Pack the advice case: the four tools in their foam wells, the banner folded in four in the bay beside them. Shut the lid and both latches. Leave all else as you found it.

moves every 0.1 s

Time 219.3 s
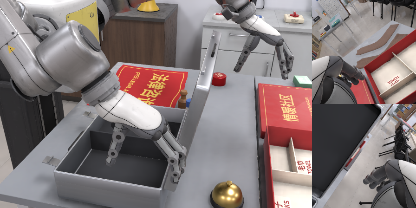C528 R494596369500600500597500475104t509490633i525612635m507613635r489613631e404494400 L570586454500600500403500525104t509510633i525388635m507387635r489387631e541539549

R499499501 L499499501
Ri499500500m500498500
Ri497500500m499479498r500489501
Ri494500500m498453484r499455493
Ri493500499m500442458r499437468
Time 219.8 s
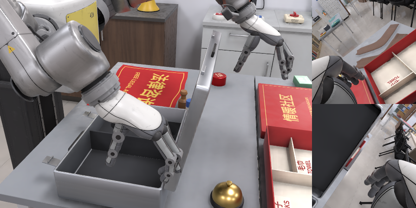C528 R494596369500600500597500475088t509490633i520612635m505576626r488582629e404494400 L570586454500600500403500525104t509510633i525388635m507387635r489387631e541539548

Rm501459454r500447443
Rm502483467r501476450
Rr501495477
Rm500499493r501499493
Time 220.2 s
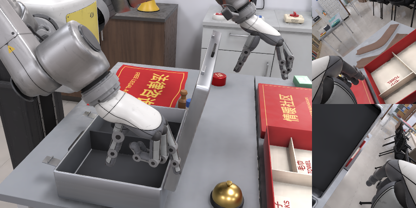C528 R494596369500600500597500475074t509490633i517612634m507547585r489543575e404494400 L570586454500600500403500525104t509510633i525388635m507387635r489387631e541539548

Rr500500497
Rm500500497
Rr500501498
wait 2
R500498500500500499500
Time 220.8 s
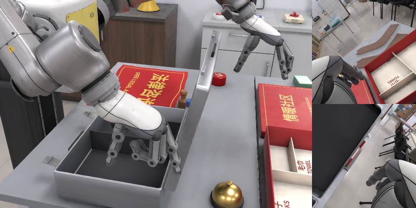C528 R494596369500600500597500475074t509490633i517612634m507547581r489544571e404494400 L570586454500600500403500525104t509510633i525388635m507387635r489387631e541539548

R501496497502499497500
R503494493504499495500
R505494489506498494500
R507494486507497492500e486525474
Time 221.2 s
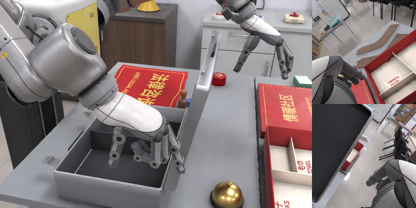C528 R496594366506600505597496477074t509490633i517612634m507547581r489544571e401497396 L570586454500600500403500525104t509510633i525388635m507387635r489387631e541539548

R508495483509496490500e482535467
R509498482510494489500e483543463
R510504483512493490500e489548461
R513510486513491491500e496555459
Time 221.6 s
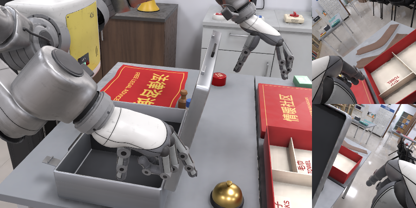C528 R500594360519596520597485483074t509490633i517612634m507547581r489544571e393513383 L570586454500600500403500525104t509510633i525388635m507387635r489387631e541539548

R517517491513489492500e505560459
R521523497513486493500e515564461
R526528504513484495500
R531532513512482498500e538564469
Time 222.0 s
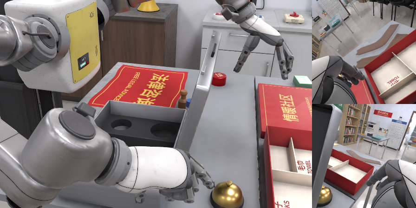C528 R509603358522588541597477498074t509490633i517612634m507547581r489544571e398537367 L570586454500600500403500525104t509510633i525388635m507387635r489387631e541539549

R534534521510481501500e548560476
R538531529508479503500e559553483
R538529535506478505500e565546490
R537524538504478506500e568537497
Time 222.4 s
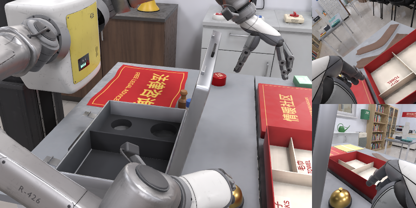C528 R523616369504582556595479524074t509490633i517612634m507547581r489544571e420559360 L571586454500600500403500525104t509510633i525388635m507387635r489387631e541539549

R535519539501479507500e568528504
R533514539499480508500e567520509
R529508536497482508500e562513513 L499499502
R525503532496484507500e556507515
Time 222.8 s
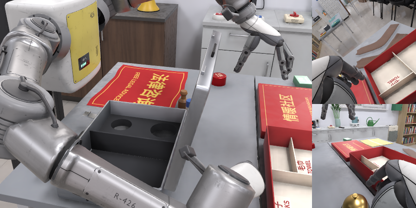C528 R536623384479581554586489550074t509490633i517612634m507547581r489544571e446567362 L571587454500600500403500525104t509510633i525388635m507387635r489387631e541539549

R520500528496486506500e548504517
R516499523496489505500e540501516
R510498516496492504500
R506497510497495502500
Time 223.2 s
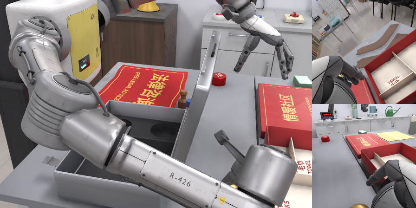C528 R543624393464581546577498564074t509490633i517612634m507547581r489544571e461567368 L571586454500600500403500525104t509510633i525388635m507387635r489387631e541540549

R502498505
hold
hold
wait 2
R498498502
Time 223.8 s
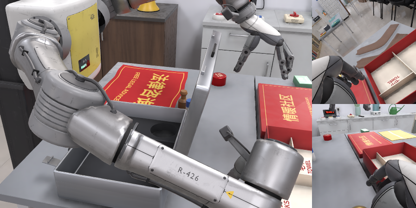C528 R544623393463582544576500565074t509490633i517612634m507547581r489544571e463567369 L571586454500600500403500525104t509510633i525388635m507387635r489387631e541540549

hold
R498498502
R499498502
hold
hold
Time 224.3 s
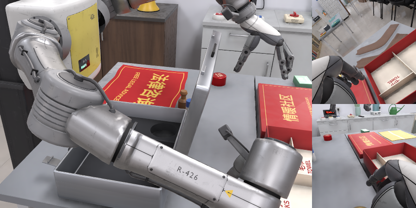C528 R543623394463582544576499565074t509490633i517612634m507547581r489544571e462566368 L570586454500600500403500525104t509510633i525388635m507387635r489387631e541540549

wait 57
R500500502t501505501i500492502
R500502504t501508501i499488502
R500504505t502510500i500486501
R500505506t502510500i500488500
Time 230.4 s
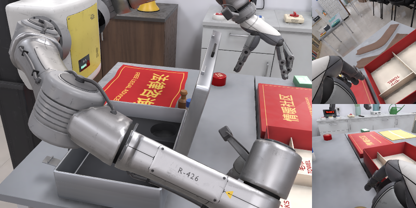C528 R544625395463582544576500565057t510500634i516598636m507547581r489544571e463567368 L571586454500600500403500525104t509510633i525388635m507387635r489387631e541540549

R500506506t502510500i500490500
R500507505t502510500i500490500
R500507505499500500500t502510500i500490500
R499507504t502511500i500490500
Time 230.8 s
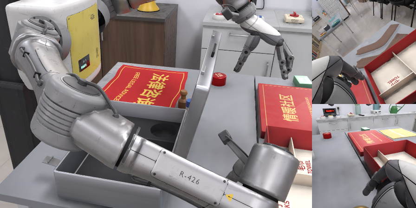C528 R544628397463582543576500565038t512512634i516585636m507547581r489544571e463568369 L571586454500600500403500525104t509510633i525388635m507387635r489387631e541540549

R499507504t502511500i500489500
R499508503t502509500i500495500
R499507503t501508500i500494500
R498506502t499497500i500498499
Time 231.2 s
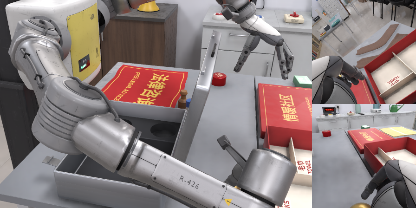C528 R544631397463582543576500565023t514523634i517577636m507547581r489544571e463570369 L571586454500600500403500525104t509510633i525388635m507387635r489387631e541540549

R499504502t500505499i501487498m500500498r500500499
R499502502t500499500i500499500m500500499r501500500
R500500502t500504500
Rt500502500i499501500m500500501r500500501
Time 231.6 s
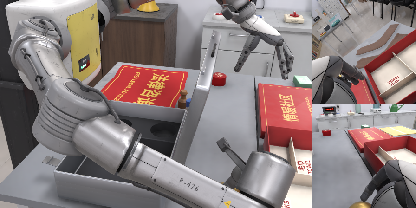C528 R544633397463582543576500565021t514524634i517574635m507547579r490544571e464571369 L570586454500600500403500525104t509510633i525388635m507387635r489387631e541540549

Rt501515497i501486496m500500498r500500498
Rt500500501i499501500m500500501r499500500
R499499501t500500501i499503501m500500501
Rt500500501i499504502r500500501
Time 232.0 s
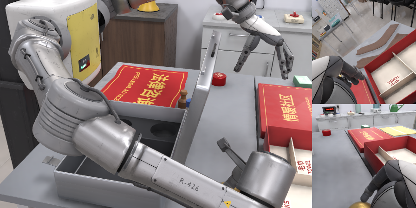C528 R544633397463582543576500565016t515528634i516572635m507547580r489544571e464571369 L570586454500600500403500525104t509510633i525388635m507387635r489387631e541540549

R498500501t501504500i500497500
Rt501505500i500496500
Rt500504500i500496500
Rt500504500i500496500
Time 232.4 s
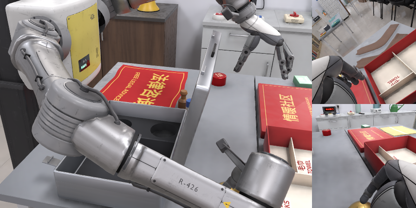C528 R544633397463582543576500565008t516533634i516568635m507547580r489544571e463571369 L570586454500600500403500525104t509510633i525388635m507387635r489387631e541540549

Rt501504500i501495500
Rt501504500i501495500
Rt501504500i501496500
Rt500499500i500497500
Rt501507498i501493498m500500499r500500499
Rt501515495i502486494m500500496r500500497
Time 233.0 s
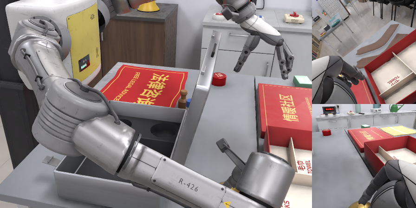C528 R544633397463582543576500565003t516536634i517563636m507547580r489544571e464571369 L571586454500600500403500525104t509510633i525388635m507387635r489387631e541540549

Rt502518494i503484493
Rt501511497i501491497m500500497r500500497
Rt501508498i501494498m500500497r500500497
Rt500508498m500500497r500500497
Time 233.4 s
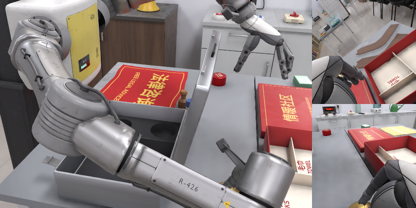C528 R544633397463582543576500565002t516537634i517562635m507547576r489544567e464571369 L570586454500600500403500525104t509510633i525388635m507387635r489387631e541540549

Rt501508498m500500497r500500497
Rt501508498m500500497r500501497
R499497502
R499494501t501508498m500500497r500501497
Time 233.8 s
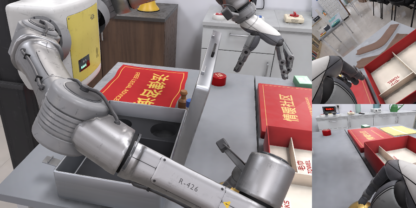C528 R544633397463582543576500565002t516537634i518562635m507548572r489545563e463571369 L570586454500600500403500525104t509510633i525388635m507387635r489387631e541540549

R500491500
R500489500t501508498m500500497r500501498
R499489500
R499489501t501509497i501491497m500501498r500502499
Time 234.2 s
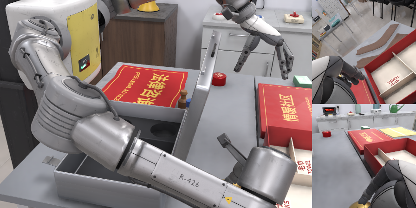C528 R544630397463582543576500565002t516537634i518563635m507548569r489546561e463569369 L571586454500600500403500525104t509510633i525388635m507387635r489387631e541540549

R499492500t501511496i501489496
R499494500t501513496i502487496
Rt501515495i502486495
Rt502516495i503484494
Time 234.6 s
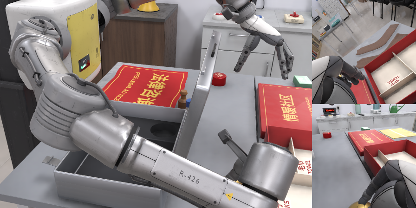C528 R544628397463582543576500565002t516537634i517562635m507549568r489547560e463568369 L571586454500600500403500525104t509510633i525388635m507387635r489387631e541540549

R499498502t502518494i503482493
Rt501518494
Rt502519493i503481492
Rt502519493
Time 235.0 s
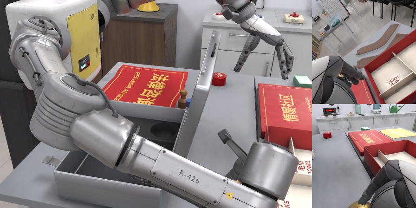C528 R544627397463582543576500565001t516538634i518562635m507549568r489547560e463568369 L571586454500600500403500525104t509510633i525388635m507387635r489387631e541540549

Rt502519493
Rt502519493
R499498500t502519493 L500499503t500498500i500502500m500502500r500502500
R497496497500501500500t502519493 L503499511t501495501i500505501m500505500r500505500
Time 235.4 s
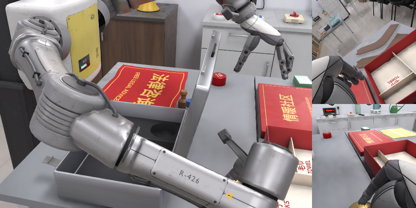C528 R544627397463582543576500565001t516538634i518562635m507549568r489547560e463568369 L571586455500600500403500525104t509509633i525388635m507388635r489387631e541540549

R495494493t502519493 L508499521500499500500t501494500i500506500m500508500r500508500
R493491488500502500500t502519494 L513499532t501494500i500505500m500505500r500505500
R492490484500503500500t502519494 L516499539500498500500t501496500i500504500m500505500r500505500
R490489481500504500500t502519493 L519499543500498500500t500496500m500502500
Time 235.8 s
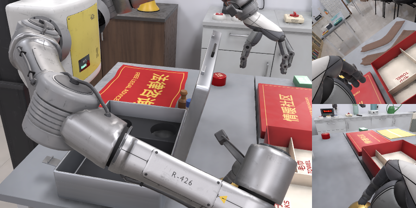C528 R542625392464582545578500563001t516538634i518562635m507549568r489547560e460567367 L576586466500600500403500523090t510502634i525396635m506395635r489395631e543540559

R489489480500504500500t502519493 L520500543500498500500t500486501i500508501m500505500r500503500
R490489481500504500500t502519493 L521500543500498500500t500499500i500502500m500502500
R491489482500504500500t502519493 L521500543500498500500m500501500
R491490482500503500500t502519493 L522501543500497500500
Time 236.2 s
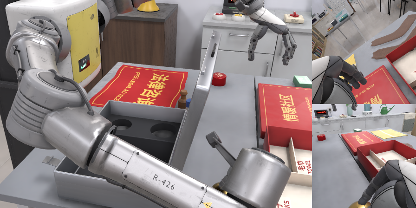C528 R538621384467582547581500558001t517538634i518562635m507549568r489547560e455565365 L585587483500600500402500520082t511497634i525399636m506399635r489397631e543541575

R491490482500504500500t502519493 L522501542500496500500
R490490483500505500500t502519493 L521502542500496500500
R490489484500507500500t502519493 L521504541500496500500
R489489484500508500500t502519493 L522506540500496500500
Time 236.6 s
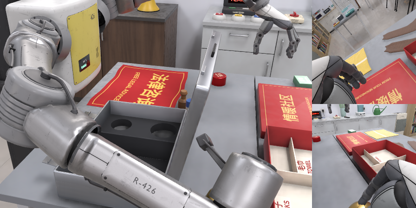C528 R535618376470582549585500552001t517538634i518562635m507549568r489547560e450563364 L594588499500600500401500515085t510500634i525398636m506398635r489397631e542543587

R490490484500508500500t502519493 L523509540500495500500
R491491484500508500500t502519493 L523511539500495500500
R491491484499509500500t502519493 L524513538500496500500
R490491485499509500500t502519493 L525512537500496500500
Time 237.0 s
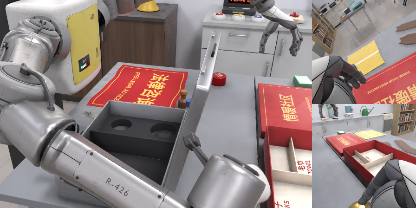C528 R531614369476582552591500542001t517538634i518562635m507549568r489547560e443561362 L604593514500600500400500509085t510500634i525398636m506398635r489397631e540546596

R489491485500509500500t502519493 L525512538500496500500
R490491485500509500500t502519493 L525513538500496499500
R491491485500508500500t502519493 L526514537500496499500
R491491486500508500500t502519493 L527516537500495500500
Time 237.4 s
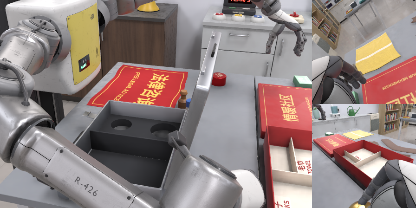C528 R528611363483582555595500530001t517538634i518562635m507549568r489547560e436558361 L615598529500600500400500504085t510500634i525398636m506398635r489398631e539550603

R491492486500509500500t502519493 L527518536500495500500
R491492487500509500500t502519493 L526519535500496499500
R491491487500508500500t502519493 L525518534500496499500
R491491489500507500500t502519493 L523517531500496499500
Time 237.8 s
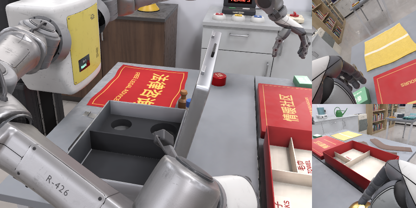C528 R525609357489582557598500518001t517538634i518562635m507549568r489547560e430556360 L626606543499600500400499498085t510500634i525398636m506398635r489398631e539555605

R492492491500507500500t502519493 L521516526500497499500
R494494494500505500500t502519493 L516512519500498499500
R495495496500504500500t502519493 L511508513500498499500
Rt502519493 L505503506
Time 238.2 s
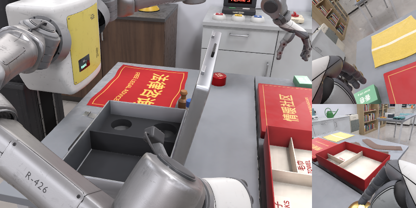C528 R523606354494582557599500511001t517538634i518562635m507549568r489547560e426554360 L634612551499600500400499494085t510500634i525398636m506398635r489398631e539559604

Rt502519493 L501501502
Rt502519493
Rt502519493
Rt502519493
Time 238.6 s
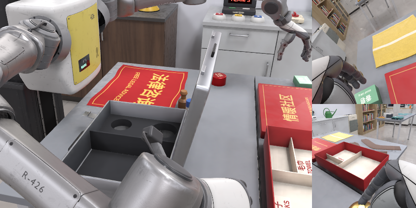C528 R522606353494582557600500510001t517538634i518562635m507549568r489547560e426554360 L634612551500600500400500493085t510500634i525398636m506398635r489398631e540559604

Rt502519493
Rt502519493 L498498502
Rt502519493
Rt502519493
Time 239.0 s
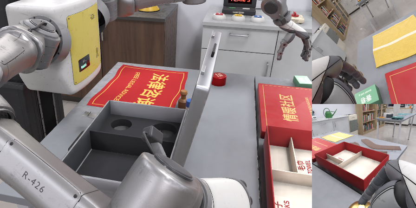C528 R522606353494582557599500510001t517538634i518562635m507549568r489547560e426554360 L634612552500600500400500493085t510500634i525398636m506398635r489398631e539559605

Rt502519493
Rt502519493
Rt502519493
Rt502519493 B497500500
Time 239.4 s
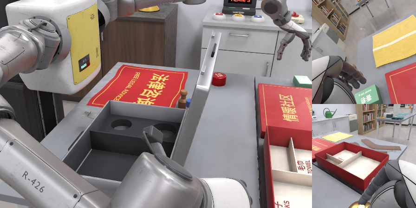C528 R522606353494582557599500510001t517538634i518562635m507549568r489547560e426554360 L634612552500600500400500493085t510500634i525398636m506398635r489398631e539559605

Rt502519493 B489500500
Rt502519493 L498498502 B478500500
Rt502519493 B465500500
Rt502519493 B454500500
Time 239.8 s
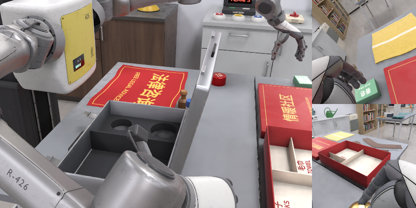C528 R515607355494582557599501510001t517538634i518562635m507549568r489547560e417554362 L627612554499600500400499493085t510500634i525398636m506398635r489398631e531559607

Rt502519493 B444500500
Rt502519493 B438500500
Rt502519493 B433500500
Rt502519493 B431500500
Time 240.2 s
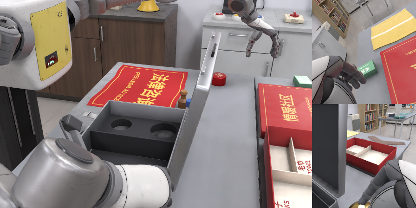C528 R491606361494582557599500510001t517538634i518562635m507549568r489547560e394554368 L602611560500600500400500493085t510500634i525398636m506398635r489398631e508559613

Rt502519493 B430500500
Rt502519493 B433500500
Rt502519493 B438500499
Rt502519493 B445500499
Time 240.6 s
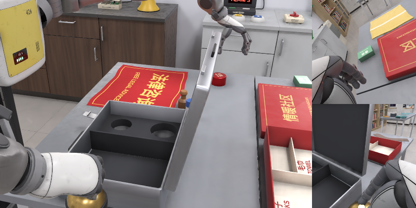C528 R464606368494582557600500510001t517538634i518562635m507549568r489547560e368554375 L576611567500600500400500493085t510500634i525398636m506398635r489398631e481559619

Rt502519493 B454500500
Rt502519493 B465500500
Rt502519493 B477500500
Rt502519493 B489500500
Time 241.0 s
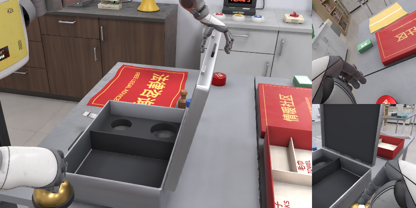C528 R449606372494582557600500510001t517538634i518562635m507549568r489547560e353554379 L561611570500600500400500494085t510500634i525398636m506398635r489398631e467559622

Rt502519493
Rt502519493
Rt502519493
Rt502519493
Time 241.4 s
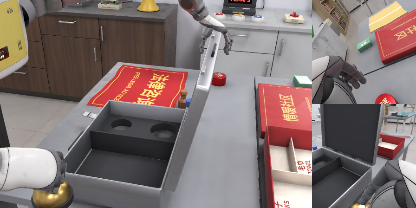C528 R449607372494582557600500510001t517538634i518562635m507549568r489547560e352554379 L561612570500600500400500494085t510500634i525398636m506398635r489398631e466559623

Rt502519493
Rt502519493
Rt502519493
Rt502519493
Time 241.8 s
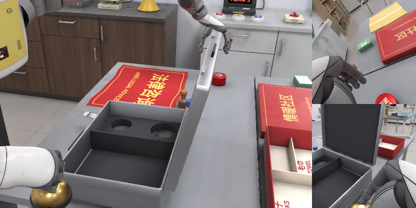C528 R448606372494582557600500510001t517538634i518562635m507549568r489547560e352554379 L561612570500600500400500494085t510500634i525398636m506398635r489398631e466559623

Rt502519493
Rt502519493
R502497504t502519493
R508497510500502500500t502519493
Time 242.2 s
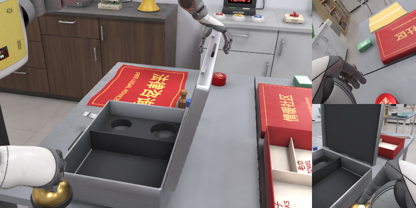C528 R449606373494582557600500510001t517538634i518562635m507549568r489547560e352554379 L560612570500600500400500494085t510500634i525398636m506398635r489398631e466559623

R515496518500503500500t502519493
R520495524500504500500t502519493
R524494528500505499500t502519493
R525495530499506499500t502519493
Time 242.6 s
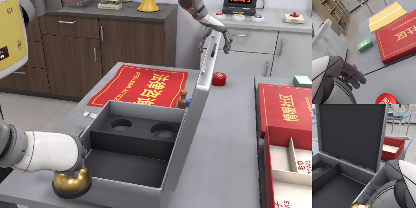C528 R458605382498582558600500504001t517538634i518562635m507549568r489547560e354553379 L561612570500600500400500494085t510500634i525398636m506398635r489398631e466559623

R525495531499506499500t502519493
R525497531500505500500t502519493
R524497533500505500500t502519493
R522498534500505499500t502519493
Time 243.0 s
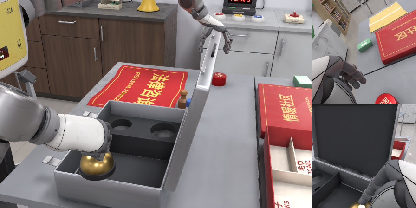C528 R469605395502582557600501496001t517538634i518562635m507549568r489547560e358553380 L561612570500600500400500494085t510500634i525398636m506398635r489398631e466559623

R519497535500505499500t502519493
R517497535500504499500t502519493
R518496536500504499500t502519493
R517497536500504500500t502519493
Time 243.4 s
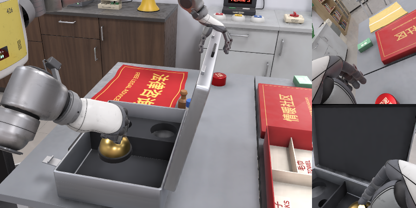C528 R477604409506582557600500490001t517538634i518562635m507549568r489547560e363552381 L561612570500600500400500494085t510500634i525398636m506398635r489398631e466559623

R517497537500504500500t502519493e521492506
R517497538500504500500t502519493e524482509
R517497537500504499500t502519493e526473512
R517498536500504499500t502519493e528470515
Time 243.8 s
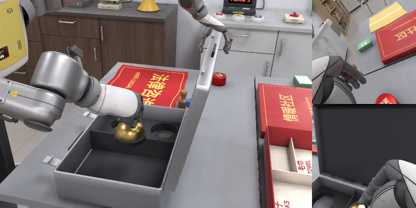C528 R486604425509581557599500484001t517538634i518562635m507549568r489547560e373541385 L561612570500600500400500494085t510500634i525398636m506398635r489398631e466559623

R516500535499504500500t502519493e529472517
R516500535499504500500t502519493e530475519
R516499536499505500500t502519493e531476520
R516501536500505500500t502519493e531479522
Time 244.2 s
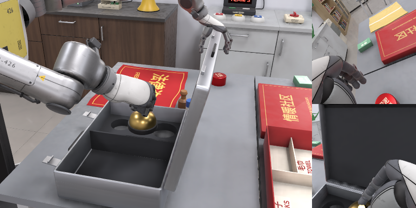C528 R492604438512582556598500479001t517538634i518562635m507549568r489547560e382533391 L561612570500600500400500494085t510500634i525398636m506398635r489398631e466559623

R516501537500504500500t502519493e532483522
R516502536499503499500t502519493e532487522
R517503535499502499500t502519493e532491522
R516508534t502519493
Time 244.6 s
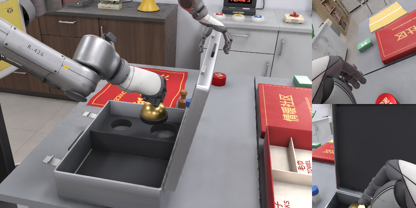C528 R500606452514582556597500476001t517538634i518562635m507549568r489547560e393527399 L561612571500600500400500494085t510500634i525398636m506398635r489398631e466559623

R516513533t502519493
R516518530t502519493
R512523523t502519493
R506526512t502519493e516528500
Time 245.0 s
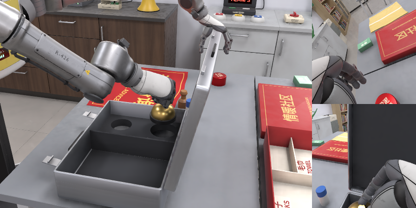C528 R506614463514582555597500476001t517538634i518562635m507549568r489547560e405530406 L561612571500600500400500494085t510500634i525398636m506398635r489398631e466559623

R500525504t502519493
R497520499t502519493
R498511499t502519493
R499505499t502519493
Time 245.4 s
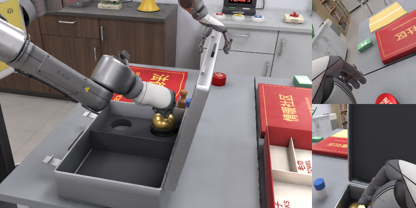C528 R506622463514582555597500476001t517538634i518562635m507549568r489547560e407539404 L561612570500600500400500494085t510500634i525398636m506398635r489398631e466559623

Rt502519493
Rt502519493
R498498500t502519493
Rt502519493
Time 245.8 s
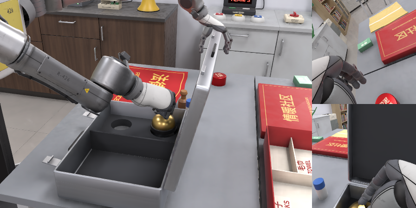C528 R506622463514582555597500476001t517538634i518562635m507549568r489547560e407540403 L561612571500600500400500494085t510500634i525398636m506398635r489398631e466559623

Rt502519493
Rt502519493
Rt502519493
Rt502519493
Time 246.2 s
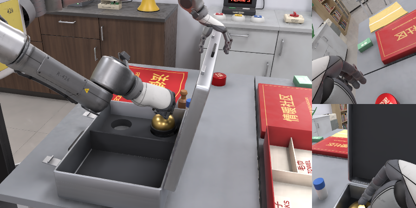C528 R506622463514582556597500476001t517538634i518562635m507549568r489547560e407540403 L561612571500600500400500494085t510500634i525398636m506398635r489398631e466559623

R499499499t502519493
Rt502519493
Rt502519493
R499498500t502519493
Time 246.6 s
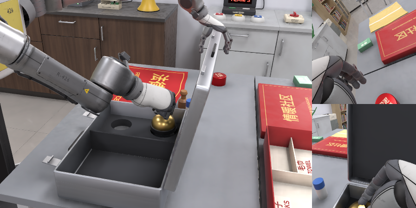C528 R506622463514582556597500476001t517538634i518562635m507549568r489547560e407540403 L561612571500600500400500494085t510500634i525398636m506398635r489398631e466559623

Rt502519493
R499500500t502519493
R500503500t502519493
R500504499t502519493
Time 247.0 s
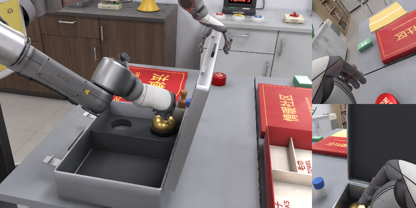C528 R506623463514582556597500476001t517538634i518562635m507549568r489547560e407540403 L561612571500600500400500494085t510500634i525398636m506398635r489398631e466559623

R500504499t502519493e502511498
R499504499t502519493
R499505500t502519493
R499504500t502519493
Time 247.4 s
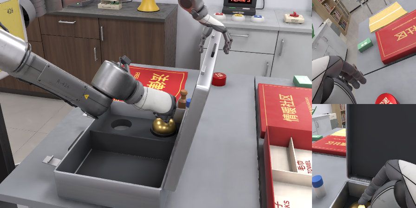C528 R507625463514582556597500476001t517538634i518562635m507549568r489547560e407543402 L561612571500600500400500494085t510500634i525398636m506398635r489398631e466559623

R499505500t502519493
R499504500t502519493
R499504500t502519493
R499505500t502519493
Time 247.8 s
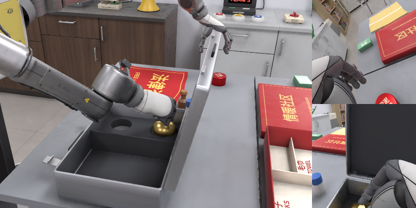C528 R507628463514582556597500476001t517538634i518562635m507549568r489547560e407546402 L561612571500600500400500494085t510500634i525398636m506398635r489398631e466559623

R499505500t502519493
R499505500t502519493
R498504500t502519493
R498505500t502519493
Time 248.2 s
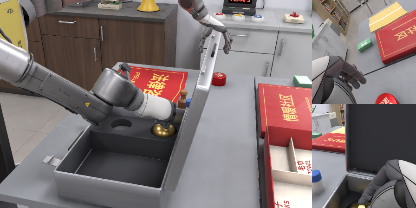C528 R507630463514582556597500476001t517538634i518562635m507549568r489547560e407548401 L561612571500600500400500494085t510500634i525398636m506398635r489398631e466559623

R498504500t502519493
R499498500t502519493i503482493
Rt502518493
Rt502518493
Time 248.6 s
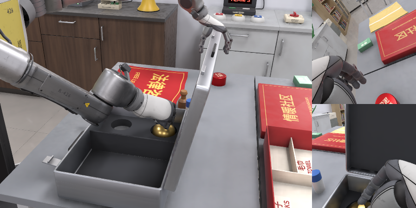C528 R507630463514582556597500476000t517539634i519562635m507549568r489547560e407549401 L561612571500600500400500494085t510500634i525398636m506398635r489398631e466559623

Rt502518493i502481492
Rt502518493
Rt502518494
R499499500t502515495i502484494
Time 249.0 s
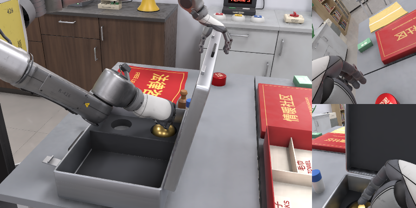C528 R507630463514582556597500476001t517538634i519562635m507549568r489547560e407549401 L561612571500600500400500494085t510500634i525398636m506398635r489398631e466559623

Rt501506498i501493498
Rt500500499i500501500
Rt500499500
Ri500501500
Rt500499500
Rt500498500i500502500
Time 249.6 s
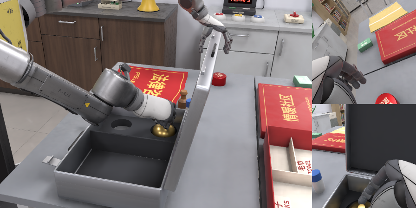C528 R507630463514582556597500476004t516536634i519564636m507549568r489547560e407549401 L561612571500600500400500494085t510500634i525398636m506398635r489398631e466559623

Rt499494500i499507500m500499502r500499502
Rt499493500i498508499m500499506r500497506
Rm500500506r500497507
Ri499503500m500500507r500498507
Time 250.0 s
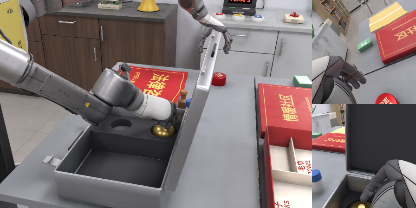C528 R507630463514582556597500476014t515530634i517572635m507548573r489544565e407549401 L561612571500600500400500494085t510500634i525398636m506398635r489398631e466559623

Rm500500506r500499505
Ri499500500m500499504r500500504
Rm500500502
Rm500500502r500500501
R498497500
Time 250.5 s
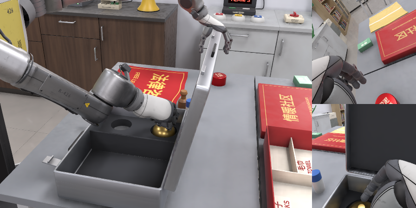C528 R507630463514582556597500476015t515529634i516573635m507547579r489544571e407549401 L561612571500600500400500494085t510500634i525398636m506398635r489398631e466559623

R498495500
hold
hold
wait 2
Lt500501500i500499500
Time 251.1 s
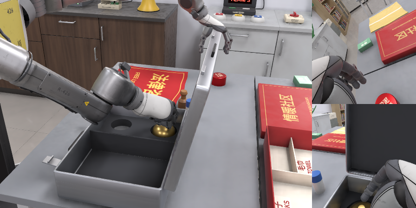C528 R506629463514582556597500476015t515529634i516573635m507547580r489543571e407548401 L561612571500600500400500494085t510500634i525398636m506398635r489398631e466559623

Lt499504500i500496500m500497500r499512500
Lt499507500i500495500m500493500r499542486
Lt499508499i500494500m500491500r500555460
Lt499506499m500492500r501542445
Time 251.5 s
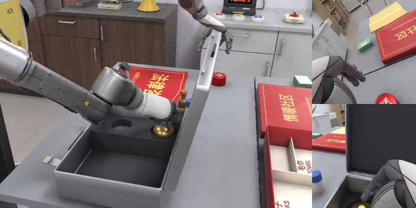C528 R506629463514582556597500476015t515529634i516573635m507547580r489543571e407548401 L561612571500600500400500494100t509508633i525391636m506390635r488449604e466559623

Li501495500r502517460
Lr501503483
Lr500500493
Lt501496501i500501500m500501500
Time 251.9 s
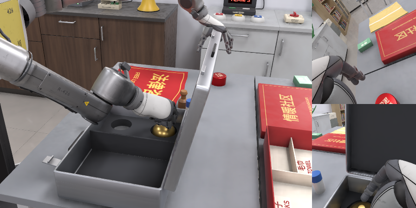C528 R506629463514582556597500476015t515529634i516573635m507547580r489543571e407548401 L561612571500600500400500494104t509510633i526389635m507387635r489457573e466559623

R498495500 L501502500t501492501i500503500m500504500
R498491500 L504506499i500506500m500508500
R498486500 L507511499t501495500i500505499m500505500
R497484500 L509516498t501497500m500505500
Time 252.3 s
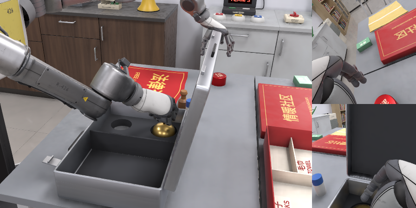C528 R506626463514582556597500476015t515529634i516573635m507547580r489543571e407545401 L563615570499600500400499494089t510502634i525398636m506394635r489457572e467561621

R496482500 L509519498i500500499m500504500
R495481499 L508519498t500497500m500501500
R494481499499500500500 L506518499t500499500i500501500m500502500
R493482500498499501500 L504519499i500501500
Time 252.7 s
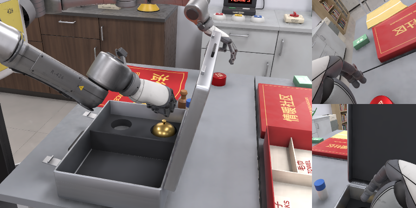C528 R504618462515582555597499476015t515529634i516573635m507547580r489543571e404538402 L567623569499600500400499494085t510499634i525398635m506397635r489457572e468565617

R493483499496499501500e500477507 L503520500
R492484499494498502500e500475509 L503520500
R491485498493498502500e500474511 L502520499
R490487497493498502500e499473514 L500522500
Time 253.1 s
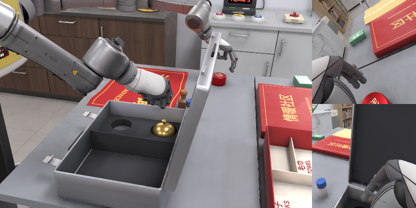C528 R501613462511587549598500478015t515529634i516573635m507547580r489543571e403528404 L568632569499600500400499494085t510499634i525398635m506398635r489457572e469569615

R490487497494498501500e499475514 L499519500
R490489497494498501500e499479512 L499516501
R492492498495499501500 L499512500
R494495498497499501500 L498508500
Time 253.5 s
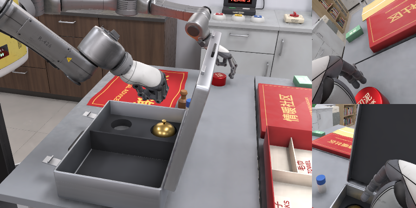C528 R498609460509590543598500480015t515529634i516573635m507547580r489543571e401519408 L568639569500600500400500494085t510499634i525398635m506398635r489457572e469573613

R496497499 L498504499
R497498499499500500500
hold
L498499500
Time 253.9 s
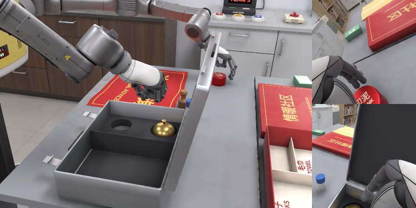C528 R497609460509590542598499480015t515529634i516573635m507547580r489543571e400518409 L568640569500600500400500494085t510499634i525398635m506398635r489457572e469574613

hold
hold
R499499498
R499499495500499499500e499509493
R498499491500499498500e494516486
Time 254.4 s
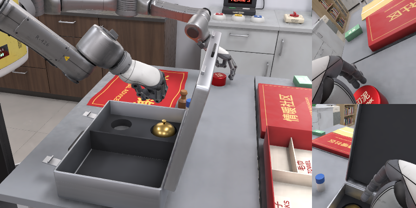C528 R497609459509590542598499481015t515529634i516573635m507547580r489543571e399519408 L568640569500600500400500494085t510499634i525398635m506398635r489457572e469574613

R496500485500499498500e490520480
R495499479500499497500e486522477
R492498473499499497500e481525474 L499498500
R488500467498499497500e475528473
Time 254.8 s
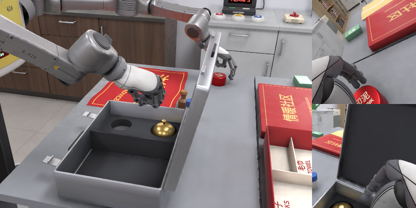C528 R495609449512590541598495482015t515529634i516573635m507547580r489543571e393527398 L568640569500600500400500494085t510499634i525398635m506398635r489457572e469573613

R483500461497499498500e469528473
R478500455496498498500e464527474
R471500453494496499500e459524476
R464500450492495500500e455521479
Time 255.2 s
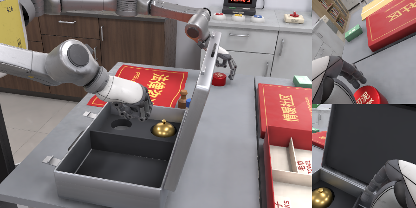C528 R485609431512593535599492486015t515529634i516573635m507547580r489543571e376538387 L568640569500600500400500494085t510499634i525398635m506398635r489457572e469574613

R457499451491493501500e452517483
R453497453490491502500e451512487
R449495458489489502500e451507492
R448492463489488502500e452502496
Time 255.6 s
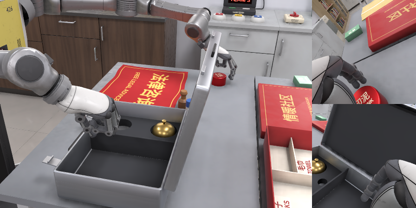C528 R466608412507597523600492500015t515529634i516573635m507547580r489543571e354543381 L568640569500600500400500494085t510499634i525398635m506398635r489457572e469574613

R448490469489487502500e455498500
R450488475489486502500e460494503
R454488482490485502500e465492505
R459488487491486502500e471491506
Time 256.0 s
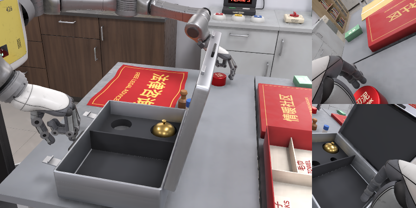C528 R446604401503600509598495520015t515529634i516573635m507547580r489543571e335540383 L568640569500600500400500494085t510499634i525398635m506398635r489457572e469574613

R465488492492487502500
R472490495494489502500
R480491498495491501500
R487494499497494501500
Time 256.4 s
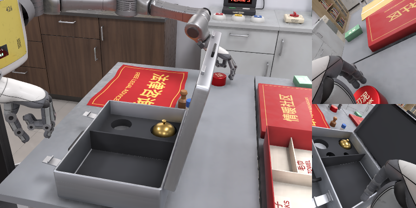C528 R435600399501600501594499534015t515529634i516573635m507547580r489543571e325536386 L568640569500600500400500494085t510499634i525398635m506398635r489457572e469574613

R494496500
hold
hold
hold
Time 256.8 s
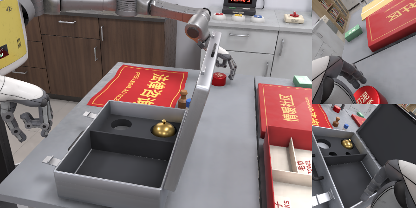C528 R434600398500600501594500535015t515529634i516573635m507547580r489543571e324536386 L568640569500600500400500494085t510499634i525398635m506398635r489457572e469574613

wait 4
R499499502
hold
R499499501
hold
Lt500498500i500502500m500502500
Lt501495500i500505500m500505500
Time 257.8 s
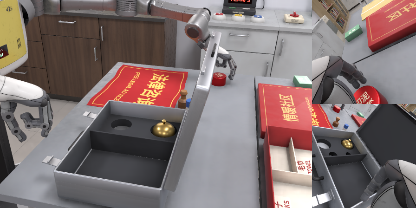C528 R434600399500600501594500535015t515529634i516573635m507547580r489543571e325536386 L568640569500600500400500494084t510499634i525399635m506398635r489457572e469574613

Li500505500
Lt501495500i500505500m500505500
Lt501495500i500505500m500505500
Lt501495500i500505500m500505500
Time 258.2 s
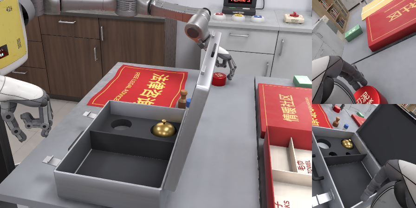C528 R434600399500600501594500535015t515529634i516573635m507547580r489543571e325536386 L568640569500600500400500494071t511493634i525405635m506405635r489457572e469574613

Lt501495500i500505500m500505500
Lt501495500i500505500m500505500
Lt501495500i500505500m500505500
Lt501495500i500505500m500505500
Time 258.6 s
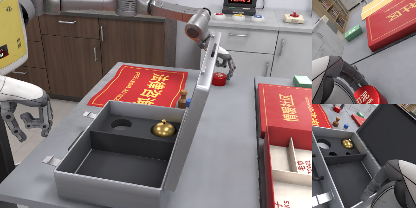C528 R434600399500600501594500535015t515529634i516573635m507547580r489543571e325536386 L568640569500600500400500494059t512487634i525412635m506411635r489457572e469574613

Lt500501500i500505500m501500500
Lt500496500i500501500m500501500r500500499
Lt501490500i500503500m500504499r500500497
Lt501483499i500505500m500507499
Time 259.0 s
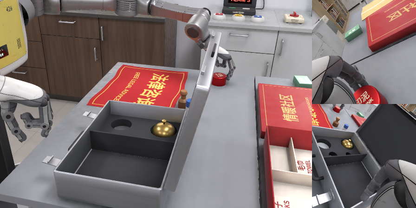C528 R434600399500600501594500535015t515529634i516573635m507547580r489543571e325536386 L568640569500600500400500494058t513486634i526413636m507412635r489457570e469574613

Lt501485499r500500497
Lt501485498i499508499m500509498r500500497
Lt501486498i499509499r500500497
Lt501486498r500500497
Lt501485498i499508499m500508499r500499497
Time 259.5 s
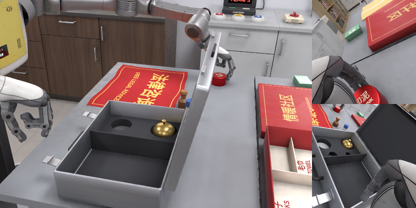C528 R434600399500600501594500535015t515529634i516573635m507547580r489543571e325536386 L568640569500600500400500494056t513486634i526413635m507412635r489457566e469574613

Lt501485498r500499497
Lt501485498r500499497
Lt501485498r500499497
Lt501485498
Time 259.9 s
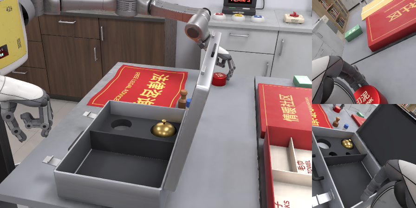C528 R434600399500600501594500535015t515529634i516573635m507547580r489543571e325536386 L568640569500600500400500494056t513486634i526414635m507413635r489455562e469574613

Lt501485498r500499499
Lt501485498r500498499
L499497501t501485498
L498489501t501484498
L497479500t501484498
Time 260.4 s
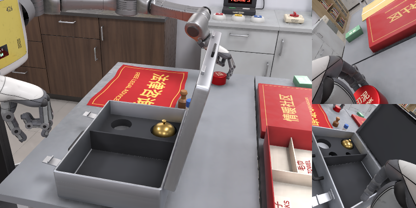C528 R435600399500600501594500535015t515529634i516573635m507547580r489543571e325536386 L568638569500600500400500494056t513486634i526414635m507413635r489453560e469573613

L494466498500501500500t501484498
L491458496500503500500t501484498
R499499501 L483459489500507500500t501484498
L475466482500511500500t501484498
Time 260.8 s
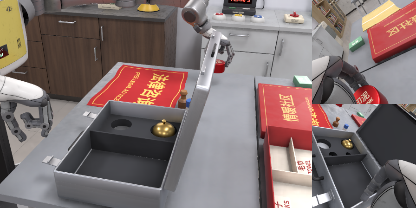C528 R434600399500600501594500535015t515529634i516573635m507547580r489543571e325536386 L563623566500600500400500500056t513486634i526414635m507413635r489453560e468565618

L469473476500511501500t501484498
L467477472499511501500t501484498
L466481471499510501500t501484498
L465483470500509501500t501484498
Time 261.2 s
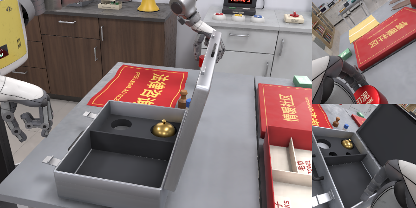C528 R434600399500600501594500535015t515529634i516573635m507547580r489543571e325536386 L550614555500600500401500515056t513486634i526414635m507413635r489453560e466560623

L466484470500509501500t501484498
L466486470500509501500t501484498
L466490470500509501500t501484498
L466492470500510501500t501484498
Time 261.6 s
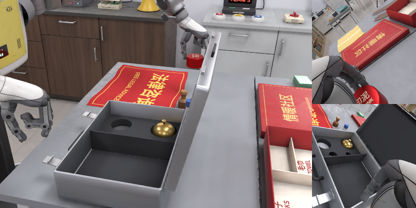C528 R434600399500600501594500535015t515529634i516573635m507547580r489543571e325536386 L536609542500600501404500527056t513486634i526414635m507413635r489453560e465556624

L466495469499511500500t501484498
L467496469499511500500t501484498
L467498468500511501500t501484498
L469500467500512501500t501484498
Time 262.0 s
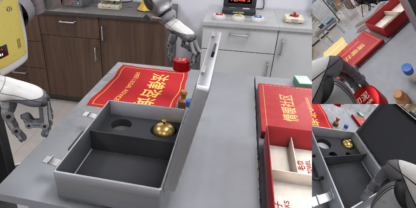C528 R434600399500600501594500535015t515529634i516573635m507547580r489543571e325536386 L523608529500600501409500542056t513486634i526414635m507413635r489453560e466555621

L469500466500512501500t501484498
L468499466500512500500t501484498
L468498466499511500500t501484498
L469499468499511501500t501484498
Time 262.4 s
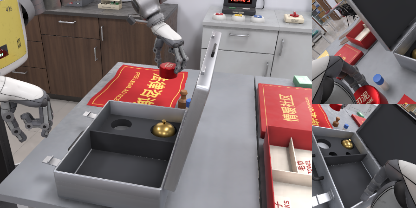C528 R434600398500600501594500535015t515529634i516573635m507547580r489543571e325536386 L510609515500600500417500556056t513486634i526414635m507413635r489453560e468555615

L470499468500511501500t501484498
L470499467500512500500t501484498
L470499465499512500500t501484498
L470499465499511500500t501484498
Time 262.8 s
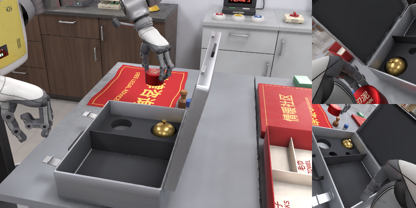C528 R434600399500600501594500535015t515529634i516573635m507547580r489543571e325536386 L498609501500600500427500569056t513486634i526414635m507413635r489453560e471556607

L470499465500511500500t501484498
L469499466500512500500t501484498
L468499465499513500500t501484498
L469499466499512500500t501484498i498507499
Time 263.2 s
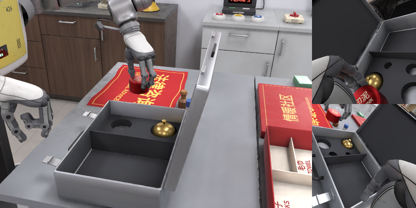C528 R434600398500600501594500535015t515529634i516573635m507547580r489543571e325536386 L486609486500600500440500580056t513486634i526414635m507413635r489453560e472557595

L470504467500509501500t501484498
L471511469500506501500t501484498
L474521472499505500500t501485499
L479529478499504500500t501485499
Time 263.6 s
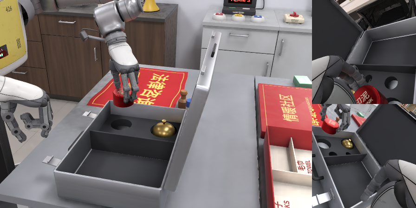C528 R434600398500600501594500535015t515529634i516573635m507547580r489543571e325536386 L475615473500600501448499585057t513486634i525413635m507413635r489453560e473559583

L488533488t501485499
L496532497t501484498
L500526501t501484498
L499519502t501484498
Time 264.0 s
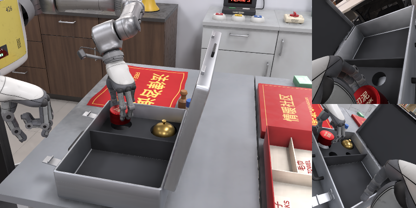C528 R435600399500600501594500535015t515529634i516573635m507547580r489543571e325536386 L473627471499600500449499586056t513486634i525413635m507413635r489453560e473567579

L499509502t501484498
Lt501485498
Lt501485498
Lt501485498
Lt501485498
Lt501485498
Lt501485498
L500500501t500485498
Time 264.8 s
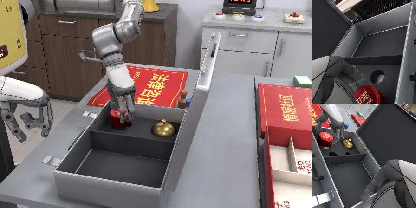C528 R434600398500600501594500535015t515529634i516573635m507547580r489543571e325536386 L473629471499600500449500586056t513486634i525413635m507413635r489453560e473568579

L501502501t500485498
L501504502t500485498
L500505502t500484498
L500505502t500484498
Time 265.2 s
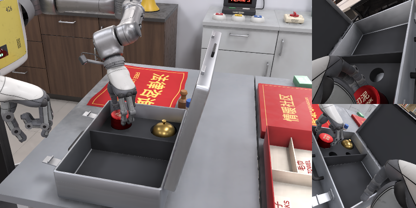C528 R434600399500600501594500535015t515529634i516573635m507547580r489543571e325536386 L474631472499600500449499586056t513486634i525413635m507413635r489453560e473569580

L499504501t500485498
L499504501t500485498
L499504501t500485498
L499505501t500485498m501507499
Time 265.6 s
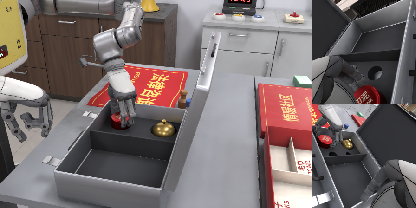C528 R434600399500600501594500535015t515529634i516573635m507547580r489543571e325536386 L474634472499600500449499586056t513486634i525413635m507413635r489453560e473571579

L499505501t500485498
L499505501t500485498
L499504501t500485498
Lt500485498
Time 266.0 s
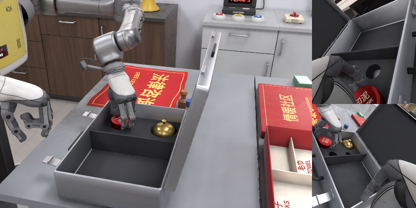C528 R434600399500600501594500535015t515529634i516573635m507547580r489543571e325536386 L473636472500600500449500586057t513486634i525413635m507413635r489453560e473572579

L500501501t500484498
L500499501t500484498
Lt500484498
Lt500484498i499507500
Lt500484498
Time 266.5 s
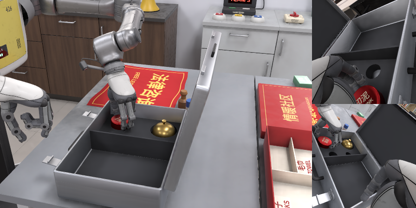C528 R434600398500600501594500535015t515529634i516573635m507547580r489543571e325536386 L474636472500600500449500586056t513486634i525414635m507413635r489453560e473572579

Lt500484498
Lt500484498m500507499
Lt500491499i500504499m500504499
L500498501t500499500i500501500m500501500
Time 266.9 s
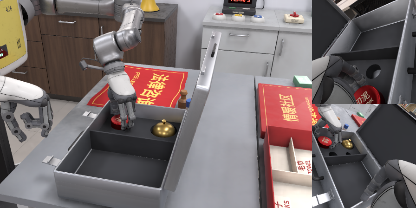C528 R434600399500600501594500535015t515529634i516573635m507547580r489543571e325536386 L474635472500600500449500586057t513487634i526414635m507413635r489453560e473572579

Lt500501500i500499500m500499500
hold
Lt500501500i500499500m500499500
Li500499500m500498500
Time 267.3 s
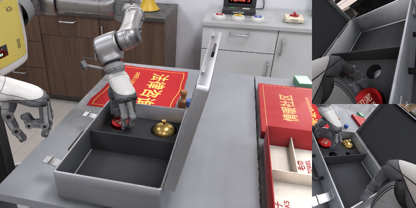C528 R434600399500600501594500535015t515529634i516573635m507547580r489543571e325536386 L474635472499600500449500586061t512488634i526412635m507411636r489453560e473572579

Lt499504500i500495500m500495500
Lr500502505
Li500496500r500503507
Lt500501500r500503507
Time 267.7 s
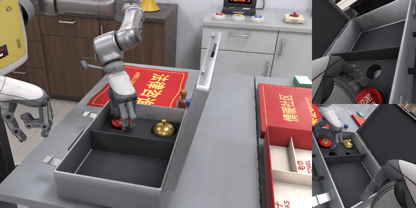C528 R434600398500600501594500535015t515529634i516573635m507547580r489543571e325536386 L474635472499600500449500586069t512492634i526407635m507407635r489456566e473572579

Lr500501506
L499494502
L499484502r500500503
L499472502
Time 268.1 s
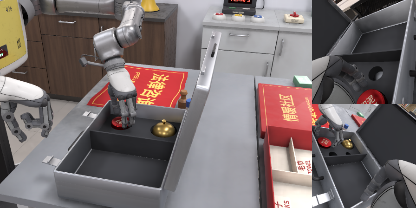C528 R434600399500600501594500535015t515529634i516573635m507547580r489543571e325536386 L474631472500600500449500586069t512492634i526407636m507407635r489456571e473570580

L499462502
L503459506500498499500
L512463516500494500500
L521470526500491500500
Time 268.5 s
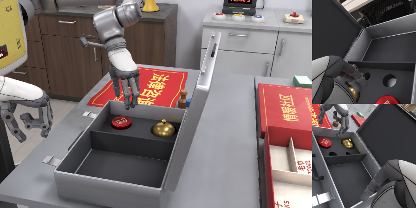C528 R434600398500600501594500535015t515529634i516573635m507547580r489543571e325536386 L477616476500600500444500583069t512492634i526407635m507407635r489456571e473561583

L527478532500490500500
L530485533501490500500
L531492532501490500500
L533496531500489500500
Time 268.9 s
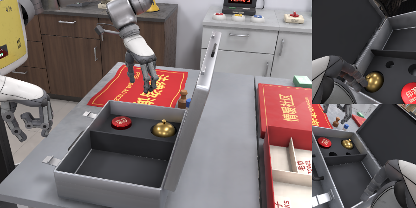C528 R434600399500600501594500535015t515529634i516573635m507547580r489543571e325536386 L490611488500600500433500574069t512492634i526407635m507407635r489456571e473557593

L534498532500488500500
L535499532500488500500
L535500531500488500500
L536502530500488499500
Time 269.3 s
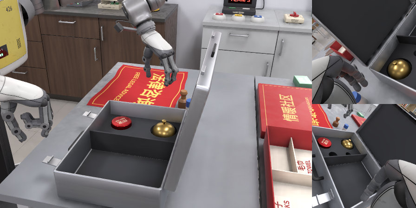C528 R434600399500600501594500535015t515529634i516573635m507547580r489543571e325536386 L504611501499600500421500561069t512492634i526407635m507407635r489456571e472557602

L536503529501488499500
L536504530501487499500
L535506529500485500500
L532511526500486500500
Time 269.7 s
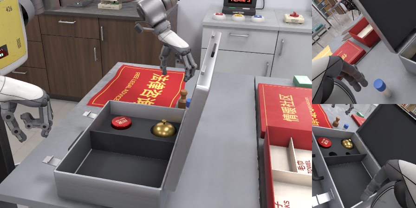C528 R434600399500600501594500535015t515529634i516573635m507547580r489543571e325536386 L519614512499600500411499545069t512492634i526407635m507407635r489456571e471557607

L524518519500491499500
L515522513500495499500
L509521508500497499500
L505514505
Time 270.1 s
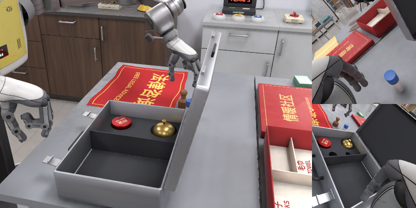C528 R434600399500600501594500535015t515529634i516573635m507547580r489543571e325536386 L526622517500600501408499538069t512492634i526407635m507407635r489456571e471561608

hold
hold
hold
L499503501t501497500i500503500m499503500
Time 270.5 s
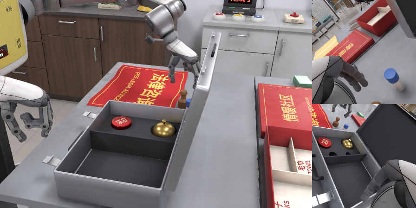C528 R434600399500600501594500535015t515529634i516573635m507547580r489543571e325536386 L526623517500600501408500538069t512492634i526407635m507407635r489456571e471562608

L499507500t501493500i500506500m499507500
L500512500t502490500i500509500m500510500
L500513500t500499500i500501500m500501500
L500513500t500495500i500503500m500502500r500500499
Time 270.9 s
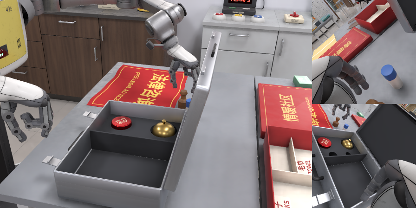C528 R434600399500600501594500535015t515529634i516573635m507547580r489543571e325536386 L527628516500600501408500538056t513485634i526413636m507413636r489456571e471564607

L499511500t500501500m500502500r500500501
L499509501t501496500i500505500m500505500
L499506501t500499500i500501500m500501500r500500501
Lt500493499i500503499m500503499r500500498
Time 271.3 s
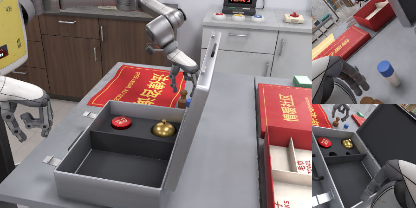C528 R434600399500600501594500535015t515529634i516573635m507547580r489543571e325536386 L527632516500600501408500538050t513482634i526417636m507417636r489457572e471566607

L499500501t500499500i500502500m500502500r500500499
Li500501500m500501500
Lt500495500i500503500m500503500
Lt500499500i500501500m500502500r500500501
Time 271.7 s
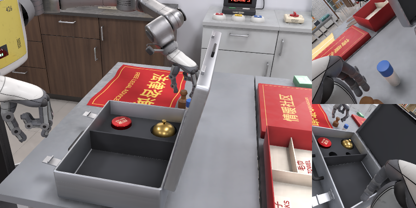C528 R434600399500600501594500535015t515529634i516573635m507547580r489543571e325536386 L527632516500600501408500538043t514478634i526419635m507420635r489457571e471567607

Lt501496500i500505500m500505500
Lt501497500i500504500m500505500
Li500505500m500505500
Lt501497500i500505500m500505500
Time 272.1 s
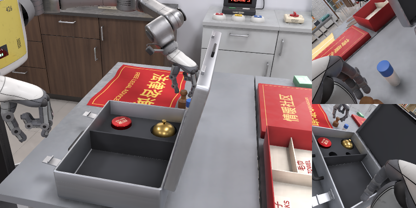C528 R434600399500600501594500535015t515529634i516573635m507547580r489543571e325536386 L527632516500600501408500538034t514475634i526424635m507425635r489457571e471567607

Lt500497500i500504500m500505500
Lt500497500i500505500m500505500
Lt501497500i500505500m500505500
Lt501497500i500505500m500505500
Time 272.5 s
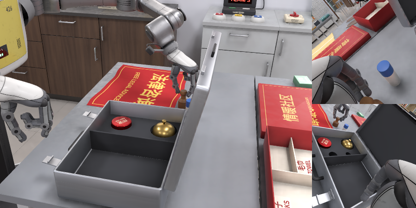C528 R434600399500600501594500535015t515529634i516573635m507547580r489543571e325536386 L527632516500600501408500538024t515472634i526431635m507431635r489457571e471567607

Lt501496500i500505500m500505500
Lt500501500i500505500m500500499
Lt500499500i500501500m500501499
Lt500494499i499501499m500503499r500500499
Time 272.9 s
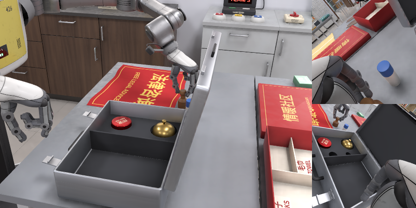C528 R434600399500600501594500535015t515529634i516573635m507547580r489543571e325536386 L527632516500600501408500538023t515473634i526433636m507433635r489457571e471567607

Lt501491498i499501499m500504499r500500497
Lt501493499m500503499
Li500503499m500504498r500500497
Lt500494499r500500497
Lt500494498r500500497
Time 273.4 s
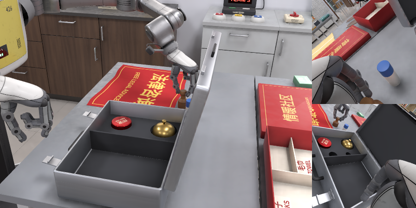C528 R434600399500600501594500535015t515529634i516573635m507547580r489543571e325536386 L526632516500600501408500538021t515471634i526433635m507433635r489456567e471567607

Lt500494498r500500497
hold
Lt500493499m500503499r500499497
L499497501t500492499m500504499
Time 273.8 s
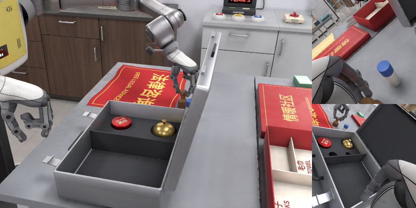C528 R434600399500600501594500535015t515529634i516573635m507547580r489543571e325536386 L527632516500600501408500538021t515471634i526433635m507433635r489456563e471567607

L499489500t500492499r500499498
L499477500t501491498i499504499m500506498r500499498
L498464499t501491498
L495456498t500495499i499503500r500499499
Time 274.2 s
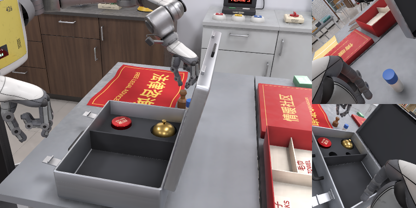C528 R434600399500600501594500535015t515529634i516573635m507547580r489543571e325536386 L526622516500600500408500538008t517463632i525437634m507439633r489455561e471562607

L488458490500501500500t500496499i500503500m500502500r500499499
L499501501500500500500t499506502i501497501m500498502r500502510
Lt499503502i501500501m500501502
Lt500501502i500502501m500502502
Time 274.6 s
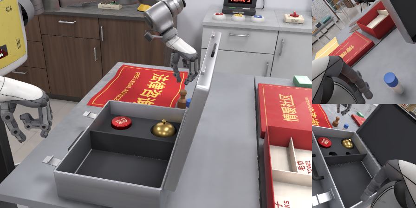C528 R435600399500600501594500535015t515529634i516573635m507547580r489543571e325536386 L526620515500600501408500539011t516465634i526437635m507439635r489457570e471560607

Lt501496500m500504500
Lt501495500i500505500m500505500
Lt501495500i500505500m500504500
Lt500499500i500502500m500498500
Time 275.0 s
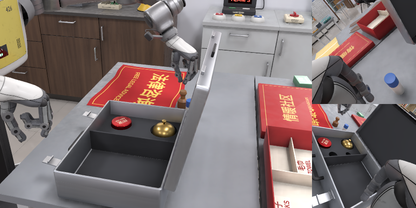C528 R434600398500600501594500535015t515529634i516573635m507547580r489543571e325536386 L526619515500600501408500538000t517459634i526443636m507444636r489457571e471560607

Lt499504500i500493500m500491500
Lt499509500i500488500m500487500
Lt498511500i500486500m500487500
Lt498511500i500488500m500488500
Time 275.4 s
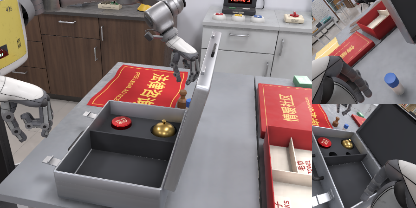C528 R434600399500600501594500535015t515529634i516573635m507547580r489543571e325536386 L526620515500600501408500538023t515469634i525430636m507430635r489457571e471560607

Lt498511500i500489500m500489500
Lt498510500i500489500m500489500
Lm500493500
hold
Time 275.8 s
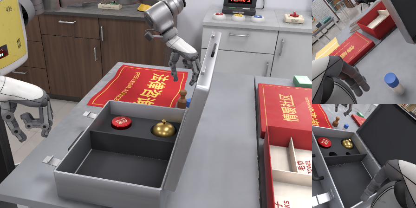C528 R434600399500600501594500535015t515529634i516573635m507547580r489543571e325536386 L526620515500600501408500538046t514480634i525418636m507418635r489457571e471560607

Li500499500
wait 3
L499500502499500499500
L499502502499500498500
L500505502498500496500
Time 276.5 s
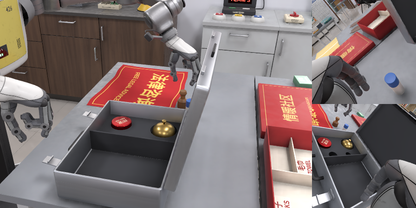C528 R434600399500600501594500535015t515529634i516573635m507547580r489543571e325536386 L526620516502600500408501538047t513481634i525417636m507418635r489457571e471560608

L500508502498500495500
L499511503498500496500
L498512502498500497500
L499513502
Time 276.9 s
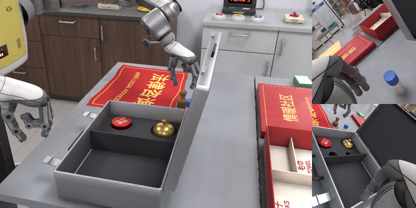C528 R434600399500600501594500535015t515529634i516573635m507547580r489543571e325536386 L526624516507600497408508538047t513481634i525417636m507418635r489457571e471563610

L500514501
L499515501500500499500
L499515501
L498513502
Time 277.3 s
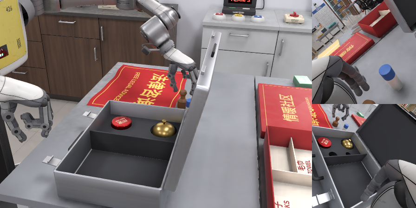C528 R434600398500600501594500535015t515529634i516573635m507547580r489543571e325536386 L526631516508600497408509538047t513481634i525417636m507418635r489457571e471566609

L499511502
L499509501
L499506500
L499503500
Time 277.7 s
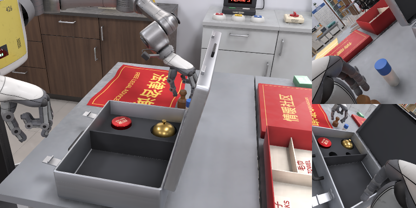C528 R434600399500600501594500535015t515529634i516573635m507547580r489543571e325536386 L526635516508600497408509538047t513481634i525417636m507418635r489457571e471568609

hold
hold
Lt500499500i500501500m500501500
Lt501495500i500505500m500504500
Li500506500m500505500
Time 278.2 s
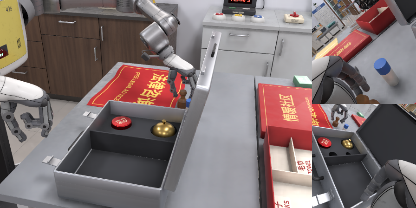C528 R434600399500600501594500535015t515529634i516573635m507547580r489543571e325536386 L526635516508600497408509538042t514478634i525420636m507420635r489457571e471568609

Lt501495500i500506500m500505500
Lt501496500i500506500m500505500
Lt501496500i500506500m500505500
Lt501496500i500506500m500505500
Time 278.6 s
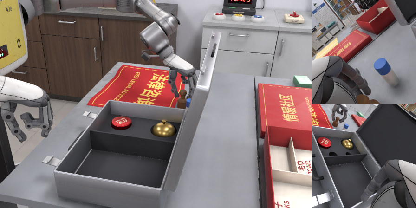C528 R434600399500600501594500535015t515529634i516573635m507547580r489543571e325536386 L526635516508600497408509538029t515473634i525428636m507426635r489457571e471568609

Lt501496500i500506500m500505500
Lt501496500i500506500m500505500
Lt501496500i500506500m500505500
Lt501496500i500506500m500505500
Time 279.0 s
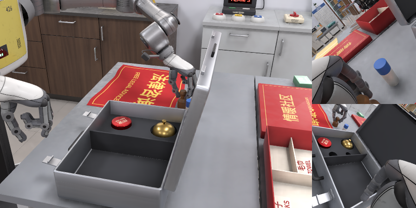C528 R434600399500600501594500535015t515529634i516573635m507547580r489543571e325536386 L526635516508600497408509538018t515468634i526435636m507433635r489457571e471568609

Lt501496500i500506500m500505500
Lt501496500i500506500m500505500
Lt500500499i500507500m500505500
Lt500497499i500503499m500501499
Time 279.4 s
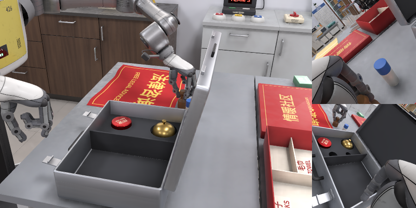C528 R434600399500600501594500535015t515529634i516573635m507547580r489543571e325536386 L526635516508600497408509538012t516468634i526441637m507438636r489457571e471568609

Lt501491498i499504498m500502498r500500499
Lt502485496i498504497m499503497r500500497
Lt501485496m499506498
Lt501487496i498506497m499507497r500500497
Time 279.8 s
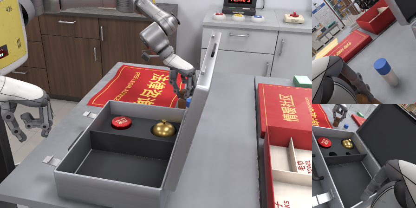C528 R434600399500600501594500535015t515529634i516573635m507547580r489543571e325536386 L526635516508600497408509538009t516464634i525441635m506436635r489456568e471568609

Lt501489497r500500497
Lt500489497m500508497r500500497
Lt500489497i499506498r500499497
Lt500489497m500507497r500499497
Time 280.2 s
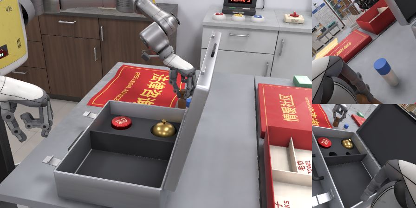C528 R434600399500600501594500535015t515529634i516573635m507547580r489543571e325536386 L526635516508600497408509538009t516464634i525442635m506437635r489456564e471568609

Lt500488497r500499497
Lt500488497r500499497
Lt500488497
Lt500489497r500499498
Lt500489497r500499499
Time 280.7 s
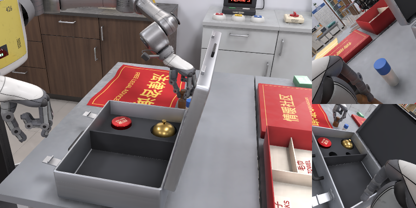C528 R434600399500600501594500535015t515529634i516573635m507547580r489543571e325536386 L526635516508600497408509538008t516464634i526442635m506437635r489454560e471568609

Lt500489497
Lt500489497
Lt500488497
Lt499488497i499505499
Lt499488497
Lt499489496
Lt499489496m500508497
Lt499489496
Lt499488497
Lt499488497
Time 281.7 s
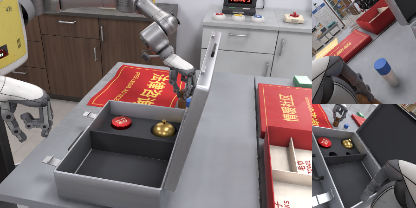C528 R434600399500600501594500535015t515529634i516573635m507547580r489543571e325536386 L526635516508600497408509538008t516464634i526442636m506437636r489454560e471568609

L499493501t499488496
L499484501t499488496
L497473500t499488496
L495464499t499489496
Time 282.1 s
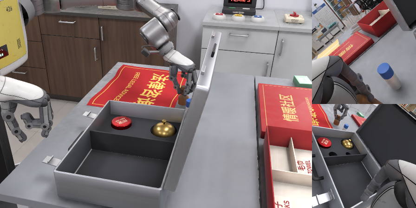C528 R435600399500600501594500535015t515529634i516573635m507547580r489543571e325536386 L526630516508600497408509538008t516464634i526442636m507437636r489454560e471566609

L493460498t499489496m500508496
L490461497t499488496
L484466491t499488497
L479472483500501501500t499488497m500507497
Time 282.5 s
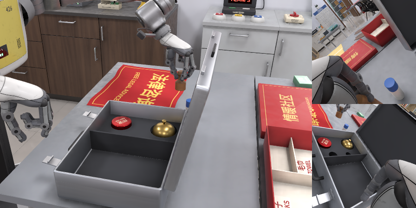C528 R434600399500600501594500535015t515529634i516573635m507547580r489543571e325536386 L522615514509600497408509538008t516464634i526442636m507437635r489454560e470557609

L476479475500502501500t499488497
L476483471500502500500t499488496
L475487471t498488496
L474490472500501500500t498488496
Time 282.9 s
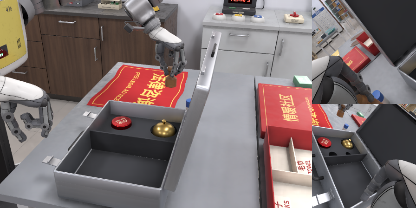C528 R434600398500600501594500535015t515529634i516573635m507547580r489543571e325536386 L512607502508600496409509540008t516464634i526442636m507437636r489454560e471553601

L472494472t498488496
L472496470500501500500t498488496
L472498469t498488496
L473499469t498488496
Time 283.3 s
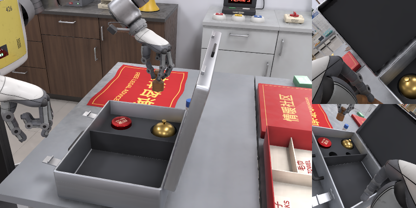C528 R434600399500600501594500535015t515529634i516573635m507547580r489543571e325536386 L501606490508600496409509541008t516464634i526442636m507437635r489454560e472551590

L472500469t498488496i499504498
L472499468t498488496
L473498468t498488496
L474499469t498488497
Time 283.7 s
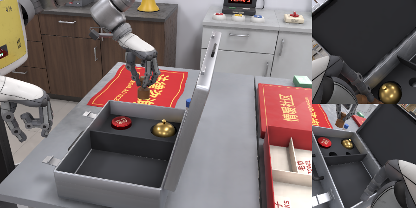C528 R434600399500600501594500535015t515529634i516573635m507547580r489543571e325536386 L490606477508600497409509541008t516464634i526443635m507437636r489454560e471550576

L475500470t498488497m499508496
L475501470t498488497
L477503470t498488496
L478508470t498488497
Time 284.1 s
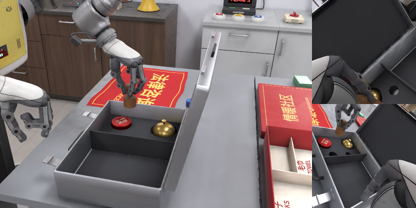C528 R434600399500600501594500535015t515529634i516573635m507547580r489543571e325536386 L480607464508600497409509541008t516464634i526443635m507437635r489454560e468549562

L481516472t498488497e492514468
L484523476t498488497
L491528485t498488496
L496529494t498488496
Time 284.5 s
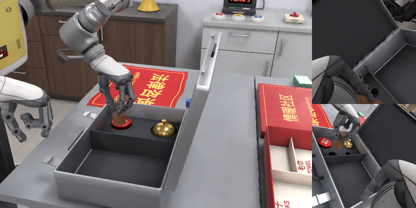C528 R434600398500600501594500535015t515529634i516573635m507547580r489543571e325536386 L474616454508600497409509541008t516464634i526442635m507437635r489454560e465555551

L499524500t498488496
L499518502t498489496
L499510502t498489496
Lt498489496
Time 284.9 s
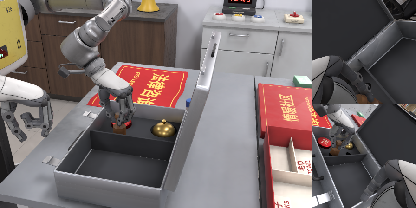C528 R434600399500600501594500535015t515529634i516573635m507547580r489543571e325536386 L474624453508600497409509541008t516464634i526443635m507437635r489454560e466559550

Lt498488497i499503499
L499499501t497488497
Lt497488497
Lt497488496
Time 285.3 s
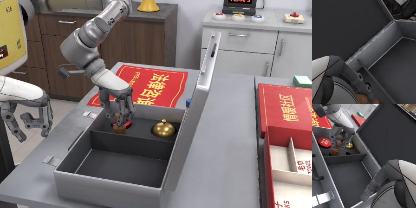C528 R434600398500600501594500535015t515529634i516573635m507547580r489543571e325536386 L474625453508600497409509541008t516464634i526442635m507437635r489454560e466560550

Lt497489496
L499498499502500500500t497489496
L499498497504500500500t497489496
L498499496506500501500t497489497
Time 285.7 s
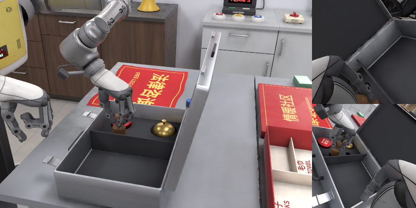C528 R434600399500600501594500535015t515529634i516573635m507547580r489543571e325536386 L474624452508600500409507542008t516464634i526442635m507437635r489454560e465559548

L499500497506500501500t497489497
L499501499505500500500t497489497
L499503500t497488497
L499505501t497488497
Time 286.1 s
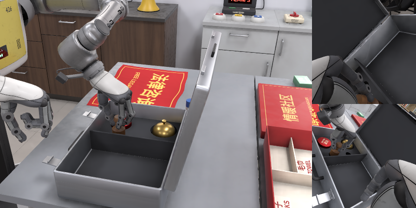C528 R434600398500600501594500535015t515529634i516573635m507547580r489543571e325536386 L474626452508600506409504542008t516464634i526442635m507437635r489454560e463559544

L500505502t497488496
L500505501t497489496
L499505501t497489496
L499505501t497489497
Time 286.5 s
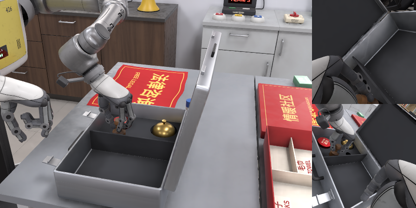C528 R434600399500600501594500535015t515529634i516573635m507547580r489543571e325536386 L474628452508600506409504542008t516464634i526442635m507437635r489454560e463560544

L499504501t497489497
L499504501t497489497
L499505501t496488496
L499505501t496488496
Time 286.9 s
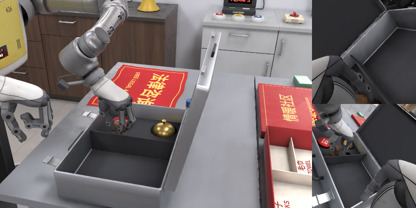C528 R434600399500600501594500535015t515529634i516573635m507547580r489543571e325536386 L474631452508600506409504542008t516464634i526442635m507437635r489454560e463562544

L499505501t496489496
L500505501t496489497
L500505501t496489497
L500504501t496489497
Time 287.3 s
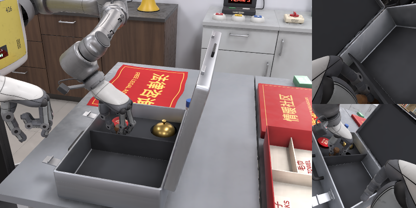C528 R434600398500600501594500535015t515529634i516573635m507547580r489543571e325536386 L474633452508600506409504542008t516464634i526442635m507437635r489454560e463563544

L499503502t496488496
Lt496488496
L500499501t496488496
L500498501t496489497
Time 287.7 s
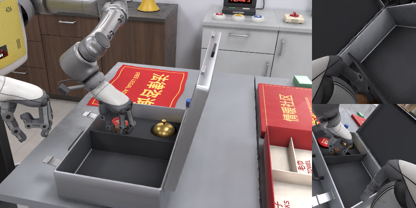C528 R434600399500600501594500535015t515529634i516573635m507547580r489543571e325536386 L474633452508600506409505542008t516464634i526442635m507437635r489454560e463563544

Lt496489497
Lt496489497
L499499501t496488496
Lt496488496
Lt497493498i499502499m500505498
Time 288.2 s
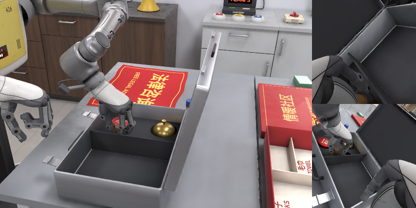C528 R434600399500600501594500535015t515529634i516573635m507547580r489543571e325536386 L474633452508600506409504542008t516464634i526442635m507437635r489454560e463563544

L499498503t499499500i500501500m500501500
Lt500501500i500499500m500499500
hold
Lt500501500i500499500m500499500
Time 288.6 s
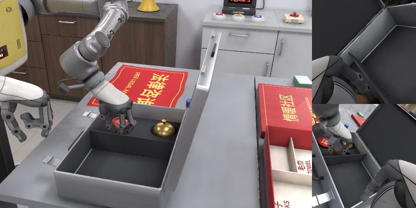C528 R434600399500600501594500535015t515529634i516573635m507547580r489543571e325536386 L474633452508600506409504542012t516466634i526441635m507435635r489454560e463563544

Lt500501500i500498500
Lt499504500i500495500m500496500
Lt499507500i500489500m500492500r500502504
Lt498510500i500485500m500490500r500501506
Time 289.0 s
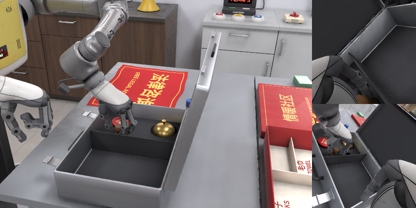C528 R434600398500600501594500535015t515529634i516573635m507547580r489543571e325536386 L474633452508600506409504542024t515471634i526433635m507429636r489455562e463563544

Lt498510500i500485500m500490500r500501507
Lt499506500r500501506
Lt500502500r500501505
hold
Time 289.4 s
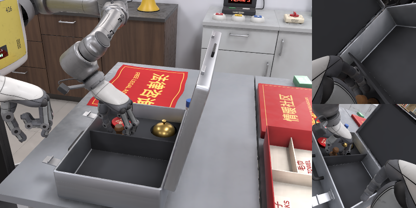C528 R434600398500600501594500535015t515529634i516573635m507547580r489543571e325536386 L474633452508600506409504542041t514479634i526421635m507421636r489456570e463563544

L500495501t500499500
L499486501
L500474502
L501462505499500501500
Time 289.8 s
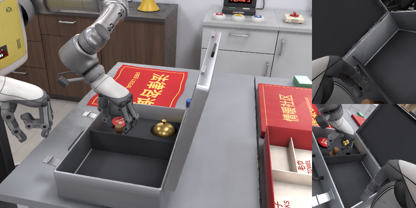C528 R434600398500600501594500535015t515529634i516573635m507547580r489543571e325536386 L474626452508600506409505542040t514478634i526421635m507421636r489456571e463560545

L506458511498500502500
L515463521497500502500
L524475530497500502500
L530483535496500503500
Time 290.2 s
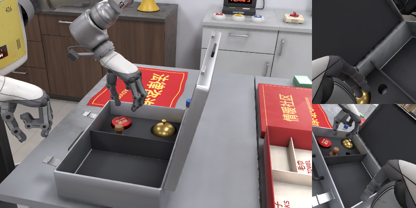C528 R434600399500600501594500535015t515529634i516573635m507547580r489543571e325536386 L481613461505600502409504542040t514478634i526421635m507421636r489456571e467552555

L531489536497499503500
L533494534498499502500e510508537
L534498532e507509532
L537501530
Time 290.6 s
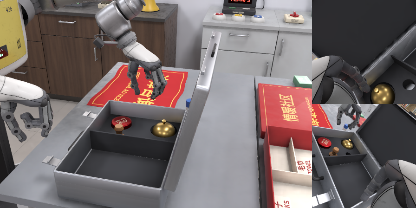C528 R434600399500600501594500535015t515529634i516573635m507547580r489543571e325536386 L495612474503600499409503541040t514478634i526421635m507421636r489456571e471554571

L538501529
L539499528
L539500527
L538501527
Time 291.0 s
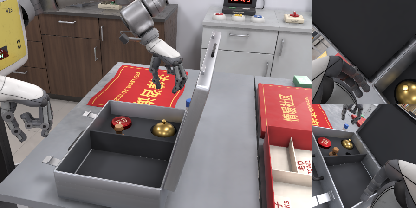C528 R434600399500600501594500535015t515529634i516573635m507547580r489543571e325537386 L511612484502600499409502541040t514478634i526421635m507421636r489456571e472555581

L538503526
L537505525
L534511523
L526519520499500499500
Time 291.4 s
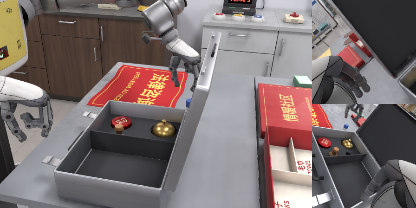C528 R434600399500600501594500535015t515529634i516573635m507547580r489543571e325537386 L526616494502600499409502541040t514478634i526421635m507421636r489456571e473559587

L518524515
L510521510
L505514506
L501506503
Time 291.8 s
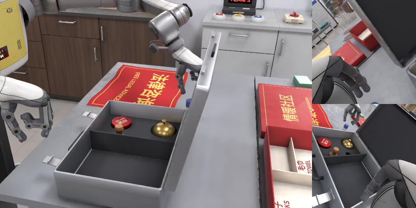C528 R434600399500600501594500535015t515529634i516573635m507547580r489543571e324537386 L531623497503600499409503541040t514478634i526421635m507421636r489456571e473564589

L500501501
hold
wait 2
L499502501t500502500i500497500m500497500
L499505501t499504500i500496500m500495500
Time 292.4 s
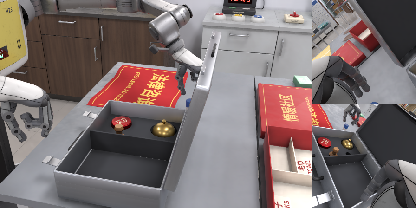C528 R434600399500600501594500535015t515529634i516573635m507547580r489543571e325537386 L531624497503600499409503541043t514479634i526419635m507419636r489456571e473565589

L499510501m500496500
L499512502
L499514502
L499513501
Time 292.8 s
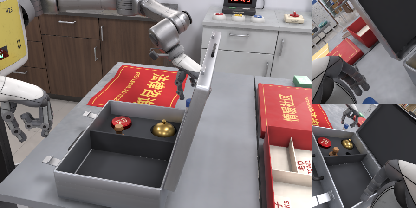C528 R434600399500600501594500535015t515529634i516573635m507547580r489543571e325537386 L531630497503600499409503541048t513482634i526417635m507416636r489456571e473568589

L499512501
L499510501
L498508501
L498505501
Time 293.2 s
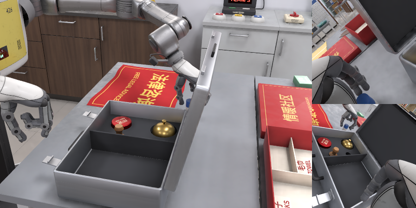C528 R434600399500600501594500535015t515529634i516573635m507547580r489543571e325537386 L530634497503600499409503541049t513482634i526417635m507416636r489456571e473570589

hold
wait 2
Lt501495500i500503500m500504500
Lt501494500i500505500m500506500
Lt501494500
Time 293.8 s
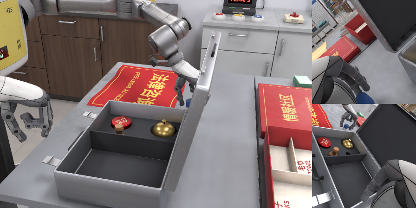C528 R434600399500600501594500535015t515529634i516573635m507547580r489543571e325537386 L530634497503600499409503541042t514478634i526420635m507420636r489456571e473570589

Lt501495500i500505500m500506500
Lt501496500i500505500m500506500
Lt501496500m500506500
Lt501496500i500505500m500506500
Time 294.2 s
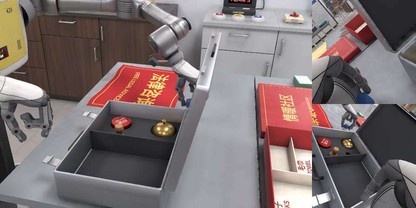C528 R434600399500600501594500535015t515529634i516573635m507547580r489543571e325537386 L530634497503600499409503541030t515473634i526426635m507427636r489456571e473570589

Lt501496500i500504500m500506500
Lt501496500i500505500m500506500
Lt500501500i500505500m500501499
Li500505500
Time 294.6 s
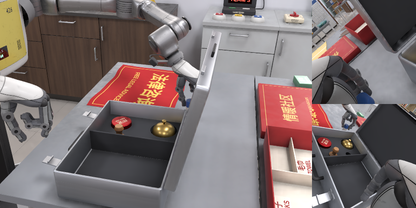C528 R434600399500600501594500535015t515529634i516573635m507547580r489543571e325537386 L530634497503600499409503541024t515471635i526431635m507431636r489456571e473570589

Li499502500
Lt501491498m500505499
Lt502486497i499502499m500507498r500500497
Lt501488498m500506499
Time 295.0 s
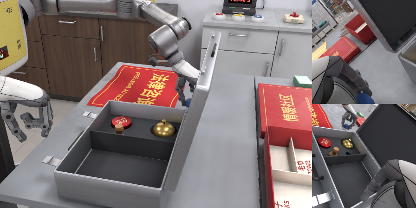C528 R434600399500600501594500535015t515529634i516573635m507547580r489543571e325537386 L530634497503600499409503541022t515471634i526432636m507432635r489456570e473570589

Lt501488498i499504499m500506498r500500497
Lt501489498m500507498r500500497
Lt501489497i499505498r500500497
Lt501488497r500499497
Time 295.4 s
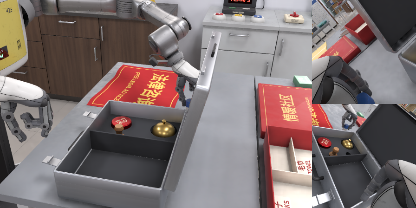C528 R434600399500600501594500535015t515529634i516573635m507547580r489543571e325537386 L530634497503600499409503541022t515470635i525432635m507432636r489456566e473570589

Lt501488497m499507497r500499497
Lt501488497r500499497
Lt501487497r500499497
Lt501487497
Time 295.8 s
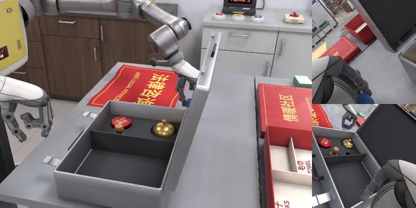C528 R434600399500600501594500535015t515529634i516573635m507547580r489543571e325537386 L530634497503600499409503541022t515470634i525432635m506432635r489455562e473570589

Lt501487496m500507497r500499498
Lt501487496m500508497r500499499
Lt500486496
Lt500486497i500505499
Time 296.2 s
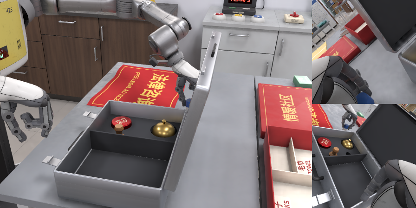C528 R434600399500600501594500535015t515529634i516573635m507547580r489543571e325537386 L530634497503600499409503541022t515470634i525432635m506432635r489453560e473570589

Lt500486497
Lt500486497i499506499
L500494502t500485496m500509497
L499486501t500485496
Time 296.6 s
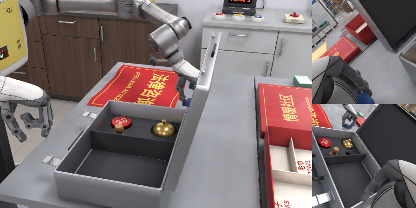C528 R434600398500600501594500535015t515529634i516573635m507547580r489543571e325537386 L531633497503600499409503541021t515470634i526432635m507432636r489453560e473570589

L497474501t500485496
L494465501t500485496
L491460502t500485496
L487460502t500485496
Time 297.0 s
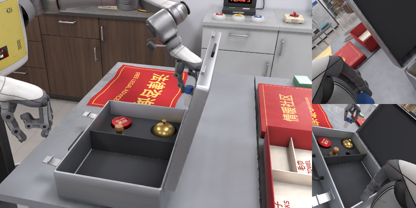C528 R434600399500600501594500535015t515529634i516573635m507547580r489543571e324537386 L527617497503600498409504541021t515470634i526432635m507432636r489453560e473560591

L481464498500501500500t500485496
L476470492t500485496
L472477485500502501500t500485496
L470482479500502501500t500485496
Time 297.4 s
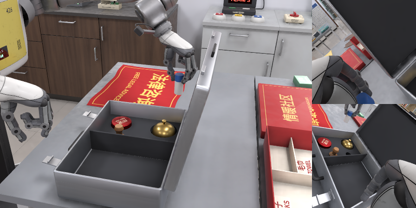C528 R434600399500600501594500535015t515529634i516573635m507547580r489543571e325537386 L518608493503600498410503543021t515470634i526432635m507432636r489453560e472555591

L471486474t500485496
L473489471500501500500t500485496
L476493468t500485496
L479496466500501500500t500485496
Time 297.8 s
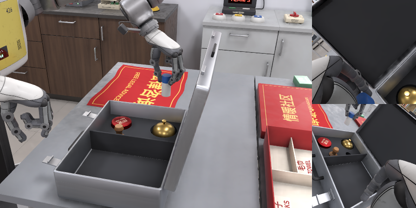C528 R434600398500600501594500535015t515529634i516573635m507547580r489543571e325537386 L508605481503600498410503544021t515470634i526432635m507432636r489453560e472551582

L480498463t499485496
L482499463t499485496m500509496
L484499463t499485496e494504461
L485499463t499485496e493505460
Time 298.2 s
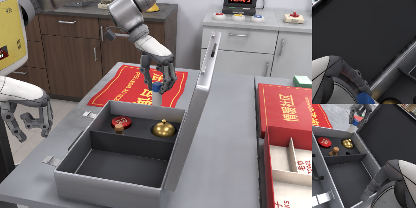C528 R434600398500600501594500535015t515529634i516573635m507547580r489543571e325537386 L501605465502600499410503544021t515470634i526432635m507432635r489453560e470551567

L486500463t499485496m499509496
L486504464t499485496
L488513468t499485496
L490523474t499485496
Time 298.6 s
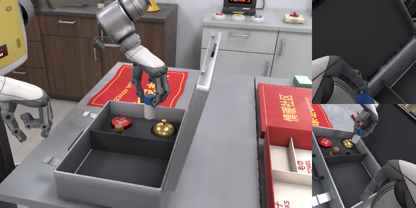C528 R434600398500600501594500535015t515529634i516573635m507547580r489543571e325535386 L496608450502600499410503544021t515470634i525432635m506432635r489453560e466553552

L493530484t499485496i500505498
L496531494t499485496
L499526501t499485496
L499520503t499485496
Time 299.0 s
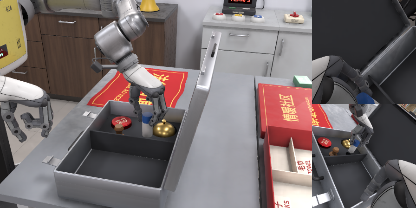C528 R434600399500600501594500535015t515529634i516573635m507547580r489543571e325535386 L495620447503600499410503544021t515470634i526433635m506432635r489453560e464559547

L499511502t499485496
L499504502t499485496
Lt499485496
Lt499485496
Lt499485496
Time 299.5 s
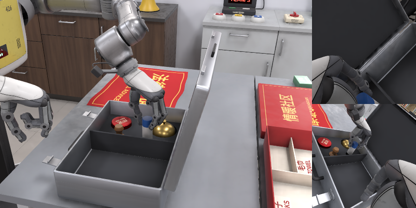C528 R434600398500600501594500535015t515529634i516573635m507547580r489543571e325535386 L495623448503600498410503544021t515470634i526433635m506432635r489453560e464561547

L499499501t499485496
Lt499485496
L499500500501500500500t499485496
L498502500502500500500t499485496
L498504500502500500500t499485496
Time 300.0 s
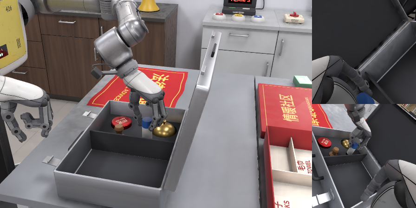C528 R434600398500600501594500535015t515529634i516573635m507547580r489543571e325535386 L494624447503600500410502544021t515470634i526433635m506432635r489453560e464561546

L499505500t498485496i499504499
L499506501t498485496
L499506501t498485496
L499505501t498486496
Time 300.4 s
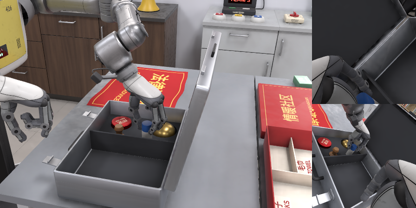C528 R434600399500600501594500535015t515529634i516573635m507547580r489543571e325535386 L495626447503600501410502544021t515470634i526432635m506432635r489453560e463562545

L499505501t498486496
L499505501t498486496
L499504501t498486496
L499504501t498486496
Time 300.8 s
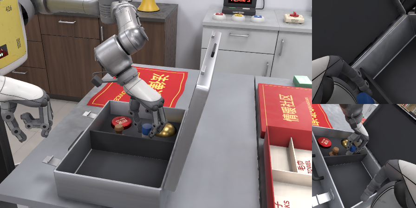C528 R434600398500600501594500535015t515529634i516573635m507547580r489543571e325535386 L494629447503600501410502544021t515470634i526432635m506432635r489453560e463564545

L499504501t498486496
L500505501t498486496
L500505502t498486496m500510496
L500505502t498486496
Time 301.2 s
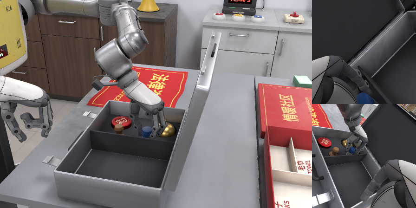C528 R434600398500600501594500535015t515529634i516573635m507547580r489543571e325535386 L495631447503600501410502544021t515470634i526432635m506432635r489453560e463565545

L499505502t498486496
L498505501t498485496
L499499501t498485496
Lt498485496m500509496
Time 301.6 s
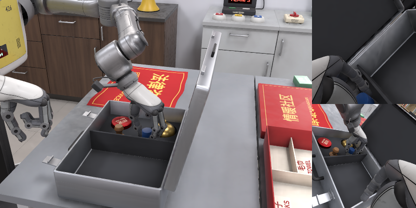C528 R434600399500600501594500535015t515529634i516573635m507547580r489543571e325535386 L495632447503600501410502544021t515470634i526433635m507432635r489453560e463566544

Lt498485496
Lt498485496
Lt498485496
Lt498485496
Lt498486497
L499499502t499493499i500502500m500504499
L499498503t500500499i500499500m500500501
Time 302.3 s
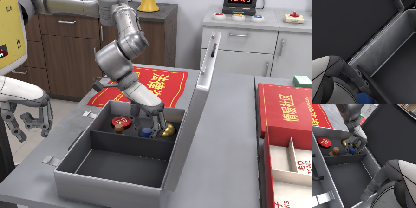C528 R434600398500600501594500535015t515529634i516573635m507547580r489543571e325535386 L495632447503600501410502544022t515470634i526433635m507432635r489453560e463566545

Lt500501500m500499500
hold
Lt500501500i500499500m500499499
Li500498500m500498500
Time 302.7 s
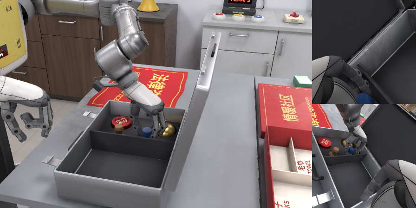C528 R434600398500600501594500535015t515529634i516573635m507547580r489543571e325535386 L495632447503600501410502544026t515473634i526431635m507430635r489453560e463566545

Lt499505500i500494500m500494500r500501501
Lt499506500i500491500m500492500r500502505
Lm500493500r500501506
Lt500501500i499496500r500501506
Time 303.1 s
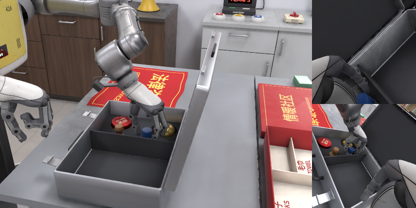C528 R434600399500600501594500535015t515529634i516573635m507547580r489543571e325535386 L495632447503600501410502544039t514478634i526423635m507423635r489455565e463566545

Lr500501506
Rt500498501i500502501m499500502
Rt498490503i500513503m499501514 Lr500501503
Rt496476502i503525502m498512536
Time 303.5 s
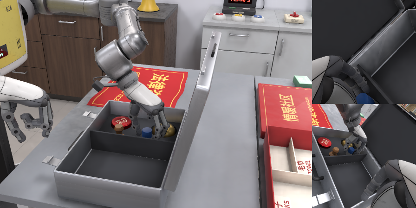C528 R434600398500600501594500535020t514525635i516578637m507547584r489543571e325535386 L495632447503600501410502544039t514477634i525422635m507421635r489456571e463566545

Rt495470499i507531499m498543549
Rt496472497i509526497m498563539
Rm502551518
Rm502525502
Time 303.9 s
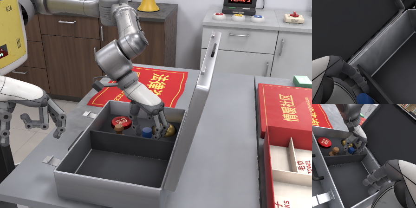C528 R434600398500600501594500535100t509492634i525612635m505605636r489543571e325535386 L495632447503600501410502544039t514477634i525422635m507421635r489457571e463566545

Rm502508499
Rt500501500m501501499
R504499504t501506501i500496501m500496500 L499492501t499503500i500496500m500496500
R511500508t501509501i500492501m500492500 L499481501t499507500i500493500m500493500
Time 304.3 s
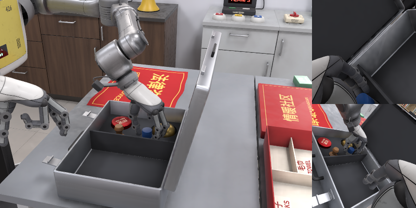C528 R435600399500600501594500535102t509492633i526612635m507610635r489543571e325536386 L495631447503600501410502544041t514478634i525421635m507421635r489457571e463565545

R520501515500499500500t502511500i500490500m500490500 L500468504t498509500i500490500m500491500
R527502521t502510500i500490500m500490500 L501459508
R529502527t502510500i500491500m500489500 L501460518500499500500
R527503530t501505500i500490500m500489500 L501468532500498501500
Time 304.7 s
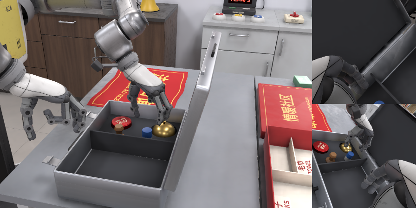C528 R445601406499600501593500536076t511506634i525598636m507597635r489543571e336540383 L495617450503600501410503544058t512486634i525411635m507412635r489457571e465557549

R524503533500501499500t501505500i500491500m500495500 L500478543500497502500
R523503534500503499500t501504500i500497500m500496500 L500484547
R521503534t501504500i500497500 L499489547500498501500
R520502534499502499500t500502500i500499500 L498492548500498501500
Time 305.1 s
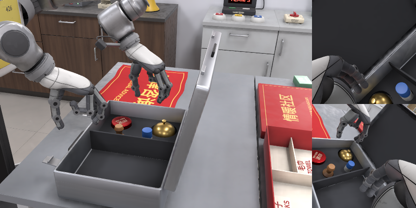C528 R455603419500600501594500533063t512511634i525591636m507590635r489543571e349546380 L495610468502600500409502541059t512487634i525411635m507412635r489457571e470551566

R519502534500503499500t500509500i500494500m500495500r500500498 L499494548501498502500e506498542
R518502534500503500500t500501500i500500499m500499500r500500501e535511501 L500496549501498502500e505501543
R517503535500502500500i500500499r500500501e535510503 L500499550501497502500
R516502537500502499500i500502500 L499500550500497501500
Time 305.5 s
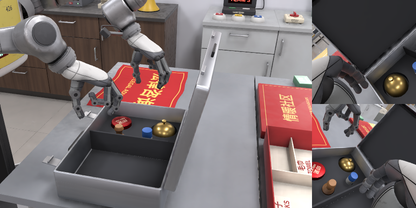C528 R463604432500600501595500530057t513514634i525588635m507588635r489543571e362550381 L496608487501600500408501538059t512487634i525411635m507412635r489457571e472549585

R513504538500503499500m500501500 L499502550
R512503538 L499501550501498500500
R510504538500504500500 L499502550501497500500
R508504538500506500500 L499503549
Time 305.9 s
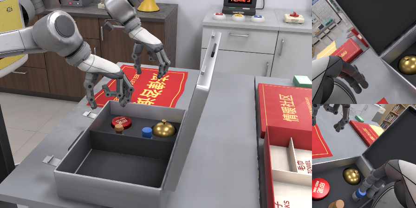C528 R469606447500600501597500526060t512513634i525589636m507589635r489543572e376555383 L496609507501600500406501535059t512487634i525411635m507412635r489457571e470549604

R507503539500507500500 L500504549500498500500
R506502540500507500500 L501504549500498500500
R506502539499507500500 L501503549501498501500
R506502538499507499500 L500502550501498501500
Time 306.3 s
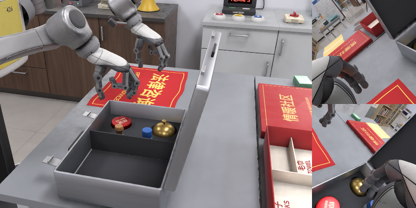C528 R472607463500600501599500516060t512513634i525589636m507589635r489543572e391560389 L496610527501600500405502533059t512487634i525411635m507412635r489457571e465549622

R507503539500507499500 L499504549500497500500
R506503539500507500500e539507525 L498505549
R506504539500507500500e539505529 L499507548500498500500
R505504540500507500500e537506530 L499506547500498500500
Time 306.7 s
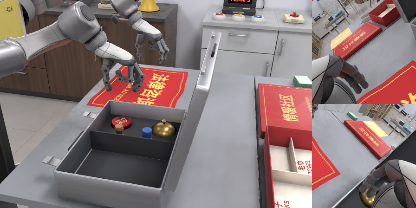C528 R475609479500600501600500506060t512513634i525589636m507589635r489543572e407563398 L496613547502600499405502530059t512487634i525411635m507412635r489457571e456549640

R504505540500508500500 L500506547500497500500e473499534
R504507539500508500500 L500508548e471499533
R503505538500508499500 L501505548500498500500
R501511539500509499500 L500509549501498500500
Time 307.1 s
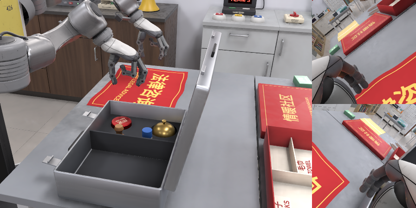C528 R477611495500600501600500494060t512513634i525589636m507589635r489543572e421565412 L497616566502600499404502527059t512487634i525411635m507412635r489457571e443548655

R500514537500509499500 L501510548500498500500
R499518533500508499500 L501511546500499500500
R498523528499507499500 L500514545
R496528524499506499500 L500516544
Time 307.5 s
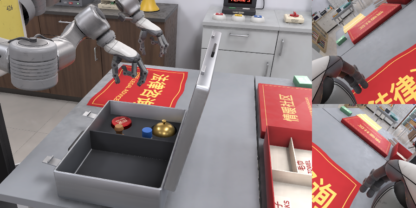C528 R478619509501600500598499482060t512513634i525589636m507589635r489543572e431571426 L498621586502600499403502525059t512487634i525411635m507412635r489457571e430547665

R496532518500506499500 L500522541
R496535512500505499500e505524516 L500528536
R497536505500503499500e501522509 L500532525
R499532502e499520505 L500534512
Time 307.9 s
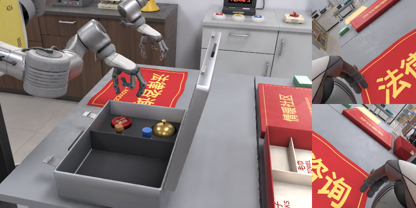C528 R477633515502600499597498476060t512513634i525589636m507589635r489543572e434581434 L499632601502600500403502525059t512487634i525411635m507412635r489457571e423548670

R500526500e498517502 L500530502
R499518500e498512502 L499523499
R499511500e499507501 L499512499
L498504499
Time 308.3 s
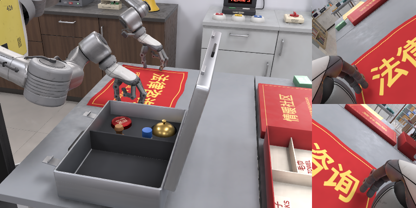C528 R477642515502600500597498475060t512513634i525589636m507589635r489543572e433586434 L499642601502600499403502525059t512487634i525411635m507412635r489457571e425552669

hold
hold
hold
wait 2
R498499498 L499498498
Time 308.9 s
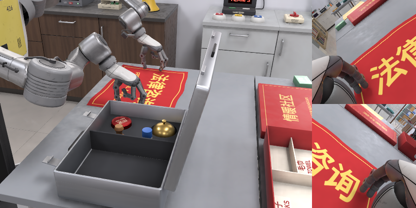C528 R477642515502600500597498475060t512513634i525589636m507589635r489543572e433586434 L499643601502600500403502525059t512487634i525411635m507412635r489457571e425552669

hold
R499499498 L499499498
hold
hold
hold
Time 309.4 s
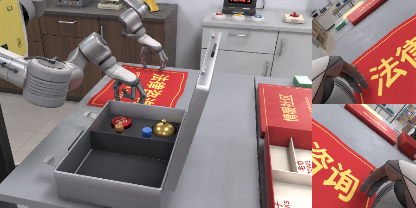C528 R477642515502600500597498475060t512513634i525589636m507589635r489543572e433586434 L499643601502600500403502525059t512487634i525411635m507412635r489457571e426552669

R499500499 L499499499
R499501499 L499500499
R499502499 L499501499
R499502500 L499502500
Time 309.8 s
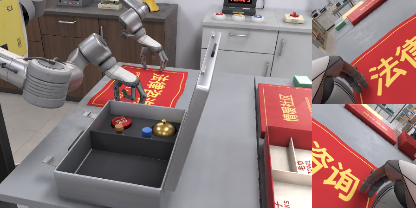C528 R477643515502600500597498475060t512513634i525589636m507589635r489543572e433586434 L499643601502600500403502525059t512487634i525411635m507412635r489457571e426553669

hold
R499501500 L499501499
R499502499 L499501499
R498502499 L499501499
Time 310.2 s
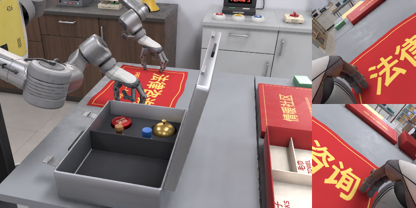C528 R477644515502600500597498475060t512513634i525589636m507589635r489543572e433587434 L499644601502600500403502525059t512487634i525411635m507412635r489457571e426553669

R499501499 L499501499
R499501500
Lt500500499
hold
hold
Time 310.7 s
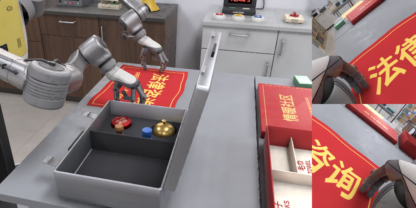C528 R477644515502600500597498476060t512513634i525589636m507589635r489543572e433588434 L499644601502600500403502525060t512487633i525411635m507412635r489457571e427553669

hold
Rt500502500i500498500m500498500 Lt500497500i500502500m500502500
Rt501505500i500495500m500495500 Lt501495501i500505500m500505500
L499501500
Rt501505500i500495500m500495500 Lt501495500i500505500m500505500
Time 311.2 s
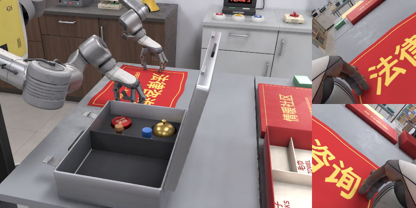C528 R477644515502600500597498476052t513516634i525584636m507584635r489543572e433588434 L499644601502600500403502525054t513486634i525416635m507416635r489457571e427553669

Rt501504500i500495500m500495500 L499501500t501495500i500505500m500505500
Rt501504500i500495500m500495500 Lm500505500
Rt501504500i500495500m500495500 Lt501495500i500504500m500505500
R500501499t501504500i500495500m500495500 Li500504500m500505500
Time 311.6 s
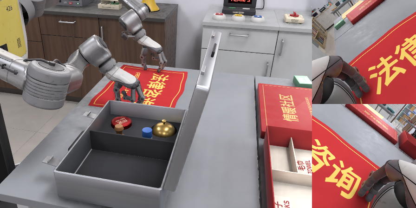C528 R477644515502600500597498476042t514520634i525578636m507578635r489543572e433588434 L499644601501600500403501525046t513484634i525421635m507422635r489457571e427553669

Rt501504500i500494500m500495500 Lt501495500i500504500m500505500
R499501499t501504500i500494500m500495500 L499500499t501495500i500504500m500505500
Rt501505500i500494500m500495500 Lt501495500i500504500m500505500
Ri500494500m500495500 Lt501495500i500504500m500505500
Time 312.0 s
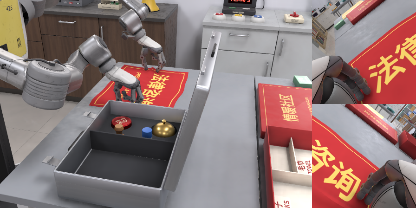C528 R477644515502600500597498476033t514522634i526571636m507572635r489543572e433588434 L499644601501600500403501525037t514480634i525426635m507429635r489457571e427553669

Rt501505500i500494500m500495500 Lt501495500i500504500m500505500
Rt501505500i500494500m500495500 L500501500t501495500i500504500m500505500
Rt501505500i500494500m500495500 Lt501495500i500504500m500505500
Rt501505500i500494500m500495500 Lt501494500i500504500m500505500
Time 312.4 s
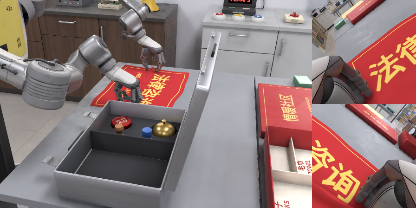C528 R477644515502600500597498475022t515527634i526564636m506565635r489543572e433588434 L499644601501600500403502525028t514477634i525431635m507435635r489457571e427553669

Rt501505500i500493499m500495500 L499501499t501494500i500504500m500505500
Rt501505500i500493499m500495500 Lt501494500i500504500m500505500
Rt501506500i500494500m500495500 Lt501494500i500505500m500506500
Rt501506500i500495500m500495500 Lt501494500i500505500m500506500
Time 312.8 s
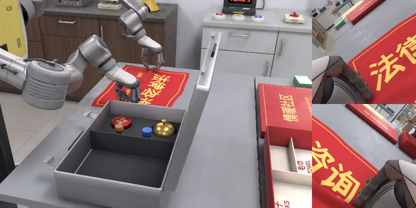C528 R477644515502600500597498476010t515531634i526557636m506559636r489543572e433588434 L499644601502600500403502525017t515472634i525437635m507442636r489457571e427553669

Rt501506500i500495500m500495500 L499500500t501493500i500505500m500506500
Rt501506500i500495499m500495500 Lt501493500i500505500m500506500
Rt501507500m500495500 Lt501494500i500505500m500505500
Rt501507500m500495500 L500501499t501494500i500505500
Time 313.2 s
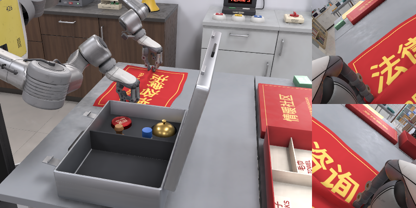C528 R477644515502600500597498476000t516537635i526552635m507553636r489543572e433588434 L499644601502600500403502525004t516465635i525443636m507448636r489457571e426553669

Rt501507500 Lt501494500i500505500
Rt501508499 L499501499t501493500i500505499
Rt501510497i498496498m500495497r500500499 Lt501493500i500505499
Rt502521492i497491496m499490494r500500497 Lt501492499
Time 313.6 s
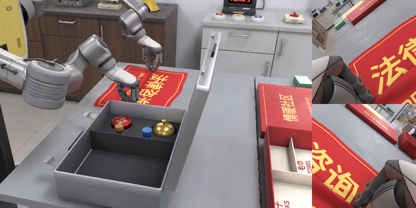C528 R477644515502600500597498476000t516539635i526552635m507552636r489543571e433587434 L499644601502600500403502525000t516462636i526447635m507448637r489457571e426553669

Rt504530487i495487494m498486491 Lt501489497i499504499m499505497
Rt504532486i495486494m497485491r500500497 Lt502479492i497509496m498510494r500499497
Rt504532486r500500497 Lt504469487i495514494m497514491r500500497
Rt504531486r500500497 Lt504468486i495514494m498514491r500500497
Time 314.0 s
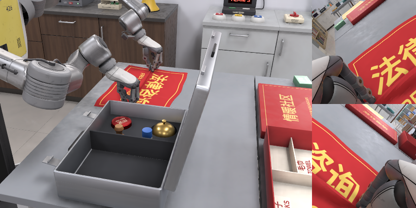C528 R477644515502600500597498475000t517539635i519554635m508551635r489544567e433588434 L499644601502600500403502525000t517459635i528449635m507449635r489456568e427553669

Rt504532487i501483493r500500497 Lt504469486r500500497
Rt504532486r500501497 Lt504469487i493511495r500500497
Rt504532486r500501497 Lt504470487r500499497
Rt504532486r500501497 Lt504470486r500499497
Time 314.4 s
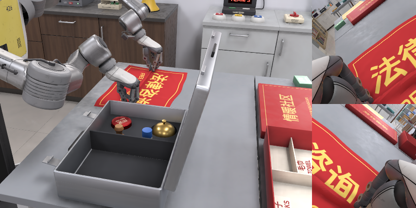C528 R477644515502600500597498475000t517539635i524552635m508551636r489544563e433588434 L499644601502600500403502525000t517459635i522446636m506450635r489456565e427553669

Rt504532486r500501497 Lt504470487i498517493r500499497
Rt504532486 Lt504470487r500499497
Rt504532486r500501499 Lt504470487
Rt504532486r500501499 Lt504470487r500499498
Rt504532486 Lt504470487r500499499
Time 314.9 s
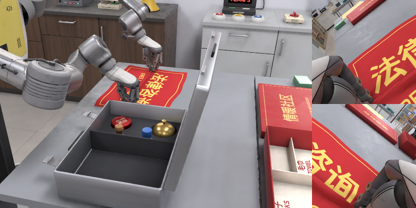C528 R477644515502600500597498476000t517539635i524552635m508551636r489546560e433588434 L499644601502600500403502525000t517458635i523446636m506450635r489454561e427553669

Rt504532486 L499500500t504470487r500499499
R499498499t504532486 L499497500t504470487
R499494499t504532486 L498493499t504470487
R499487499t504532486 L498486499t504470487
R498481499t504532486 L499481499t504470487
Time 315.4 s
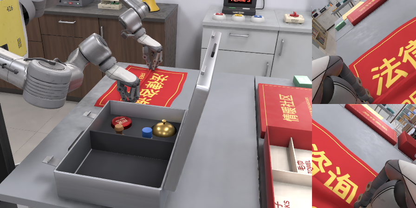C528 R477642515502600500597498476000t517539635i524551635m508551635r489546560e433586434 L499642601502600499403502525000t517458635i523446636m506450635r489453560e425552669

R498478499t504532486 L499479500t504470487
R499479500t504532486m497487492 L498479500t504470487
R500481500t504532486 L498480500t504470487
R499483499t504532486i497487494e502488500 L499483499t504470487
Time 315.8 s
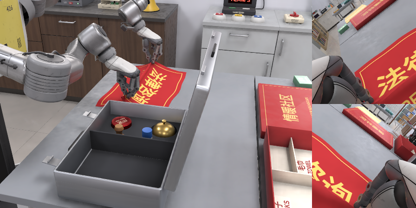C528 R477633515502600500597498475000t517539635i524551635m507551635r489546560e434582434 L498634601502600500403502525000t517458635i523446636m506450635r489453560e423549670

R498486498t504532486e501489499 L500487499t504470487
R499489499t504532486 L500490499t504470487
Rt504532486 L499494500t504470487
Rt504532486 Lt504470487
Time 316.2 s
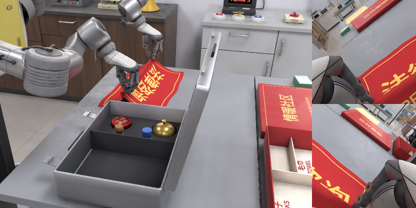C528 R477629515502600500597498475000t517539635i525550634m507550635r489546560e434579433 L499630601502600500403502525000t517458635i523446636m506450635r489453560e422547670

R499499499t504532486 Lt504470487
Rt504532486 L499499499t504470487
Rt504532486 Lt504470487
Rt504532486 Lt504470487
Rt504532486 Lt504470487
Rt504532486 Lt504470487
Rt504531486 Lt504470487
Rt504531486 Lt504470487
Rt504532486 Lt504470487
Rt504531486 Lt504470487
Rt504531486 Lt504470487
Rt504531486 Lt504470487
Rt504531486 Lt504470487
Rt504531486 Lt504470487
Rt504531486 Lt504470487
Rt504531486 Lt504470487
Rt504531486 Lt504470487
Rt504531486 Lt504470487
Rt504531486 Lt504470487
Rt504531486 Lt504470487
Rt504531486 Lt504470487
Rt504531486 Lt504470487
Rt504531486 Lt504470487
Rt504531486 Lt504470487
Rt504531486 Lt504470487
Rt504531486 Lt504470487
Rt504531486 Lt504470487
R499498499t504531486 L499497500t504470487
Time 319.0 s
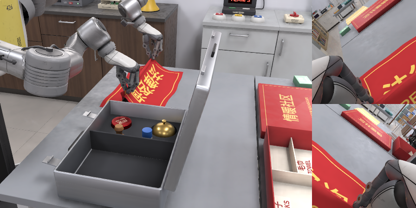C528 R477629515502600500597498475000t517539635i525550634m507551635r489546560e434579433 L499630601502600500403502525000t517458635i523446636m506450635r489453560e422547670

R498492499t504531486 L499492500t504470487
R497485500t504531486 L499485500t504470487
R496477500t504532486 L498477500t504470487
R495473500t504531486 L497473501t504470487
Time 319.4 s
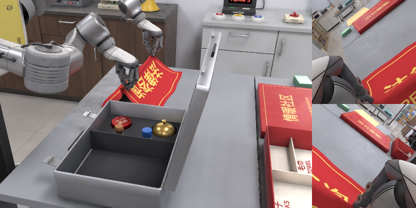C528 R477624515502600500597498475000t517539635i525550634m507550635r489546560e435576433 L499625601502600500403502525000t517458635i523446636m506450635r489453560e420545671

R494472500t504531486 L494470501t504470487
R493473501t504531486e502481501 L491471501t504470487
R491473500t504531486e502471500 L490472502t504470487
R489472501t504531486e501462499 L490472502t504470487
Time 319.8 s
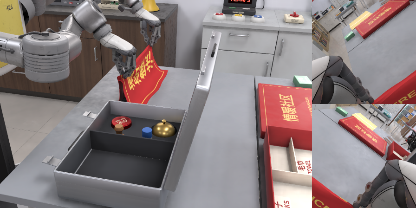C528 R474613516502600500597498476000t517539635i525550634m507550635r489546560e435568433 L496613602502600500403502525000t517458635i523446636m506450635r489453560e415542672

R487473501t504531486e499459501 L488473503t504470487e486493503
R485474503t504531486e498461503 L486474503t504470487
R482478502t504531486e497469503 L482478504t504470487
R481478503t504531486e497469503 L481478504t504470487
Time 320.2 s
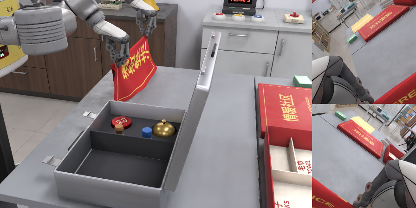C528 R469603517503600500597497475000t517540635i525550634m507550635r489546560e434552434 L491603603502600499403502525000t517458635i523446636m506450635r489453560e408539674

R481482503t504531486e496470504 L481482503t504470487
R483486503t504531486e497476504 L483486502t504470487
R486490502t504531486 L487490502t504470487
R491492501t504531487 L491493502t504470487
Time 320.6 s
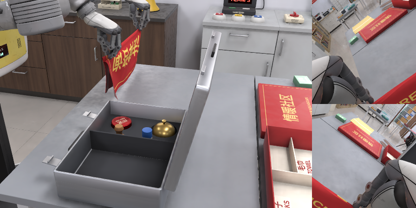C528 R462597518503600500597497475000t517540635i525550634m507550635r489546560e433542435 L484597604502600500403502525000t517458635i523446636m506450635r489453560e401536676

R494496500t504531487 L494497501t504470487
Rt504531486 L497498500t504470487
Rt504531486 Lt504470487
Rt504531486 Lt504470487
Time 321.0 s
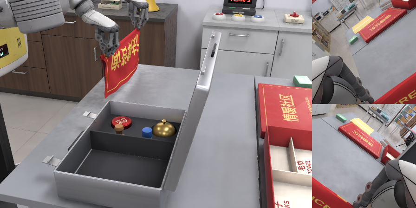C528 R461597519502600500597498475000t517540635i525550634m507550635r489546560e433542436 L483597605502600499403502525000t517458635i523446636m506450635r489453560e399536676

Rt504531486 Lt504470487
Rt504531486 Lt504470487
Rt504531487 Lt504470487
Rt504531487 Lt504470487
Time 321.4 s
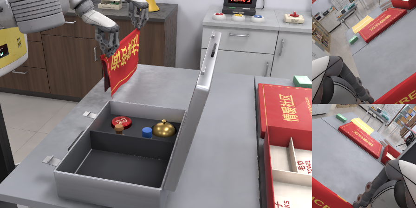C528 R461597519502600500597498475000t517540635i525550634m507551635r489546560e433542436 L483597605502600500403502525000t517458635i523446636m506450635r489453560e399536676

Rt504531486 Lt504470487
Rt504531486 Lt504470487
Rt504531486 Lt504470487
Rt504531486 Lt504470487
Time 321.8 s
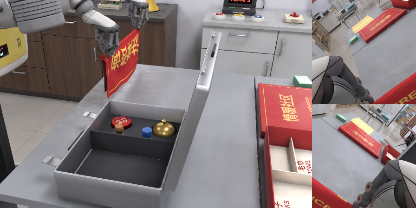C528 R461597519502600500597498475000t517540635i525550634m507550635r489546560e433542436 L483597605502600500403502525000t517458635i523446636m506450635r489453560e399536676

Rt504531486 Lt504470487
Rt504531486 Lt504470487
Rt504531487 Lt504470487
Rt504531487 Lt504470487
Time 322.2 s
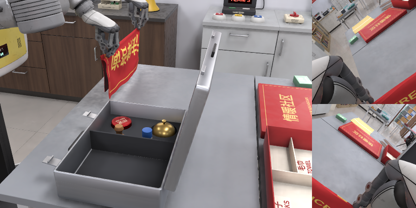C528 R461597519502600500597498475000t517540635i525550634m507551635r489546560e433542436 L483597605502600500403502525000t517458635i523446636m506450635r489453560e399536676

Rt504531486 Lt504470487
R499502499t504531486 L499502499t504470487
R499507499t504531486 L499506499t504470487
R500513499t504531486 L499512499t504470487
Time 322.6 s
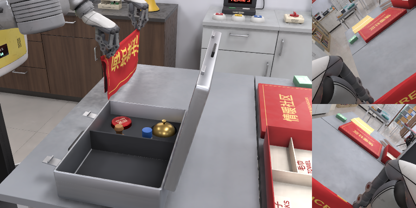C528 R461598519502600500597498475000t517540635i525550634m507550635r489546560e433543436 L483598605502600500403502525000t517458635i523446636m506450635r489453560e400536676

R501517500t504531486 L500517498t504470487
R503519499t504531487 L502519498t504470487
R504519498t504531487 L504519498t504470487
R506518497t504531486 L506517498t504470487
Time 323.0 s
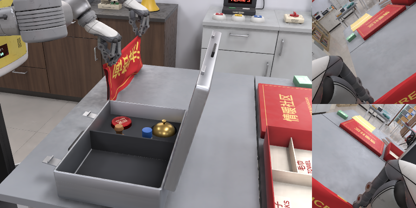C528 R463606518502600500597498475000t517540635i525550634m507551635r489546560e435548436 L484606604502600499403502525000t517458635i523446636m506450635r489453560e403537675

R508517496t504531486 L508517497t504470487
R511516496t504531486 L510516496t504470487
R512515496t504531486 L511516496t504470487
R512515495t504531486 L512515496t504470487
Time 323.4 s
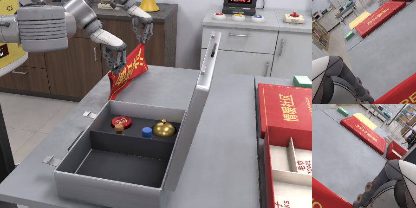C528 R467613517502600500597498476000t517540635i525550634m507550635r489546560e435554435 L489613603502600500403502525000t517458635i523446636m506450635r489453560e409540674

R513514495t504531487 L513513496t504470487
R514513495t504531487e500508498 L514512496t504470487
R514512495t504531486 L515512495t504470487
R515511496t504531486 L515511495t504470487
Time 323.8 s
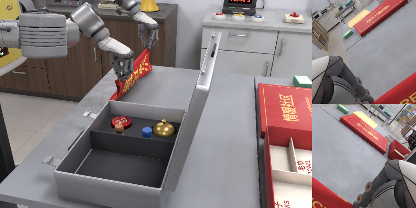C528 R473618516502600499597498475000t517540635i525550634m507550635r489546560e435557434 L495619601502600499403502525000t517458635i523446636m506450635r489453560e416543672

R515512496t504531486 L515511496t504470487
R515511495t504531486 L514511496t504470487
R515511495t504531486 L515511496t504470487
R514511496t504531487 L515511496t504470487
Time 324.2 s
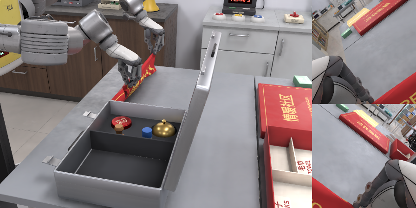C528 R480624514502600499597498476000t517540635i525550634m507550635r489546560e435561434 L501624600502600500403502525000t517458635i523446636m506450635r489453560e422546670

R513513496t504531487 L514512495t504470487
R513514495t504531486 L514513496t504470487
R513513495t504531486 L513512496t504470487
R513513495t504531486e501507501 L513513496t504470487
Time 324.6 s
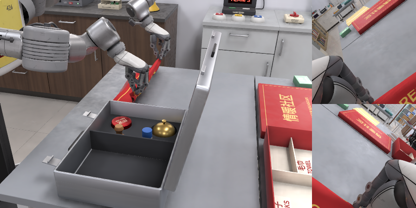C528 R486629512502600499597498475000t517540635i525550634m507550635r489546560e435565434 L508629598501600499403502525000t517458635i523446636m506450635r489453560e428550667

R513514496t504531486 L513515496t504470487
R513514496t504531486 L513515496t504470487e516510491
R513513495t504531487 L513513496t504470487
R511513495t504531487 L512512496t504470487
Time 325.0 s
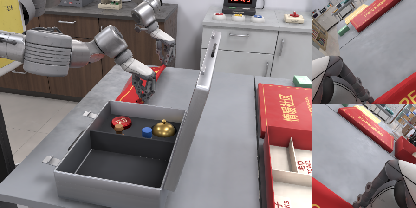C528 R492635511502600500597498475000t517540635i525550634m507551635r489546560e436568434 L514636597502600499403502525000t517458635i523446636m506450635r489453560e434554664

R510512496t504531487 L510512497t504470487
R507509497t504531486 L507508498t504470487
R505506498t504531486 L505506499t504470487
R502503498t504531486 Lt504470487
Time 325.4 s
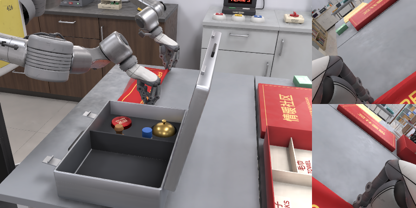C528 R495640510502600500597498475000t517540635i525550634m507551635r489546560e436571435 L517640596502600499403502525000t517458635i523446636m506450635r489453560e437557662

Rt504531486 L500500499t504470487
Rt504531486 Lt504470487
Rt504531486 Lt504470487
Rt504531487 Lt504470487
Rt503525490i497493497m498493495r500500502 Lt502477490i499512495m499507495r500501501
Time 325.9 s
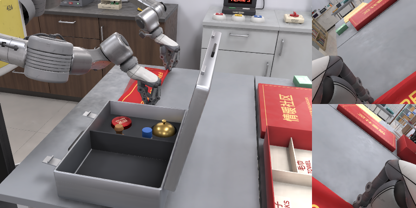C528 R496640510502600500597498475000t517540635i525550634m507551635r489546560e436571435 L517640596502600500403502525000t517458635i523446636m506450635r489453560e437557662

Rt500506497i501509502m500509499r500499506 Lt500496497i502495500m500490500r500502505
Rt498487499i501524501m500527502r500498509 Lt497515499i502480500m500480500r500502508
Rt497482500i501525502m501523501r500499506 Lt497521500i501476500m501477501r500500508
Rt497480500i500523498m500520500r500499505 Lt496521501i500480499m501478501r500501506
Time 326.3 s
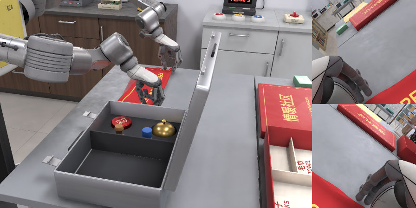C528 R496640510502600500597498475029t515527634i526572636m507574636r489545568e436571435 L518640596502600500403502525029t515473634i526426636m507429635r489455569e437557662

Rt498491500i499511499m500508499r500499503 Lt498509500m500488500
Rm500504500 Li500497500m500495500r500501502
hold
hold
Li500501500
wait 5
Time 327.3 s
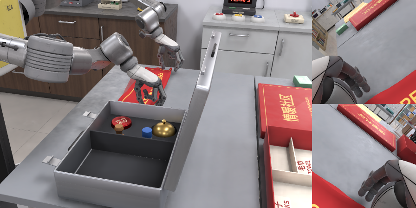C528 R496640510502600500597498475041t514522634i525579635m507580635r489543571e436571435 L517640596502600500403502525041t514478634i526421635m507420635r489456571e437557662

R499493499 L499493500
R499486499 L500486500
R500478499 L500478499
R500474500500501500500 L500474499
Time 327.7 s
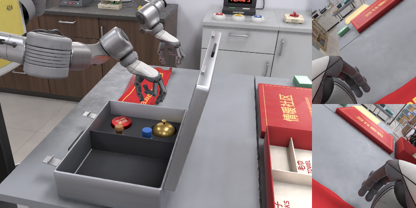C528 R496634510502600500597498475041t514522634i525579635m507580635r489543571e436569434 L518635596502600500403502525041t514478634i526421635m507420635r489456571e436555663

R500474500e501483501 L500474499
R500478500e500484501 L499477499e499493499
R500483499 L499483499
R500487500 L499486499
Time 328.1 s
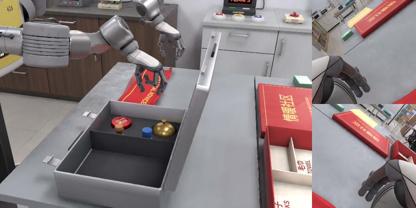C528 R496626510502600500597498475041t514522634i525579635m507580635r489543571e436562434 L518627596502600500403502525041t514478634i526421635m507420635r489456571e435552663

L499494499
R499497500
R499499499
hold
R499499500500499500500t500499500i500501500m500501500
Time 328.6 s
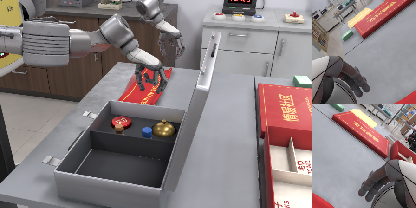C528 R496625510502600500597498475041t514522634i525579635m507580635r489543571e436562434 L518626596502600500403502525041t514478634i526421635m507420635r489456571e434551663

R499499503500496500500t499495500i500505500m500505500
R499499508500492500500t499493500i500507500m500507500 L499498499
R498500513500487500500
R498499516500484500500
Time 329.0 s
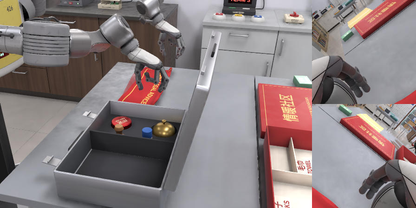C528 R497625513502600499599498485054t513516634i525586635m507586635r489543571e436562435 L518626596502600500403502525041t514478634i526421635m507420635r489456571e434551663

R498499517501482500500
R499499517501482500500e500499500
R499499516501482500500e501498503
R498499517500482500500
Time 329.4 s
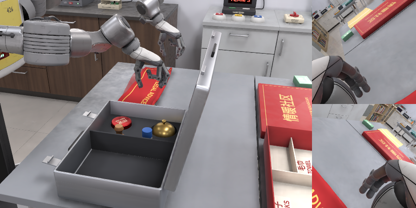C528 R496626520501600500599499510055t513515634i525586635m507587635r489543571e436561435 L518626596502600500403502525041t514478634i526421635m507420635r489456571e434552663

R497499518500481500500
R497502518501481500500
R498499517501482500500
R497499517501482500500
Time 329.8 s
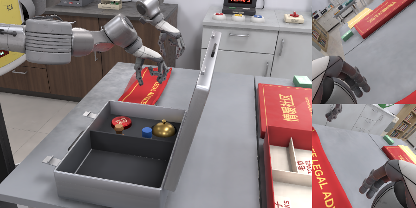C528 R496626528501600500593499536055t513515634i525586635m507587635r489543571e437561437 L518626596502600500403502525041t514478634i526421635m507420635r489456571e435551663

R495500517501482500500
R496500517500482500500
R496500518500482500500
R496500519501482500500e504494512
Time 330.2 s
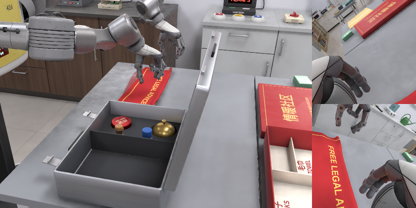C528 R495626535501600500581499559055t513515634i525586635m507587635r489543571e438560440 L518625596502600500403502525041t514478634i526421635m507420635r489456571e435551663

R495501519501482500500
R495501520501482500500
R495502520501482500500
R495504520501482500500
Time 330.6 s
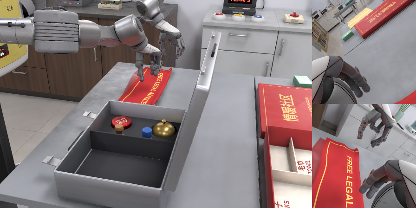C528 R494627544500600501563499578055t513515634i525586635m507587635r489543571e440558445 L518625596502600500403502525041t514478634i526421635m507420635r489456571e435551663

R495505520501482499500
R494505519501482499500
R494507516500482500500
R495510514500483500500
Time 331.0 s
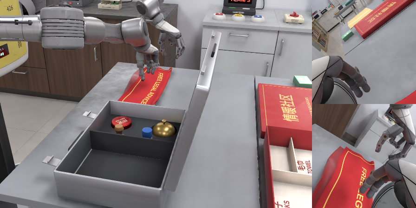C528 R492630552501600502541498591055t513515634i525586635m507587635r489543571e442558452 L518626596502600500403502525041t514478634i526421635m507420635r489456571e435551663

R496519512500486500500e504515517
R497526509500490500500e504521516
R498525505500494500500e502521510
R498519502501497499500e501516506
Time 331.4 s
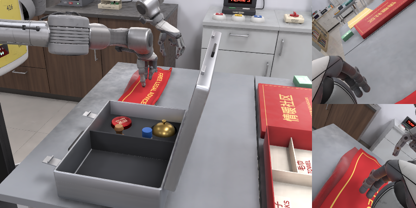C528 R491639556500600502526499597055t513515634i525586635m507587635r489543571e443564458 L518626596502600500403502525041t514478634i526421635m507420635r489456571e435551663

R498510501e501511504
hold
R498499499500500500500
hold
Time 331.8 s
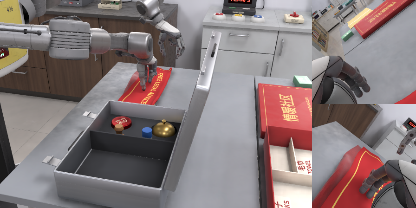C528 R491642556500600502525498597055t513515634i525586635m507587635r489543571e443567458 L518625596502600500403502525041t514478634i526421635m507420635r489456571e434552663

hold
R499500499
R499501499
R499502500
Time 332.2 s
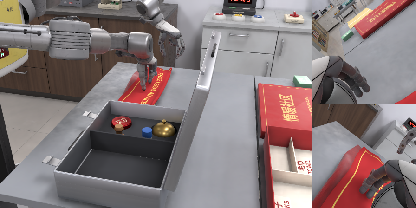C528 R491643556500600502525498597055t513515634i525586635m507587635r489543571e443567458 L518626596502600500403502525041t514478634i526421635m507420635r489456571e434552663

R498502500
R498502499
R499502499
R499503499
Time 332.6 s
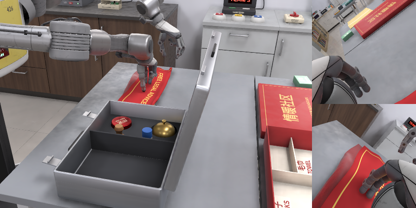C528 R491644556500600502525498597055t513515634i525586635m507587635r489543571e443568458 L518626596502600500403502525041t514478634i526421635m507420635r489456571e434552663

R499503500
R498503499
hold
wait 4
Rt501504500i500497500m500497500
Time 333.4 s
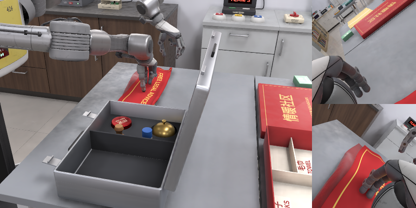C528 R491644556501600502525498597055t513515634i525586635m507587635r489543571e443568459 L518626596502600500403502525041t514478634i526421635m507420635r489456571e435552663

R499502499t501506500i500495500m500495500
hold
Ri500495500m500495500
Ri500495500m500495500
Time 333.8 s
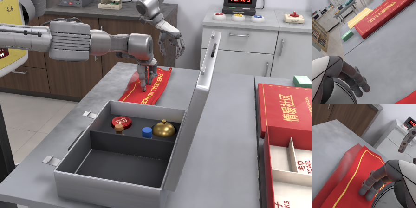C528 R491644556500600502525498597047t513517634i525581635m507581635r489543571e443568459 L518625596502600500403502525041t514478634i526421635m507420635r489456571e435552663

Rt501504500i500495500m500495500
Rt501504500i500495500m500495500
Rt501505500i500495500m500495500
Ri500495500m500495500
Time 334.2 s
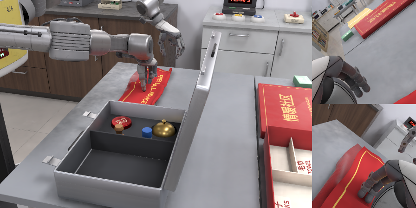C528 R491644556500600502525498597039t513519634i525575636m507575635r489543571e443568459 L518625596502600500403502525041t514478634i526421635m507420635r489456571e434552663

Rt501505500i500495500m500495500
Rt501505500i500494500m500495500
Rt501505500i500494500m500495500
Rt501505500i500494500m500495500
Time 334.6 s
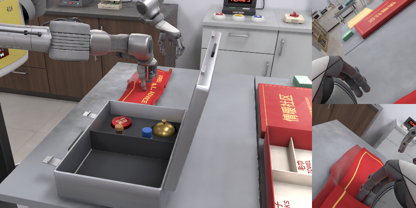C528 R491644556500600502525498597030t514522634i525569636m507568635r489543571e443568459 L518625596502600500403502525041t514478634i526421635m507420635r489456571e434552663

Rt501505500i500494500m500495500
R498502499t501506500i500494500m500495500
Rt501506500i500494500m500495500
Rt501506500i500493500m500495500
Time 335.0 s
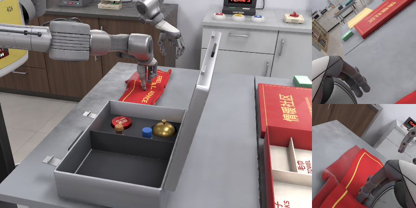C528 R491644556500600502525498597019t515527634i525562636m507562635r489543571e443568458 L518625596502600500403502525041t514478634i526421635m507420635r489456571e434552663

Rt501506500i500493499m500495500
Rt501506500i500493499m500495500
Rt501506500i500493499m500495500
Rt501507500m500495500
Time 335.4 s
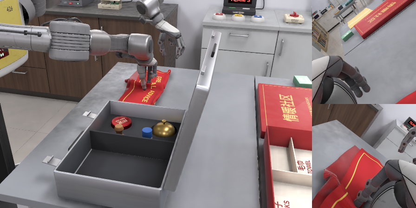C528 R491644556500600502525498597007t515532635i526554636m507556636r489543571e443568458 L518625596502600500403502525041t514478634i526421635m507420635r489456571e434552663

Rt501507500i500496499m500495500
Rt501507500m500495500
Rt501507500
Rt501507499i499499500m500497499
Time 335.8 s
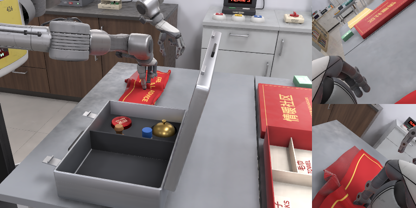C528 R491644556501600502525498597000t516535636i526552635m507552636r489543571e443568458 L518625596502600500403502525041t514478634i526421635m507420635r489456571e434552663

Rt502521493i497492497m499491495r500500498
Rt504534486i495485494m498485491r500500497
R498501500t505539482i494483492m497482489r500500497
Rt505538482m497483489r500500497
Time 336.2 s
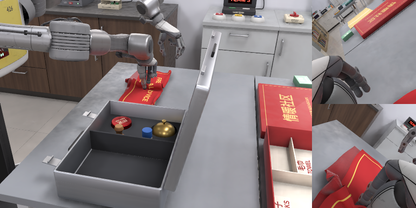C528 R491644556500600502525498597000t516538635i523552635m507551635r489543568e443568458 L518626596502600500403502525041t514478634i526421635m507420635r489456571e434552663

R498500500500500500500t505538482i498481491r500500497
Rt505538482i495483491r500500497
Rt505538482i495484492r500500497
Rt505537482r500501497
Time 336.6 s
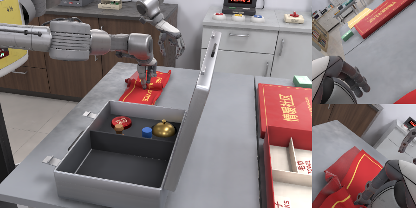C528 R491644556500600502525498597000t516538635i525551635m507551636r489544564e443568459 L518625596502600500403502525041t514478634i526421635m507420635r489456571e434552663

Rt505537482r500501497
R499499499t505537482
Rt505537482r500501498
R499500499t505537482
Rt505537482r500502499
Rt505537482
Rt505537482
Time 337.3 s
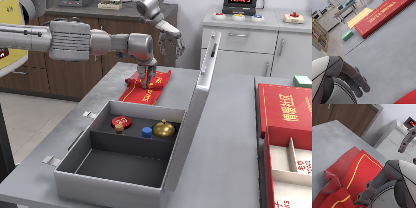C528 R491644556500600502525498597000t516538635i525551635m507551635r489547560e443568458 L518625596502600500403502525041t514478634i526421635m507420635r489456571e434552663

Rt505537482
Rt505537482
Rt505537482
R499498499t505537482
R499494499t505537482
R499490500t505537482
R499485500t505537482
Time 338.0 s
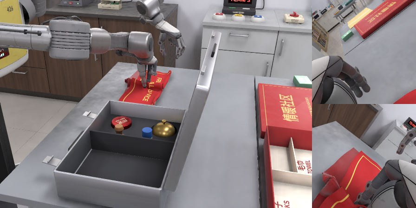C528 R491641556500600502525498597000t516538635i525551635m507551636r489547560e443567458 L518626596502600500403502525041t514478634i526421635m507420635r489456571e434552663

R499482499t505537482
R498480499t505537482
R498481500t505537482
R499480500t505537482
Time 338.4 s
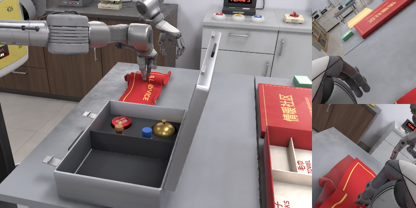C528 R491634556500600502525498597000t516538635i525551635m507551636r489547560e443563457 L518625596502600500403502525041t514478634i526421635m507420635r489456571e434552663

R499480500t505537482
R498482499t505537482e500490502
R498485499t505537482e500491502
R498489499t505537482
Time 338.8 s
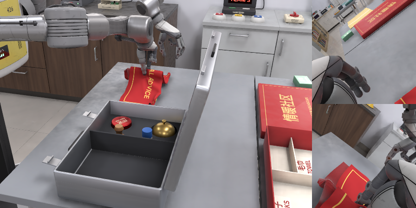C528 R491627556500600502525498597000t516538635i525551635m507551636r489547560e442558457 L518625596502600500403502525041t514478634i526421635m507420635r489456571e434552663

R498492500t505537482
R498496499t505537482
Rt505537482
Rt505537482
Rt505537482
Rt505537482
Rt505537482
R499497500t505537482
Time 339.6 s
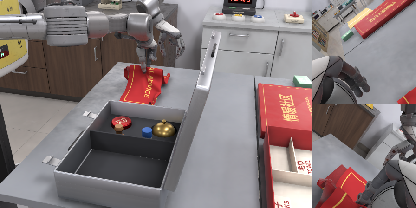C528 R491626556500600502525498597000t516538635i525551635m507551636r489547560e442557456 L518626596502600500403502525041t514478634i526421635m507420635r489456571e434552663

R499490500t505537482
R499482499t505537482
R499474499t505537482
R499469499t505537482
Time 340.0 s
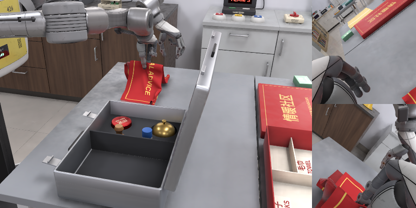C528 R491620556500600502525498597000t516538635i525551635m507551636r489547560e442554456 L518626596502600500403502525041t514478634i526421635m507420635r489456571e434552663

R499465499t505537482e498483502
R499465498t505537482e498482502
R500465497t505537482e498484502
R500465496t505537482e497485502
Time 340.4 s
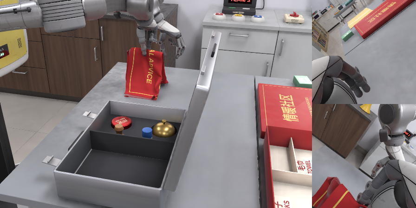C528 R492606556501600502525498597000t516538635i525551635m507551636r489547560e441547456 L518625596502600500403502525041t514478634i526421635m507420635r489456571e434551663

R500465496500501500500t505537482e497485502
R501466496499503500500t505537482e497484502
R501466493500506500500t505537482e495481499
R501469488500509501500t505537482
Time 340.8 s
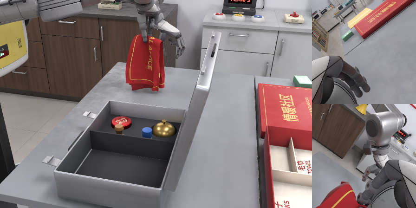C528 R492593554501600501529498596000t516538635i525551635m507551636r489547560e439539455 L518625596502600500403502525041t514478634i526421635m507420635r489456571e434551663

R502470483500511500500t505537482
R503472480499511500500t505537482
R503474477499510500500t505537482
R503476477499509500500t505537482
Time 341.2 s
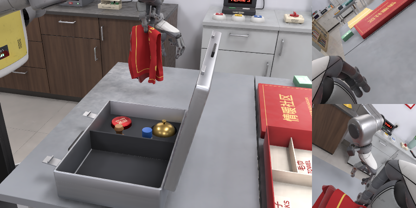C528 R494582546500600501543499590000t517538635i525551635m507551635r489547560e434531450 L518625596502600500403502525041t514478634i526421635m507420635r489456571e434552663

R503479478500508500500t505537482
R502483481500507500500t505537482
R502487485499506500500t505537482e495491495
R500491490499504500500t505537482e497493498
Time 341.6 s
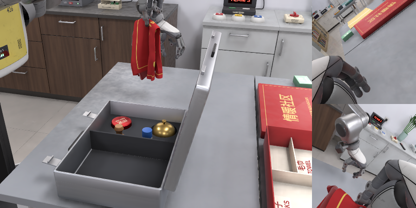C528 R495575539500600501552499585000t517538635i525551635m507551635r489547560e431526445 L518625596502600500403502525041t514478634i526421635m507420635r489456571e434552663

R500495495t505537482e499497500
R499498498t505537482
Rt505537482
Rt505537482
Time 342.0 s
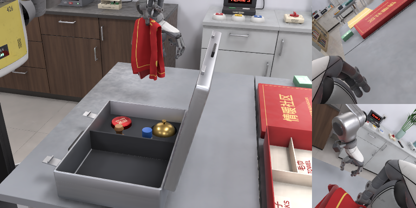C528 R496574538500600500553500585000t517538635i525551635m507551635r489547560e430525445 L518626596502600500403502525041t514478634i526421635m507420635r489456571e434552663

Rt505537482
Rt505537482
Rt505537482
Rt505537482
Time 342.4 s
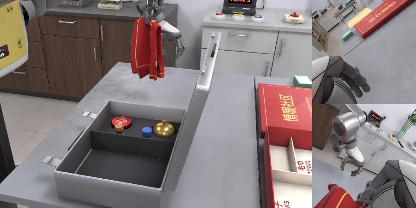C528 R496574538500600500553500585000t517538635i525551635m507551635r489547560e430525445 L518626596502600500403502525041t514478634i526421635m507420635r489456571e434552663

Rt505537482
Rt505537482
Rt505537482
Rt505537482
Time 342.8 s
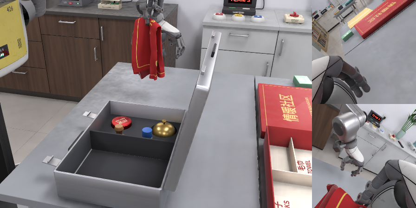C528 R496574538500600500553500585000t517538635i525551635m507551635r489547560e430525445 L518626596502600500403502525041t514478634i526421635m507420635r489456571e434552663

Rt505537482
Rt505537482
Rt505537482
Rt505537482
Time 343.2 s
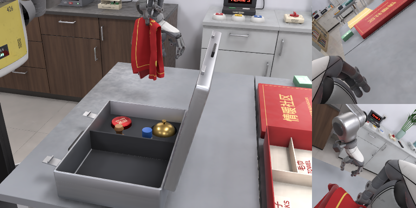C528 R496574538500600500553500585000t517538635i525551635m507551635r489547560e430525445 L518626596502600500403502525041t514478634i526421635m507420635r489456571e434552663

Rt505537482
Rt505537482
Rt505537482
Rt505537482
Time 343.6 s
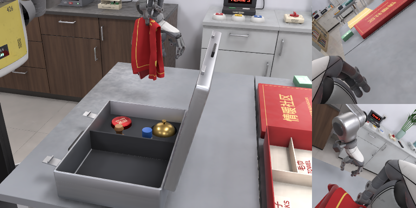C528 R496574538500600500553500585000t517538635i525551635m507551635r489547560e430525445 L518626596502600500403502525041t514478634i526421635m507420635r489456571e434552663

Rt505537482
Rt505537482
Rt505537482
Rt505537482
Rt505537482
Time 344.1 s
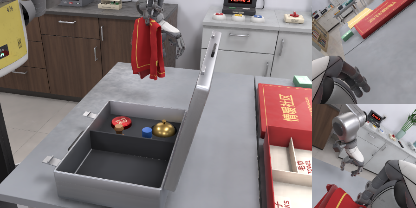C528 R496574538500600500553500585000t517538635i525551635m507551635r489547560e430525445 L518626596502600500403502525041t514478634i526421635m507420635r489456571e434552663

Rt505537482
Rt505537482
Rt505537482
Rt505537482
R496497496500501500500t505537482
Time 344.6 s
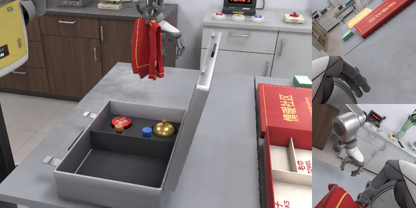C528 R496574538500600500553500585000t517538635i525551635m507551635r489547560e430525445 L518626596502600500403502525041t514478634i526421635m507420635r489456571e434552663

R493494488500504501500t505537482
R488491479500508501500t505537482
R483490470499512501500t505537482
R480489466498514501500t505537482e478482476
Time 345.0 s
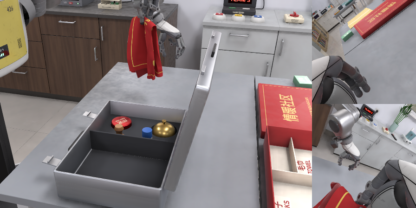C528 R491571529499600499564501577000t517538635i525551635m507551635r489547560e426521438 L518626596502600500403502525041t514478634i526421635m507420635r489456571e434552663

R479488465498514502500t505537482e476481476
R480489465498514502500t505537482e476483477
R481492465498514502500t505537482e476487477
R481495463499514502500t505537482e476490477
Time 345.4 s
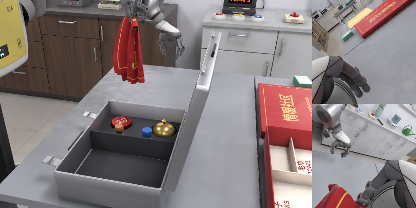C528 R483567514497600498578504563000t517539635i525551635m507551635r489547560e415514428 L518626596502600500403502525041t514478634i526421635m507420635r489456571e434552663

R481495462499513502500t505537482
R481496462499513502500t505537482
R480497462499512502500t505537482
R481497463499512502500t505537482
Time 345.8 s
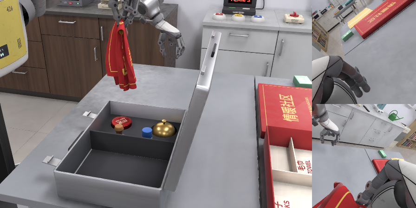C528 R475566499494600498588506548000t517539635i525551635m507551635r489547560e404511417 L518626596502600500403502525041t514478634i526421635m507420635r489456571e434552663

R482498462498512502500t505537482
R482498461499512502500t505537482e473498481
R482498461499511502500t505537482e472498481
R482497461499511502500t505537482
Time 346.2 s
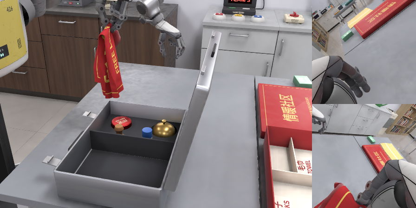C528 R468565484492600499594508533000t517539635i525551635m507551635r489547560e392510408 L518625596502600499403502525041t514478634i526421635m507420635r489456571e434552663

R483498462499512502500t505537483
R482499463499512502500t505537483
R482499462499512502500t505537482
R482498462499511502500t505537482
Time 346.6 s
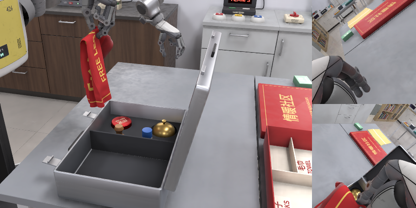C528 R461565468489599500598510516000t517539635i525552635m507551635r489547560e380512400 L518626596502600500403502525041t514478634i526421635m507420635r489456571e434552663

R482498462499511502500t505536482e473504487
R482498462499511502500t505536482e472504488
R482499462499510501500t505537482
R481500463499508501500t505536482
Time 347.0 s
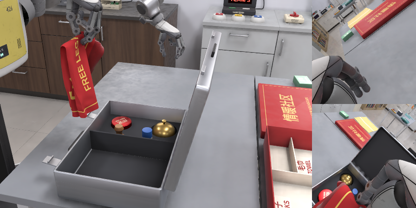C528 R453565453488599501599512502000t517539634i525552635m507551635r489547560e367515395 L518626596502600499403502525041t514478634i526421635m507420635r489456571e434552663

R481502463499507501500t505536482
R481502463499507502500t505536482
R481502463500508502500t505536483
R481503463500508501500t505536483
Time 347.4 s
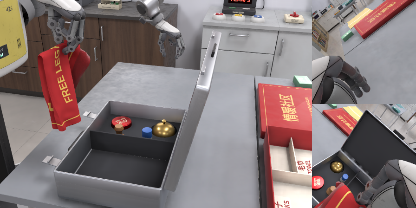C528 R446566438486599503599514491000t517539634i525552635m507551635r489547560e355520390 L518625596502600500403502525041t514478634i526421635m507420635r489456571e434552663

R480505463499509501500t505536483
R482510467499509501500t505536482
R486518475500510502500t505536482
R492525484500508501500t505536483
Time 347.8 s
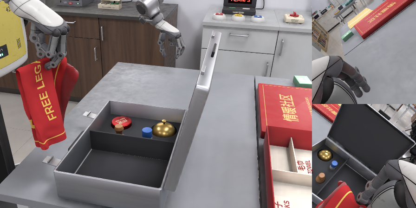C528 R439572426485599504596515478000t517539634i525552635m507551635r489547560e344527387 L518625596502600500403502525041t514478634i526421635m507420635r489456571e435552663

R496529492t505536483
R498527497499501500500t505536483
R499521500t505536482
R499513501t505536482
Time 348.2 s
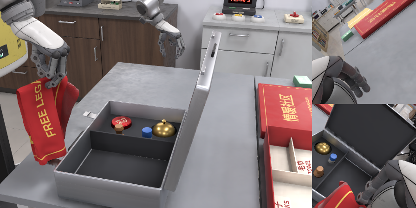C528 R439582425485599504596515476000t517539634i525552635m507551635r489547560e343530386 L518625596502600500403502525041t514478634i526421635m507420635r489456571e435552663

Rt505536483
Rt505536483
Rt505536483
Rt505536482
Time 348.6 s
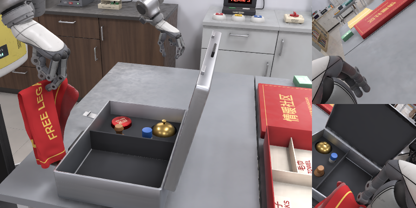C528 R439583425485599504596515476000t517539634i525552635m507551635r489547560e343530385 L518625596502600500403502525041t514478634i526421635m507420635r489456571e435552663

Rt505536482
Rt505536483
Rt505536483
Rt505536483
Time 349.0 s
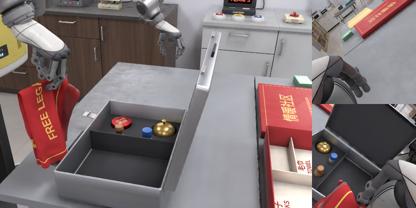C528 R439583425485599504596515476000t517539634i525552635m507551635r489547560e343530385 L518625596502600500403502525041t514478634i526421635m507420635r489456571e435552663

Rt505536482
Rt505536482
Rt505536483
Rt505536483
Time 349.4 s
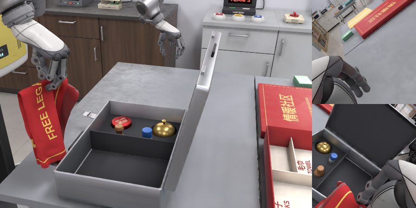C528 R439583425485599504596515476000t517539634i525552635m507551635r489547560e343530385 L518625596502600500403502525041t514478634i526421635m507420635r489456571e435552663

Rt505536483
Rt505536482
Rt505536482
Rt505536483
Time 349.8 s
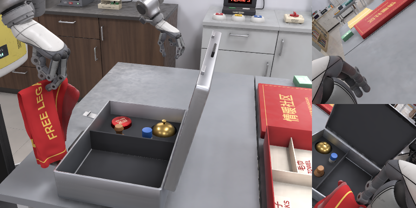C528 R439583425485599504596515476000t517539634i525552635m507551635r489547560e343530385 L518625596502600500403502525041t514478634i526421635m507420635r489456571e435552663

Rt505536483
Rt505536483
R500502500t505536482
R502507500t505536482e505497501
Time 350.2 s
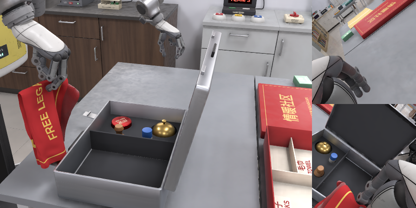C528 R439583425485599504596515476000t517539634i525552635m507551635r489547560e343530385 L518625596502600500403502525041t514478634i526421635m507420635r489456571e435552663

R504513499t505536483
R506516498t505536483
R507519497500501499500t505536483
R508520497t505536482
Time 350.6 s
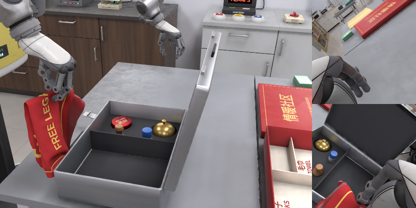C528 R442590424486599504596515475000t517539634i525552635m507551635r489547560e346530385 L518625596502600500403502525041t514478634i526421635m507420635r489456571e435552663

R509519498t505536482
R510518498500500499500t505536483
R511517497500500498500t505536483
R512517496499500497500t505536483
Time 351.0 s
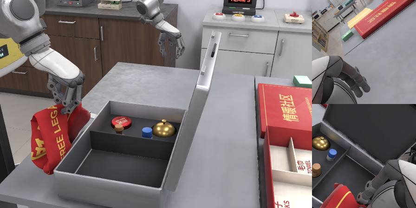C528 R447598423487599504596514475000t517539634i525552635m507551635r489547560e350531385 L518625596502600500403502525041t514478634i526421635m507420635r489456571e435552663

R513516496499500497500t505536482
R514516496499500497500t505536482
R515515496500500497500t505536483
R516514496500500496500t505536483
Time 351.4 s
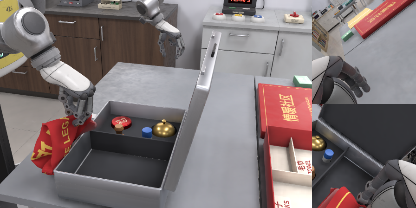C528 R454605421490599503596510475000t517539634i525552635m507551635r489547560e355533384 L518625596502600500403502525041t514478634i526421635m507420635r489456571e435552663

R517513496499500496500t505536483
R517512496499500497500t505536482e517502501
R517512496499500497500t505536482
R517512496499500496500t505536483
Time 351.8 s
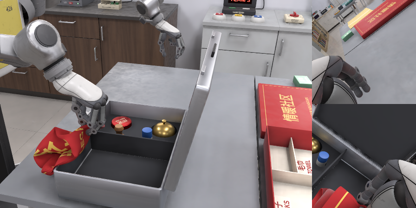C528 R461610419494600502597506476000t517539634i525552635m507551635r489547560e362535384 L518625596502600500403502525041t514478634i526421635m507420635r489456571e435552663

R516513496499500496500t505536483
R516511496499500496500t505536483
R517511496499500496500t505536482
R518511496499500496500t505536482
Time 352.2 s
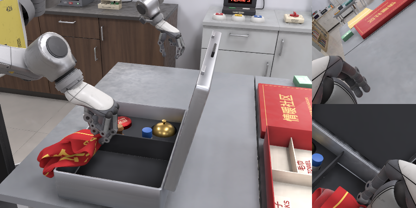C528 R469616418499600500597501476000t517539634i525552635m507551635r489547560e367538384 L518625596502600500403502525041t514478634i526421635m507420635r489456571e435552663

R516511496500500496500t505536483
R514509497500500496500t505536483
R511506496t505536483
R508505498499500498500t505536483
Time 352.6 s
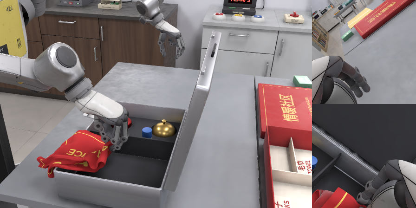C528 R475619416502600500597498476000t517539634i525552635m507551635r489547560e372541384 L518625596502600500403502525041t514478634i526421635m507420635r489456571e434552663

R505503499t505536483
Rt505536482
Rt505536483
Rt505536483
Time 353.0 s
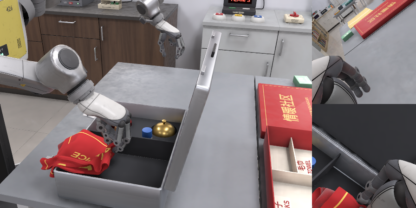C528 R476620416503600499597497476000t517539634i525552635m507551635r489547560e373542385 L518625596502600500403502525041t514478634i526421635m507420635r489456571e434552663

Rt505536483
Rt505536483
Rt505536483
Rt505536483
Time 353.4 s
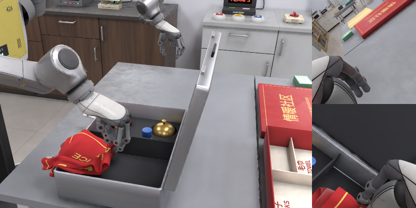C528 R476620416503600499597497476000t517539634i525552635m507551635r489547560e373542385 L518625596502600500403502525041t514478634i526421635m507420635r489456571e434552663

Rt505536483
Rt505536483
Rt505536483
R502501499500500498500t505536483
R505503498500500497500t505536483
R508505498499501496500t505536483
R510506498499501495500t505536483e509506501
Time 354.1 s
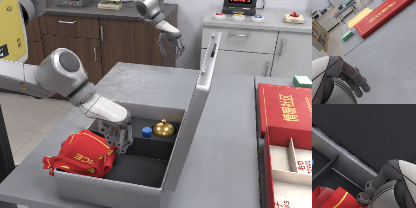C528 R478621415506600499597493475000t517539634i525552635m507551635r489547560e374544384 L518625596502600500403502525041t514478634i526421635m507420635r489456571e434552663

R512507498499500495500t505536483
R513507497499500494500t505536483
R512508496499500494500t505536483
R512508497499500494500t505536483
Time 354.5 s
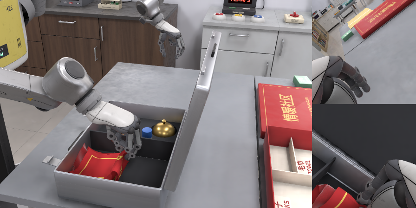C528 R485625414515599497596485475000t517539634i525552635m507551635r489547560e378549384 L518626596502600500403502525041t514478634i526421635m507420635r489456571e435551663

R512507497498500494500t505536483
R512507497498500494500t505536483
R512508497499500494500t505536483
R512509496499500493500t505536483
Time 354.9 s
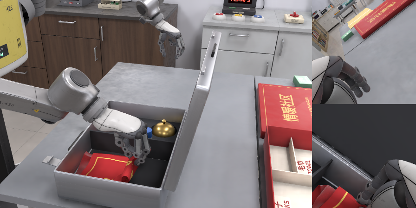C528 R490628413521598495595478476000t517539634i525552635m507551635r489547560e380553384 L518625596502600500403502525041t514478634i526421635m507420635r489456571e434551663

R512510497499500493500t505536483
R511509498498500493500t505536483
R510508498498500494500t505536483
R509507497499500495500t505536483
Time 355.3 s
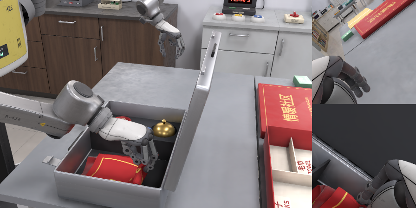C528 R495632412529595493592470476000t517539634i525552635m507551635r489547560e382560384 L518625596502600500403502525041t514478634i526421635m507420635r489456571e434551663

R507505498499500496500t505536483
R504503499500500497500t505536483
R501501499500500498500t505536483
Rt505536483
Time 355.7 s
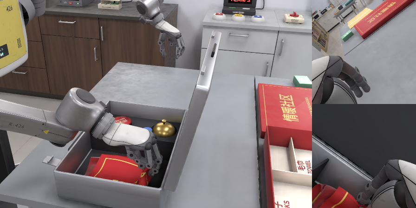C528 R497634411533594492591466477000t517539634i525552635m507551635r489547560e382564384 L518625596502600500403502525041t514478634i526421635m507420635r489456571e434551663

Rt505536483
Rt505536483
Rt505536483
Rt505536483
Rt505536483
Rt505536483
Rt504533485i495485493m498486491
R499500500t501517493i500501499m500500496r500498504
R498501501t499495499i501515501m500517501r500499507
Rt498486500i500519500m500521500r500498509
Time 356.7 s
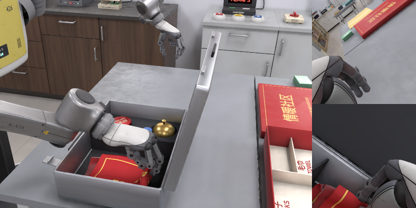C528 R497634411533594492591466477000t517541633i526556635m507556634r489545564e382564384 L518625596502600500403502525041t514478634i526421635m507420635r489456571e434551663

R498500501t497482501i500519500m499522500r500498507
R498500500t498488501i499513500m500512500
Rt499496500m500505500
Ri499502500
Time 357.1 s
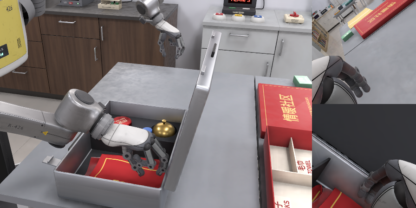C528 R497634411534594492591465477034t514525634i526576635m507574635r489543571e382564384 L518625596502600500403502525041t514478634i526421635m507420635r489456571e434551663

Rt500501500m500503501
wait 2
R499492500m500503501
R499483500m500504501e501487501
R498473501e499480501
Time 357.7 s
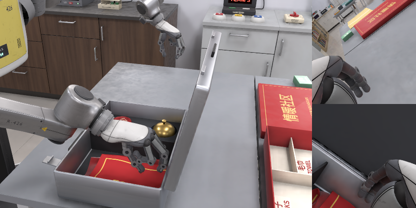C528 R497630411534594492591465477035t514525634i525576635m507577636r489543571e382562384 L518625596502600500403502525041t514478634i526421635m507420635r489456571e435551663

R497468501500500501500
R496466503500500503500m500499500
R496464504501500505500m500498499
R496466506501500506500
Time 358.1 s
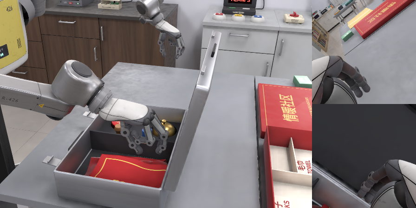C528 R495617412529595493592470476035t514525634i525576635m507577635r489543571e380552385 L518625596502600500403502525041t514478634i526421635m507420635r489456571e434552663

R496467507501500506500
R497469507501500506500e503474507
R497473507501500505500e504477507
R498479506501500504500e504483506
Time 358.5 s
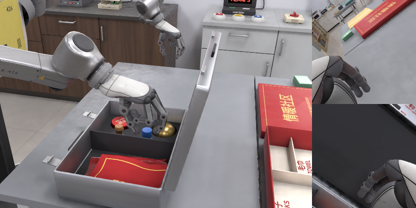C528 R494605415523597495594477476034t514525634i525576635m507576635r489543571e380542387 L518625596502600500403502525041t514478634i526421635m507420635r489456571e434552663

R498485504
R499492502500500502500
hold
hold
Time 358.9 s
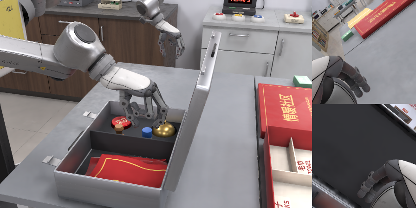C528 R494603416520598495595479476034t514525634i525576635m507576635r489543571e380539388 L518625596502600500403502525041t514478634i526421635m507420635r489456571e434552663

hold
R499498500 L498498500
R499494500e502496501 L498494500e502497499
R499488500e502490501 L499488500e502491498
R499482500e502484501 L499482500e503485498
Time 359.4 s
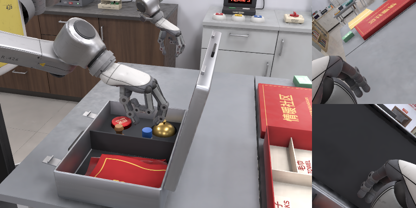C528 R494600416520598495595479476034t514525634i525576635m507576635r489543571e380537388 L518622596502600500403502525041t514478634i526421635m507420635r489456571e434550663

R498478500e502481501 L499478500e502482499
R498474500e502478501 L499474500e502480499
R499475500e502478501 L499475500e502479499
R499477500e503479501 L499477500e503479498
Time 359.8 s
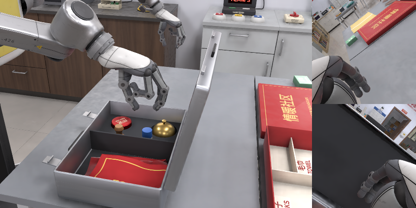C528 R494590416520598495595479476034t514525634i525576635m507576635r489543571e380528388 L518613596502600500403502525041t514478634i526421635m507420635r489456571e434541663

R499479500e503480501 L499478500e503480498
R499479500e503481501 L499479500e503481498
R499480500e503481501 L499480500e503482499
R499479500e503480501 L499479500e503481499
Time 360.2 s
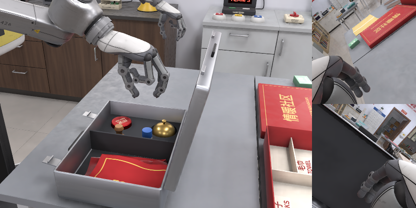C528 R494582416520598495595479476034t514525634i525576635m507576635r489543571e380520388 L518604596502600500403502525041t514478634i526421635m507420635r489456571e434533663

R499477500e503479501 L499477500e503480499
R499476500e502478501 L498476499e502479499
R498478500e502480501 L498478500e503480498
R498480500e502481500 L499479500e503482498
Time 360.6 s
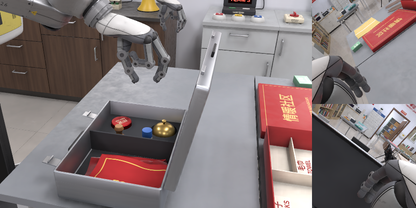C528 R494573416520598495595479476034t514525634i525576635m507576635r489543571e380511388 L518595596502600500403502525041t514478634i526421635m507420635r489456571e434524663

R499479500e503480500 L499479500e503481498
R499477500e503478501 L499477500e503479498
R499477500e503479501 L499477500e503479498
R498478500e503479501 L499477500e503480498
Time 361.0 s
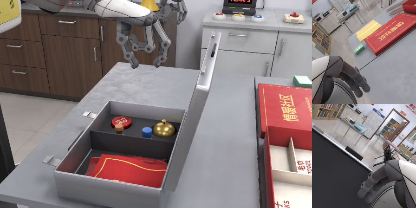C528 R494564416520598495595479476034t514525634i525576635m507576635r489543571e380502388 L518587596502600500403502525041t514478634i526421635m507420635r489456571e434515663

R499477500e503479501 L498477499e503480498
R499478500e503480501 L498478499e503480498
R499479500e503481501 L499479500e503481498
R498482500e503482500 L499482500e503483498
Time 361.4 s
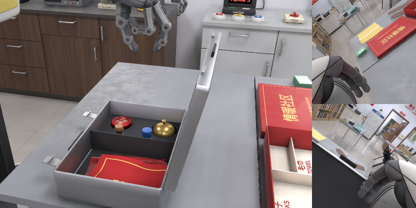C528 R494555416520598495595479476034t514525634i525576635m507576635r489543571e380494388 L518578596502600500403502525041t514478634i526421635m507420635r489456571e434506663

R498486500e504484500 L499486500e504484498
R499492500e504490500 L499492500
L499496500
hold
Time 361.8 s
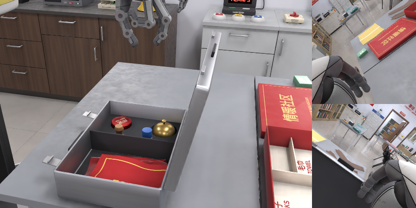C528 R494553416520598495595479476034t514525634i525576635m507576635r489543571e380489388 L518576596502600500403502525041t514478634i526421635m507420635r489456571e434501663

hold
hold
hold
R507496503501500501500t499496500i500504500m500503500
R517493505501500504500m500504500
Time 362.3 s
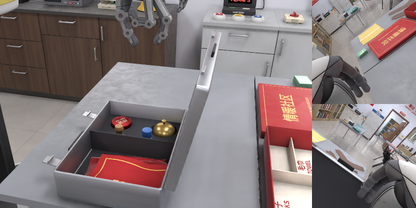C528 R495552417520598495595480476036t514525634i525577635m507577635r489543571e381489388 L518575596502600500403502525041t514478634i526421635m507420635r489456571e434501663

R529492509501500507500
R537492512502500508500
R541493513502500509500e548490532
R541494511502500509500e548493536
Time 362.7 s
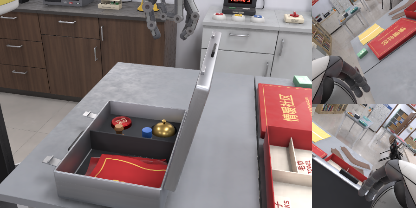C528 R509550421508600499597492476042t514522634i525580635m507580635r489543571e397485397 L518576596502600500403502525041t514478634i526421635m507420635r489456571e434502663

R541496509501500508500e549499538
R541498507501500508500
R542500506501500508500
R539505506502501508500
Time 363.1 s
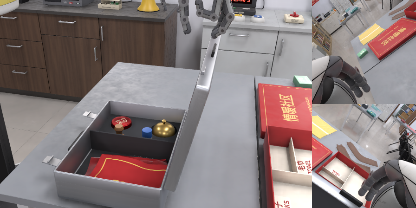C528 R526550424495600502597505476042t514522634i525580635m507580635r489543571e416486413 L518576596502600500403502525041t514478634i526421635m507420635r489456571e434502663

R526513505501501507500
R512520503501500505500
R500519500500500503500
R494515498
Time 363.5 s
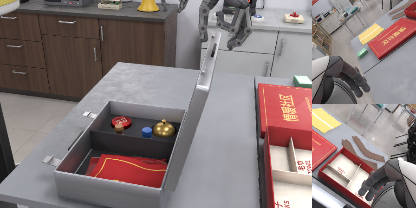C528 R534557426487599504596514476042t514522634i525580635m507580635r489543571e426494422 L518576596502600500403502525041t514478634i526421635m507420635r489456571e434502663

R494507498
hold
hold
hold
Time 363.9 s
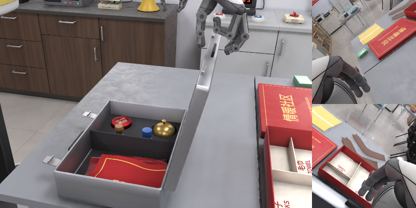C528 R533558426487599503596514476042t514522634i525580635m507580635r489543571e426495422 L518576596502600500403502525041t514478634i526421635m507420635r489456571e434502663

R498504500
R496509500
R495511500e502505501
R495509500e502504502
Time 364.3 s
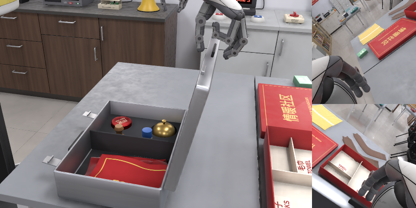C528 R532562426487599503596514476042t514522634i525580635m507580635r489543571e425495421 L518575596502600500403502525041t514478634i526421635m507420635r489456571e434501663

R494504501501500501500e502503503
R492500502501500502500
R490495502501500503500
R487494502501500504500
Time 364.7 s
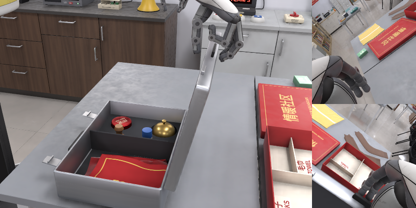C528 R530563427484599504596516476042t514522634i525580635m507580635r489543571e425494420 L518576596502600500403502525041t514478634i526421635m507420635r489456571e434502663

R484494502501500504500
R482493503
R481493503500500500500
R481493504m500499500
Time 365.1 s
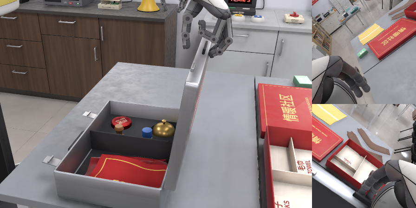C528 R524560428481598505595519476043t514522634i525581635m507581635r489543571e421491416 L518576596502600500403502525041t514478634i526421635m507420635r489456571e434502663

R481496504500500498500
R481497504500500498500m500498500
R481499504500500497500e488492490
R481499504500500497500i501498500
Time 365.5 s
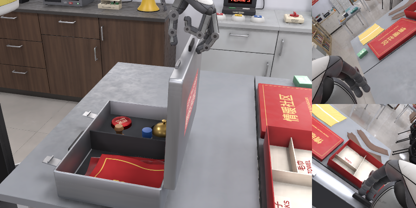C528 R517559430485599504596516476043t514521634i525581635m507580635r489543571e414487411 L518576596502600500403502525041t514478634i526421635m507420635r489456571e434502663

R481500503499500497500i500499500
R481501503499500497500
R481502503499500496500
R481502504500500496500
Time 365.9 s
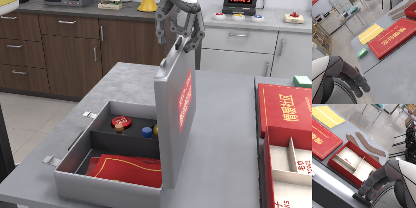C528 R510560432490599502596510475042t514521634i525580635m507580635r489543571e408485406 L518576596502600500403502525041t514478634i526421635m507420635r489456571e434502663

R482503503500500496500
R482503503499500496500
R480504504499500495500
R479504504499500494500
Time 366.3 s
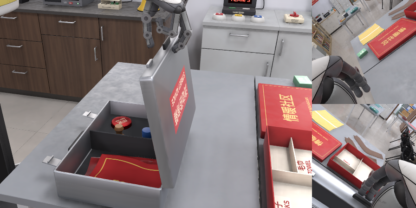C528 R502561434498600501597502475042t514521634i525580635m507580635r489543571e400486399 L518576596502600500403502525041t514478634i526421635m507420635r489456571e434502663

R479505504499500494500e487504489
R479506504499500494500m500501500
R479507505499499494500
R478509504499500494500
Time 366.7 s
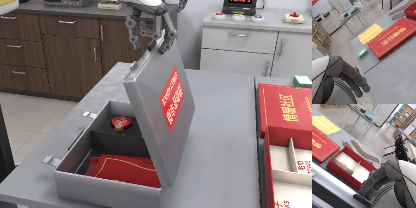C528 R495564435506600499597494475042t514521634i525580635m507580635r489543571e395487396 L518576596502600500403502525041t514478634i526421635m507420635r489456571e434502663

R478509504499500494500
R478510504499500495500
R478510505499499495500
R478511505499499495500
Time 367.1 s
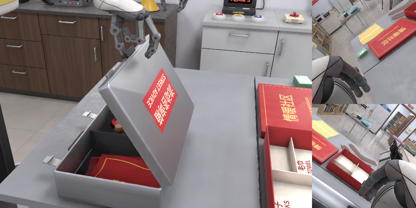C528 R487567437514599497596486476044t514520634i525580635m507581635r489543571e390493391 L518576596502600500403502525041t514478634i526421635m507420635r489456571e434502663

R480510504499499495500
R483510503499498495500e493509495
R487508503500498496500e495507496
R490507503500499497500
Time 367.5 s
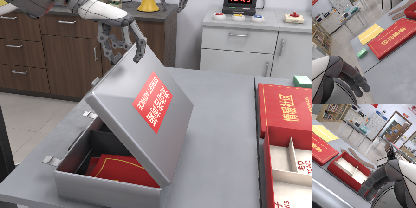C528 R481572439521598495595478478044t514520634i525580635m507581635r489543571e386497388 L518576596502600500403502525041t514478634i526421635m507420635r489456571e434502663

R494503502t500502500
hold
R499499500
Rt501503499
hold
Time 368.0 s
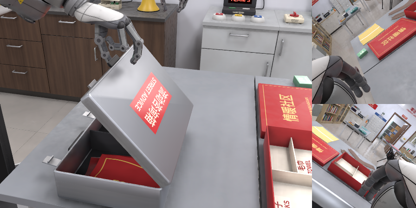C528 R479573440522597495595477478044t514520634i525580635m507581635r489543571e385498387 L518576596502600500403502525041t514478634i526421635m507420635r489456571e434502663

hold
hold
R496501500499499499500t501503500
R491504501499498498500
R487508502499498496500
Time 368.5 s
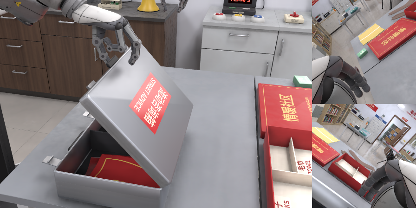C528 R478574440524597495595475480042t514522634i525580635m507581635r489543571e384499387 L518576596502600500403502525041t514478634i526421635m507420635r489456571e434501663

R485511503499498495500
R484513504499497495500
R484515504500496495500
R484517504500496494500
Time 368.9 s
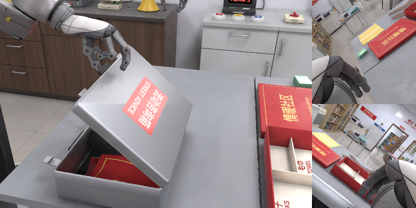C528 R472579442532595495593468484042t514522634i525580635m507581635r489543571e381505385 L518576596502600500403502525041t514478634i526421635m507420635r489456571e434501663

R483518504499496494500
R484519504499497494500t500501500
R485519503500497495500e495516497
R486519503500496495500
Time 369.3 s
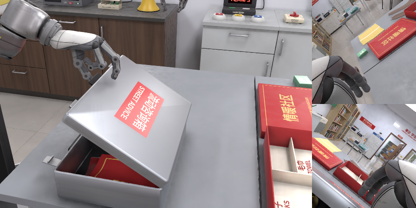C528 R466587443539592495591460489043t514521634i525580635m507581635r489543571e377513383 L518576596502600500403502525041t514478634i526421635m507420635r489456571e434502663

R487519503500496495500
R487520503500496495500
R487520502500496494500
R488520502500496494500
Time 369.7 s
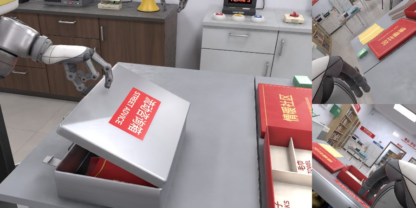C528 R461595445547588497588453494043t514520634i525580635m507581635r489543571e374521382 L518576596502600500403502525041t514478634i526421635m507420635r489456571e434502663

R490520502500496495500t500503500e497517500
R492520502500496495500e499516501
R493519502500496495500e499515501
R493519502500496495500t501504500
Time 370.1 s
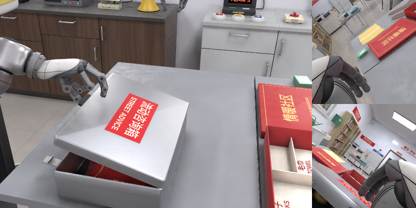C528 R458603446553585500585447499044t513520634i525580635m507581635r489543571e373528382 L518575596502600500403502525041t514478634i526421635m507420635r489456571e434501663

R493519501500496496500
R494517501500496496500t501505500
R495516500500496496500
R496514500500496496500
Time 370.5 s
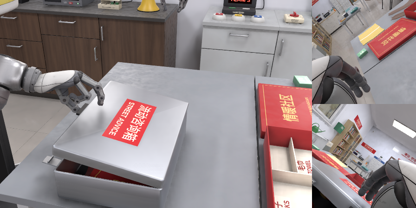C528 R456610447558582503581442504043t514521634i525580635m507581635r489543571e371534382 L518576596502600500403502525041t514478634i526421635m507420635r489456571e434501663

R497513500500496497500t501505500
R498512500500497497500
R498511500501497498500e504507503
R498509500501498498500t501504499
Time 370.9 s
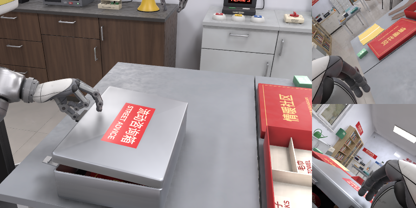C528 R455615447561579506579439507042t514522635i525580635m507581635r489543571e370537382 L518576596502600500403502525041t514478634i526421635m507420635r489456571e434502663

R499508500500498498500
R500507500500498498500
R500506500500498498500
R500505500
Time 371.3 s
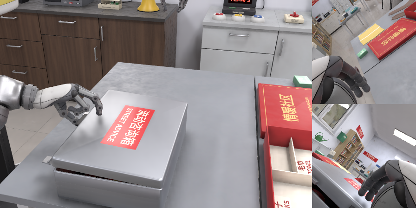C528 R454618447563577507577437509042t514521634i525580635m507581635r489543571e371540383 L518575596502600500403502525041t514478634i526421635m507420635r489456571e434502663

R500504500500499499500
R500504500500498499500
R500503500
R500503499500499499500
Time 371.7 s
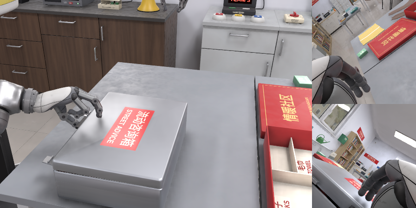C528 R454620447563577509576436510043t514521634i525580635m507581635r489543571e371541383 L518575596502600500403502525041t514478634i526421635m507420635r489456571e434502663

R500503499500499499500
hold
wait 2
R500499500t500499500i500504500m500503500
R498499500t499495500i500507500m500507500
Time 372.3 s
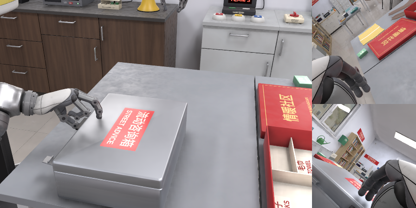C528 R454621447564576509576435511043t514521634i525581635m507581635r489543571e371542384 L518576596502600500403502525041t514478634i526421635m507420635r489456571e434502663

R494498501500500499500t498490500i500510500m500510500
R489498503500501499500t498486500i500511500m500511500
R483496506500502497500t498487500i500511500m500511500e497504500
R480493510501502496500t498489500i500511500m500510500
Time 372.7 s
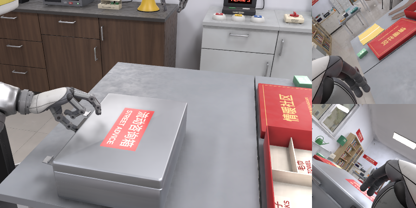C528 R451620448566575508574434510070t512507634i525594636m507594636r489543571e369543383 L518576596502600500403502525041t514478634i526421635m507420635r489456571e434502663

R482493515501503495500t498490500i500511500m500510500
R486495520500504496500t498489500i500510500m500511500
R493497524500504496500t498490499i500509500m500511500
R498498526500503497500t499493499i500504501m500508500
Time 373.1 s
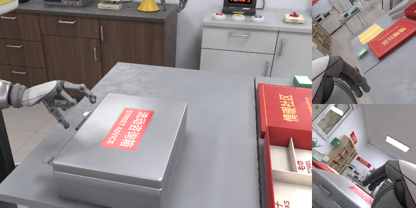C528 R445617456570571506571430506098t509494634i526608636m507608636r489543571e369550385 L518575596502600500403502525041t514478634i526421635m507420635r489456571e434502663

R501499526500503498500i500504499e514524513
R502499526500503498500e516524515
R503499527500503498500e515525516
R503499527500503498500e513525517
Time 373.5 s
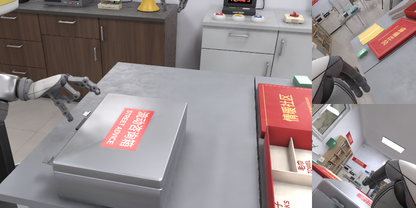C528 R447617468572569502569428502104t509490633i525608636m507612636r489543571e375562393 L518576596502600500403502525041t514478634i526421635m507420635r489456571e434502663

R502499526500503498500e512525518
R502499525500503497500e512525519
R501501523500504497500e511526521
R501505519500504497500e508525521
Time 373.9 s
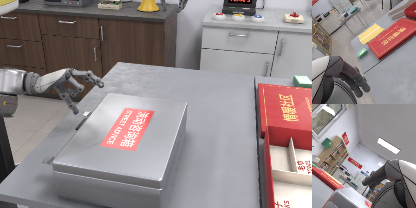C528 R448617477575567499567425500104t509490633i525608636m507612636r489543571e378570398 L518576596502600500403502525041t514478634i526421635m507420635r489456571e434502663

R501514512500503498500e504519517
R502520504e502513511
R506518499e503506506
R509512497e505502503
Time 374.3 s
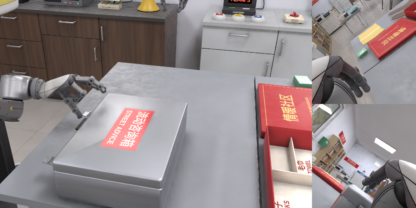C528 R450624480576565497565424498104t509490633i525608636m507612636r489543571e380576404 L518576596502600500403502525041t514478634i526421635m507420635r489456571e434502663

R510504497
R508501497
R505499498
hold
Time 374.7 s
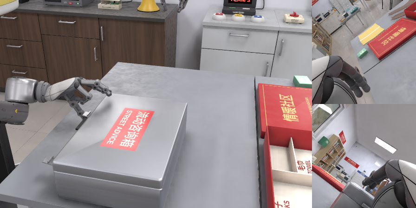C528 R453626479576565497565424498104t509490633i525608636m507612636r489543571e381576404 L518576596502600500403502525041t514478634i526421635m507420635r489456571e434502663

hold
hold
R499495499
R499491499501500500500
R500487499
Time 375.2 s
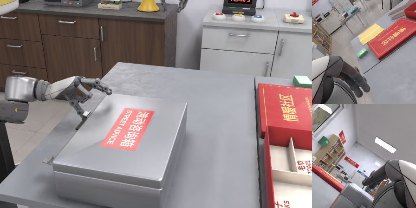C528 R453624479575566497566424498104t509488632i525608636m507612636r489543571e381575403 L518576596502600500403502525041t514478634i526421635m507420635r489456571e434502663

R500486499
R501485499e505492497
R503486499t500503501
R504487498
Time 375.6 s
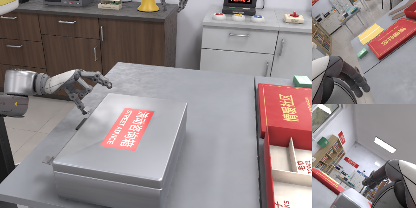C528 R454618479575566498565424497104t509489633i525608636m507612636r489543571e382572402 L518576596502600500403502525041t514478634i526421635m507420635r489456571e434502663

R505488498
R506488498
R507489498
R508491498
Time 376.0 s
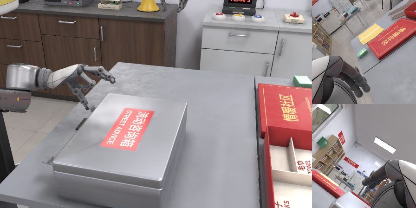C528 R457614478575566498566424497104t509490633i525608636m507612636r489543571e383570401 L518576596502600500403502525041t514478634i526421635m507420635r489456571e434502663

R508492498
R508494498
R507495497e507494500
R504497498
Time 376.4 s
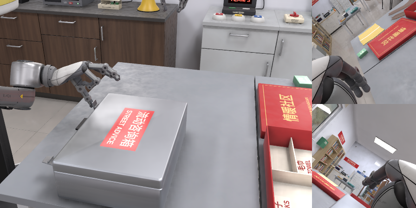C528 R461612477575566498566425497104t509490633i525608636m507612636r489543571e385568400 L518576596502600500403502525041t514478634i526421635m507420635r489456571e434502663

hold
Rt500499500
hold
R499499499
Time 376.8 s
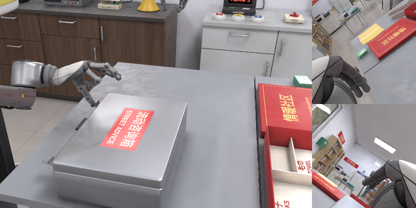C528 R461611477575566498565424497104t509490633i525608636m507612636r489543571e385568400 L518576596502600500403502525041t514478634i526421635m507420635r489456571e434502663

R501498498
R502497497
R503497497
R503497498
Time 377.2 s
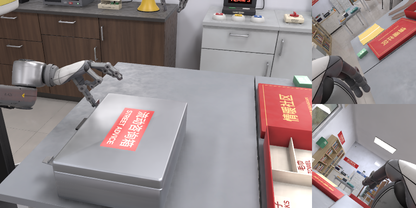C528 R463611476575566498566424497104t509489633i525608636m507612636r489543571e386567400 L518576596502600500403502525041t514478634i526421635m507420635r489456571e434502663

R503498499
R504498499
R504499498t500502501
R504499498
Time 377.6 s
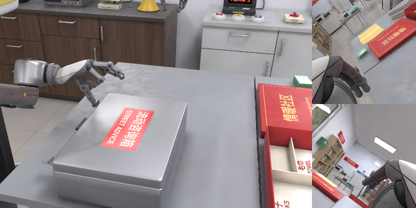C528 R464610476575566498566425497104t508485631i525608636m507612636r489543571e386566400 L518575596502600500403502525041t514478634i526421635m507420635r489456571e434502663

R504499498t501506502
R504500497t501508503
R503500497t501510504
R499500499500500500500t502512504
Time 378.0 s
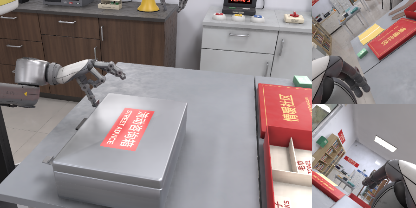C528 R465610476575567498567425497104t508483631i525608636m507612636r489543571e386566399 L518576596502600500403502525041t514478634i526421635m507420635r489456571e434502663

R499500499500500499500t502514505
Rt502514505
R500499499499500498500t502514505
Rt502515505
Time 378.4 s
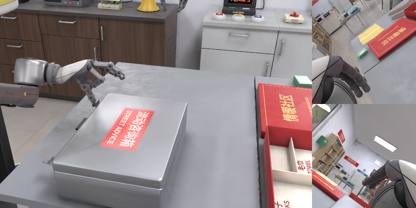C528 R464610476575567497567425497104t508486631i525608636m507612636r489543571e386566400 L518576596502600500403502525041t514478634i526421635m507420635r489456571e434502663

hold
Rt502515505
R496499499t502516505
R489499500
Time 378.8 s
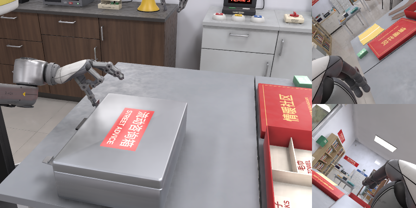C528 R463610476575567497566425497103t509491633i525608636m507612636r489543571e386567399 L518576596502600500403502525041t514478634i526421635m507420635r489456571e434502663

R481500498499501498500t502515504
R475500494499502498500
R473501487500504498500t500501500e484501493
R476500480500505499500t499490498e484496490
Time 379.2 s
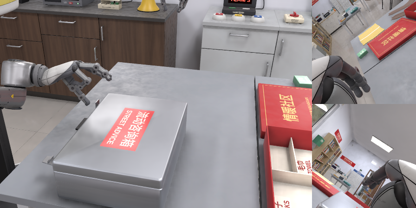C528 R454610473576565494565424494092t510502636i525608636m507612636r489543571e380568398 L518575596502600500403502525041t514478634i526421635m507420635r489456571e434502663

R480500475500504499500t498488497e483493488
R483500473500504500500e481491487
R485501472500504500500e481489487
R486501471500504499500e482487488
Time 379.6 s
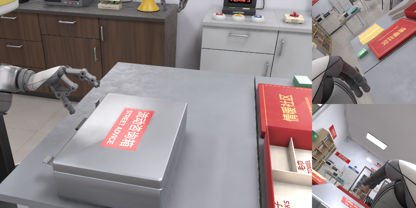C528 R447610462575565490564424491103t509491633i525608636m507612636r489543571e372564393 L518576596502600500403502525041t514478634i526421635m507420635r489456571e434502663

R487501470499504499500t500499500e483486488
R489501469499504500500e484485488
R490500470500504500500e485486489
R490500471500504499500e485486490
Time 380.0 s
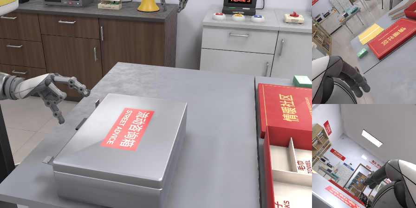C528 R443611449575564486563423488104t509490633i525608636m507612636r489543571e365558388 L518576596502600500403502525041t514478634i526421635m507420635r489456571e434502663

R491500472500504499500e486486492
R492501471500504500500e487486492
R492503470500504500500e487486492
R491505469500504500500e488487493
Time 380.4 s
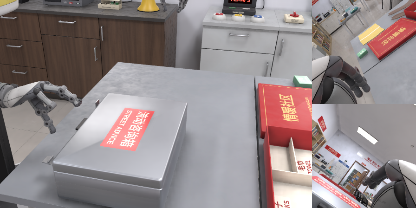C528 R439612437575564482562423484104t509490633i525608636m507612636r489543571e359553384 L518576596502600500403502525041t514478634i526421635m507420635r489456571e434502663

R492506470500504500500e489487495
R492507471500503500500e489490496
R493508471499504500500e491492496
R493511472500504500500e492496497
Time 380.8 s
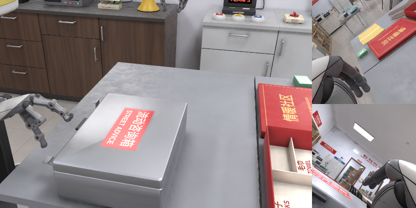C528 R436615425574564478561423482104t509490633i525608636m507612636r489543571e354548382 L518576596502600500403502525041t514478634i526421635m507420635r489456571e434502663

R495515476500504500500e496501500
R497521483500503500500e500509503
R502522490e505513505
R507519494
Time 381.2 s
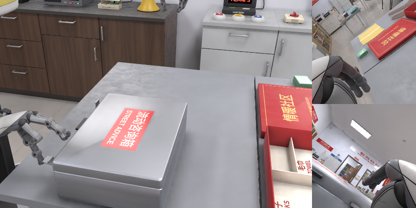C528 R436624418573564476560423479104t509490633i525608636m507612636r489543571e353550383 L518575596502600500403502525041t514478634i526421635m507420635r489456571e434502663

R510511496500501500500
R510505497
R506500499
hold
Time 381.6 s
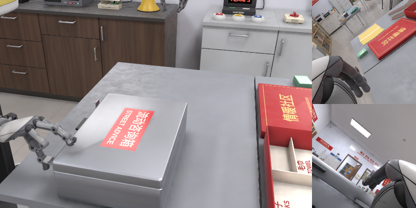C528 R440626417573564475560423479104t508487632i525608636m507612636r489543571e355553384 L518575596502600500403502525041t514478634i526421635m507420635r489456571e434502663

hold
Rt500504502
hold
R499496500t501505502
R497491501500500500500
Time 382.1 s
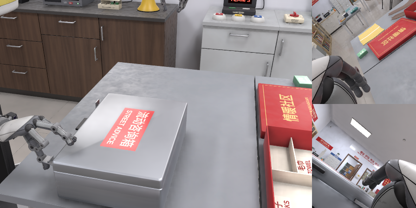C528 R439625417573564475561423479104t508488632i525608636m507612636r489543571e355552384 L518576596502600500403502525041t514478634i526421635m507420635r489456571e434502663

R497487501
R499485501t501505502
R502485500
R503485500
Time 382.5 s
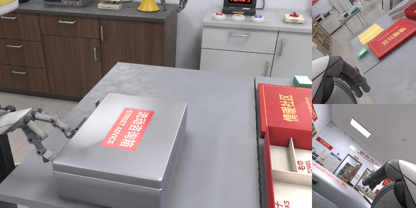C528 R440620417572564475561424479101t509492634i525608636m507612636r489543571e354549382 L518575596502600500403502525041t514478634i526421635m507420635r489456571e434502663

R505486499
R505486499500500500500e505490498
R507488499t500499500
R507489498
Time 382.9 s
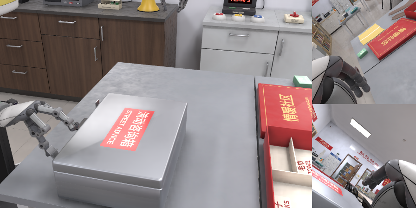C528 R443614417572565475561424479103t509491633i525608636m507612636r489543571e355544381 L518576596502600500403502525041t514478634i526421635m507420635r489456571e434502663

R508491498t500499500
R508492497
R508493498
R508494498t500500499
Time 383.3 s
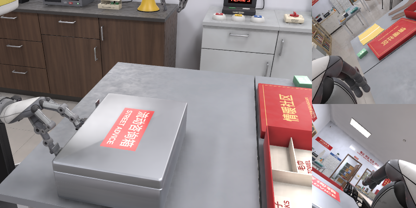C528 R446612416572565475561424479103t509490633i525608636m507612636r489543571e355543381 L518576596502600500403502525041t514478634i526421635m507420635r489456571e434502663

R505496499t500500499
Rt500499500
hold
hold
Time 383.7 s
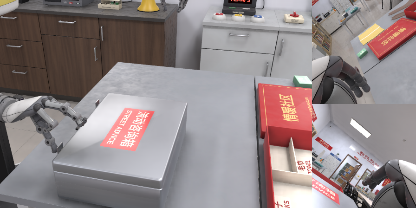C528 R447611416572565475561424479104t509489633i525608636m507612636r489543571e356542381 L518576596502600500403502525041t514478634i526421635m507420635r489456571e434502663

hold
hold
hold
R499500501
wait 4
R501498499500500501500
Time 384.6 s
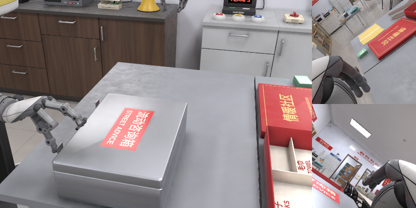C528 R447611416572565475561424479104t509490633i525608636m507612636r489543571e356543381 L518576596502600500403502525041t514478634i526421635m507420635r489456571e434502663

R503497498
R504497498
R504498499
R504497499
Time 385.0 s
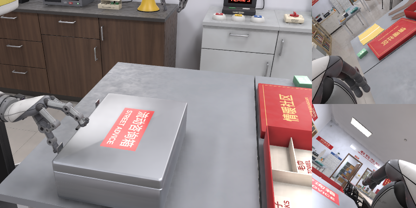C528 R449611415572565475562424479104t509489633i525608636m507612636r489543571e356542381 L518575596502600500403502525041t514478634i526421635m507420635r489456571e434502663

R504497499
R504498499
R503499499t501505502
R502499499
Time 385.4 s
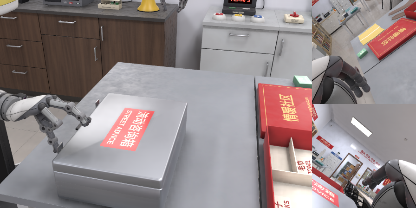C528 R450610415571566475562425478104t508485631i525608636m507612636r489543571e357541381 L518575596502600500403502525041t514478634i526421635m507420635r489456571e434502663

R499499500t501508503
Rt501509503
Rt501510503
Rt501510503
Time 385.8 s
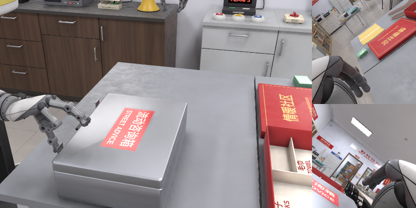C528 R449610415571566475562425478104t508486632i525608636m507612636r489543571e356541381 L518576596502600500403502525041t514478634i526421635m507420635r489456571e434502663

Rt501511503
hold
R499499500t502511504 L498499501t500503500i500497500m500497500
R493498501 L494500503t499506500i500493500m500494500
R485497503t502512504 L489500505t498509500i500490500m500491500
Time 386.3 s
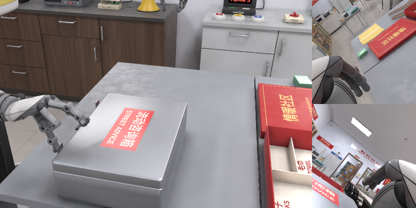C528 R448610415571566475562425478104t509490633i525608636m507612636r489543571e356541381 L517576596502600500403502525046t514480634i526418635m507418635r489456571e434502664

R477495503500499500500 L485500506t498511500i500489500m500490500
R471493501500499502500t500501500 L482500508t498511500i500489500m500489500
R471490496501498505500t499492498 L480500508t498511500i500490500m500489500
R473488491502497506500t499491498 L480500508t498511500i500490500m500489500
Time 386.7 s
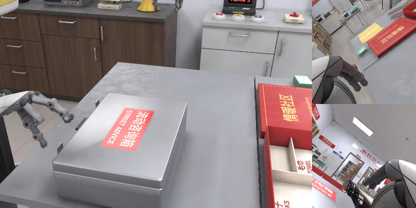C528 R438608415569568477565427479098t510496635i525608636m507612636r489543571e349536379 L511576599502600500403502525073t511494634i526404636m507404635r489456571e429500667

R477485486502497506500 L481500507t498511500i500489500m500489500
R479484483502497506500 L481501507t498511499i499493500m500489500
R482482481502497505500t500499500 L482501507t499509499i499494500m500490500
R484481480502497505500 L482501507i500496500
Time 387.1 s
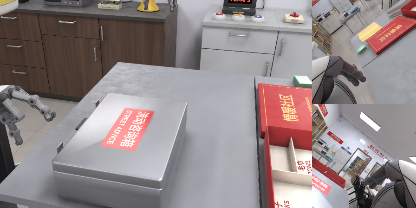C528 R429602409564574482571433480104t509490633i525609636m507612636r489543571e339521378 L504576602502600500403502525100t509508633i525393636m507390635r489456571e423498670

R488482481501498504500 L483500507i500495499
R491484483501498503500 L484500506
R494488487501499502500 L488500504
R497492491500499502500 L492501502
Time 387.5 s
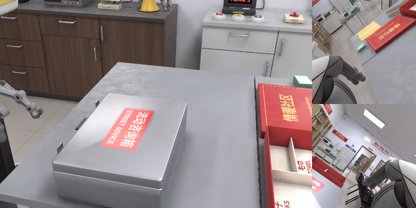C528 R425596402561578485575437481104t509490633i525609636m507612636r489543571e332508379 L498577604502600500403502525104t509510633i525391636m507387635r489456571e418496672

hold
R499499499500500500500
L499499501
hold
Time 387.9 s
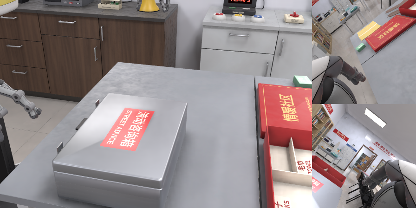C528 R425595401561578485576438481104t509490633i525609636m507612636r489543571e331507380 L497577604502600500403502525104t509510633i525391636m507387635r489456571e417496672

R499499500
L499499500
hold
hold
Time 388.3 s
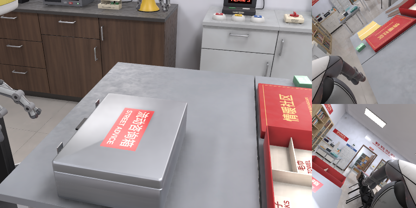C528 R425595401561578485576438481104t509490633i525609636m507612636r489543571e331507380 L497577604502600500403502525104t509510633i525391636m507387635r489456571e417496672

L499500501
hold
hold
hold
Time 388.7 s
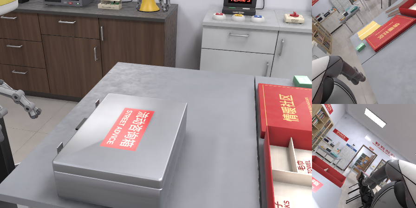C528 R425595401561578485576437481104t509490633i525609636m507612636r489543571e331507380 L497577605502600500403502525104t509510633i525391636m507387635r489456571e417496672

done
